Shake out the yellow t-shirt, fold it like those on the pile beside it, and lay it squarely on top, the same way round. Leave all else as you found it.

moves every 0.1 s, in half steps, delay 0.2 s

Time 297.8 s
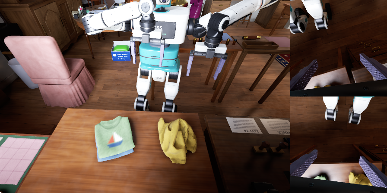C546 R503604410498600500597502475128e436561433 L574618399500600499597500476128e637536438

hold
B504500502
B513500507
B526500513
B539501519
B550501523
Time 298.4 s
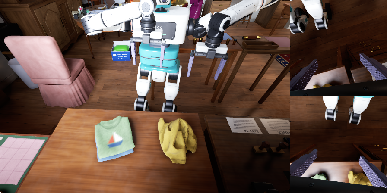C546 R504604403498600500598502478128e436561426 L575618393500600499598500478128e637536435

B557501527
B561502530
B562502531
R503500500 B561502529
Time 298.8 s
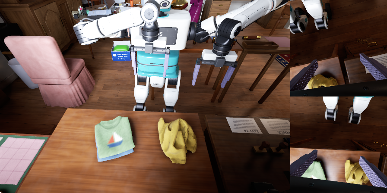C546 R507604376498600500599502486128e437561396 L579618372500600499599500487128e637536420

L501500501 B556501527
B548501524
B538501519
L499498501 B526501513
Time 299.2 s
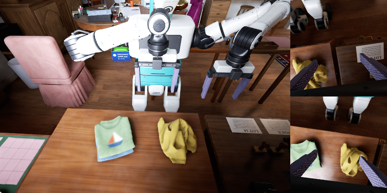C546 R513604351498600500600502494128e442561364 L585618354500600499600500495128e639536406

B513500506
hold
R497498503
hold
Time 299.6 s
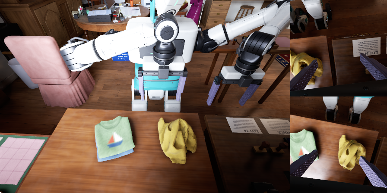C546 R514604346498600500600502496128e443561355 L586618350500600499600500496128e639536401

hold
hold
hold
R494498500503504497500
R489498500505510491500e473496508
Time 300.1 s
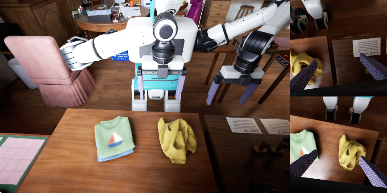C546 R514604347498600500600502496128e443561355 L586618350500600499600500496128e639536401

R482496499508514486500e455490515
R479492499511518483500e444488521
R477490501514520480500e441494524
R476490502514520480500e443508523
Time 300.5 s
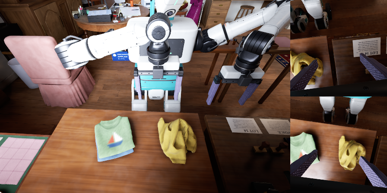C546 R511603346506600504599495488128e434560358 L586618350500600499600500496128e639536401

R475490501514522480500e443518523
R473490499516522480500
R473490499516522480500
R475490501514522480500
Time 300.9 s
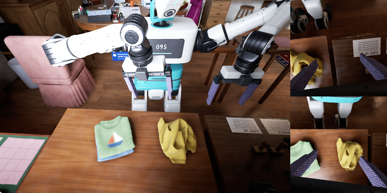C546 R505601346522597512594482471128e421563363 L586618350500600499600500496128e639536401

R476490502514522480500
R476490499514522480500
R477490498515522478500
R477490498515522478500
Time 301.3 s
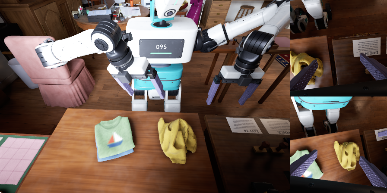C546 R499598346542589518582471451128e410569370 L586618350500600499600500496128e639536401

R474488498514522480500
R474486498514522480500
R473486497516522480500
R474486495516522480500
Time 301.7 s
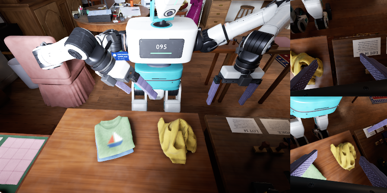C546 R495596346556581518569466437128e401574378 L586618350500600499600500496128e639536401

R476486494514522480500
R474486495514522480500
R473486494514522480500
R473484494514522480500
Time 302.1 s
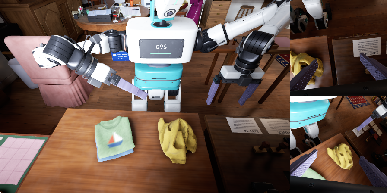C546 R489593345571569516552464422128e394578387 L586618350500600499600500496128e639536401

R473484497515522478500
R473486497515522478500
R472486495514522480500
R472486495514520480500
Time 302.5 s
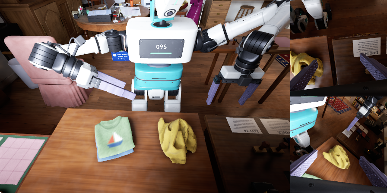C546 R483589343583555509532467411128e388581398 L586618350500600499600500496128e639536401

R470486494514520480500
R470486494515522478500
R471488492515522478500
R471488492514522480500
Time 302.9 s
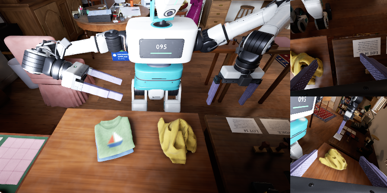C546 R476586342592539499509475404128e384582410 L586618350500600499600500496128e639536401

R471488492514522480500
R470488494514522480500
R469488492514522480500
R470488491514522480500
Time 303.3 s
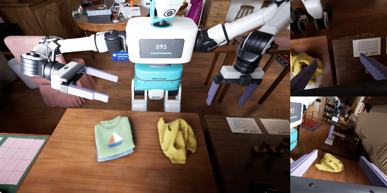C546 R470584340596527488492484402128e382581421 L586618350500600499600500496128e639536401

R473490491512520481500
R474492492511518483500
R479494496507512487500
R487494499505508491500
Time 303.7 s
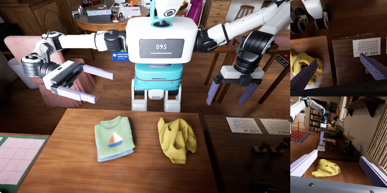C546 R463581338596515474475496403128e382578431 L586618350500600499600500496128e639536401

R493496499
hold
R500500500500500500500
hold
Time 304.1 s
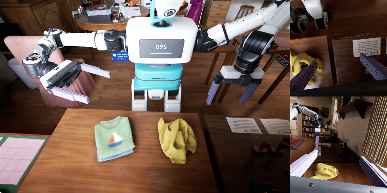C546 R461580338595511470469501405128e382578433 L586618350500600499600500496128e639536401

R500500500
L501500499
L504498496499496501500
L508496491496492504500
L512494490495490506500e513508518
L517492485495486509500e515510522
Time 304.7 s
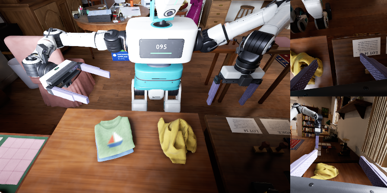C546 R461580338595511470469501405128e382578433 L586618349499600498600501498128e640537402

L519490480493484510500e519516526
L523490478492482512500e524522530
L526488478491478516500e525528535
L528488474491476519500e528534537
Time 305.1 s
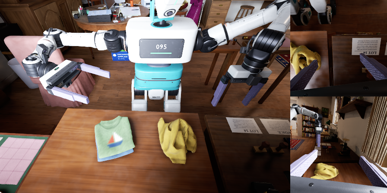C546 R461580338595511470469501405128e382578433 L590616346493599493599508509128e644540408

L527490471489474520500e528542535
L526494470489474523500e529548533
L523496470491474524500e528556529
L520498467491476527500e526564525
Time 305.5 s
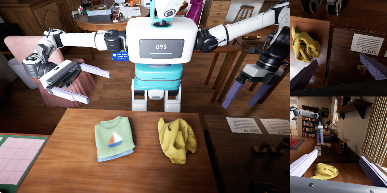C546 R461580338595511470470501405128e382577433 L596614340480596483594524526128e651550416

L513500466491478530500e523570519
L505504463491478530500
L493508458492480531500
L480508454494484533500e510576487
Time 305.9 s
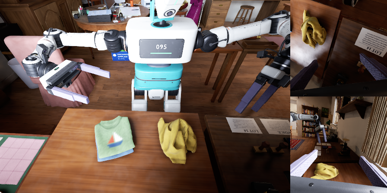C546 R461580338595511470470500405128e382577433 L600613333463589471580546539128e656565420

L469508454497488533500e505584474
L456508453500492533500e499582460
L443510452504494531500e491570451
L429508453508496529500e484564441
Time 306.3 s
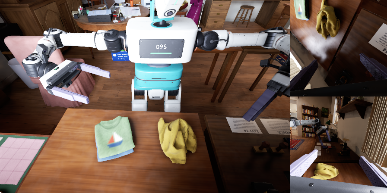C546 R461580338595511470469501405128e382577433 L595615323446576464561565545128e657583415

L418506456511498527500e477554431
L408506463516500521500e468544420
L399510470525502518500e461532413
L393516479534500513500e453518409
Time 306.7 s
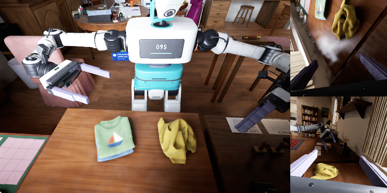C546 R461580338595511470469501405128e382578433 L579617313432566467546573551128e652595399

L392520489541498506500e445502404
L397524499547498497500e439490407
L404524506545496487500e434476410
L414522510542494479500e431466419
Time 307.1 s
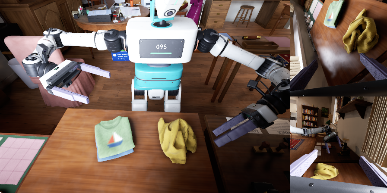C546 R461580338595511470469501405128e382578433 L556621309427567486541559570128e640597378

L425518509536492473500e429456427
L439516506529490467500e430442437
L455512504523486464500e430434445
Re501500499 L469508501517484461500e432436458
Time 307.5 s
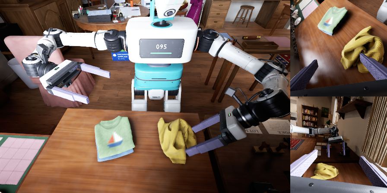C546 R461580338595511470469501405128e382577433 L536626311442581507544524587128e624587361

L481502496510482460500e431432465
L491500492506480462500e436434475
L498494487502478463500e442440483
L505490486498480465500e446444490
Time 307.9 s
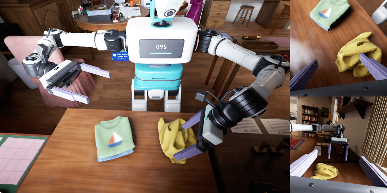C546 R461580338595511470469501405128e382578433 L532627311464593511537504593128e609572353

L509486484495480470500e453450494
L512484484494480475500e460456498
L511484486494484478500e466464501
L510484487494486480500e468466502
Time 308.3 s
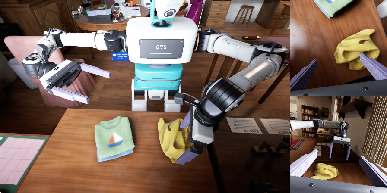C546 R461580338595511470469501405128e382578433 L533625308486599506522497598128e599561351

L508486488494488486500
L507490493495492490500
hold
L501498499499500499500
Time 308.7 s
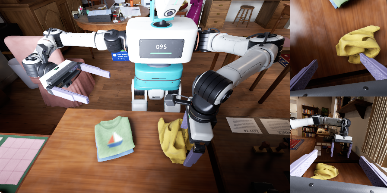C546 R461580338595511470469501405128e382577433 L535621305500600501511499599128e594556352

hold
hold
L500502500500500500490
L497514500
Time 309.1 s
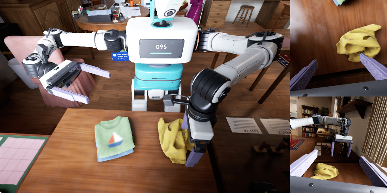C546 R461580338595511470469501405128e382577433 L536621305501600500511500599128e594556352

L497528500500500500470
L500542500
L501554499500500500476
L500564497
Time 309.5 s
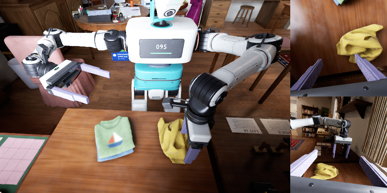C546 R461580338595511470469501405128e382577433 L535628305501600500511500599088e594558351

L498570496500500500474
L500568497
L499564499500500500485
L499560501
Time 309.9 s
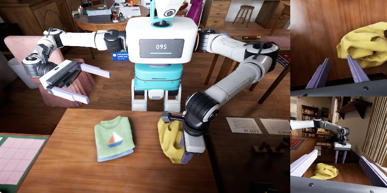C546 R461580338595511470469501405128e382577433 L535641304501600500511500599051e594565349

L500554503e500518497
L500548503
L499544501
L500538500
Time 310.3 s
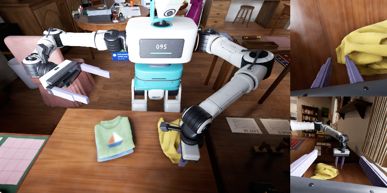C546 R461580338595511470469500405128e382577433 L535653304501600500511500599038e593570348

L501530499
L500522497
L500516497
hold
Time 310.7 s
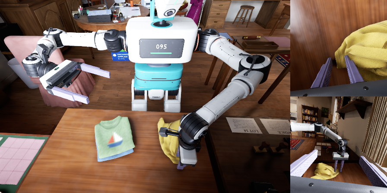C546 R461580338595511470469500405128e382577433 L535659304501600500511500599039e593574348

hold
L500512497497500500493
L500508497497500500487
hold
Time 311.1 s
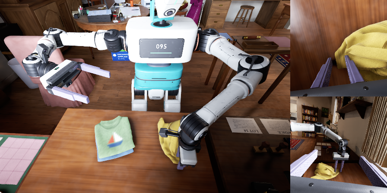C546 R461580338595511470469500405128e382577433 L535659304501600501511499599039e592574348

hold
hold
L500508497499500501493
hold
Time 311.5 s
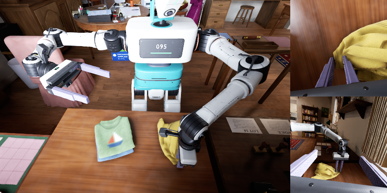C546 R461580338595511470469500405128e382577433 L535659304501600501511499599019e592574348

L501510499499500499494
hold
L501508499499498499495
hold
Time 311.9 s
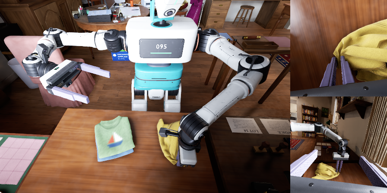C546 R461580338595511470469500405128e382577433 L535659304501600501511499599014e592574348

L501510499499500501495
hold
hold
hold
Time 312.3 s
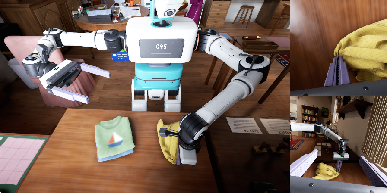C546 R461580338595511470469500405128e382577433 L535659304500600500511500599003e593574348

hold
L501510499500500500490
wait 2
L501496501499500499500
L500480503496500499500
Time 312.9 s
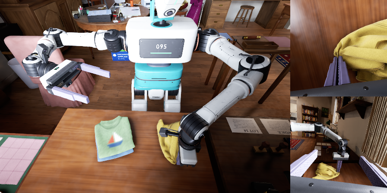C546 R461580338595511470469500405128e382577433 L535659304500600500511500599003e593574348

L500462506494500500500
L499448507493500502500
L500440506493500502500
L499436501492500500500
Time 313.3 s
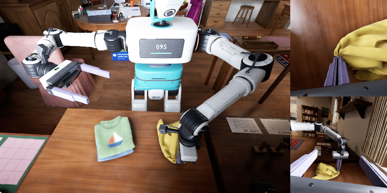C546 R461580338595511470469501405128e382577433 L535652305500600496511504599003e596569349

L496434502492500500500
L492432503492500500500
L490432505490500502500
L490430505487500502500e508456515
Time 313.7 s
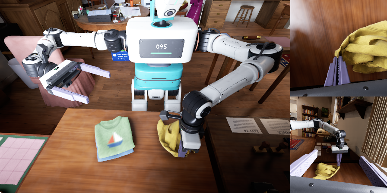C546 R461580338595511470469501405128e382577433 L534639306500600490511510599003e598561351

L495426506484500502500e512452519
L496422507480500501500
L493418510479500502500
L488416513477500503500
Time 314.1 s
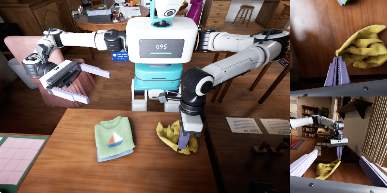C546 R461580338595511470470501405128e382577433 L532623307499598479510521597003e601551355

L485414516477500503500
L486414517476500502500
L488412516476500502500
L486410517479500502500e500452533
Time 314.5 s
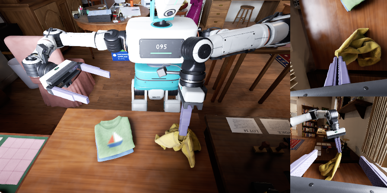C546 R461580338595511470470501405128e382577433 L530605310497593463510538592003e603542361

L484408520479500502500
L481408520476500502500
L484408520476500502500
L485406519477500503500
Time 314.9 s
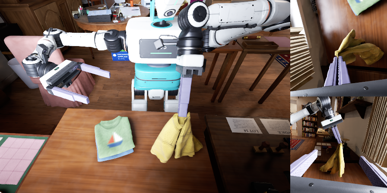C546 R461580338595511470470501405128e382577433 L527585314495585447509553584003e602532368

L485404519477500503500
L485406519477500501500
L485416519479500502500e488464536
L486428515482500502500
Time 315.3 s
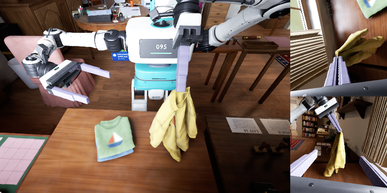C546 R461580338595511470470501405128e382577433 L523564318494574433508567574003e600524375

L492444509486500500500
L496462504490500502500
L499480501
L500494500497500500500
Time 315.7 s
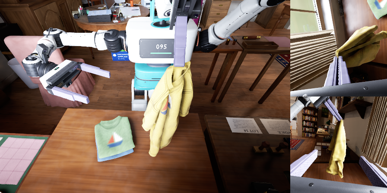C546 R461580338595511470469501405128e382577433 L521550321493566425507575565003e599519380

L500500500
hold
hold
hold
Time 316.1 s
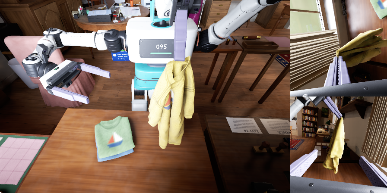C546 R461580338595511470469501405128e382577433 L521548321493564424507577564003e599519380

hold
hold
hold
hold
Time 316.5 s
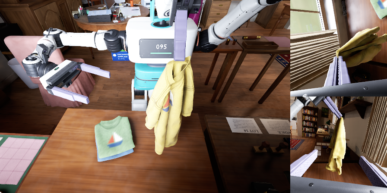C546 R461580338595511470469501405128e382577433 L521548321493564424507577564003e599519380

hold
hold
hold
hold
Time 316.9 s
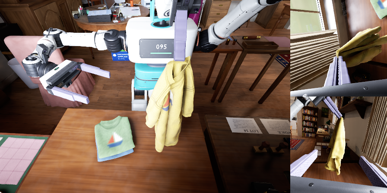C546 R461580338595511470469501405128e382577433 L521548321493564424507577564003e599519380

hold
hold
hold
hold
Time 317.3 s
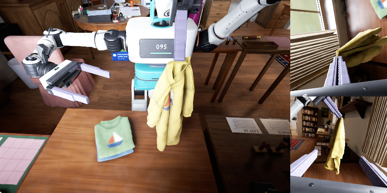C546 R461580338595511470469501405128e382577433 L521548321493564424507577564003e599519380

hold
hold
hold
hold
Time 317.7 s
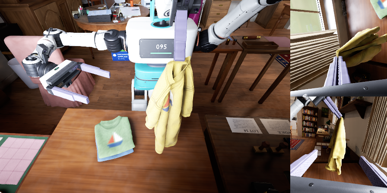C546 R461580338595511470469501405128e382577433 L521548321493564424507577564003e599519380

hold
hold
hold
hold
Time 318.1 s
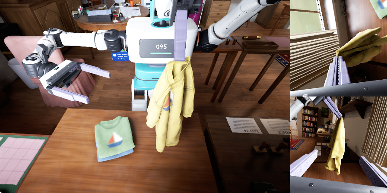C546 R461580338595511470469501405128e382577433 L521548321493564424507577564003e599519380

hold
hold
hold
hold
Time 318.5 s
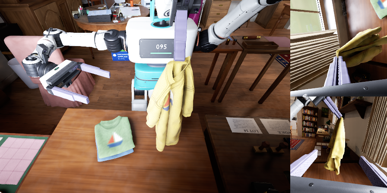C546 R461580338595511470469501405128e382577433 L521548321493564424507577564003e599519380

hold
hold
hold
hold
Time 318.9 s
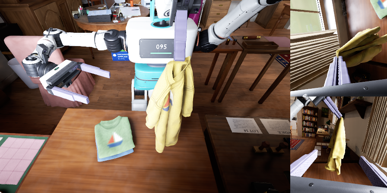C546 R461580338595511470469501405128e382577433 L521548321493564424507577564003e599519380

hold
hold
hold
hold
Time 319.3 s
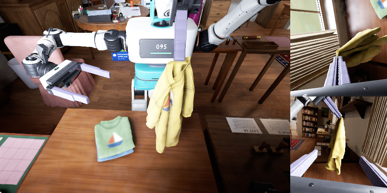C546 R461580338595511470469501405128e382577433 L521548321493564424507577564003e599519380

hold
hold
hold
hold
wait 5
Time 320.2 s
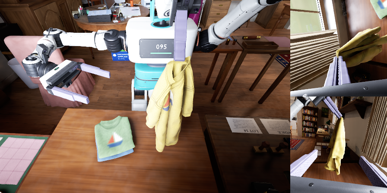C546 R461580338595511470469501405128e382577433 L521548321493564424507577564003e599519380

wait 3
R501500499 L501498499500506500500
R503500497500498500493 L500498497500512500500
R507500496 L498498496500518500500
R510498495500496497488 L496498493500522500500
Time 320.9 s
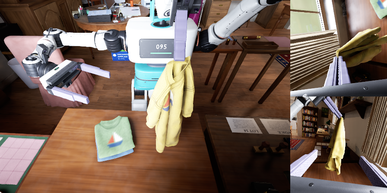C546 R461580338595511470470501405128e382578432 L521548321491564424509576564003e601520380

R513498495 L496498493499526501500
R513498495500496497494 L497500494499528501500
R513496495499496499500 L496498496500528500500
R510496495499496499495 L494496497500528500500
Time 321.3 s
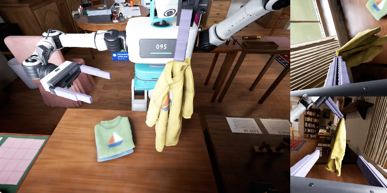C546 R463580337596509472472501404110e382579429 L520548320478564427520577561002e608525377

R510498495500496497500 L494498497500528500500
R511500494500496497494 L496500496500528500500
R513498495500496500500 L496500496500528500500
R513496495500496500495 L496500499500528500500
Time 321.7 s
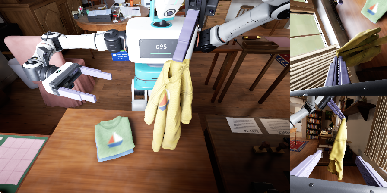C546 R466579336597507475475501403099e382580426 L519548319463564433532577556002e614531375

R510496495499496499500 L497500497500528500500
R511498494500496497494 L496500496500528500500
R511500494500496497500 L496500496500528500500
R510498495500496497495 L498500496500528500500e511522491
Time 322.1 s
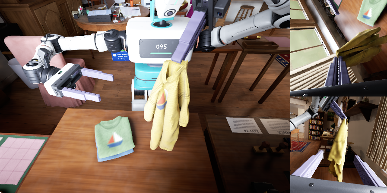C546 R468579335597507479478501402088e382582422 L518548318450564442543577548002e618537372

R510498495499496499500 L499500499500528500500
R511496494499496499495 L497500500500528500500
R513496495500496497500 L496500499500528500500
R513498495500496497494 L499500499500528500500
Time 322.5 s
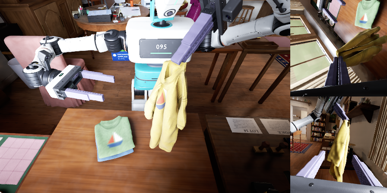C546 R470579333598505482482501402078e382583418 L517548317439564454552577538002e620542370

R513498495 L499500499500528500500
R511496497500496500495 L497500500500528500500
R511496497499496499500 L497500500500528500500
R510498495500496497494 L500500500500528500500
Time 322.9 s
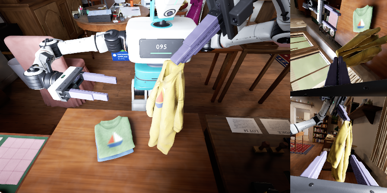C546 R473578332599504485485501401067e383584415 L517547317429564470560577524002e619547366

R511500494500496497500 L501500499500528500500
R513500495499496499495 L501502499500528500500
R511500497499496499500 L501500499500528500500
R511498497501496499496 L499500499500528500500
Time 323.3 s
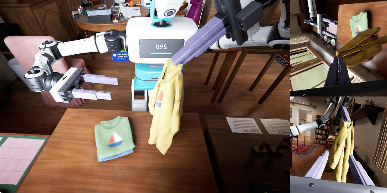C546 R476578331599502488488501401056e384586411 L517547317425564484563577513002e615550362

R510496495501496499500 L499500499500524500500
R507496496 L501502499500522500500
R506498497499498499500 L501500499499516499500
R504498498 L499500501500510500500
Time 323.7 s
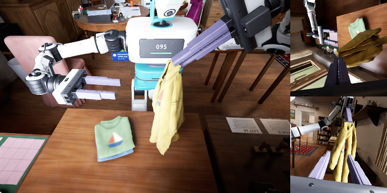C546 R478577331600501491491501400052e385586408 L517548316423564499564577500002e609552358

L499500501500506500500
R500500500500500500503
hold
hold
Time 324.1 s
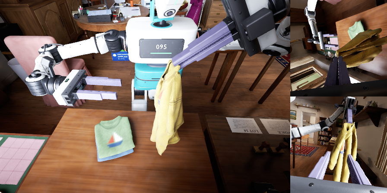C546 R479577330600500491491501400052e385587407 L517548316424564505564577495002e607552357

R500500500500500500495
hold
hold
hold
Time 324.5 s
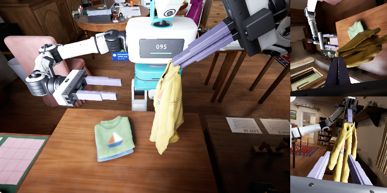C546 R479577330600500491491501400050e385587407 L517548316424564505564576495002e607552357

R508500500504502501500
R518498501509504503497
R527498501514506502500
R534498502519510504500
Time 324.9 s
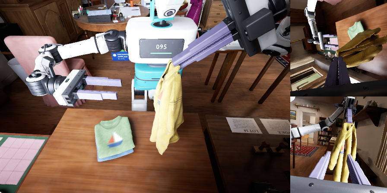C546 R480577330600501491491503400047e385586407 L517548316424564505564576495002e607552357

R538498500520512505500
R540496502523512505496 L500500500
R540498502523510505500
R538498500523510505500
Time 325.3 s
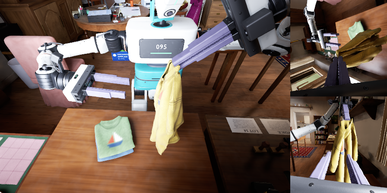C546 R487576330598506484483516403043e385585407 L517548317424564505564576495002e607552357

R538498500523512505500e501480490
R538496500523512505496e501476487
R538498497521512506500
R538502495520510505500
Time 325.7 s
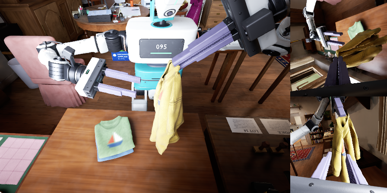C546 R496576331596514477474532409039e386581404 L517548316424564505564576495002e607551357

R537502493513506504500
R535504492
R535506489
R535508489
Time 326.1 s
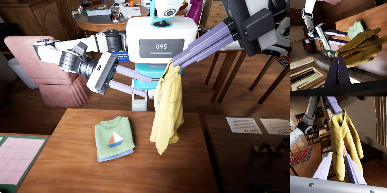C546 R504576329594520474468541415039e388578398 L517548316424564505564576495002e607551357

R531508491
R524506492
R517504494
R513502495
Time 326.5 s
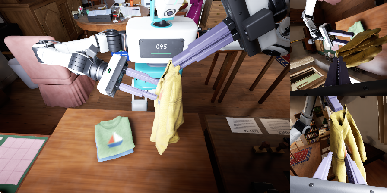C546 R511578327594520474468541415039e391577392 L517548316424564505564576495002e607551357

hold
R501500499
hold
hold
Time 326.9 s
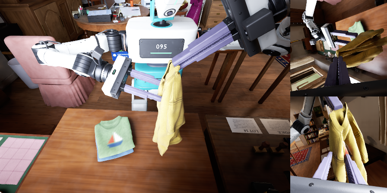C546 R514578327594520474468541415039e392577391 L517548316424564505564576495002e607551357

hold
hold
hold
hold
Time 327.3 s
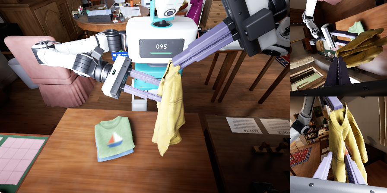C546 R514578326594520474468541415039e392577391 L517548316424564505564576495002e607552357

hold
hold
hold
hold
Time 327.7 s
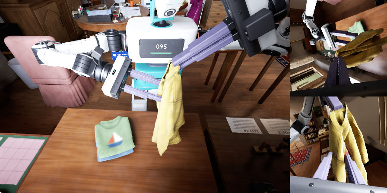C546 R514578326594520474468541415039e392577391 L517548316424564505564576495002e607552357

hold
hold
hold
hold
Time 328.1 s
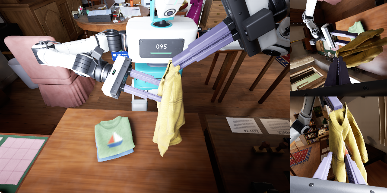C546 R514578326594520474468541415039e392577391 L517548316424564505564576495002e607552357

hold
hold
hold
hold
hold
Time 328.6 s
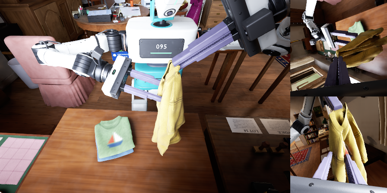C546 R514578326594520474468541415039e392577391 L517548316424564505564576495002e607552357

hold
hold
hold
R500500500501500499491
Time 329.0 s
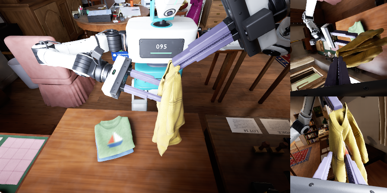C546 R514578326594520474468541415039e392577391 L517548316424564505564576495002e607552357

R497498500501500499490
R496498499500500500490
R496498499
R497498500500500500490
R496498502500500500490
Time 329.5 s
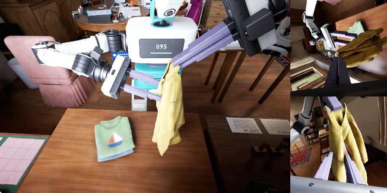C546 R513578326595520474468541415029e392577391 L517548316424564505564576495002e607552357

R497498503500500500493
hold
R501500499500500500493
R501500499500500500494
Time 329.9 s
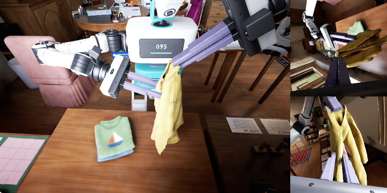C546 R512577327595520474468541415012e391577392 L517548316424564505564576495002e607552357

hold
hold
hold
hold
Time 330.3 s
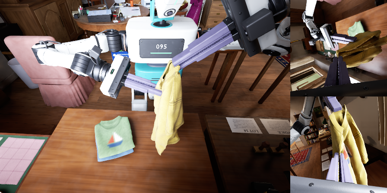C546 R513577326595520474468541415004e391577391 L517548316424564505564576495002e607552357

hold
hold
hold
hold
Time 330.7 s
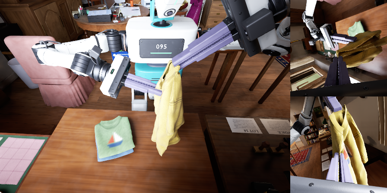C546 R513577326595520474468541415004e391577391 L517548316424564505564576495002e607552357

hold
hold
hold
hold
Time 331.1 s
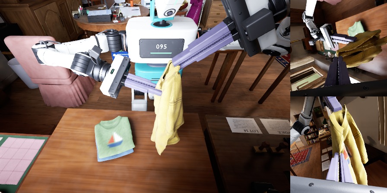C546 R513577326595520474468541415004e391577391 L517548316424564505564576495002e607552357

hold
hold
hold
hold
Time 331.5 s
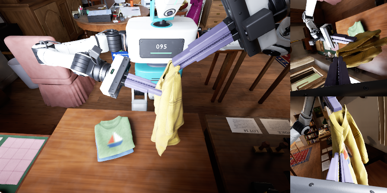C546 R513577326595520474468541415004e391577391 L517548316424564505564576495002e607552357

hold
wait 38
R497496503497500506500 L503500500
R493492504493502510500 L504500498
R490488505489502517500 L507500498
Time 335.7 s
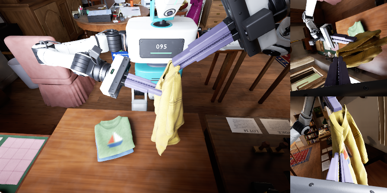C546 R512577327594521474467540415004e391576392 L517548316424564505564576495002e607552357

R490484505488500522500 L510502498
R486482503487502526500 L513502495
R483482503485502527500e503458508 L513502495
R482480505485502527500 L513502498
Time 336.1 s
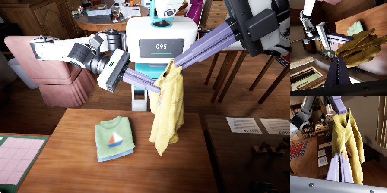C546 R511574328591530471462529412004e391569393 L519548316424564505564576495002e608552357

R482480505485502527500 L513504498
R482478505482502527500 L513504498
R482478505482502527500 L511504497
R483480503485502527500 L511502497
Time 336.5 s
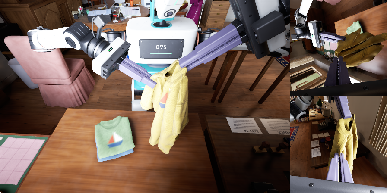C546 R506569329581546464456507410004e392562394 L522549315424564505564577495002e609553358

R486478503485502527500 L510502495
R489478503485502527500 L508504497
R489476503485502527500 L506504497
R493478502485502527500 L504504498499498501500e514502505
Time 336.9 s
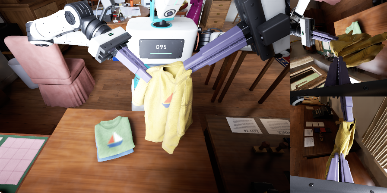C546 R503564329570557457455488411004e395554394 L524550315424564505564576495002e610554358

R496478502484502529500 L501506499499496504500e521508506
R499476501482502527500 L501506501499496507500e524514506
R499474501484502526500 L501506501500494508500
R500474500485502527500 L500508500500494508500
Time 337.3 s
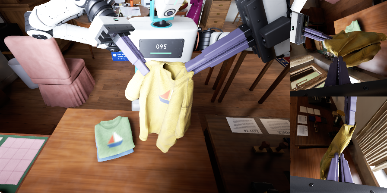C546 R502560330558564449458470414004e400546393 L524551314422563503563578496002e614555359

R501472499485502527500 L499510499500494508500
R501472496485502527500 L499512499500494508500
R500474494484502526500e534458505 L499512501500494508500
R501474496482502527500e534458507 L500514503500494508500
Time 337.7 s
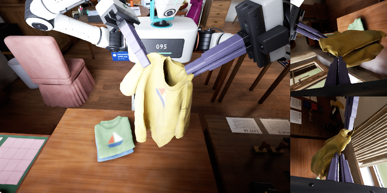C546 R502554330544567441465452419004e407537392 L524553314418558499558582499002e619560360

R503472497484502529500e537460505 L500512503500494508500
R504472498485502527500e537462505 L501510501500492508500
R503474497484502526500 L501510501500494508500
R501476499485502524500 L500510500500494508500
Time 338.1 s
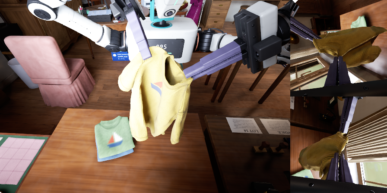C546 R502548329529567432476437427004e415528393 L524555315415553495553585502002e624564363

R500478497488502522500 L501508499499494507500
R500482497491500516500 L501506499499496504500
R500488500493500510500 L500504500500498503500
R500494500
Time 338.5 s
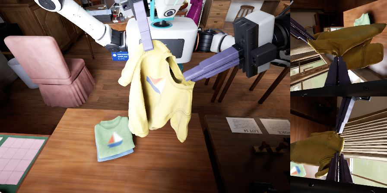C546 R503543328517564425487426434004e421522394 L524557315413548490548588504002e628567365

R500498500499500501500 L500502500
hold
hold
hold
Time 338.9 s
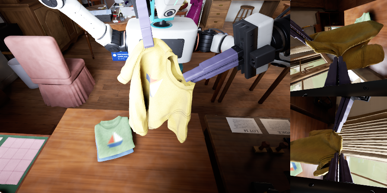C546 R503542328515563424489424435004e421522395 L524558315412547490547588505002e628568365

hold
hold
hold
hold
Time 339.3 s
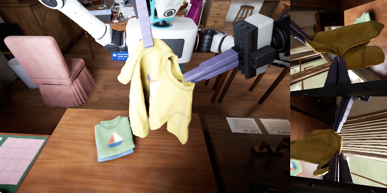C546 R503542328515563424489424435004e421522395 L524558315412547490547588505002e628568365

hold
hold
hold
hold
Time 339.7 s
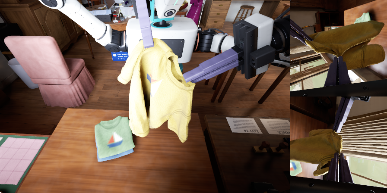C546 R503542328515563424489424435004e421522395 L524558315412547490547588505002e628568365

hold
hold
hold
hold
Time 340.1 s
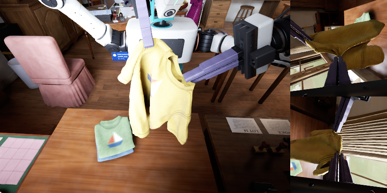C546 R503542328515563424489424435004e421522395 L524558315412547490547588505002e628568365

hold
hold
hold
hold
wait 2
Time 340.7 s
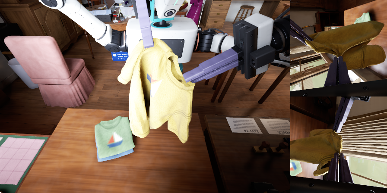C546 R503542328515563424489424435004e421522395 L524558315412547490547588505002e628568365

hold
hold
hold
hold
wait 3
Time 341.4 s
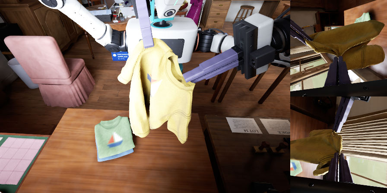C546 R503542328515563424489424435004e421522395 L524558315412547490547588505002e628568365

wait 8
L500500500500500500515
L500500500500500500505
L500500500500500500510
hold
hold
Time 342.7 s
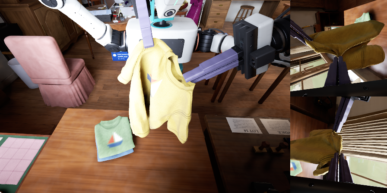C546 R503542328515563424489424435004e421522395 L524558315412547490547588505009e628568365

hold
L500500500500500500510
hold
L500500500500500500509
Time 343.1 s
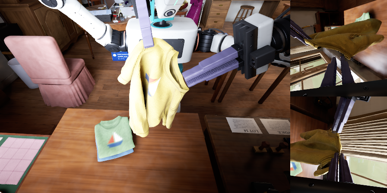C546 R503542328515563424489424435004e421522395 L524558315412547490547588505022e628568365

L500498500501498501500
L503496500506498503505
L524488504513496504500
L553476506523494505504
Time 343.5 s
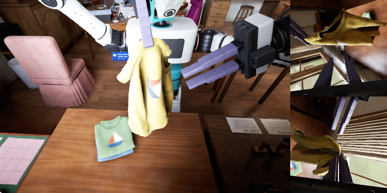C546 R503542329515563424489424435004e421522395 L524557315412547490546588507036e628568365

L567470508529494508500
L558474511530494509500
L540486510531492508500
L524498506531492508500
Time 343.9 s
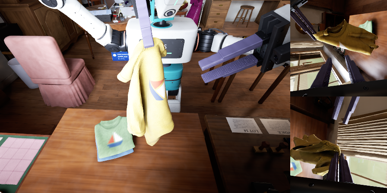C546 R503542328515563424489424435004e421522395 L538552317410543495540587529040e633568369

L516510507531492508500
L513518507531492508500e519510518
L513524507531492508500
L513526507533492509505
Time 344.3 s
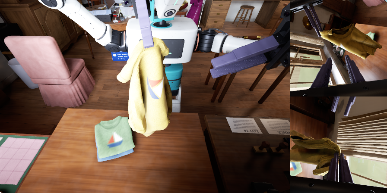C546 R503542328515563424489424435004e421522395 L541554318408539499533581549040e636570372

L511532505533492509500
L511536502531492508500
L510538504531492508500
L510540504531492508500
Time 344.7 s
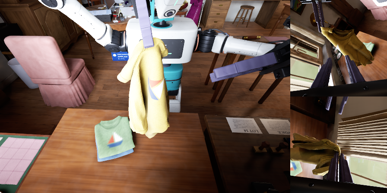C546 R503542328515563424489424435004e421522395 L544561319405532501524568569045e640575376

L510542504531492508500
L506546503533492509500
L506550503533492509500
L509552503531492508503
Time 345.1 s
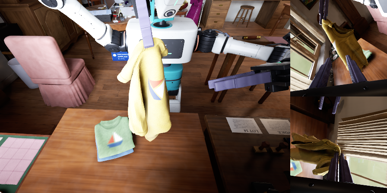C546 R503542329515563424489424435004e421522395 L545570320403526502515551585045e644580380

L509552505530492509500
L507550504531492508500
L507548504531492508500
L507546504531492508503
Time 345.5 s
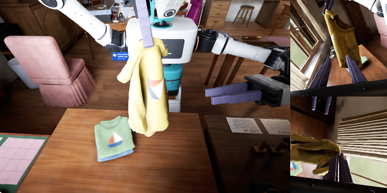C546 R503542329515563424489424435004e421522395 L547581321402519501507530595045e647586385

L506540505529494508496e511508521
L506534503527494506500e508504515
R500500500 L506528503523494505500e505504510
L506522503516496504500
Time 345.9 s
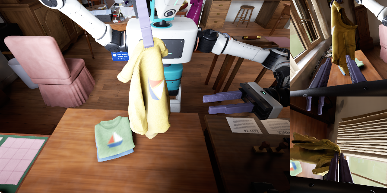C546 R503542329515563424489424435004e421522395 L548590322401513499500508600044e649588389

L504510501509498503500
L501504501
hold
hold
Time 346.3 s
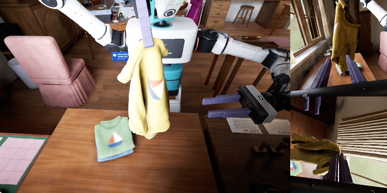C546 R503542328515563424489424435004e421522395 L549593323401511498498500600044e650589391

hold
hold
hold
hold
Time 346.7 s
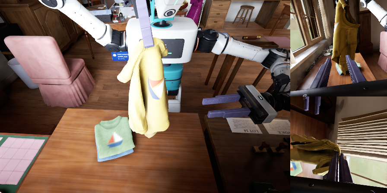C546 R503542328515563424489424435004e421522395 L549593323401511498498500600044e650589391

hold
hold
hold
hold
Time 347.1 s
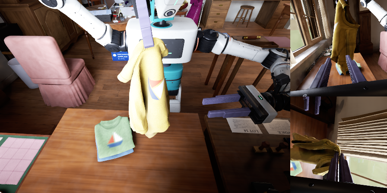C546 R503542328515563424489424435004e421522395 L549593323401511498498500600044e650589391

hold
hold
hold
hold
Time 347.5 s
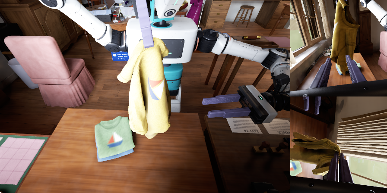C546 R503542328515563424489424435004e421522395 L549593323401511498498500600044e650589391

hold
hold
hold
hold
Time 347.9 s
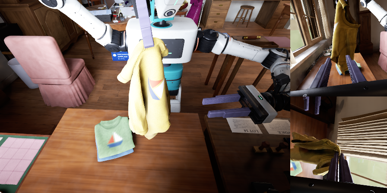C546 R503542328515563424489424435004e421522395 L549593323401511498498500600044e650589391

hold
hold
hold
hold
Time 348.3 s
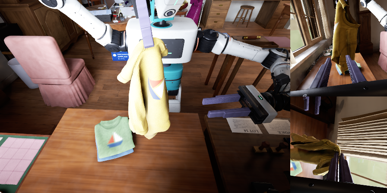C546 R503542328515563424489424435004e421522395 L549593323401511498498500600044e650589391

hold
hold
hold
hold
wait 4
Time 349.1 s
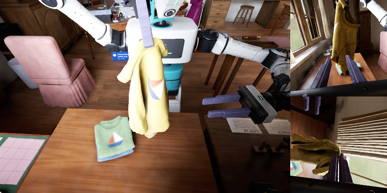C546 R503542328515563424489424435004e421522395 L549593323401511498498500600044e650589391

hold
hold
hold
hold
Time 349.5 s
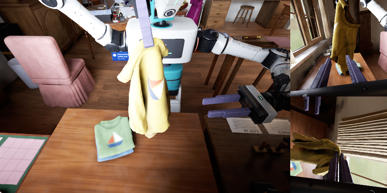C546 R503542328515563424489424435004e421522395 L549593323401511498498500600044e650589391

R500498497500504500500 L497500500497498500500
R498498493500510500500 L494500500493494502500
R497498492500514500500 L493500502490492502500
R497498492500516500500 L490498502489490503503
R495500490500520500500 L486498503486490503500
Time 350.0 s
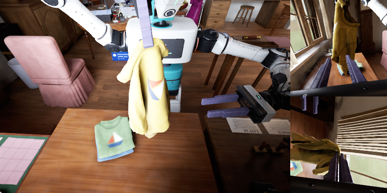C546 R503542327510563423485425436004e424520394 L548593323401510494495504600044e650589393

R497500489500522500500 L484498502486488503500
R497498489499522501500 L484498502486488503495
R497498489499522501500 L485498505486488503500
R495498487500522500500 L485498505486488503500
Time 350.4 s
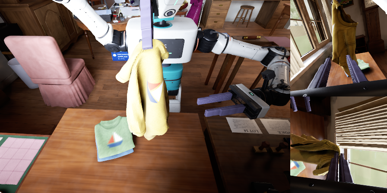C546 R502542325498563423476425439004e431517394 L545593323401506485486515598047e652589396

R495500487500522500500 L486500503486488503495
R497500489499520499500 L486502503486488503500
R495498490497520500500 L486500503486488503500
R494498489499522501500 L486498503486488503500
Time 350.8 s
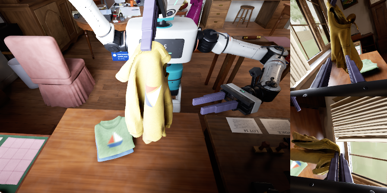C546 R501542322486563424466425444004e439514393 L541593324403502475476525594041e653590400

R494500489500522500500e538490500 L486496503486488503500
R495502490500520500500 L486496503487488502500
R498500493500516500500 L487496505489490503503
R500502494500512500500 L492498503492494503500
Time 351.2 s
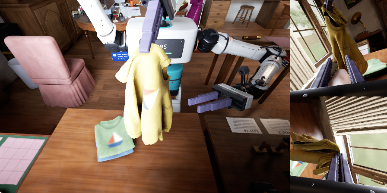C546 R500542320473563427457424450004e447512393 L538592324406497466467534588041e653591402

R500502494500508500500 L496500502496496502500
L499500501497498500500
L500500500497498500503
L500500500500500500496
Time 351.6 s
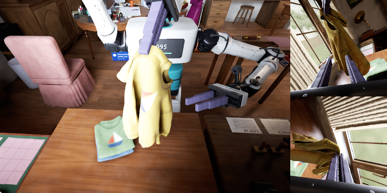C546 R500542319469563429454425453004e451512392 L537592325407495463464537586044e653593402

hold
hold
hold
hold
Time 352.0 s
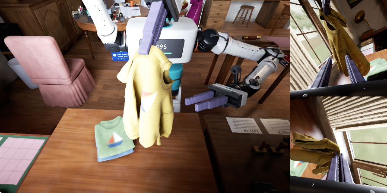C546 R500542319469563429454425453004e451512392 L537592325407495463464537585040e653593402

hold
hold
hold
hold
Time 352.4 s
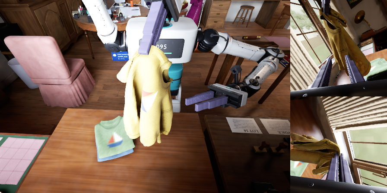C546 R500542319469563429454425453004e451512392 L537592325407495463464537586040e653593402

hold
hold
hold
hold
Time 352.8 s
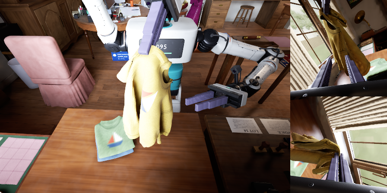C546 R500542319469563429454425453004e451512392 L537592325407495463464537585040e653593402

hold
L499500499500500500504
L489500498
L474498498
L463500498
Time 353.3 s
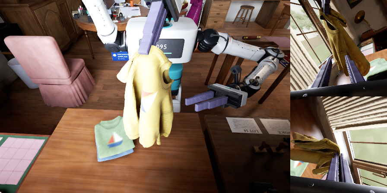C546 R500542319469563429454425453004e451512392 L535592324407494463464537585044e653594402

L455502498500500500504
L452502496
L453500491
L457500487
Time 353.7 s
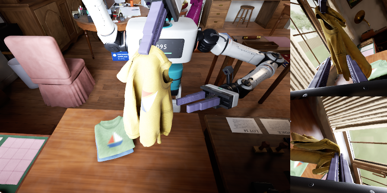C546 R500542319469563429454425453004e451512392 L525592323407494463464537586048e649597394

L461498486
L468498487
L476500491
L481500493
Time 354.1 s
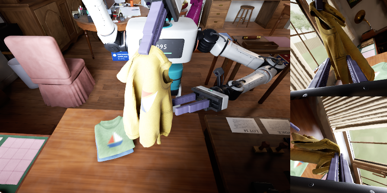C546 R500542319469563429454425453004e451512392 L518591321407494463464537586048e645598385

L489500495
L494498497
hold
hold
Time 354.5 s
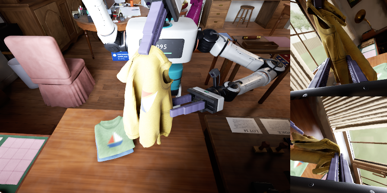C546 R500542319469563429454425453004e451512392 L515591319407494463464537585048e643598383

hold
L500500500500500500489
hold
hold
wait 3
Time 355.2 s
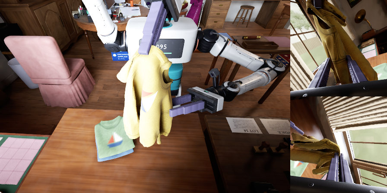C546 R500542319469563429454425453004e451512392 L515591320407494463464537585037e643598382

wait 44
L500500500500500500490
hold
hold
hold
L500500500500500500497
hold
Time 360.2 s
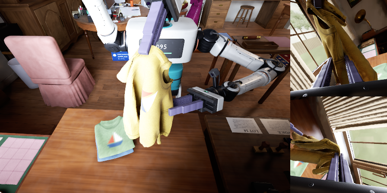C546 R500542319469563429454425453004e451512392 L515591320407494463464537585027e643598382

L500500500500500500490
hold
hold
hold
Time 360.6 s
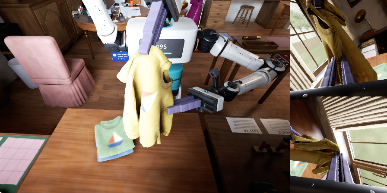C546 R500542319469563429454425453004e451512392 L515591320407494463464537585014e643598382

L500500500500500500493
hold
hold
hold
L500500500500500500495
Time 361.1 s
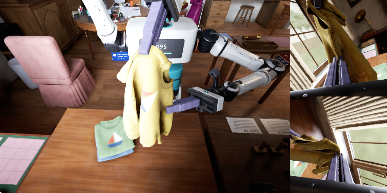C546 R500542319469563429454425453004e451512392 L515591320407494463464537585004e643598382

hold
hold
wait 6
R499500501500498500500 L504494501500498494500
R499502501500496500500 L508488500498496490500
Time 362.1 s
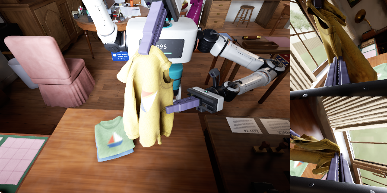C546 R500542319469563429454425453004e451512392 L515591320407494463464537585002e643598382

R499504501500492500500 L514484500498496484500
R499504501503490500500 L517482500498496482500
R499504501503490500500 L517480500497494480500
R499504501503490500500 L517478500498494482500
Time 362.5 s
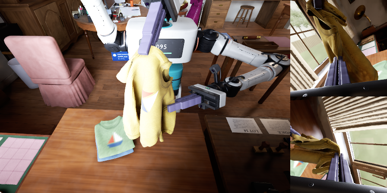C546 R499543319473564428457425450004e447513392 L518588320408503460465542584002e646584383

R499504501500490500500 L517478500498494482500
R499504501500490500500 L518478498498494479500
R497504503503490500500 L520476499498494479500
R499504501503488500500 L521474498498492479500
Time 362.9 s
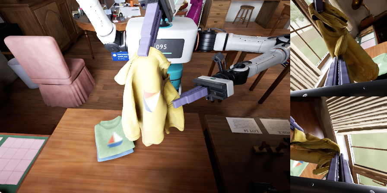C546 R499543319477564427460425447004e443514392 L521584320411514457467547582002e646563387

R499504501503488500500 L523472499498492476500
R497506503503486500500 L525470499495492473500
R497504503501488499500 L524474501497494477500e473422549
R499502501500492500500 L517482502498496482500e487462532
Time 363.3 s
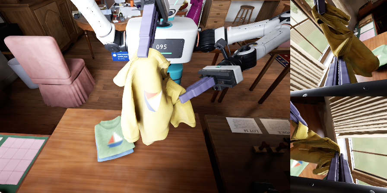C546 R499545320485566426466426441004e438515392 L527578320418529451472554579003e641541397

R500502500501494501500 L515488495498494487500e495484517
R500502500501494501500 L514488494498494490500e495486514
R499502501500494500500 L513486498498496487500e492482517
R497502503501490499500 L517482500498494482500e488474524
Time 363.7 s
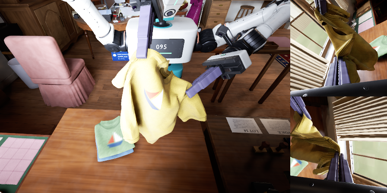C546 R499545320489566426469427439004e435516392 L531575319423537448475558578003e639535402

R499504504503488500500 L525472499497492477500
R497506506503486500500 L528468499498492473500e488476527
R497508506503484500500 L528468499496492472500e492488514
R499506504503484500500 L530468498496492472500e496492507
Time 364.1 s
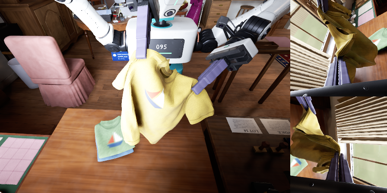C546 R498546321494567426474427436004e430518392 L535570319431546444480562576003e636530408

R500506506503486500500 L531466499496490472500e494492503
R499506507503486500500 L533466500496490472500e490490502
R497506506503484500500 L533466500496490472500e486484500
R497504503503484500500 L533466500496492472500e483482500
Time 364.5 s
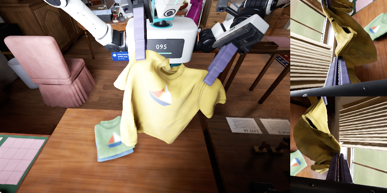C546 R498547322503568427482429432004e425522392 L542563319447558439489567573003e635528409

R497504503503486500500 L533466500496492472500e480482501
R499506504501486501500 L531468502498492473500e481484496
R497506506501488501500 L527470501498492476500e483486492
R499504504503490500500 L520478499498494482500e487490490
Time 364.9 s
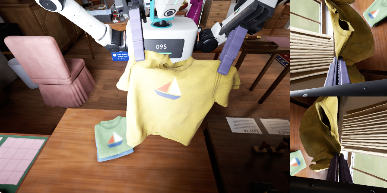C546 R497548323511570429490430429004e420525392 L549555320464566434499570571003e632524409

R500502503503492500500 L513484498498496487500e490494493
L507492498498498493500e494496495
hold
L501500501
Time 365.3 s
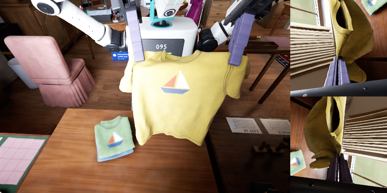C546 R497549324516571431495431428004e418526391 L553550319475569432505571571003e629523407

hold
hold
hold
hold
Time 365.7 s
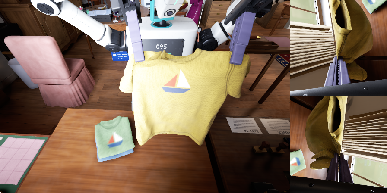C546 R497549324516571431495431428004e418526391 L553550320475569432505571570003e630523407

hold
hold
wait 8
R496490502 L501490499
R492480503 L504478498e498504490
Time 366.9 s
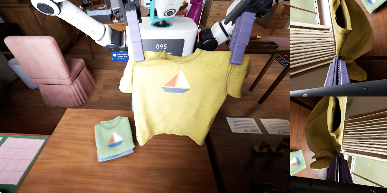C546 R497549324516571431495431428004e418526391 L553550320475569432505571570003e630523407

R492468503 L507466498e500506483
R493458499 L507456496e497504477
R497436486 L504436484e485500464
R501422476 L501426476e472496454
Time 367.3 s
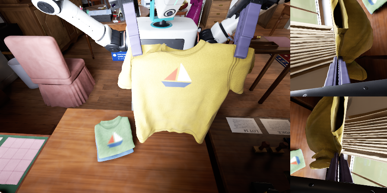C546 R496543324516571431495431428004e418525393 L554543319475569432505571571003e629524404

R501448482 L499450480e478496468
R501494496 L498494496e498506484
R503568517 L502568518e539542485
R507634531 L507636534
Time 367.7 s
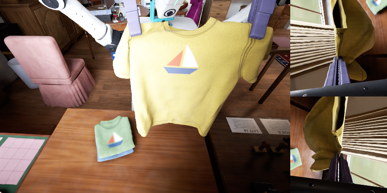C546 R496533321516571432495431427004e423522392 L554534316475569433505570571003e626524397

R509650534e453534503 L505650535
R505592524500500500500 L501594525
R500514506 L500514508
R498426479 L502426480
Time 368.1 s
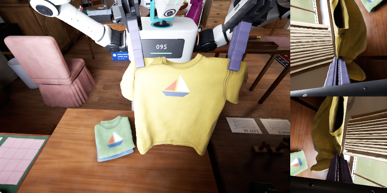C546 R497558327516570430495430429004e415528392 L555559322475568431505572570003e637536397

R496362461 L502360460501500499500
R495358462 L503354462e436442486
R495418479 L501416479
R499496499 L501494499
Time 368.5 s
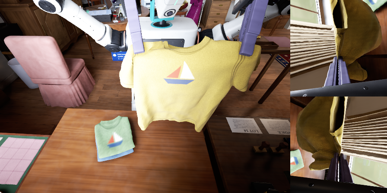C546 R497536320516571432495431428004e423523391 L555536316475570433505570572003e628527394

R501582520e463520510 L503578520
R498644537e442536512 L504634534
R498650542e448538506 L503640538
R499592527 L501586525
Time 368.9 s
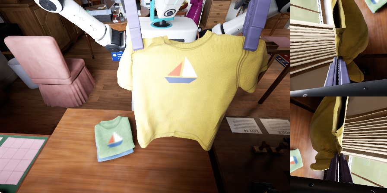C546 R497553325516570431495431428004e417526392 L556552320475569432505571570003e634532396

R499530513 L500528511
R497494509 L500496508
R498478511 L499484513e497498497
R499472518 L502478518e500502494
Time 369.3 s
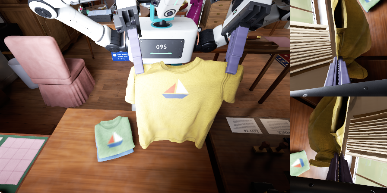C546 R496559328516570431495431428004e414529393 L555558323475569432505571571003e638536397

R501476520 L502480518
R499486513 L502488510
L502496504
hold
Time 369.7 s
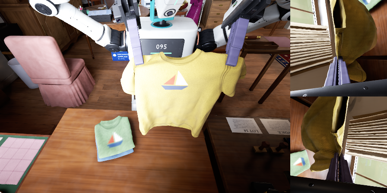C546 R496555331516571431495431428004e414527394 L556555326475569432505571571003e638536397

hold
R500500500
hold
hold
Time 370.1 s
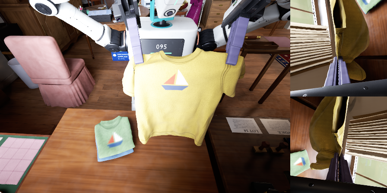C546 R496555331516571431495431428004e414527394 L556555327475569432505571571003e638536397

hold
hold
hold
hold
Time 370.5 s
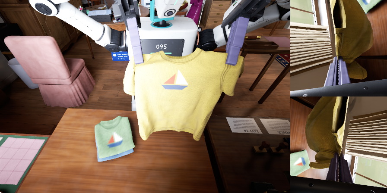C546 R496555331516571431495431428004e414527394 L556555326475569432505571571003e638536397

hold
hold
hold
hold
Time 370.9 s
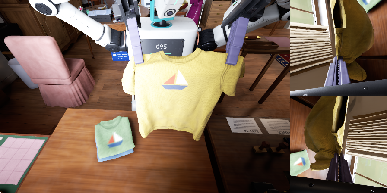C546 R496555331516571431495431428004e414527394 L556555326475569432505571571003e638536397

hold
hold
hold
hold
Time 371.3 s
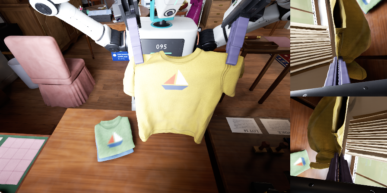C546 R496555331516571431495431428004e414527394 L556555326475569432505571571003e638536397

hold
hold
hold
hold
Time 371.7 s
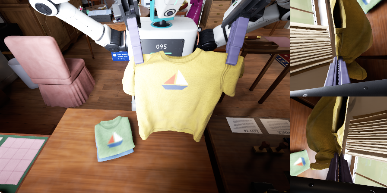C546 R496555331516571431495431428004e414527394 L556555326475569432505571571003e638536397

hold
hold
hold
hold
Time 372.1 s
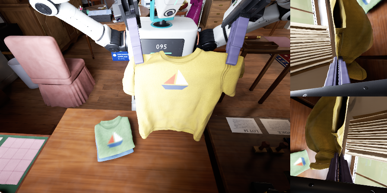C546 R496555331516571431495431428004e414527394 L556555326475569432505571571003e638536397

hold
hold
hold
hold
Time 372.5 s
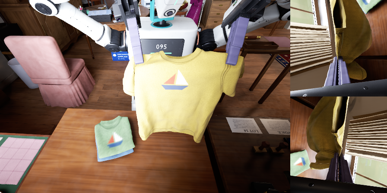C546 R496555331516571431495431428004e414527394 L556555326475569432505571571003e638536397

hold
hold
hold
hold
hold
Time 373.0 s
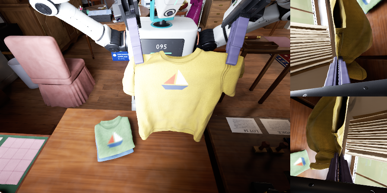C546 R496555331516571431495431428004e414527394 L556555326475569432505571571003e638536397

hold
hold
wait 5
R503502511506500500500 L503502511504500498500
R506506525511500500500 L504506525511500497500
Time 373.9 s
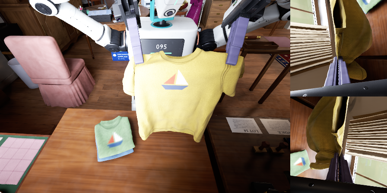C546 R496555331516571431495431428004e414527394 L556555326475569432505571571003e638536397

R508508538517500500500 L508508541518500498500
R508510546523500499500 L511512552524500498500
R512512555527500498500 L514514558527500498500e501504496
R512514560530500498500 L516514562528500496500e500506492
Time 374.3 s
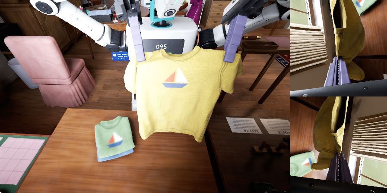C546 R498557339517578440495440420004e416526394 L557557335476577441506561579003e638536398

R515514563528500499500 L515516563531500496500e498502496
R515514563528502499500 L513514562530498498500e497496500
R515514563530502498500 L513514562530500498500e499496501
R513516562530500498500 L512516560530500498500e499498501
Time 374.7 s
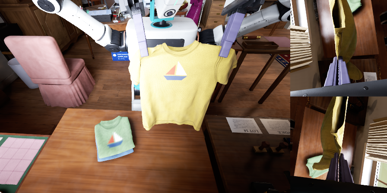C546 R501560352517589458494459409004e418524394 L560560348477588459506543590003e638536397

R514518560531498499500 L513520559531500496500
R513516559531500499500 L514520558531500496500
R509518558530500498500e504500496 L514524558530500498500
R509524558530500498500 L512530558530500498500
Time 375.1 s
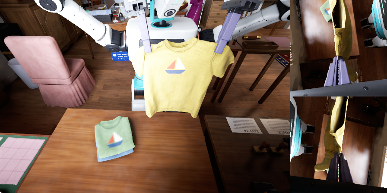C546 R504563365519596479493480402004e421524392 L563563361478595480507522597003e638537397

R509530558530500498500 L512534558531500496500
R510532553528500499500 L512536555530500495500
R508532546525500499500 L510530551527500498500e510512504
R507528542524500498500 L507524545523500499500e509510505
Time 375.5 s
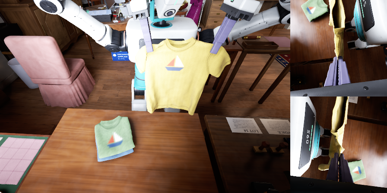C546 R506570379520598502493504400004e421526389 L565571375480598503507498600003e640540397

R502522532518500498500 L504516534518500498500
R501514520513500498500 L502512521513500498500
R499506510 L502508510
hold
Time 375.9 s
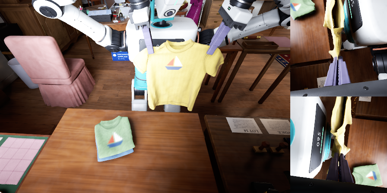C546 R507574385521597513493515401004e420528387 L566575381481597514507487599003e642542397

hold
R500500500
hold
hold
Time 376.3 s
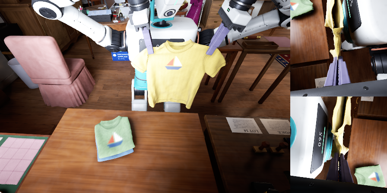C546 R507574385522597514493516402004e420528387 L566575382481597514507487599003e642542397

hold
hold
hold
hold
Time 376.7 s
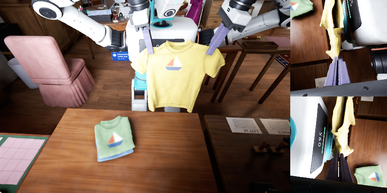C546 R507574385522597514493516402004e420528387 L566575382481597514507487599003e642542397

hold
hold
hold
hold
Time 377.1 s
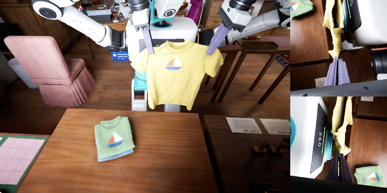C546 R507574385522597514493516402004e420528387 L566575382481597514507487599003e642542397

hold
L501500501501500499500
hold
hold
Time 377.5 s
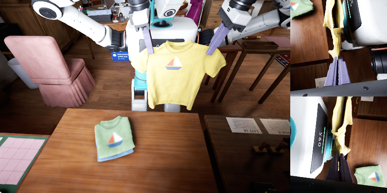C546 R507574385522597514493516402004e420528387 L566575382481597515507486599003e642542397

hold
hold
hold
hold
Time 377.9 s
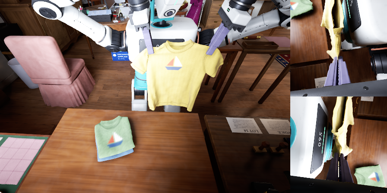C546 R507574385522597514493516402004e420528387 L566575382481597515507486599003e642542397

hold
hold
hold
hold
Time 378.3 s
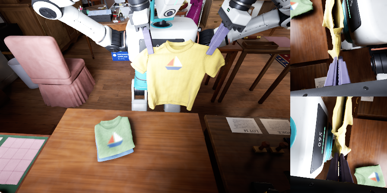C546 R507574385522597514493516402004e420528387 L566575382481597515507486599003e642542397

hold
hold
hold
hold
hold
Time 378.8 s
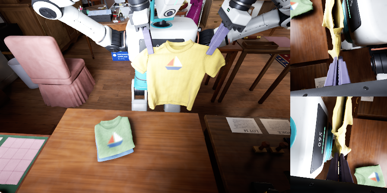C546 R507574385522597514493516402004e420528387 L566575382481597515507486599003e642542397

hold
hold
R499504510504500501500 L502502510506500500500
R501508523510500501500 L503508520510500498500
R501514531516500498500 L505514530516500498500
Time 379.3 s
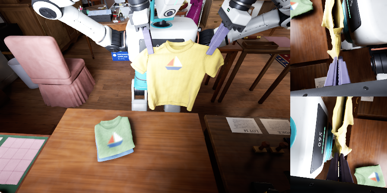C546 R507575385521597514493516402004e420528387 L566575382481597515507486599003e642542397

R501518534518500498500 L504518537518500498500
R499530524516500498500e493512493 L502530527514500500500
R500544511510500501500 L500546511510500498500
R497564506506500500500 L499564501506500500500e511524497
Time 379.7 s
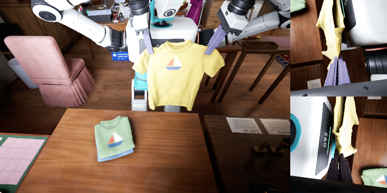C546 R507578392522594525493527404004e418531385 L567579389482595526506475597003e643545397

R497580503 L497580497503500500500e514528500
R497590500503500500500 L500590497503500500500e517534500
R498594496 L503592500e517538500
R500590494503500500500 L503590500501500501500e514538500
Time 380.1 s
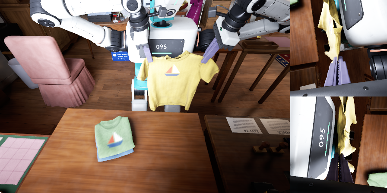C546 R507593393522593529493531405004e416536381 L566594389482594530506471595003e646551396

R499580499 L501582499e510532498
R498564496501500499500 L501564496503500500500
R497548489503500500500 L501546490504500498500
R496536472506500500500 L499536472504500498500
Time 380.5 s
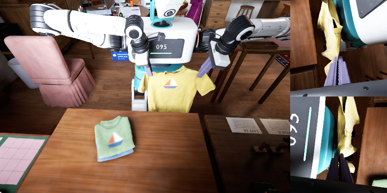C546 R507612392522592531493533406004e416542376 L567613389482593532507469595003e648558395

R496530455506500500500 L496532452506500500500
R494524442506500500500 L494528437507500498500
R495518432506500500500e505524483 L494524428507500498500e470490453
R492518427508500500500e508522483 L494518425506500500500
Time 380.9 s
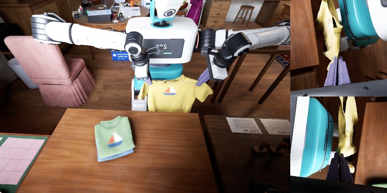C546 R506620385523591535494537407004e416549372 L566621382482591536507464593003e645559388

R491518425506500500500 L493514422504500498500
R494518425503500500500 L495516424
R496518425501500501500 L496520428501500499500
R498518426 L496518428
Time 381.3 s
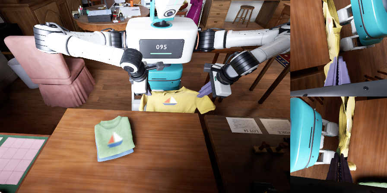C546 R505624367523589540494542410004e419555368 L565625363483590541507460591003e638558378

R496516428 L494512425e462498461
R495514429499500501500 L492510424e458496460
R497512431 L491512425499500499500e456504459
R497512431 L492514427e456508462
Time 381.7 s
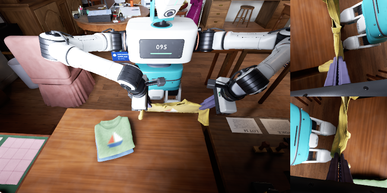C546 R504627353523588541494543410004e424559363 L564628349483589542507459591003e630559369

R494514431499500501500 L495514429499500499500e457510464
R494516431 L497512431e457510467
R495516429 L499512434497500497500e457508470
R494520431494500503500 L500518436494500497500e460512473
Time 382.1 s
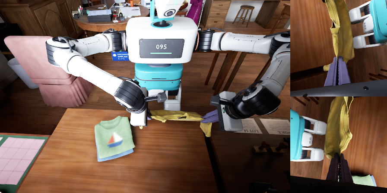C546 R503630338522589541494543410004e431562359 L562631333484589542507459591003e620561361

R491528434492500503500 L498524441491502497500e464516477
R494532437490498505500 L498530441490502499500e464514480
R497532439490498505500 L498534441489500498500
R498532443490500505500 L498538443489500498500
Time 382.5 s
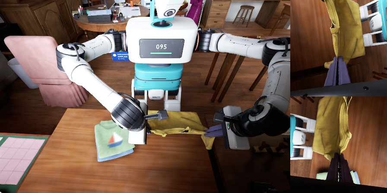C546 R502636322520591537494539408004e439566355 L562636318485591538507463593003e612564355

R497536448489500503500 L496540449489502498500
R497536453489500503500 L494540453489502498500
R497536459490500505500 L495538459491500497500
R498538465492500503500 L495538465491500497500
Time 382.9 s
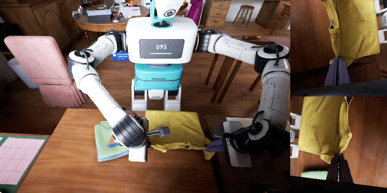C546 R502643311518593532494534406004e447571352 L561644308487594532507469595003e604569352

R498542470492498503500 L496538469490500499500
R496538475492498503500 L496536475492500500500
R498534476493500502500 L498532479493500499500
R498526482494500500500 L498526484
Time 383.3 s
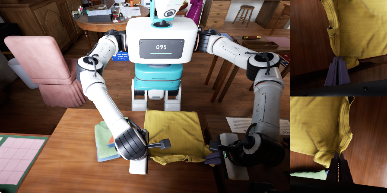C546 R501651304516595527494528404004e452576351 L560652301488596526507475596003e600574350

R498516490496500502500 L500516489
R500506494 L501508493497500500500
hold
hold
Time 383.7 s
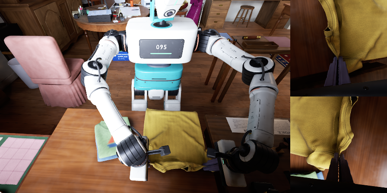C546 R501656301515596523493525403004e454578351 L560657297488596524507477597003e598576349

hold
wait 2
R500502500500500500506 L501500499500500500514
R500504497500500500513
L499502499
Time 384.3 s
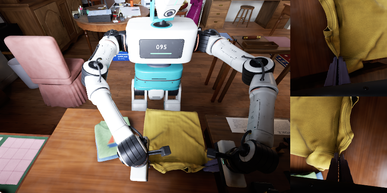C546 R501656301515596523493524403004e454578351 L560657297488597523507478597003e598576349

R500502500500500500519 L499504499500500500522
L497502497
R499502499500500500504 L498500496499500499525
R498502487493500502500 L500500486493500499500
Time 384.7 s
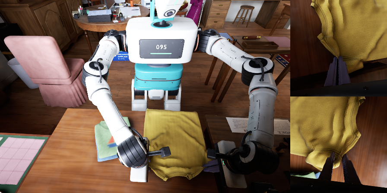C546 R501657301515596523493524403024e454579351 L560657297488597523507477597003e597577349

R498500476486500500500 L499500475486500500527
R496494469480500501500 L498494468482500502500
R496490466480500501500 L495486468480500503500
R499474475483500500500 L499470475482500502500
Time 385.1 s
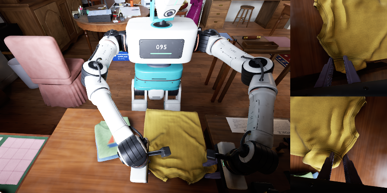C546 R501657297515598517493518402028e452577351 L560657293488598517507484599030e598575349

R501458484487500502505e486462506 L502452486486500500500
R500440489489500500500e489450506 L503434491489500500500
R501436490490500502500e488456510 L500434494490500502500
R500458494494500500500 L500458497
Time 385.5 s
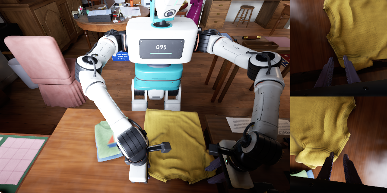C546 R500650292514599505493506400028e449569352 L560649288487599504507497600030e603568351

R500486497499500499497
R499500499500500500500
hold
hold
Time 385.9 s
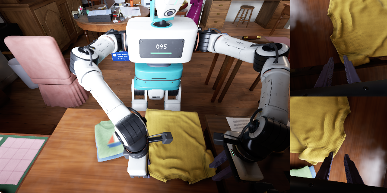C546 R500643291514599501493502400033e448566353 L560642288487599501507500600030e605565352

L500500500
hold
hold
R497496503501506501500 L498496511500496500500
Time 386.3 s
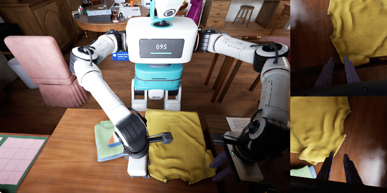C546 R500643291513599501493502400030e448566353 L560642288487599501507500600030e605565352

R495488506501512501500 L492492523500490497505
R492480509500518503505 L487484534501484496500
R489476509502524504504 L479476543501478496504e512464514
R489474509503528506500 L477470550501476496500e512458517
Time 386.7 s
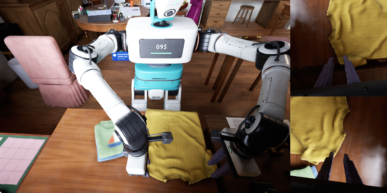C546 R499640292512599500485502401030e446564354 L558640292488599501500499600033e607563354

R486472509503528506505 L479468554501474496500e510458518
R486470509502530504500 L479466554503474494500
R486470509503530503500 L477464553503474494503
R486472509504530504500 L476464552503474494500
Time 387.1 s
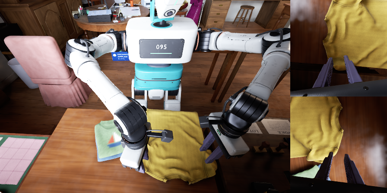C546 R496634294509600500464503407035e445559355 L553633304492600499481499598034e610553358

R488474510503530506503 L476466552504472496504
R489474512503530506500 L475472553504474496500
R489476512503530506500 L476476554501474496500
R489480509503528506500 L475478556501474496500
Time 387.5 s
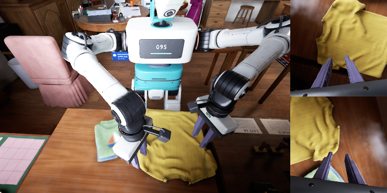C546 R494628296505600500443503418038e445555357 L548626315496600500461499592038e609546361

R490486510503528506500 L472482553503474494500
R492492509502530504500 L469490553504472496500e475468509
R492496509501530501505 L466498553503472497505
R495498509501528501500 L463504553501470499500
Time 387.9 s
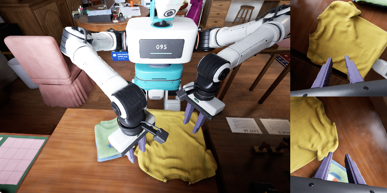C546 R491625298502600501426502432038e445551358 L542622327500600500443500582038e605539364

R495500509501526501500 L459508555500470500500
R496502510500526500500 L459510555500470500500
R495502509500528500505e496486507 L459512555501470501505
R497504509500528500505 L458514554501470501500
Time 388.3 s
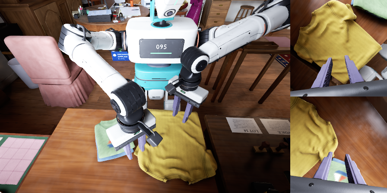C546 R490625300502600501412502452038e443550359 L532624340501600500424500565043e599534365

R499504510500526500505 L458516551500470500500
R496504510500526500497 L455514551500470500500
R496504510500528500500 L452514551501470501500
R499504510500528500500 L451514550501470501503
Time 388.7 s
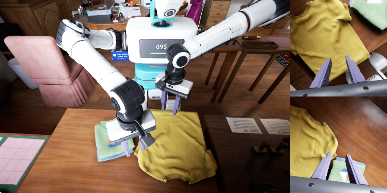C546 R489626302502600501405502468043e442547360 L523627350501600500413501549043e590530366

R497504509500526500500 L449516551500470500500
R497504509500526500500 L451516552499470501494e440480520
R497502509500526500500 L453514552499470501500e443480523
R497502509500524500500 L460510548501472501500e450486521
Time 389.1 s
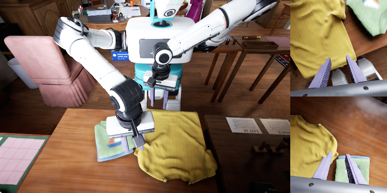C546 R488627304502600501401502489040e441546361 L512630361501600500404501528046e577526369

R499502507500522500500 L466510542501476501504
R500502506500516500500 L473508532501482501500
R500500506500510500500 L479506525501488501500
R500500503500506500500 L489502512
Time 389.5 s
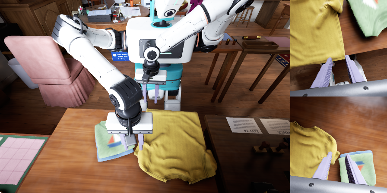C546 R488627306502600500400502505040e440545362 L504633371500600501400500510040e567523373

hold
L500500500500500500500
hold
R500502500500498500500
R500508503501494499500 L500504500
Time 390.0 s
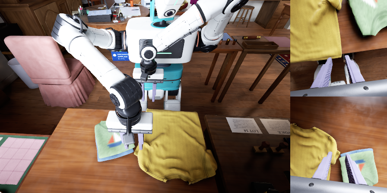C546 R488627306502600500400502507040e440544362 L503633372500600501400500507040e565523374

R500514506501488499500 L500510500500500497500
R499522507500480497500 L499520501
R500528508500476497500 L497526503498500496500
R500520506500484497500 L499518504e494522478
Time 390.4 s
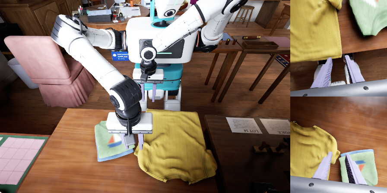C546 R488629307503600501400503501040e439546362 L503635372501600501400501507040e563524374

R500506503 Le516536457
R500500500500498500500 Le525544453
Le524548454
R500498500 Le521552454
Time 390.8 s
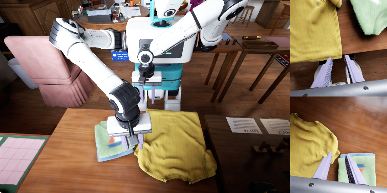C546 R488632308504600501400504491040e437547362 L503638373503600500400503507040e565531367

Le520556456
R500502500 L500502500501500499503e516560460
R500516503501488499500 L497514500500500497500e501554470
R499532507501474496500 L496526502498500496500e485538483
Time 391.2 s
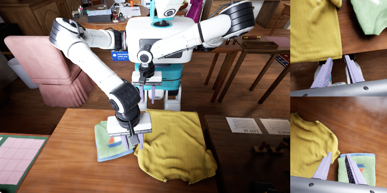C546 R488632308504600501401504491040e437547362 L503637373503600500400503507040e569543357

R500538508501468496500 L496532504500500494500e476522494
R502538510501466496500 L497534506500500494503
R499536510501466496500 L496534504500500494495
R497536509500468494500 L494532503500500494500
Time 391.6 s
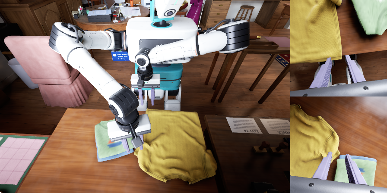C546 R488639309506600503404507472040e435552360 L502643373506600500400506507043e565549355

R500536506501474496500 L497530503498500496500
R502534504501480496500 L501530501500500497505
R500534503500488497500 L503530500
R499534501 L500528497
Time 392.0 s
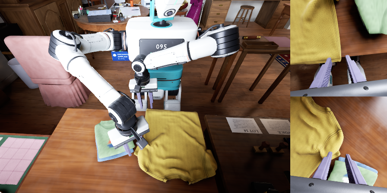C546 R488647311508599506413510452040e433557359 L501650374510599500401510507043e560552355

R500534500 L499528499
R500534497 L500526500
R499530499 L500524500
R500524500 L500522500
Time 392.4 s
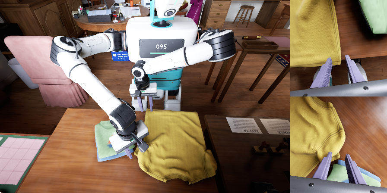C546 R488654311509599506415511449040e433561358 L501656374510599500401510507038e558556354

R500520500 L500516500
R500516500 L501512499
hold
hold
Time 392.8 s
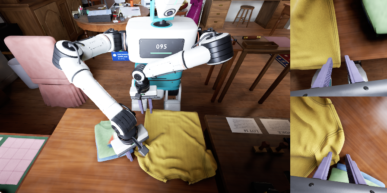C546 R488659311509599506415511449040e434563357 L501659374510600500401510507037e558557354

R500506497501500501491 L501510499500500497494
R500506497501500501485 L500506497500500497488
hold
hold
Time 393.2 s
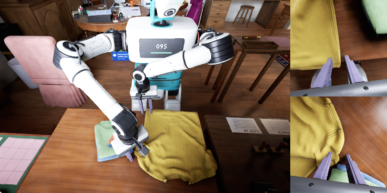C546 R488659311508599506415510449040e434563357 L501659374509600500401509507037e558557354

hold
hold
R499506499500500500494 L504506498500500497494
hold
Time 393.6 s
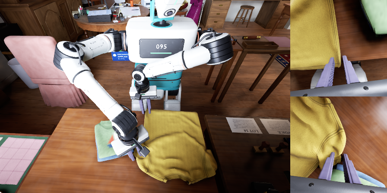C546 R488659311509599506415510449025e434564357 L501660374509600500401509507025e558557354

hold
R497506500500500500493 L504504498500500497493
hold
hold
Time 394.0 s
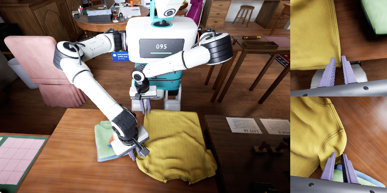C546 R489659311509599506415511449013e434564357 L501660374510600500401510507012e558557354

L503504500500500500500
R497506500501500501496 L501504499500500500496
hold
R497506500500500503497
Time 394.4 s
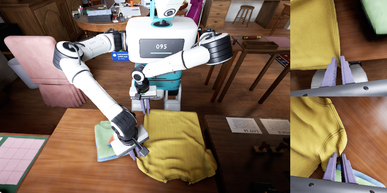C546 R489659311510599506415511449009e434564357 L501660374510599500401510507008e558557354

hold
L501504499500500500495
hold
hold
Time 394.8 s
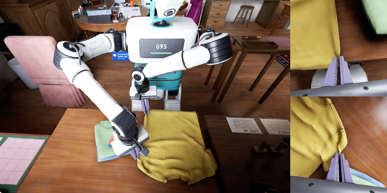C546 R489659311509599506415511449004e434564357 L501660374510599500401510507003e557557354

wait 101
R499498501501502499500 L501500501
R500490503501504499500e499488504 L501496501
R503476503501506499500 L501490501
R506464503501508499500 L503484503
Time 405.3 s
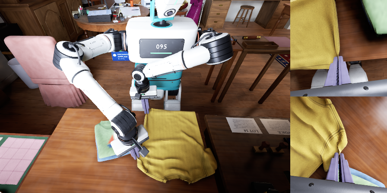C546 R488658311510599506414512450004e434563357 L501659374510599500401510507002e558557354

R504462501503510497500 L503480503
R504464501501510496500 L502480504
R497472503501512496500 L499482504500500497500
R490478507503514494500 L493486504500500494500
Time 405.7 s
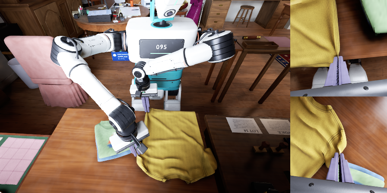C546 R489650311512599506411514456004e432559359 L502655375510599500401510507002e559555354

R479484513504514493500 L483490506500500494500
R472486515504514493500 L476492508500500494500
R471490514503514494500 L476494508500500494500
R475492512503512494500 L482494508498500496500e476512505
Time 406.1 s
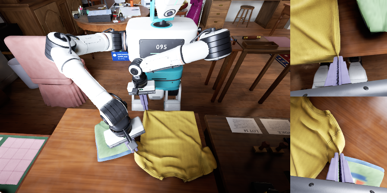C546 R485646314518598507408520467004e426557363 L498652376515599500401515507002e554554356

R482494510501508496500 L486494506500500497500e487518499
R489496506503506497500 L492496503e491516497
L496498502e496510499
Le497504500
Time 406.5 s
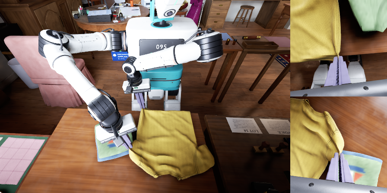C546 R481645316522597507406523473004e420557366 L496651377517599500402517507002e551557356

hold
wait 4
Le503522491
Le508544483
Le512568476
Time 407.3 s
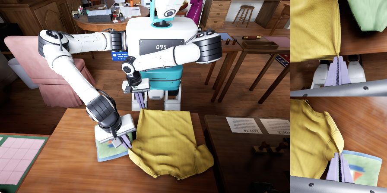C546 R481645316522597507406523473004e420557366 L495651377517599500402517507002e551557356

Le508562483
R496500502 L497500500e504564487
R490500502 L490500502e502578486
R486500500499502501500 L486502500e490538499
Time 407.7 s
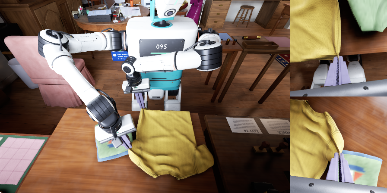C546 R481645316522597507406523473004e420557366 L495651377517599499402517507002e553568353

R484498502497504503500 L483500500500500503500e493510502
R497494500499508507500 L492500500499500510500
R524484495498514514500 L508498497501500520500
R545478493496518519500 L523496497502500524500
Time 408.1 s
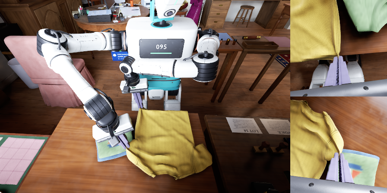C546 R478644316520598506405521475004e419555367 L492651377515599500401515507002e553573352

R554482493496520521500 L527496498504500525500
R555488494496522521500 L525496499504500525500
R556492496495522520500 L527498498502500524500
R555494497495522520500e590476486 L527500498502500524500
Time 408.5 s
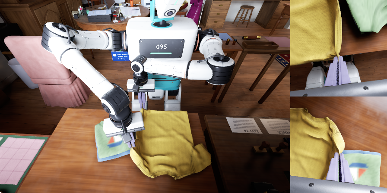C546 R488641315507600502401507488004e435549362 L497651377497600501400497507002e570574348

R552500497495522520500 L527500498502500524500
R551506496496520519500 L527502498504500525500
R551516496499520516500 L524508498504500525500
R551524496499522516500 L520514499502500524500
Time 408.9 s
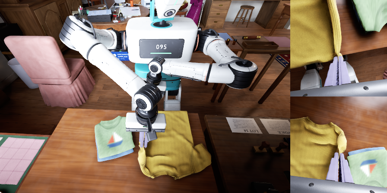C546 R501640314490599498401490507004e454546359 L503650376476597502403476506002e589578347

R547528497499522516500e577542485 L517514500502500524500
R540530499499518516500e563554485 L517512500502500524500
R533534500499514513500e553556487 L513512501501500523500
R527536501500512511500e546556492 L510514501500500517500
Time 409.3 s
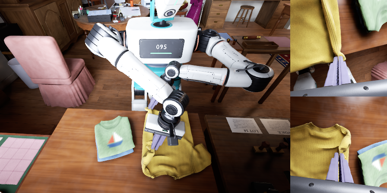C546 R511646313478598501405478522004e471555356 L507653376459591504409458506002e607586352

R521534498500510508500e538558492 L507512501500500514500
R517530497499508507500e532552495 L506510500502500513500
R511522497499506507500e524538501 L504508498502500510500
R506512497499504504500 L504504498500500506500
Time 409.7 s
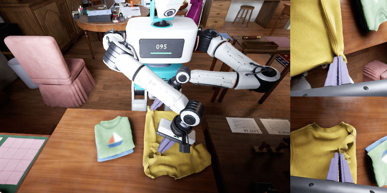C546 R515652313471596503409472529004e480567355 L509655376449586504414449506002e617591357

L503502500500500503500
hold
R500500500500500500500
hold
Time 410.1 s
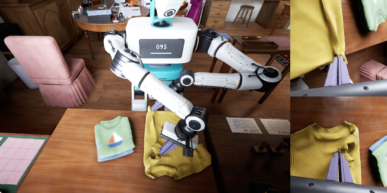C546 R517655313469595503410470531004e482570355 L510656376446584504416446506002e620592359

hold
R507490493498500496500e494502497 L500498497
R514482488497500492496e489504495 L501498499500500500515
R512484490497500492500 L501498499500500500504
R510490493498500493508 L500498500500500500509
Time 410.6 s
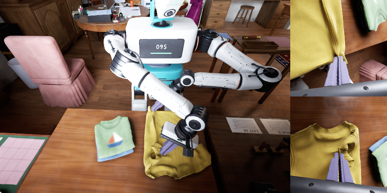C546 R518653312471596503409472532004e481570355 L510656376446584504416446506002e620592359

R508494494498500496500 L501498499499500499500
R506498497498500496518 L503498500500500497518
L503498500500500497500
R501502501500500497506 L503498500498500496510
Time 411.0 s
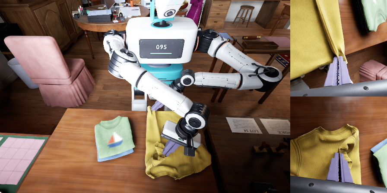C546 R520651311475597501408476532010e479569354 L510656376446584504416446506005e620592359

R507502501498500496500 L506498500498500493500
R513504501497500492500 L511498500500500489500
R526508505495498487500 L520500499500500486500
R538512509494498483500 L528500499500500483500
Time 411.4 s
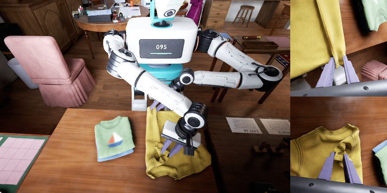C546 R521652311478598500407480532026e477569354 L511655376450587504414450506026e618590357

R543512510494498480500 L534498499499500480500e487466490
R541508512495498482505 L532496498498500479505e483468489
R531494510497496486500 L530486498498500479500e481466488
R521476506497492489504 L527474495499500480500
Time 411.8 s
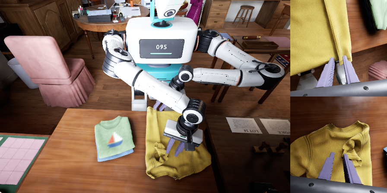C546 R529654313491599496405493531026e474568353 L517655375462592503408462506026e615584355

R516458504498490490500 L522460494499500480500
R514448502498492493500 L517452494498500482500
R509468503500494497500 L511470497500502489500
L504490498
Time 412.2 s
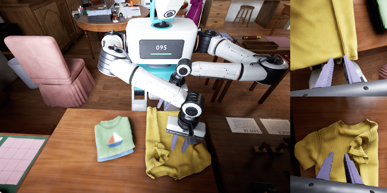C546 R533648314499600493403501526030e471564354 L523648374476597502403476507031e611575353

hold
hold
hold
hold
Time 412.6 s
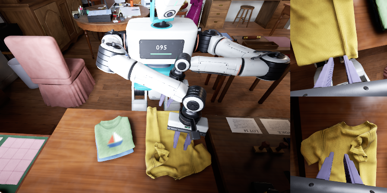C546 R534645314500600493403502524030e471563354 L524645374479598502403479507031e610574353

R487500505
R472498509
R455494513501498499500
R445494517
R441494519504498498500
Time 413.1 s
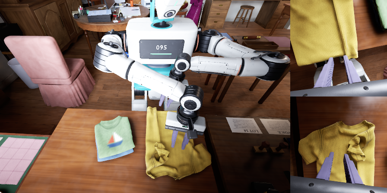C546 R530645315500600493403502524030e464561354 L524645374479598502403479507031e610574353

R443498520506498500500
R451498517504496501500
R459502514
R469518512
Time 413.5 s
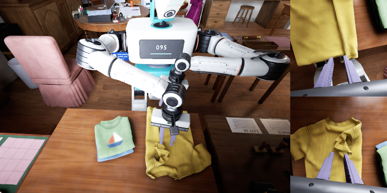C546 R518644319501600496402502522030e451559355 L524646374479598502403479507031e610574353

R478534509501500499500
R487538505
R496534502
R500530500
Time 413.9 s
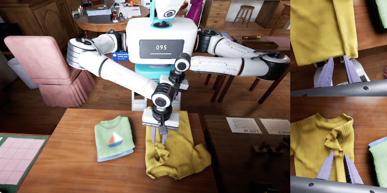C546 R512649322502600496402503521030e446561355 L524646374479598502403479507031e610574353

R500526500
R500518500
R500512500
R499506499
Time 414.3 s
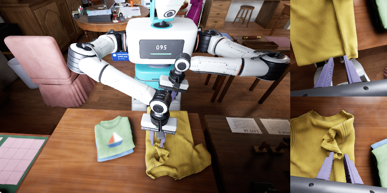C546 R511655322502600497402502521030e447564354 L524646374479598502403479507031e610574353

hold
hold
hold
R500500500500500500494
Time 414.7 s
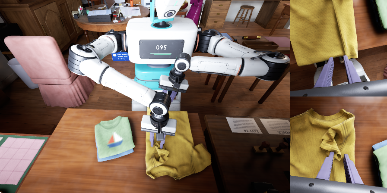C546 R511656321502600497402502521030e447565354 L524645374479598502403479507031e610574353

hold
R500500500500500500494
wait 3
R500500500500500500492
R503500500
R504500501500500500490
R504500501
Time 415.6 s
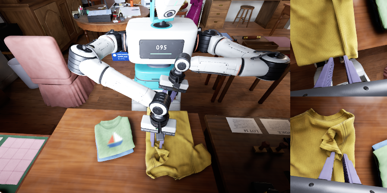C546 R512656321502600497402502521024e447565354 L524645374479598502403479507031e610574353

R506500500500500500491
R504498498500500500493
R504500498
R506500500500500500495
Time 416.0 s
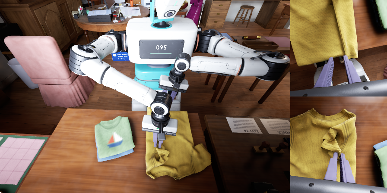C546 R512656322502600497402502521005e448565354 L524646374479598502403479507031e610574353

hold
hold
R503498500
R504492498
R507486498500502503500
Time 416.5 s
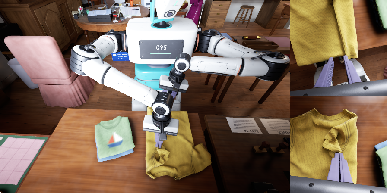C546 R513656322502600497402502521001e449565353 L524645374479598502403479507031e610574353

R511484500
R518486501502504507500
R523490499505508513500
R530496498505510515500
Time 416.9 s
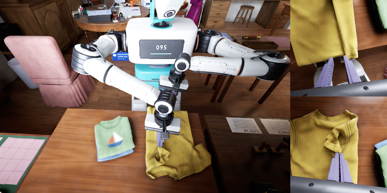C546 R516652321499600497403499523001e453563353 L524645374479598502402479507031e610574353

R530502498505512515500
R524506498503510514500
R521512498502508513500
R517512500502506510500
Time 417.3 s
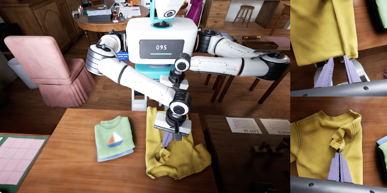C546 R521652321488599501405489529001e467565353 L524646374479598502402479507031e610574353

R513508501502504507500
R507502498502502504500
R503502500
hold
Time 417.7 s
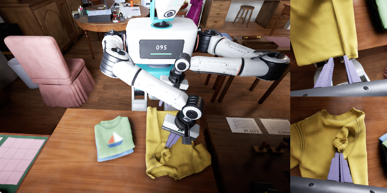C546 R525654321482598503407482533001e475568354 L524645374479598502402479507031e610574353

hold
hold
R500498500500500500514
R501498499500500500508
hold
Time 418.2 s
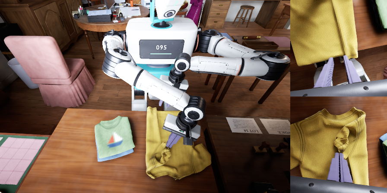C546 R525654321482598503407481533001e475568354 L524645374479598502403479507031e610574353

hold
hold
hold
R500500500500500500509
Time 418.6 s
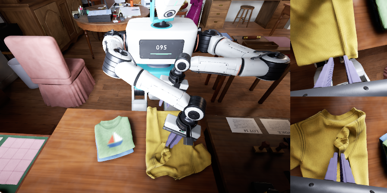C546 R525654321482598503407481533008e475568354 L524645374479598502403479507031e610574353

hold
hold
hold
R503500500499500499505
R508500500498500496500
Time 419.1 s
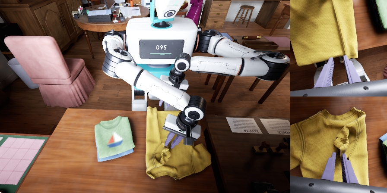C546 R525654321482598503407481533017e475568354 L524645374479598502403479507031e610574353

R517498500495500490500
R528500499494500483500
R530492498495500482504
R522478491495498485500
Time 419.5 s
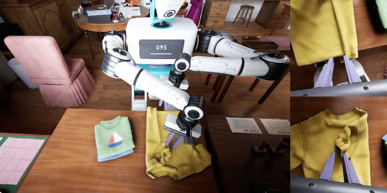C546 R528654321487599501407487533022e473568353 L524646374479598502403479507031e610574353

R514464483495498487504
R509452479495500487500
R507458481497500492500
R503480491
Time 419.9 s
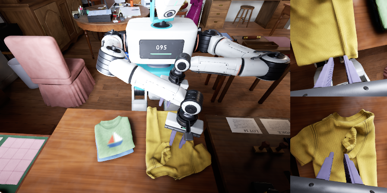C546 R532648318498600498405499532030e469564353 L524645374479598502403479507031e610574353

R501496499
hold
hold
hold
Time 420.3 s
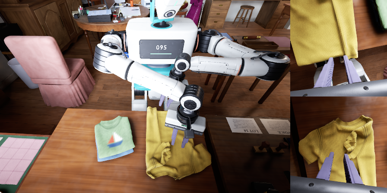C546 R533644317501600497405502533030e468563354 L524645374479598502403479507031e610574353

R497502500500508500500
R493502499501514499500
R487502496501522499500
R483502495501528499500
R480502495501532499500e487490499
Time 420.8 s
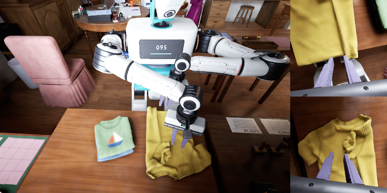C546 R532644316501600497408502539030e467563353 L524645374479598502403479507031e610574353

R479502494501532499500
R479502494501534499500
R483504495503534500500
R487504496503530500500
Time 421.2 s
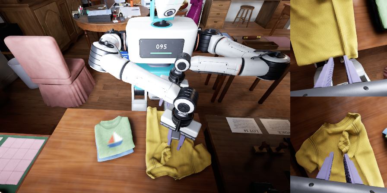C546 R527645315501600498422503563030e464562353 L524646374479598502402479507031e610573353

R489508498501524499500
R490518499
R493526502500504500500
R497532500
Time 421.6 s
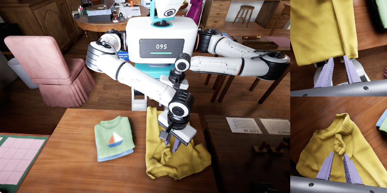C546 R524646314502600499434502575030e462562353 L524646374479598502403479507031e610573353

R499532499
R497524497
R497516497
hold
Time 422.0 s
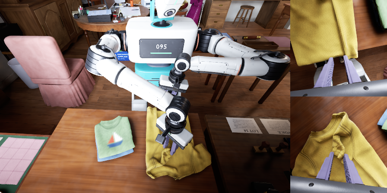C546 R523653314502600499435502576030e462566352 L524645374479598502403479507031e610573353

hold
R500500500500500500491
hold
hold
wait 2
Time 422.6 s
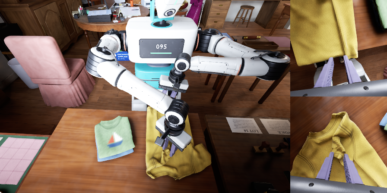C546 R523654314502600499435502576030e462566352 L524646374479598502403479507031e610573353

hold
R500500500500500500492
hold
hold
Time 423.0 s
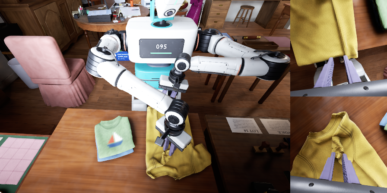C546 R523654314502600499435502576013e462566352 L524645374479598502403479507031e610573353

hold
R500500500500500500495
hold
hold
hold
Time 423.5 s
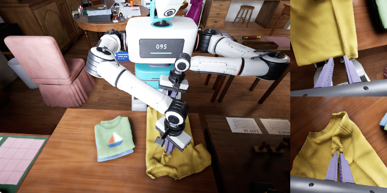C546 R523654314502600499435502576006e462566352 L524645374479598502403479507031e610573353

R500500500500500500495
hold
hold
hold
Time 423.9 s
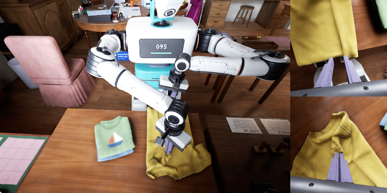C546 R523654314502600499435502576003e462566352 L524645374479598502403479507031e610573353

R501498499
R503494494
R505490491
R508486488
R509486484
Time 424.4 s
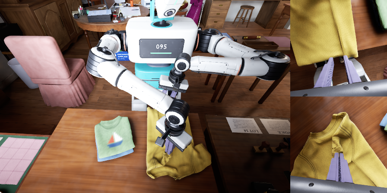C546 R524653313502600499435502576003e463566352 L524645374479598502403479507031e610573353

R512496478
R515508476
R515512476
R512512478
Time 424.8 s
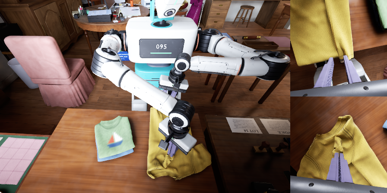C546 R526652309502600499435502576003e468568352 L524646374479598502403479507031e610573353

R509508481
R507506487
hold
R501502499
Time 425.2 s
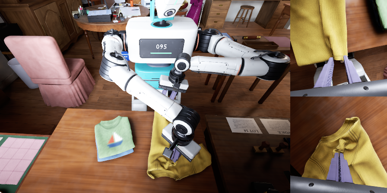C546 R529654305502600499435502576003e473572353 L524645374479598502403479507031e610573353

hold
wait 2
R494490503500494500500
R487478507500490500500
R479468511500484500500
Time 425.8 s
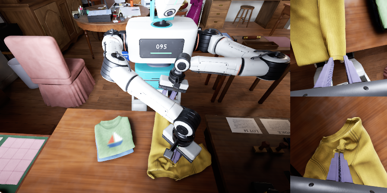C546 R529654305502600499434502575003e472571353 L524646374479598502403479507031e610573353

R474462514500480500500
R465460514501476501500
R461462515503474500500
R457468514500474497500
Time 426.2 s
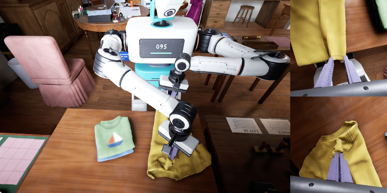C546 R524647307502600498425503566003e464565353 L524646374479598502403479507031e610573353

R452474513498472496500
R451478514498470496500
R448478514500470497500
R444480513500472497500
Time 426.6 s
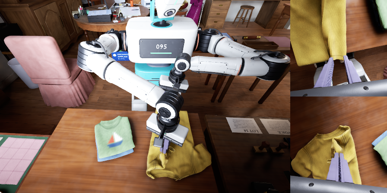C546 R514640310504600498413505549003e450560354 L524645374479598502403479507031e610573353

R441486510498472496500
R442492512498472493500
R445496512498472493500
R446502507500472492500
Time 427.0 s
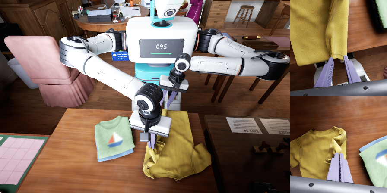C546 R502637312508600498405509529003e435559358 L524645374479598502403479507031e610573353

R446510507501472490500
R448516509501472490500
R449518510500472492500
R454516508500474492500e458514524
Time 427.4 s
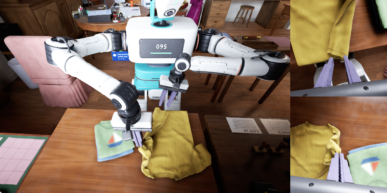C546 R490638314516599500402516508003e422563363 L524646374479598502403479507031e610573353

R461514504501478493500
R470510502500484494500
R479506502498488496500
R489502500
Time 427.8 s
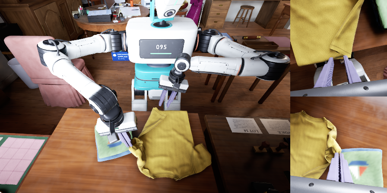C546 R481641315521598503403521490003e414566367 L524645374479598502403479507031e610573353

hold
R500500500
hold
hold
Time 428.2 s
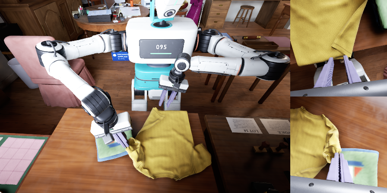C546 R479642316522597504404523487003e413567368 L524645374479598502403479507031e610573353

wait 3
L501502496499506499500
L500504492498512496500
L498506487498520496500
L497506483497526494500
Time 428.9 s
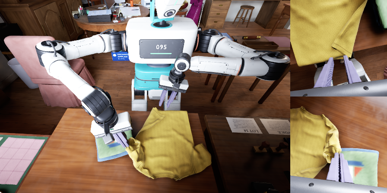C546 R479642316522597503403523487003e413567368 L524646373481598503403480512031e610573353

L495508479497530494500
L492508476497532494500
L495508476497534492500
L495506476497534492500
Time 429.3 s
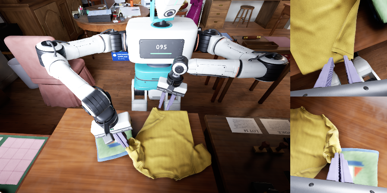C546 R479642316522597503403523487003e413567368 L523647370485599504406484530031e606574352

L495508479496534493500
L495510485497532494500
L498512487497532494500
L498514490496532493500
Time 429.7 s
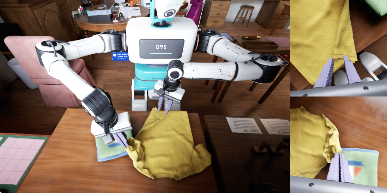C546 R479642316522597503403523487003e413567368 L522649365492600505416490554031e601574350

L498518493496522496500
L498524496499510499500
L501526499
L503524500e497506500
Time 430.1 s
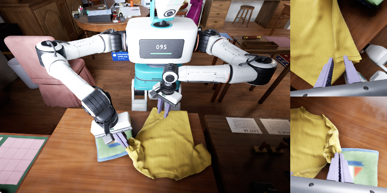C546 R478642316522597503403523487003e413567368 L522653363497600504428495569031e598576349

L500518500
L499512501
L499508501
hold
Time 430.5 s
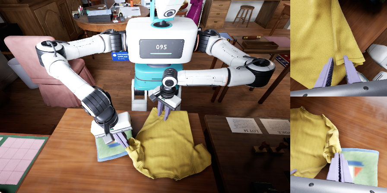C546 R479642316522597503403523487003e413567368 L522657363497600504428495569031e598578349

hold
hold
L500502500500500500497
L499504501500500500491
L497502503
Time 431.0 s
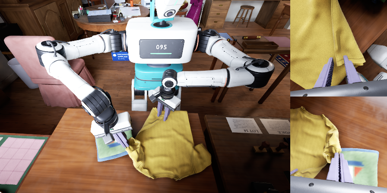C546 R479642316522597503403523487003e413567368 L522658363497600504428494569031e598578349

L496500504500500500490
L496500504500500500493
L496500504500500500490
L496502504
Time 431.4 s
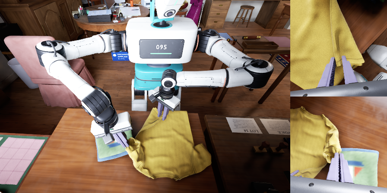C546 R479642316522597503403523487003e413567368 L521659364497600504428495569011e597578349

L496502504500500500496
L497500506
L499500504500500500495
L497500503
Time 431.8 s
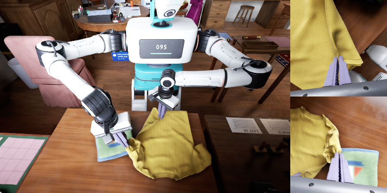C546 R479642316522597503403523487003e413567368 L520659365497600504428495569004e596578348

L496502502
hold
hold
hold
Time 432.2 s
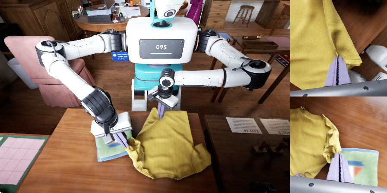C546 R479642316522597503403523487003e413567368 L520659365497600504428495569003e595578348

hold
R499500499 L499492501499496499500
L496482504497490497500
R497500500 L492472506496486496500
R496500499 L487466507497482494500
R494500497 L482470510497478494500
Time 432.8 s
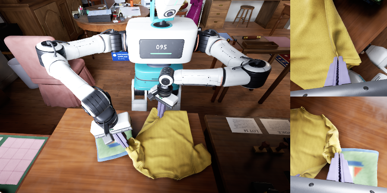C546 R478642315522597503403523487003e413567368 L519656366498600503425496566003e593576348

R494500497501502499500 L475476515496474493500
R494500497500502497500 L472482518496472493500
R493500499500502497500 L467484518497472494500
R493500499501504496500 L462488519498472496500
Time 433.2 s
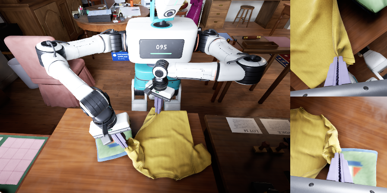C546 R477642315523597504404523488003e412567368 L515650369502600500414502552003e583571347

R493500499501504496500 L461492521497472494500
R491500497500502494500 L460498520497474494500
R491500497500502494500 L459502517498476493500
R491500497500504494500 L459508514497478492500
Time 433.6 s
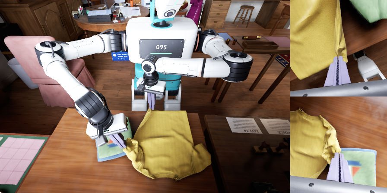C546 R475642315526596503404527490003e410568370 L505648373507600499405508530003e570569348

R490500496500504494500 L461512512497478492500
R489500498500502494500 L464512512498480493500
R490502499500502494500 L469510512500482494500
R493502499 L478508509498488496500
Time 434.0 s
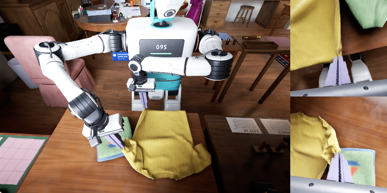C546 R473642314530595503405530493003e408569372 L498650376514599499402514516003e557570351

R494500500500502497500 L485506505498492496500
hold
L497500500500498500500
hold
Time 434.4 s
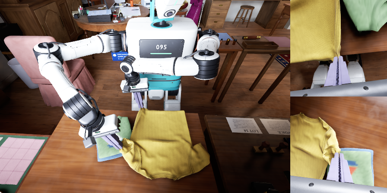C546 R472642314533594502406533494003e406570373 L493651377517598499402517507003e551571353

hold
R510496498500502506500 L501500501500500506500
R520490499502504510500 L503498500500500508500
R531484502499504516500 L506496500500500514500
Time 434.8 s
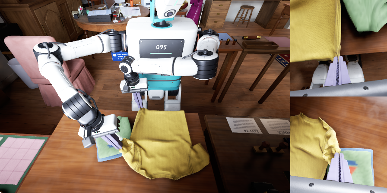C546 R472642314532595502406532494003e407570372 L493651377517599499402517507003e552571352

R538480503499506518500 L506496500502500518500
R550480503499510521500 L508498500502500521500
R557484501501512523500 L510498501503498523500
R558488500501516523500 L511498500503498523500
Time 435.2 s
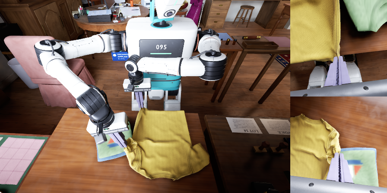C546 R479638314521598501402521499003e416564366 L494650377505600500400505507003e561571350

R558490497499518521500 L516496498503500523500
R558494497499518521500 L517496497502500524500
R557498498499520521500e588480473 L520498497502500524500
R555504497499520518500e590486478 L520502497502500521500
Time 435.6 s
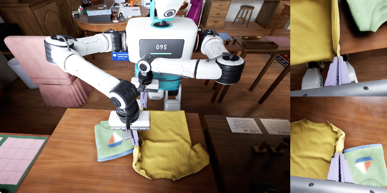C546 R492636314504600500401504510003e434558359 L497650377487599502401487507003e576573347

R555512494500518517500e590500480 L518506498502500521500
R554526496500518517500e593512483 L517508500502500521500
R552536497500518517500 L517510500501500523500
R547540500499518516500 L514510500502500521500
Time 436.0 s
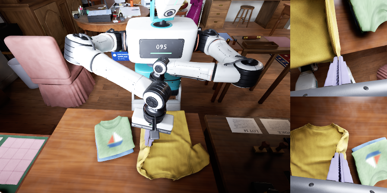C546 R506638313488599501404488527003e454558355 L501650377469595503405469506003e592578348

R540538499500518514500 L513508501502500518500
R534538499500516511500 L511510500502500518500
R528538499502514510500 L510512498500500517500
R524534498502512510500 L508512500500500514500
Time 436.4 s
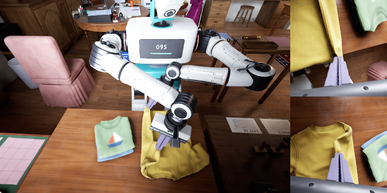C546 R514646313479598504410479538002e472565354 L504652377457590504410457506003e606584351

R518530498500512508500 L507510501502500513500
R514522500500508506500 L504506501502500510500
R511514500500506503500 L501504499499500507500
R506506500 L501504499
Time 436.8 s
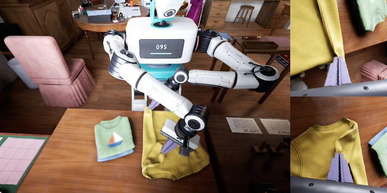C546 R519653313472596507416472546002e483573355 L506655377447585504416447506003e614589355

hold
hold
R500500500501500501500
hold
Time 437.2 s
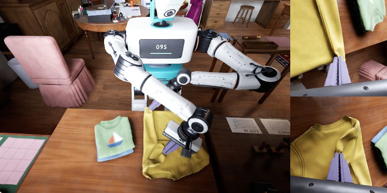C546 R520654313472596507416472547002e484574355 L506655377446584504416446506003e615590356

hold
hold
R499500499499500499514 L500500500500500500515
R499498499499500499516 L503500500501500499517
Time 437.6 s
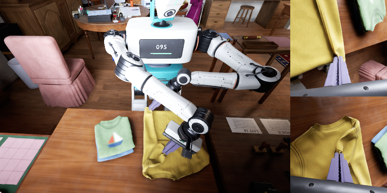C546 R520654314471595508416471547002e485574355 L506655377446584504416446506003e615590356

Le496490499
R501498501500500497521 L501498499500500497522
R506498500497500494500 L508500500500500492500
R513496495495500490500 L517500500498500484500
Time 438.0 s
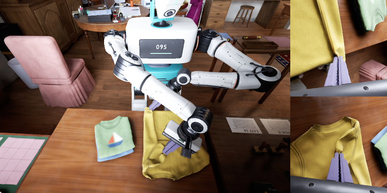C546 R520654313472596507416472547007e483573355 L506655377447584504416447506013e615588355

R524492495494500486500 L532498498498500476500
R531486496491498483503 L544494494498500470503
R523478499491492483500 L544480492496500472500
R510468501492488485504 L537466490498500476500
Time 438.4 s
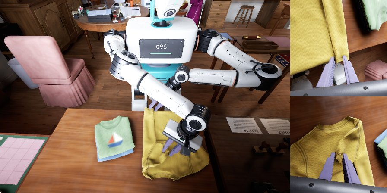C546 R524652313482598502414483547026e479570354 L513654376462592503408461506028e611582353

R503456503492486485500 L531452488499500477500
R503452506494486486500 L528448488499502480500e486444500
R502468504497492492500 L517466494500502489500e489458503
L506488497501500496505e493484502
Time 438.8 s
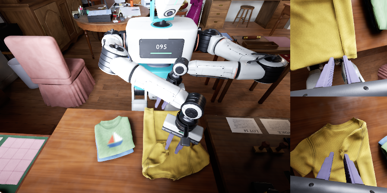C546 R526645313492600496409494540030e469561354 L520646374476597502403476507028e608571352

Le497500500
L500502500500500500500
hold
L499500501500500500505
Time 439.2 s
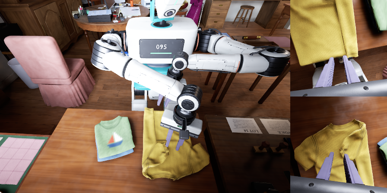C546 R526642313494600495408497538030e468561354 L521643373479598503402479507028e607569353

hold
L500500500
hold
hold
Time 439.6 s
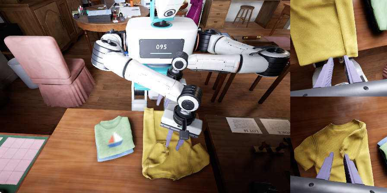C546 R526642313494600495408497538030e468561354 L521643373479598502402479507033e607569353

R493496504501496499500 L514496497499500499503
R485490508501492499500 L532490492500500497500
R471482511501490499500 L550480484500500494500
R459476514503486497505 L566472477498500493496
R451472517504484496500 L579468475500500492500
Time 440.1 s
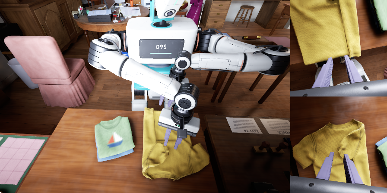C546 R523640315495600496406497534030e463559354 L527641372481598502402481507036e613568355

R447472519504484496500 L586468476500500492497
R447472519503484497500 L587468475500500492507
R450472518504484498500 L586468473500500489500
R458476518506484497500 L581470472500500489500
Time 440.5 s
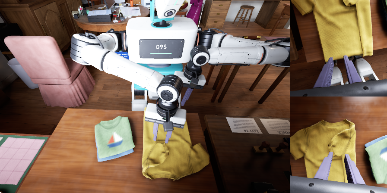C546 R511634318499600497402500522035e448555356 L545634366486599501401486507033e630566367

R468482516504484496500 L576472472498500490500
R484488517503486497500 L570476470500496492500e537494543
R498494523503488500503 L567480464501492493500
R513498548 L562484443500488494504
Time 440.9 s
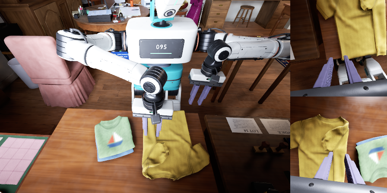C546 R504630323502600500400502509035e439553359 L564627360493600501400493505033e640566377

R525502576 L559488423500484497500
R532504594500500500495e502476510 L551490411499482499500
R534504601 L541490407499482499500
R537502592503500500500 L522494419499482499497
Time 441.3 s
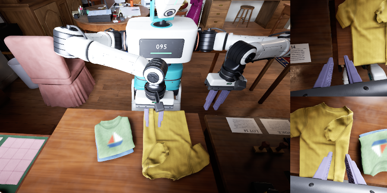C546 R509630337502600499400502507038e438550360 L575625345494600501400494495037e644568382

R539500575 L502502433499484499500
R549504562506500500500 L487508447499484499500
R562512553 L477512454497486500507
R575522543506500500500 L473520461499486501500e474494472
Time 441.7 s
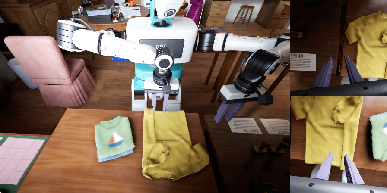C546 R518630354502600501400502507033e445547360 L577625330495600501402495483033e639567376

R582526536504500498500 L472528465499486501500
R589526529506500497500 L471528467499488501500
R591524526 L472528471499488501500
R583522526504500498500 L475524474499488501500
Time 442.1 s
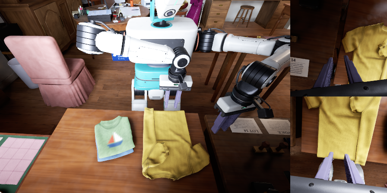C546 R535636363502600505400502507033e463550357 L571630322494600500404494473034e633567370

R569518526 L477518478499490501500
R549512518501500499500 L482514481497492500500
R532506513501500499500 L491510486497494500500
R516504507 L496504493
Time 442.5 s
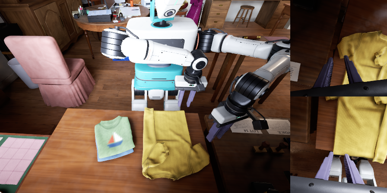C546 R550639368502600507400501507033e478553358 L566635317494600499406494466034e629569365

hold
hold
hold
hold
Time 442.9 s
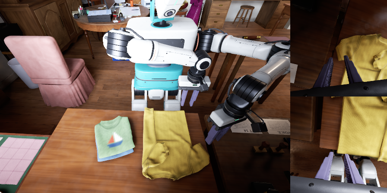C546 R552640369502600507400502507033e480554358 L565635316493600498407493464034e628569365

hold
R500506500 L497510500
R500514500 L496522502
R499526499499500501500 L496536502501498501500
R498532496 L497544500500498503500
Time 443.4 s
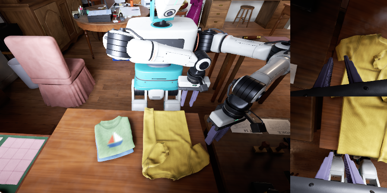C546 R552641369502600507400502507033e480555358 L565637317493600498407493464034e628570365

R498536493499500501500 L497550497
R498538493499500501500 L497552497499498501500
R500534497499500501500 L497548497
R499530499 L499540501
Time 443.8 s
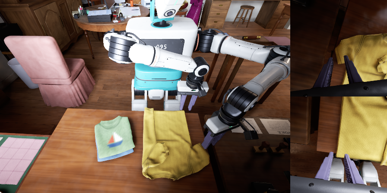C546 R552649368501600506400501507033e482558358 L564648316492600498407492463034e628575364

R499530501 L497534500
R499530501 L497532497
R500524500 L500528497
R501520499 L501522501
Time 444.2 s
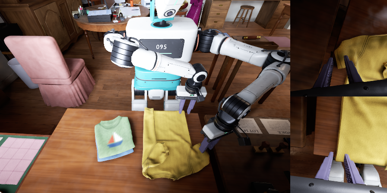C546 R552656368501600506400500507033e483561357 L564656316492600498408492463034e628578363

R503516500 L500518503
R501510501500500500495 L499512501499500501495
R497504500 L497506497
R494504500500500500489 L496506496500500500488
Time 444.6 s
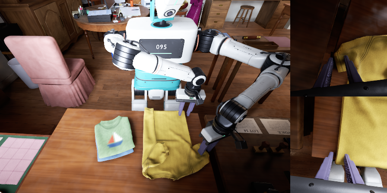C546 R552659368501600506400500507034e484563357 L564659316492600497408491463034e628580363

R493502499 L493504496
R493502499500500500493 L494504497500500500494
R494504500 L494504497
R494504500500500500495 L494502497500500500494
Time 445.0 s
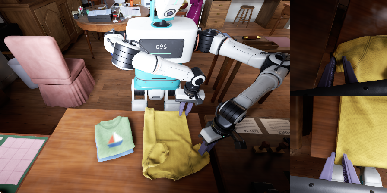C546 R551659368501600506400500507015e483563357 L563660316492600497408491463016e627580363

L494502497
R494504500500500500497 L496504499500500500497
R492504500 L496504499
R492504500500500500495 L496504499
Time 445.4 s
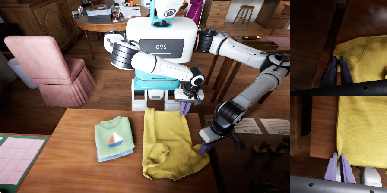C546 R550659368501600505400500507005e482562357 L562659315492600497408491463005e626580362

L496504499
R493504499 L496504499
R494502500501500501500
hold
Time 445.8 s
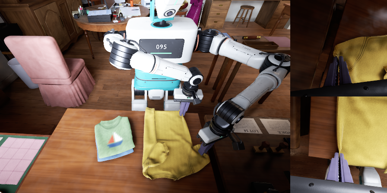C546 R549659368501600505400501507003e481562356 L561659315492600497408491463004e626580362

hold
hold
R497498500501500499500 L497494500501502499500
R494492500500500497500 L492482500503506497500
R492484500498500493500 L487466499503510497500
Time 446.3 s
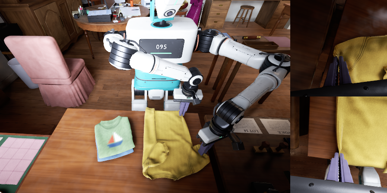C546 R549659368501600506400501507003e481562356 L561659315492600497407492463004e625580361

R492478500500500492500 L486456500501514496495e484474491
R490478502500500492500 L483454500501516496500e478470488
R489478500500500489500 L479454499501516493500
R484480502500500486500 L470454499502520489500
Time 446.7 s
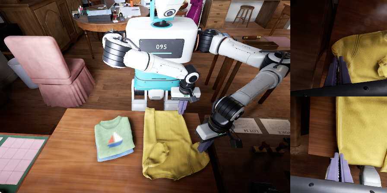C546 R547655368507600505400506507003e475559356 L558651315495600499404495473003e622575359

R480482503501502484500 L460456501502524486500
R477484501500502483500e442482500 L453462503502524486500
R474486498500500483500e439484503 L446466504501524484500
R473490499500500483500e436494503 L442476503501524484500
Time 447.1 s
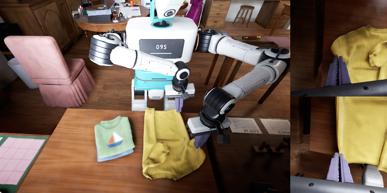C546 R543651368519598505402518508003e463556355 L550641315504600501401504488003e611569354

R475496501500502483500e435506502 L441486502498524484500
R477500501498502482500e441508505 L439496503498526484500
R476504502498500482500 L441504505497526486500
R475506504500500483500 L441508505495524485500
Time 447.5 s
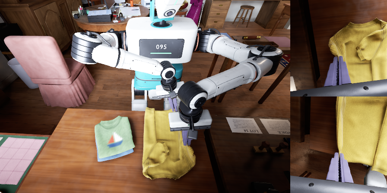C546 R537650368531595503405531509003e449555356 L537637315516599499402516507003e593566349

R479508505500502483500 L444510504494524486500
R482510502498502484500 L452514504495522487500
R484512502500500486500 L459518503495518490500
R487512502498500487500 L463528501495516490500
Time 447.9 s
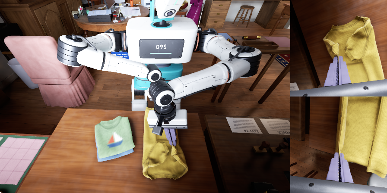C546 R532651369543590502410543509003e437559357 L525640316526596492407527523003e577566348

R489512500498500487500 L465536502494516492500
R492512500500500489500 L469536504494514492500
R493510499500502492500 L475532504496512493500
R494508500498502493500 L482524502498510496500
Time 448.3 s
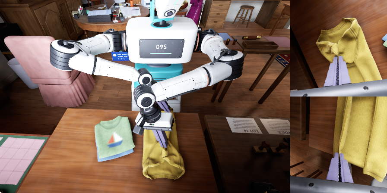C546 R530654369552585502415552509003e429564359 L517647317532593485413535533003e567570349

R496506502500500494500 L486516500499508499500
L492508500
hold
hold
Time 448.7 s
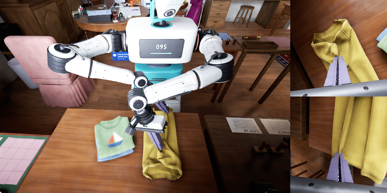C546 R529655369555584501417554509003e426566360 L514650317533593482415537537003e563572349

hold
hold
R500500500497500500500 L494510497506500500500
R499500501494500500514 L491520495511500500514
R499500501494500500506 L491518495510500501506
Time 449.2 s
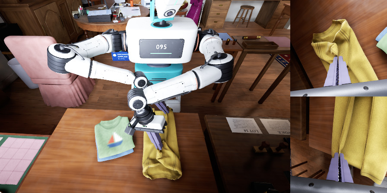C546 R529655369554584501416554509003e426566360 L514651317532593484415536537003e562572349

R499500501494500500514 L494508497506500503513
R497500503496500502500 L497502500504500504500
R497500503499500501508e506490500 L499500499503500503521
R497500500499500504500e508486497 L500498497503500503500
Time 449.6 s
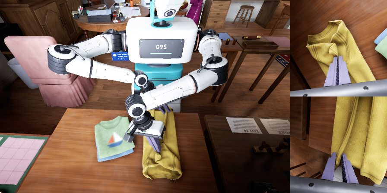C546 R528655370554584497416554507008e426567360 L512654316531595490414532539003e560575349

R493498502499500507500 L493500499504500507500
R478498506502500516500 L474500498507500513500
R463498510502500524500 L459500497510500518500
R461494510501500525500 L463496495511498521500
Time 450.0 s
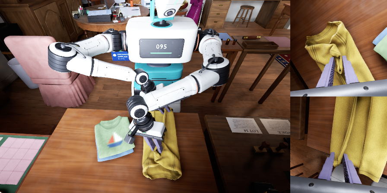C546 R526655370548587497413549507025e428563360 L510654316526596494412526540024e561576349

R463486510502500524503e519454507 L477488492509494520504
R470472505502500521500e514450511 L490466488508490518500
R476458502502500518500e510452515 L500446486506490517500
R480448501502500516500e502456518 L504436484508488515500
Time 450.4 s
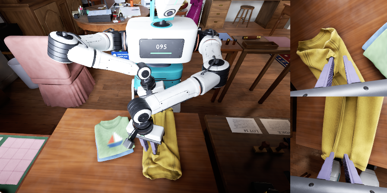C546 R518651372533595498406533507028e432553361 L504650314512599501408510538028e562576349

R482450499502500516500e500462517 L501440487506490514500
R487470499e503478511 L500462492503494508500
R497490500500498503505 L501488499501498501505
hold
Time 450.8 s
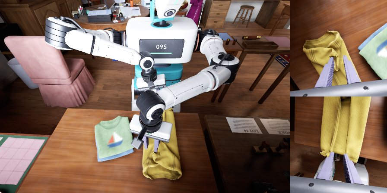C546 R514642372523597499403523507028e432546365 L505638312502600506405500531028e567572348

R500500500 L500500500500500500500
L500500500500500500497
hold
R500500500500502500497
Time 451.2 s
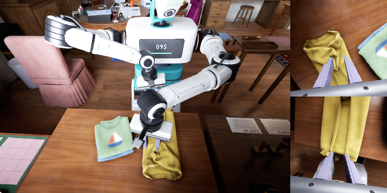C546 R514642372523597499403523507033e432546365 L505638312502600506405500531033e567572348

L501500499500500500507
hold
L500500500
hold
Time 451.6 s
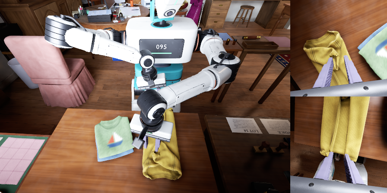C546 R514642372523597499403523507030e432545365 L505638311502600506405500531030e567572348

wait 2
L525510521500494500493
L551520542500490500486
L562524548500490500500
L555526541500490500483
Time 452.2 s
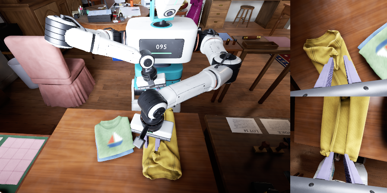C546 R514642372523597499403523507030e432545365 L508640315502600506404500529030e575572347

L532530527501490501500
L510534515503492500500
L493536507
L480536506
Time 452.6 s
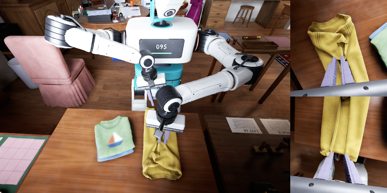C546 R515642372523597499403523507030e432545365 L517647322501600506402500521012e586574347

L476534505
L476528502
L480522501
L486520500
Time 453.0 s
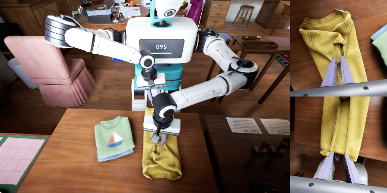C546 R514642372523597499403523507030e432545365 L513653323501600506402500521012e581578347

L492516500
L494508500
L494482497
L493458493
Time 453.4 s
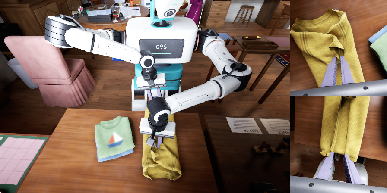C546 R514642372523597499403523507030e432545365 L511657323501600506402500521012e579580347

L492456479
L495470465
L497484453
L497494451
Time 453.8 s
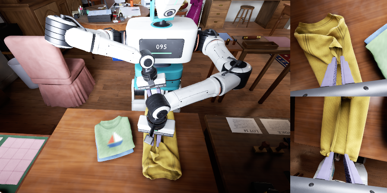C546 R514642372523597499403523507030e432545365 L509650320501600506402500521012e576577347

L499512466
L501528484
L500540494
L500540497499500501505
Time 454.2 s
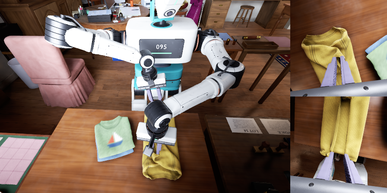C546 R514642372523597499403523507030e432545365 L509650312501600507402500521012e571578347

L500522494
L503498491
L504468490
L505442491499500499503
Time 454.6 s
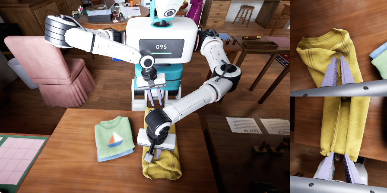C546 R515642372523597499403523507030e432545365 L509656310501600506402499521017e571581347

L510428490
L512430490
L510456493
hold
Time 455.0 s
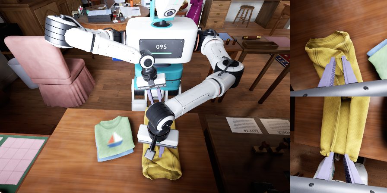C546 R514642372523597499403523507030e432545365 L511644308501600505402500521020e572574347

hold
hold
hold
hold
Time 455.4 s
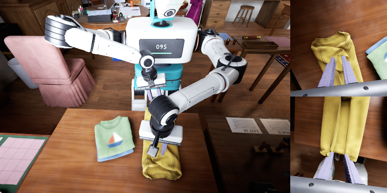C546 R514642372523597499403523507030e432545365 L511640308501600506402500521020e572573347

B495500500
B483500500
R499500501 B468500499
B455500499
B448500499
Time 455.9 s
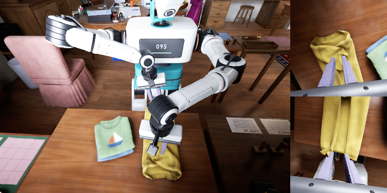C546 R515642379523597499403523507030e432546372 L512640314501600506402500521020e572573354

B448500500
B456500500
B469500499
L500502497 B486500499
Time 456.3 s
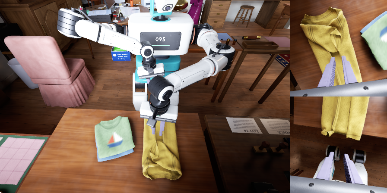C546 R515642399523597499403523508030e433546393 L512640335501600505402500521020e573573376

hold
hold
R500498500 L500498500 B499500500
R500486503e500486500 L499486501e500486500
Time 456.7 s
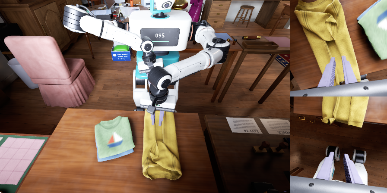C546 R515642404523597498403523508030e433545397 L512640340501600505402500521020e573573379

R500470500e500470500 L499470501e500470500
R500456497e499458501 L500456500e500458500
R500450500e497454503 L500450500e500454500
R501448501e497454503 L500448500e500454500
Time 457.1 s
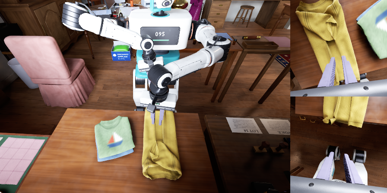C546 R515637405523597499403523508030e433540398 L512636341501600505402500521020e573567380

R500456500e499458501 L500456500e500458500
R499462499e500462500 L501462499e500460500
R500464500e501462499 L500464500e500462500
R500472500e504464496 L500470500e501466499
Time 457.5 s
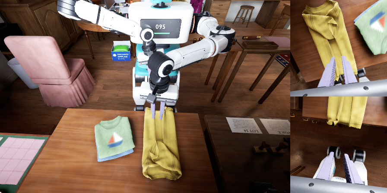C546 R515626405523597498403523508030e432530399 L512625341501600506402500521020e573558380

R500486500e504478496 L500486500e501478499
hold
hold
hold
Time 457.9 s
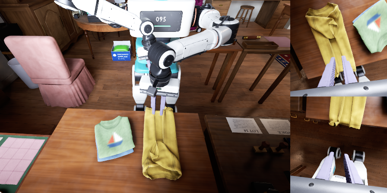C546 R515622405523597499403523508030e433525398 L512620341501600505402500521020e573553380

hold
R496502496499494499505 L507502507499506501506
R490506490497486497500 L517504514499512504507
R483510486496480496500 L528508523499518507500
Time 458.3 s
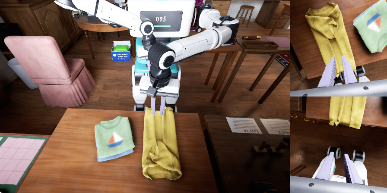C546 R515622405523597499403523507030e432526398 L512620341501600505402500522020e574553380

R478512482496474496505 L535510530499524510513
R474510478494470495500 L545510531499528510500
R471510475493468496504 L552510532500530511506
R471510475493468496500 L552510535499530513500
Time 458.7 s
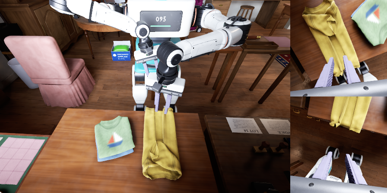C546 R510624400527596500405527487040e424531400 L520622347495600504408494539033e590554380

R471510475494468495504 L553512537499530513505
R471512478494468495500 L553510537500532511500
R474514478493468493504 L551510537499532510506
R475516479493468493500 L546508535499530510500
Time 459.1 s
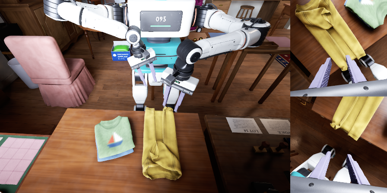C546 R505626396530595502411529466048e414538404 L530625354488599504419488557044e609557384

R477514481493466496505e476520513 L541510533500530511506
R480514481493466496500e485514510 L531512529500530511500
R484514482493468496504 L523516528499530510505
R490514485493468496500 L516518526496530510500
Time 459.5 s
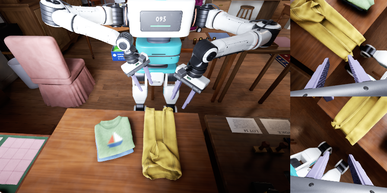C546 R500629391534594505424530443057e408543407 L540627361481598506436483575056e622560391

R494514486489470498505 L512518522495528509505
R495518487483474500500 L503520520489524506500
R498518487477476503505 L498520517482522502505
R504518487476476505500 L493520519479520502500
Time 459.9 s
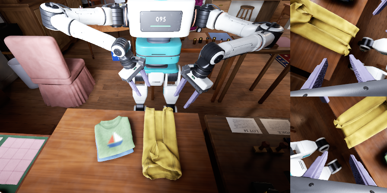C546 R498633388534594505441526423066e407546407 L543631367475597506457484589066e628564395

R507520484475478506504 L491520516479520502505
R507522484475478506500 L489522514477520501500
R508520486475478504505 L485524516477522501504
R508520486475478504500 L482524519477522503500
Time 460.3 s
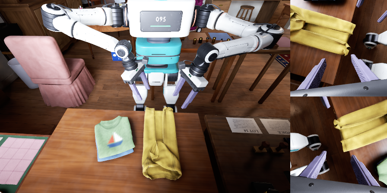C546 R499637385530595493455508411075e410546404 L541636370474596493471499596076e630566397

R511520486476478505505e518504484 L482522519477520503505
R511522486476478505500e518508484 L485522519477520501500
R508524488475478504505e511518488 L485524516477520501505
R508526488475478504500e508522488 L485530513479520502500
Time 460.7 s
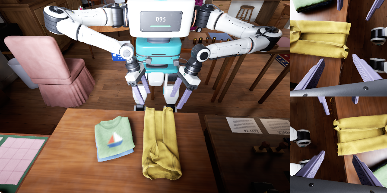C546 R501642382530594481471490405085e413548401 L538641374471594481487516598085e631569398

R508526486475478506505 L486532509477520503505
R508528486475478506500 L492532503477520503500
R505532489476480505505e497554497 L494534500479520502505
R502542489482488502500e487574507 L497546494484512502500e504518507
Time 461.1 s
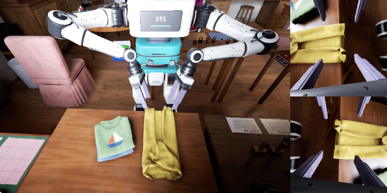C546 R503648379530590468488470405095e416553399 L535648376466589470502532595095e632575400

R500552486489496500503e490576507 L497558492490504502503e492532506
R498552484492500500500 L495554485492500500500
R499542480489500500494 L498544479490500499494
R498524473486500500500e499538507 L498524473487500502500
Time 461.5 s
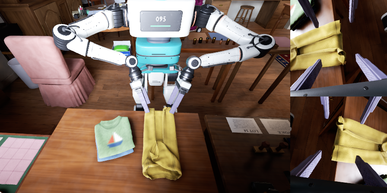C546 R503657377531587462494462408103e414568400 L534658375463586465507540591103e631581401

R498510468486500500492 L496510469486500503492
R496502472489500500500 L499502472489500500500
R499500480492500500500 L498500482492500500500
R500498489 L500498489
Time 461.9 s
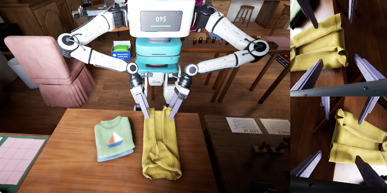C546 R503662371531583453494453412100e414574401 L533662369463582457506549587095e630585402

hold
R500500500
hold
hold
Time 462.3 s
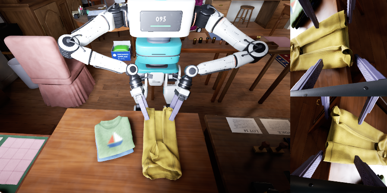C546 R503662369531582451494450413095e414574401 L533662367463581454506551586095e630585402

hold
R500496506500500500483 L500496506500500500483
R503492511500500500467 L500492511500500500467
R502490513 L500488514
R500490514500500500460 L500488514500500500460
R500488514500500500463 L502490513500500500460
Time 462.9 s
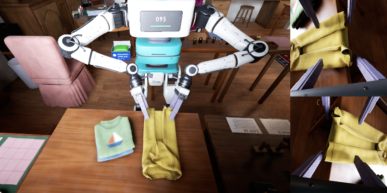C546 R503660371531582451495450413083e414574401 L533661369463581454506551586095e631585402

R502490513500500500490 L502492513500500500460
R500492511500500500490 L503494511
R502494513500500500490 L502494510500500500460
R502496510500500500465 L502496510500500500460
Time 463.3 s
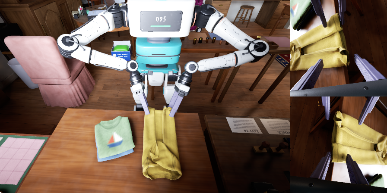C546 R503658373531582451494450413047e413574401 L534659371463581454506551586074e632585403

R502498510500500500460 L502498510500500500463
R502500510500500500490 L502502510
R500500508500500500490 L502502507500500500497
R500500506500500500490
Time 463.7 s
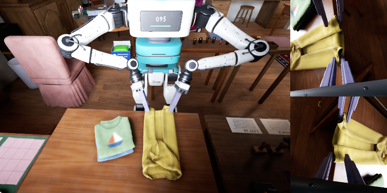C546 R504657376531581451494450413034e413575401 L534658373463581454506552585006e632585404

R499502501500500500490
R500502500500500500481
R500500500500500500474
L500502503
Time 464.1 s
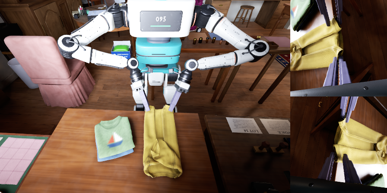C546 R504658376531581451494450414026e413575402 L534658374463581454506552585005e632585404

hold
hold
hold
hold
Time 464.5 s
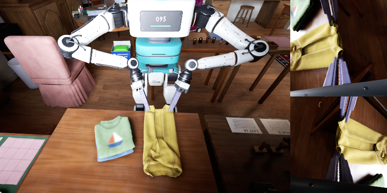C546 R504657377531581451494450414005e413575402 L534658374463581454506552585005e632586404

L500502500
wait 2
R498494496503500500500 L500496497503500500500
R498486487506500500500e500472494 L500488492504500498500
R498478482508500500500 L498478484507500498500
R501474479510500501500 L497472477510500498500e494462480
R501470476513500501500 L496468475514500500500
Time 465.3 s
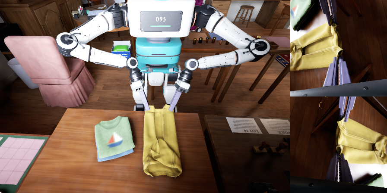C546 R503655374531583454494453412005e413570401 L534656373463582456506549587005e632583403

R499470475516500498500 L496468472516500498500
R498470473518502498500 L498470470518500498500
R499470472521500498500 L501470470521500498500
R499472472521500498500 L499470469521500498500
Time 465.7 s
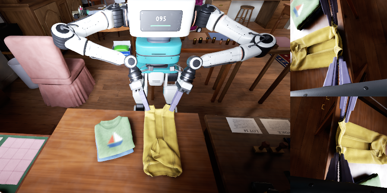C546 R503648369531588463494463407005e413560400 L534649367464587466507538592005e631574399

R499474472521500498500 L496470469520500499500
R498476476518500498500 L496474475518500498500
R499478480517500500500 L498476479517500500500
R498484484514500500500 L498484484513500498500
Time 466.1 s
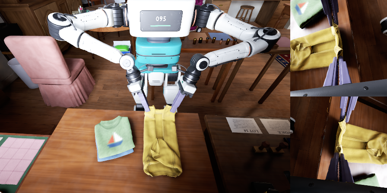C546 R503642363533592477494478403005e415551400 L533643360465591480507524597005e628567395

R500488489508500500500 L500488489508500500500
Re504492498
L501498499
hold
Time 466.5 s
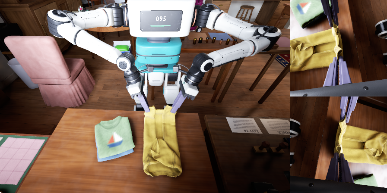C546 R503640360533593483494484401005e416549399 L533640358465593486507518598005e626566394

R501500499501500499500
L500502500
R500500500
hold
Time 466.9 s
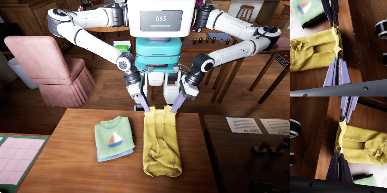C546 R503640360533593483494485401005e416549399 L533640358465593486507518598005e626566394

hold
B504500500
B515500500
B530500500
B543500501
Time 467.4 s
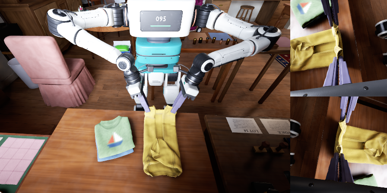C546 R503639359533593483494484401005e416549396 L533640357465593486507518598005e626566391

B553500501
B557500501
B556500501
B550500501
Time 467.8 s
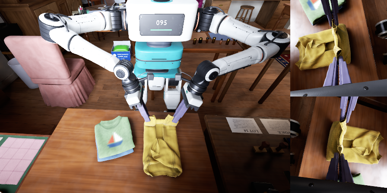C546 R503640339533593483494484401005e415549375 L533640337465593486507518598005e625566370

B539500500
B525500500
B510500500
hold
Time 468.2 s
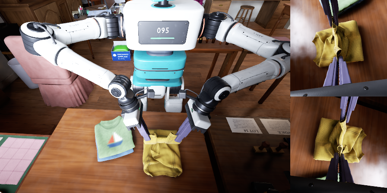C546 R502640318533593484494485401005e415549357 L532640316465593486507517598005e625566352

hold
B501500500
hold
hold
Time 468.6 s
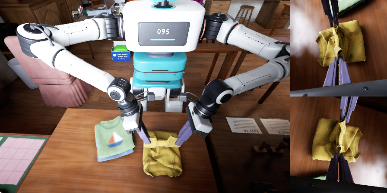C546 R502640318533593483494484401005e415549357 L532640316465593486507518598005e625566352

hold
hold
hold
hold
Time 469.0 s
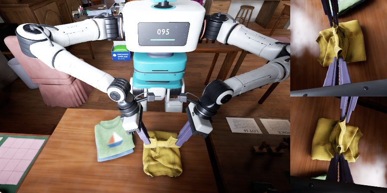C546 R502640318533593483494484401005e415549356 L532640316465593486507518598005e625566352

hold
hold
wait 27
R500504494506500500500 L498504496506500500500
R500508489511500500500 L497506489511500500500
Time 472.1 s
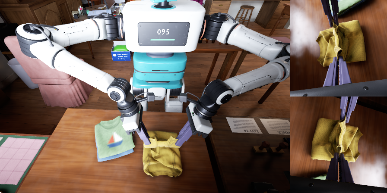C546 R502640317533593484494485401005e415549356 L532640315465593486507517598005e625566352

R498510484517500500500 L497510483516500498500
R497512480520500499500 L498514479520500497500
R498514476521500498500 L499514477523500497500
R498516476524500498500 L499514477524500498500
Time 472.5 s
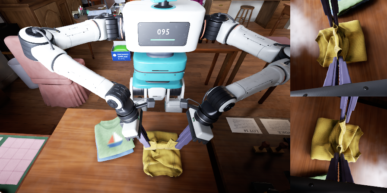C546 R502642314533594494494496400005e417552354 L532642312466594496507506600005e620567349

R498516476524502498500 L499516477524500498500
R499516477524502498500 L499516477524500498500
R498518479523500499500 L501518479523500499500
R498520479523500499500 L502522480521500498500
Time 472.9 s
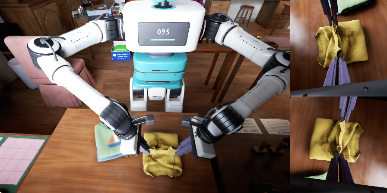C546 R501645309535593511493514401005e424559350 L531645307468594514507487599005e611570344

R499522477523500499500 L499524480523500497500
R501524479523500499500 L497522480523500497500
R500522483520500499500 L498522482520500497500
R498518487517502500500 L501520484516498498500
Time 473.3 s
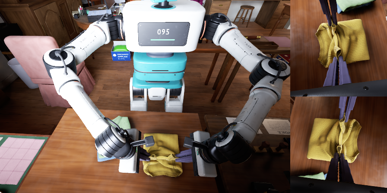C546 R501650304536589528494532405005e435567345 L531650303469590531507470595005e598575340

R498512487513502498500 L501514487513498498500
R498508490508500500500 L498510490508500500500
R500504494 L498504496504500498500
R501502499501500501500 L501502499
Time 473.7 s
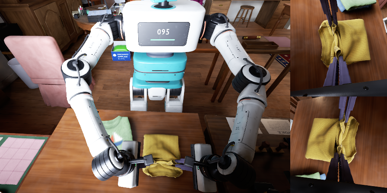C546 R501653301537585537494542409005e445573343 L531653300469586540507460591005e584578339

R500500500 L501500499
hold
hold
hold
hold
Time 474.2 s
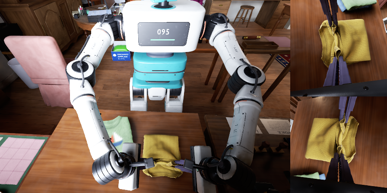C546 R501653301536586537494542409005e446573343 L531653300470587540506460591005e583578339

R500500500501500499500 L500500500501500501500
R499500499499500499514 L501500499499500501514
R498500496489500500505 L500500494489500500505
R498498493479500502515 L501496490477500501515
R500494492475500504500 L503494491475500501500
R500494492475500504513 L501496493476500502512
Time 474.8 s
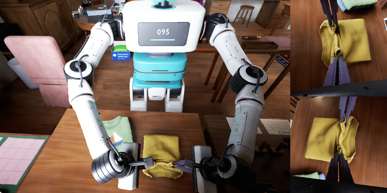C546 R501653301536588532494537407018e441571344 L531653299469589535506465594009e590577339

R498496490477500501500 L500496492477500503500
R498498490480500501536 L500496489480500503514
R498498484483500500500 L501496484484500502500
R498498482486500500511e493484502 L501498482487500502511
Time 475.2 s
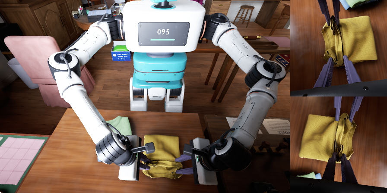C546 R501652299535592516493519402037e432566346 L531652297468593518507483598041e601574341

R498500482489500500500 L498500482489500500500
R498502487 L498504487492500500500
R498512493503500500500 L498510493500500500500
R500516497508500500500 L498518496508500500500
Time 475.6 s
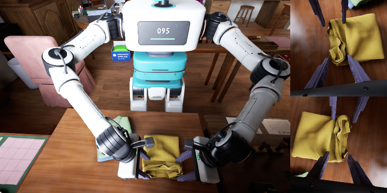C546 R501652295534594506493509401056e431564346 L531652294468594509507493600056e603573342

R500522500511500500500 L499524499514500500500
R500522500510500498500 L499524501511500500500
R501514501507500498500 L500516503506500500500
R501504501
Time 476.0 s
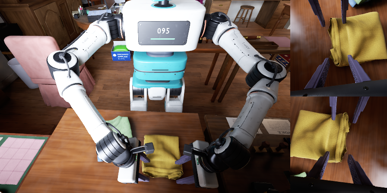C546 R500656295535593512493515401056e436568345 L531656293467593515507486599056e597576341

hold
hold
R499504501500500500497 L500502500500500500497
R500506503500500500490 L501502501503500500490
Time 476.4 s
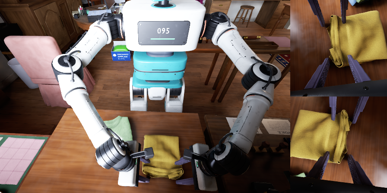C546 R500657295535593514494518402056e437569345 L531657293468593517507485599056e596577341

R500504506503500500500 L500502506
R499502507506500500491 L500500508504500498492
R499502507506500500500 L502500510507500498500
R499502507508500500492 L500500508508500500493
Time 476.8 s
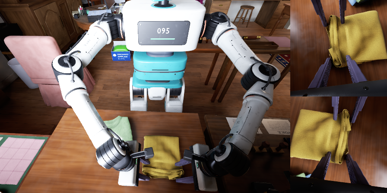C546 R500657296535592516494520402039e437569345 L531658294468593519507483598038e596577341

R499502507511500500500 L500502506511500500500
R502500507511500500493 L500502506511500500493
R503502508513500498500 L500500508513500498500
R502500510513500498493 L503500508513500498493
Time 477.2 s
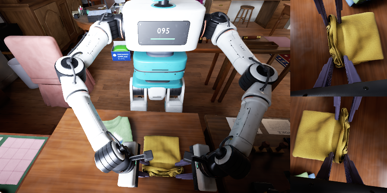C546 R500657297535591522494526404025e440571345 L531658295468591525507476597024e592578340

R502500510514500500500 L502502507513500498500
R502500510514500500493 L502502507514500500493
R503500508511500500500 L500500508513500498500
R502500507508500500495 L499500507510500498495
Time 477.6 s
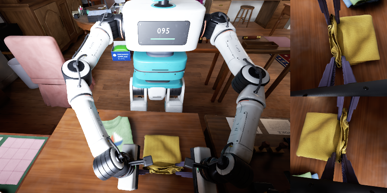C546 R500657299536588531494535407012e446574344 L532658297469589533506467594012e584579340

R502500507506500500500 L499498507
R500502506 L500500506
hold
hold
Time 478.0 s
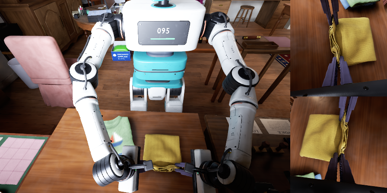C546 R501657300537586536494541409007e448575344 L531657299469587539506461592008e581579340

hold
hold
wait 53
R500496503 L500494503
R500488506497500500500 L502486507497500500500
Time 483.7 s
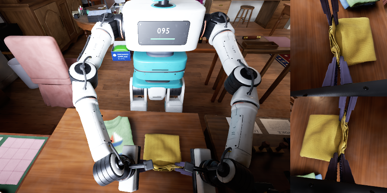C546 R501657301537586536494541409007e448575344 L532657299469587539506461592008e581579340

R500480508494500500500 L502478510494500500500
R502474510492500500500 L503472511493500502500
R500466511492500500500 L500466514493500502500
R499462516492500500500 L502462516492500500500
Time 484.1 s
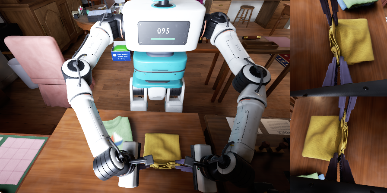C546 R501653302536587532494537407007e441571344 L532653301469588535506465593008e591577340

R501460523489500500500 L502458518487500502500
R502458527484500502500 L503454523484500502500
R502452530483500500500 L504450525484500502500
R501450531483498500500e454448523 L502448527484502502500
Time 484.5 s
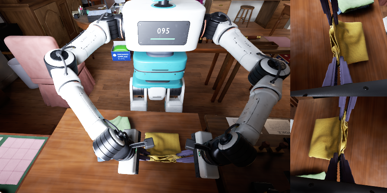C546 R501644307535590524493528404007e430562347 L532644305468591526506474596008e604571342

R499448527484498502500 L499448527484502502500e544464514
R501446523484500502500 L499448524484500502500
R499444513483498500500 L499446518484496502500
R495448506483494500500 L498446514483494500500
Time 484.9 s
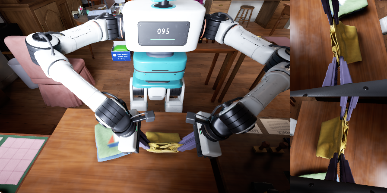C546 R501632313535593512493515401007e421550352 L532632310468593514507487599008e614564345

R493444499483490500500 L496440513483492500500
R493440496484488499500 L496440516483490500500
R496442496484488499500 L496442513483490500500
R497448497484490502500 L497448509486490500500
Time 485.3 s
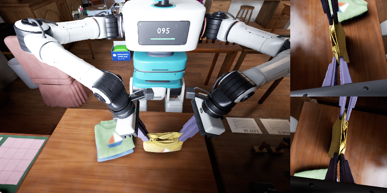C546 R500618313535594500501500400007e416544356 L532618314467594498499502600008e621557349

R500452497486486500500 L495456506487486499500
R500456494487480499500 L495462506487482499500
R498462490489480498500 L492464506489480498500e499468504
R500466486490480499500 L493464504490480499500e492464503
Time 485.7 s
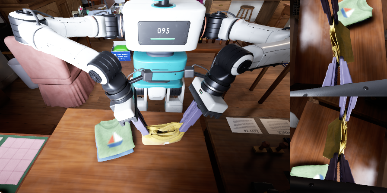C546 R500609312535594495511491401007e413540359 L531610315468594486490512599007e623551351

R500470486490482499500 L495468506490482499500
R500472486490484499500 L496472504490484499500
R498480490493488499500 L496482504493488499500
R500486494496492499500 L496488504496492499500
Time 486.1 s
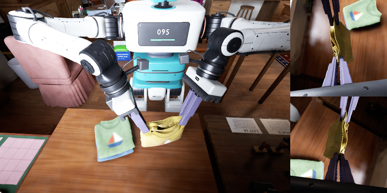C546 R499602309537593492525482405007e413540360 L529602317472592473475520595007e621544351

R500494497
L500498503
hold
hold
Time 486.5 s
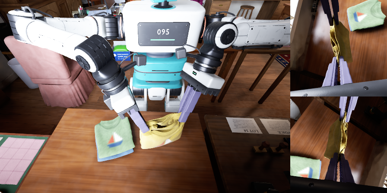C546 R499601309537592492527481406007e413539360 L529601317473592471473521594007e620543351

hold
B500500499
R500500500500498500500 B497500491
Re501492501 B493500476
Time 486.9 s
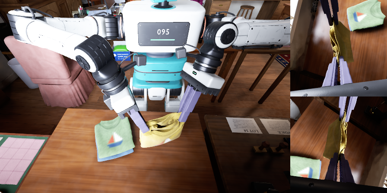C546 R499601309537592492527481406007e413539360 L529601317473592472473521594007e620543351

B488500460
L496498502 B484501446
B481501437
R499498501 B480501433
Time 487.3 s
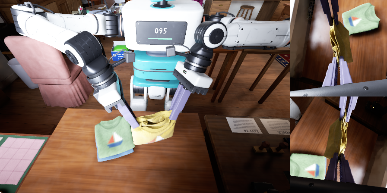C546 R486601316536592489517481403007e407538377 L517601321470592475484521596007e611543345

B480501434
L500500500 B482501440
B485501450
B489501464
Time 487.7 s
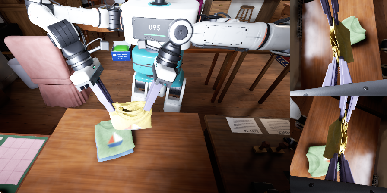C546 R466600334534592481498481402007e399538409 L496601333466592481503521598007e594543337

B494500480
L503500497
R501502496 L503500497
hold
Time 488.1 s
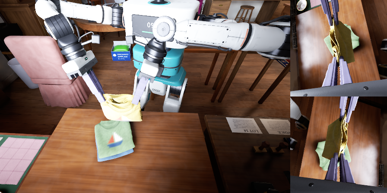C546 R459600341532592479491481402007e398538421 L490601338465592483510521597007e587543335

hold
hold
hold
hold
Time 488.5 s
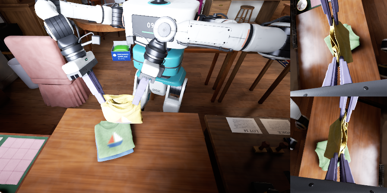C546 R460601340532592479491481402007e399538420 L490601337465592483510521597007e588543335

hold
hold
hold
hold
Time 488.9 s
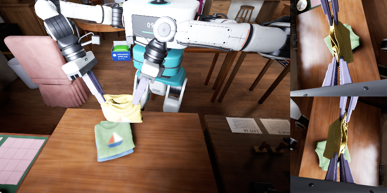C546 R460601340532592479491481402007e399538420 L490601337465592483510521597007e588543335

hold
hold
hold
hold
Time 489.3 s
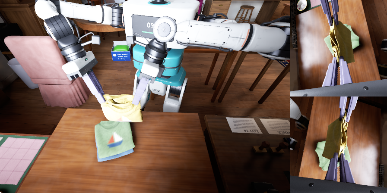C546 R460601340532592479491481402007e399538420 L490601337465592483510521597007e588543335

hold
hold
hold
hold
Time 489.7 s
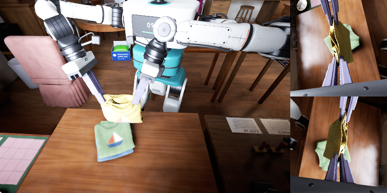C546 R460601340532592479491481402007e399538420 L490601337465592483510521597007e588543335

hold
hold
hold
R498504487497496500500 L498504493497496500500
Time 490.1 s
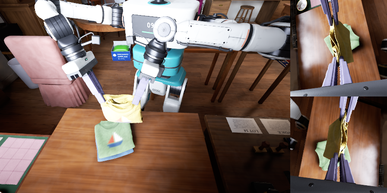C546 R460601340532592479491481402007e399538420 L490601337465592483510521597007e588543335

R496506472497492500500 L495506485497492500500
R495510459496488499500 L492510473496488499500
R491514451493486499500 L491512466493484499500
R488518445492484500500 L489514462492482500500
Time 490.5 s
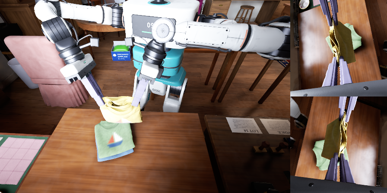C546 R459602335534592479497479402007e400541417 L489602334466592480504523597007e586543335

R487518441490482499500 L489516459492482500500
R490516438490480499500 L489518456492482500500
R493514438490480499500 L487518458490480499500
R494512439490482499500 L486516457490480499500
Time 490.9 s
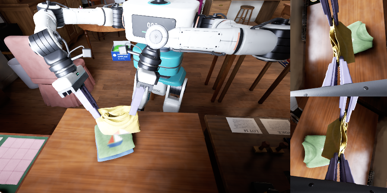C546 R457606321538590479512473405007e405546408 L487606324471590468489530595007e581543334

R493512441490482499500 L487514458492480500500
R493510444492484500500 L489514462493482499500
R493508452492486500500 L493512466493486499500
R493506463493490502500 L495508476494490500500
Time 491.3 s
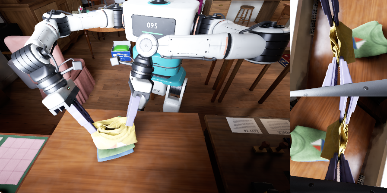C546 R455608308542588479524467409007e413552399 L484610316477588460477535591007e575544333

R495506476496494502500 L498506484496492502500
R498504487497496500500 L500504494497496500500
hold
hold
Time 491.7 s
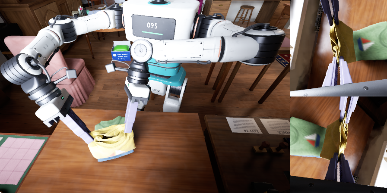C546 R454610304543588479528465411007e419554394 L484611313478587457472537589007e573545333

hold
R501498499499500501500
hold
R500500500
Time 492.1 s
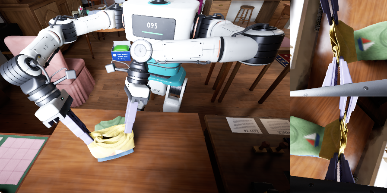C546 R455609304542588478528464411007e419554394 L484611313479587456473537589007e573545333

hold
hold
hold
hold
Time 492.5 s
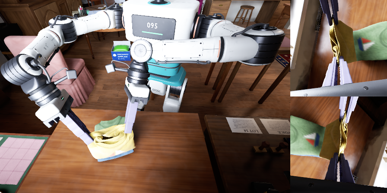C546 R455609304542588478529464411007e419554394 L484611313479587456473537589007e573545333

hold
hold
hold
R499508501 L499508501
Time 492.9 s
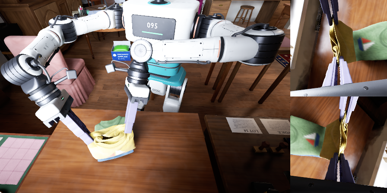C546 R455610304542588478528464411007e419554394 L484611313479587456473537589007e573545333

R497518503 L499518504
R499528504499500499500 L502528507499500499500e496506499
R499532507496500499500 L503532511496500499500e492502500
R496526513496500499500 L499526516494500500500e489504500
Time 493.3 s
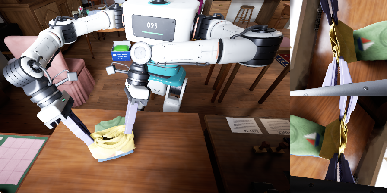C546 R454613304543588478528464411007e417556395 L484614314479587456473538588007e572546333

R495518520494500497500 L496516521493498499500e484508499
R491512533493500499500 L492510529494498497500e475502501
R487512543491500497500 L488510536494500497500
R486510544493500496500e453498549 L487510540491500497500
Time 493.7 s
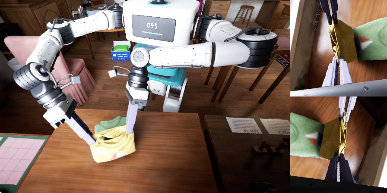C546 R453618310543586473528459413007e410558401 L483619319480585452473543586007e568547333

R487512543494498497500e460500548 L486512541491500497500
R490512540493498499500 L487514537491500497500
R491514538493500496500 L487516534491500497500
R491520536493500496500 L490520534494500497500
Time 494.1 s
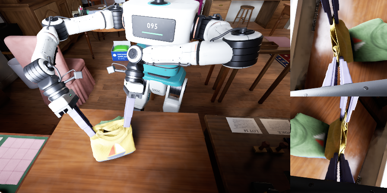C546 R450620318545584469527454416007e400559412 L480621327481583447474548584007e560547334

R492522531494500497500 L491522530494500497500
R494522527494498497500 L491520527494500497500
R495520523494498497500 L491518524494500497500
R495514517496500499500 L493514519496500499500
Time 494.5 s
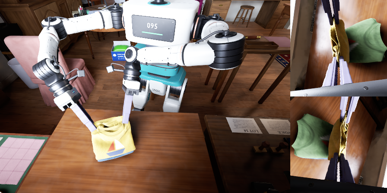C546 R449625325547581465526449418007e395562421 L478626333483580443475552581007e551550336

R495510511 L496510513497500500500
hold
R499502501
L500500500
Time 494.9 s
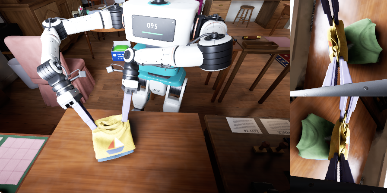C546 R448627328547580463526447419007e393563424 L477628336483579441475554580007e548551337

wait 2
R499506504497500500500 L497504506497500500500
R498512511496500499500 L496510513496500499500
R495520520494500497500 L495518520496500499500
R495522523494500497500 L495522523494500497500
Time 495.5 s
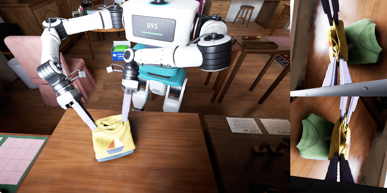C546 R447628329547580462526447419007e392564426 L476628337483579440475555580007e546552337

R492526526493500499500 L495526528493500499500
R491528527493500499500 L495528528493500499500
R491530527494500497500 L494530527491500497500
R491528524491500497500 L494528524491500497500
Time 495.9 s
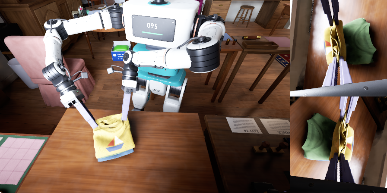C546 R446633334548577459525442422007e390567433 L475634343484576437476559577007e538556340

R492528523491500497500 L494528524493500496500
R492528523494500497500 L494528524494500497500
R492526520494500497500 L496528521493500499500
R495522517493500499500 L496524519493500499500
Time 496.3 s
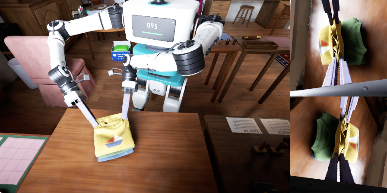C546 R444639339550574454524438425007e388571440 L474640348486573433477564574007e530561345

R495516514 L496520516
R498512511499498499500 L495514511499500499500
L497508506
R500504503500500500500
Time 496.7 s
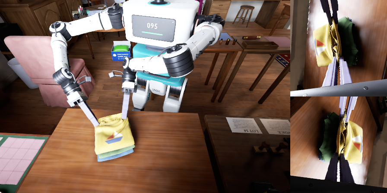C546 R443644343551571452523435428007e388573444 L473645352487570430478567571007e526565348

R499500501
hold
hold
hold
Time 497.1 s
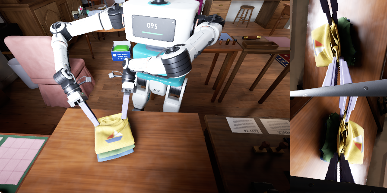C546 R443644343551571452523435428007e388573445 L473645352487570430478567571007e525565348

hold
R500500500500500500523 L500500503500500500523
R499500501
R500500503
R500498503 L499498501
hold
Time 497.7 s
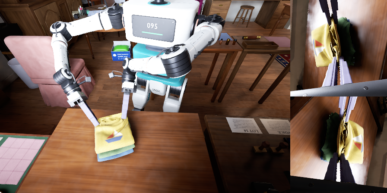C546 R442644343551571452523435428030e388573445 L472645353487570430478567571024e525565348

L499498501
R500498500 L499496501
L497496500
R497498506 L496498504
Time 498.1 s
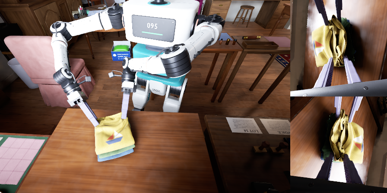C546 R442644344551571452523435428030e387573445 L472645353487570430478567571030e525565349

R496498513 L495500511
R495498520 L493500519
R492498523 L494498521
R492498523 L492496526
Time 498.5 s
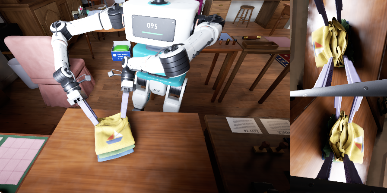C546 R442643346551571452523435428030e387573448 L471644355487570430478567571030e523565350

R494498524500500500504 L492496529
R491496527 L492496531
R490494529503500500500 L494494530501500501504
R485486530507500501500e498482520 L495484534506500503500
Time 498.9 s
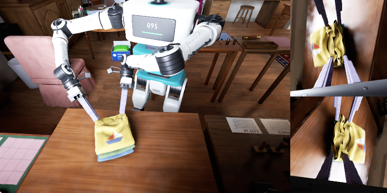C546 R440643352551571452523435428034e386572454 L469644361487570430478567571030e520566353

R484476529510500504505e496474521 L495474534511500502508
R486466520513500504500 L498466523513500504500
R487460507516500504505 L503460511513500504512
R489450495516498504500 L509450503514500505500
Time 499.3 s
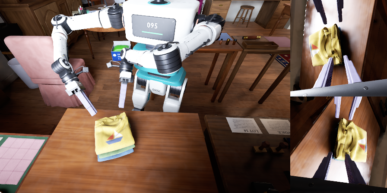C546 R437638357549575456524440424039e386567458 L468638368485575435477561576038e520565353

R490442490514498505504e498490484 L514444500516500504504e534456469
R493444490514500505500e498472473 L517444497513500504500e535442472
R493450490513500504500e503468470 L517448497511498502500e531434482
R494460492509500503500 L514460497509498503500e526450486
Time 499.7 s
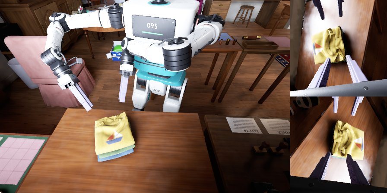C546 R434625356546582466526451417048e386563453 L472625368482581444475551582048e527556347

R496474496507500501500 L508472497507500501500
R497484497 L504486498
R499494499501500501505 L501496499501500501505
L500500500500500500500
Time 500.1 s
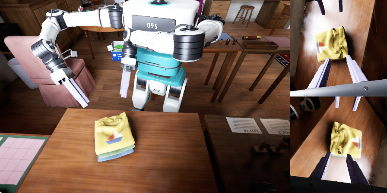C546 R433620355545584470527455415048e386560449 L473620367481583448474547584048e531549345

hold
hold
hold
hold
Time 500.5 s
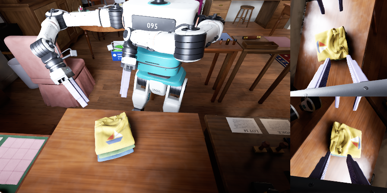C546 R433620355545584470527455415053e386560449 L473620367481583448474547584053e532549345

hold
R505510491503500500496 L498510493504500501496
R511518483507500501493 L497520483507500501493
R519530474511500502500 L498530468511500502500
R523538467514500505489 L496538458514500505496
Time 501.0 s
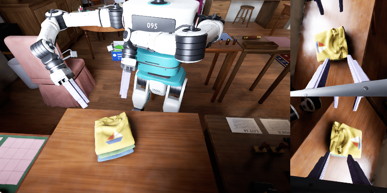C546 R434622353545585472527457414053e386560446 L473622366481584450474545585045e534550343

R530542462516500507500 L494544453516500507500
R533542465517500505497 L494544453519500507497
R527542471517500505500 L497542462519500507500
R519540480516500507500 L499538472516500507500
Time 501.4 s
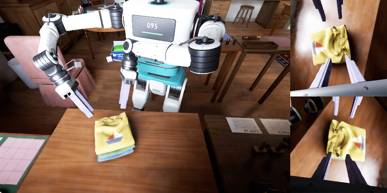C546 R441631345541590484529471409039e391562430 L472632355477590462472531591038e545556337

R511536488511500505500 L501534484513500504500
R504532493506502503500 L503530491
R500530494504502501500 L503528497504500501500
R500526497 L501528499
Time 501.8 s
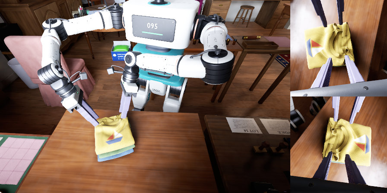C546 R444638342539592491530478407039e395564420 L472639352475592469471524593038e552562335

R501522499501500501500 L503524497501500501500
R501520499501500501500 L501520499501500501500
R501514499 L500514497501500501500
R501510499 L501510499
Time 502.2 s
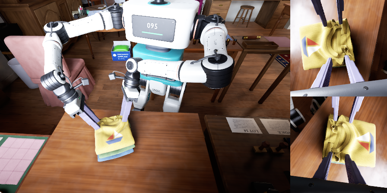C546 R444644342538592493530480407039e397566418 L473644352474592471471522593038e553565334

L500506500
hold
hold
hold
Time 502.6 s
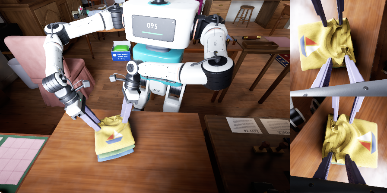C546 R444645342538592493530481406039e397567418 L473646351474592471471521593038e554566334

R499500501500500500494 L500500503500500500495
R497500503500500500490 L500498503500500500490
L500498503
R500500503500500500493 L500500503500500500490
R500502503 L500500503
R497502503501500501495 L500500503500500500496
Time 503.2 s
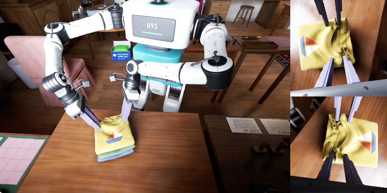C546 R444645342538592493530480406024e396567418 L473646352474592471471521593023e553566334

L499500504
R501500501500500500495 L500500503500500500495
R500502503 L500500503
R500502503500500500496 L499500504500500500496
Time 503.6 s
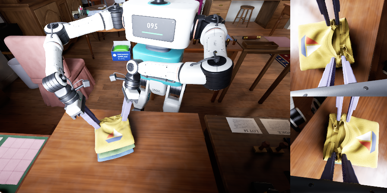C546 R444645342537593493530481406014e396567418 L472646353474592471471521593014e553566335

R500502503
R499500501500500500497 L499500504500500500497
R497502503e499494501 L499500504
R499502504 L499502504
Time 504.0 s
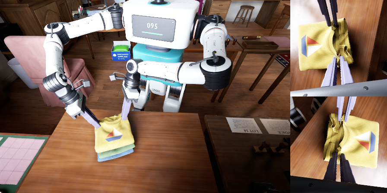C546 R443645343537592493530481406005e396567419 L472645353474592471471521593006e552566335

hold
R499500504
L499500501
hold
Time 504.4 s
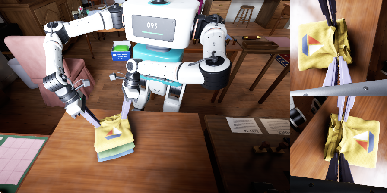C546 R443645343537592493530481406005e396566419 L472646354474592471471521593006e552566335

hold
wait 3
R499500501 L500500503
R499498504 L499498504
R497496506499500499500 L499494507499500499500
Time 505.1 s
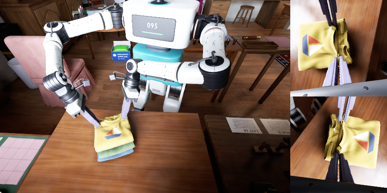C546 R443645344537592493530481406005e396566420 L472646354474592471471521593006e552566335

R496494507496500499500 L499492507497500497500
R499494507496500499500 L499494507496500499500
R499496504496500499504 L497496506496500499503
R499498504 L497500506
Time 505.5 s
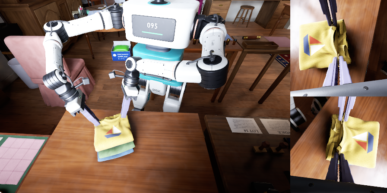C546 R442644345538592491529478407005e394565422 L472644356475592469471523593006e550566336

R497500506500500500512 L496500507500500500511
R497502506500500500500 L497502506
R497502506499500499520 L497502506499500499508
R497500506 L497500506
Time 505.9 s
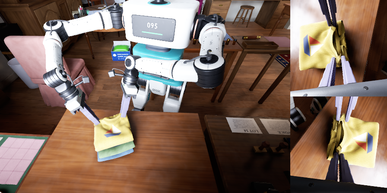C546 R442644346538592490529477407017e393565424 L471644357475591468471524593017e548566336

R497500506497500500508 L497498509497500500508
R497500509497498500500 L497498509497500500500
R498500511499500499507 L499500510497500500507
R498498511499500499500 L497500509
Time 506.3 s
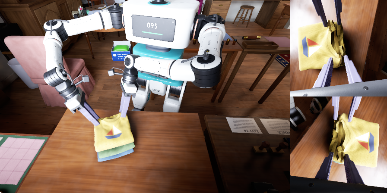C546 R441644348539591488530476408033e392566427 L470644359475591466471526592033e545566337

R498498511496500499500 L498500511497500497500
R496498513494500497500 L495500514494500497500
R496500519494500497500 L493498516491500497500
R498496523491500497500 L492498517491500497500
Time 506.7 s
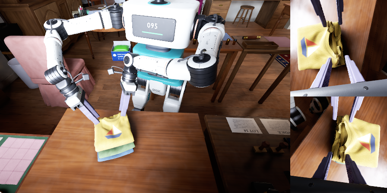C546 R440644351540590485529472408040e390566431 L469644362477590463471530591040e542566339

R496494524491500497500 L493496519491500497500
R492492520491500497500 L496492519491500497500
R489488514491500497505 L499488516491500497505
R486478506494500497500 L503478511493500499500
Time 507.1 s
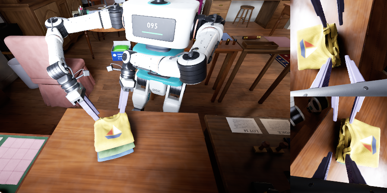C546 R440643355542589480528466410040e388566439 L468643365478588458472536589040e535566342

R484464502494500497510 L509464508494500497510
R481444496494500497500 L517446502494500497500e499462499
R481430493496498499507 L521434498494500497504
R484430493496500499500 L518434498496500499500
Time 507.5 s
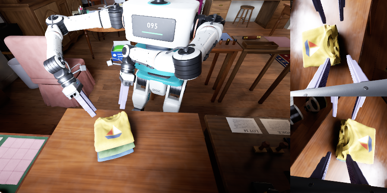C546 R436635356543587475528461412050e386564445 L470635367480586454473540587050e533561343

R486440495496500499500 L513442501496500499500
R490454496 L510456501
R493470499499500499500 L507470501
R497484500 L503486500499498499500
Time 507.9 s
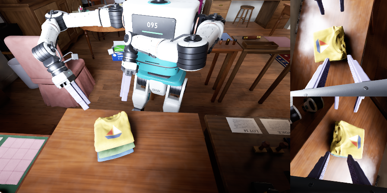C546 R433621355544586473528458413053e386560447 L473623367480585451473543586054e534553342

R500496500500500500505 L500496500499498499504
R500500500
hold
L500500500500500500497
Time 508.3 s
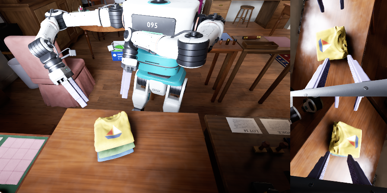C546 R433619355544585473528458414053e386560447 L474621367481585451473544586058e534552343

R500502500500500500497
hold
R500500500
R500500500500500500507
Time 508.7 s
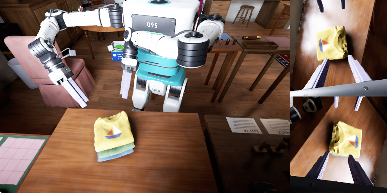C546 R433620355544585473528458413058e386560447 L474621367481585451473544586056e534552343

hold
R500498500500500500508 L501498501500500500508
R497490503 L509490503
R493478504500500500514 L519480504501500501522e514472497
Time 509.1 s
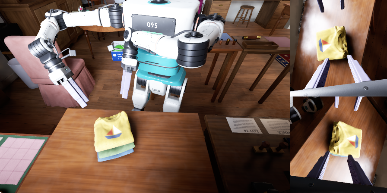C546 R433619355544585473528458414063e386560447 L474620367481585451473544586055e534552343

R490468507503500500500e500484503 L528468505e522456494
R489458506504500501516 L537458507503500500516e528442496
R487452507 L543452510504500501500e535444495
R486452512504500501517 L546448510504500501516
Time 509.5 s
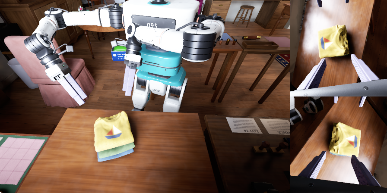C546 R431613356544586474528459413093e386557448 L480614368480585452473542586093e538544342

R485450513504500501500 L550448508504500498500e544462492
R488450513504500501512 L550450508504500498513e548446499
R490454513504500501500 L545454507503500500500e547450500
R490460510504500501506 L538460506503498500506e540470499
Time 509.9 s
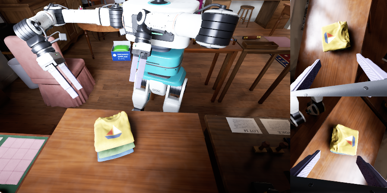C546 R427601359543587476528462412123e386554449 L491601371479587455473539588122e548533341

R492470506 L526474502503498500500e527486498
R494480503 L513484501
R497490503 L504492501
R499498501 L501498501
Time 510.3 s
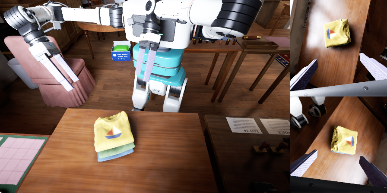C546 R426595360542588478528464411128e386551449 L496596371478587456472538588128e554529341

hold
hold
L500500500
hold
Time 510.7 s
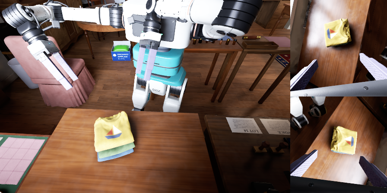C546 R426595360542588478528464411128e386551449 L496596372479587456472538588128e554529341

hold
hold
hold
hold
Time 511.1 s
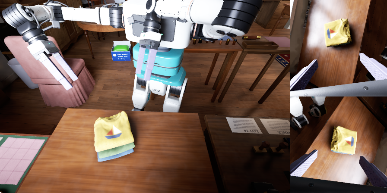C546 R426595360542588478528464411128e386551449 L496596372479587456472538588128e554529341

hold
hold
hold
hold
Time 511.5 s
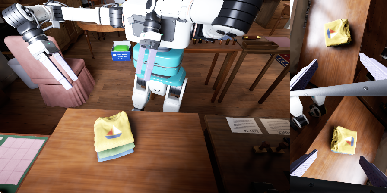C546 R426595360542588478528464411128e386551449 L496596372479587456472538588128e554529341

done
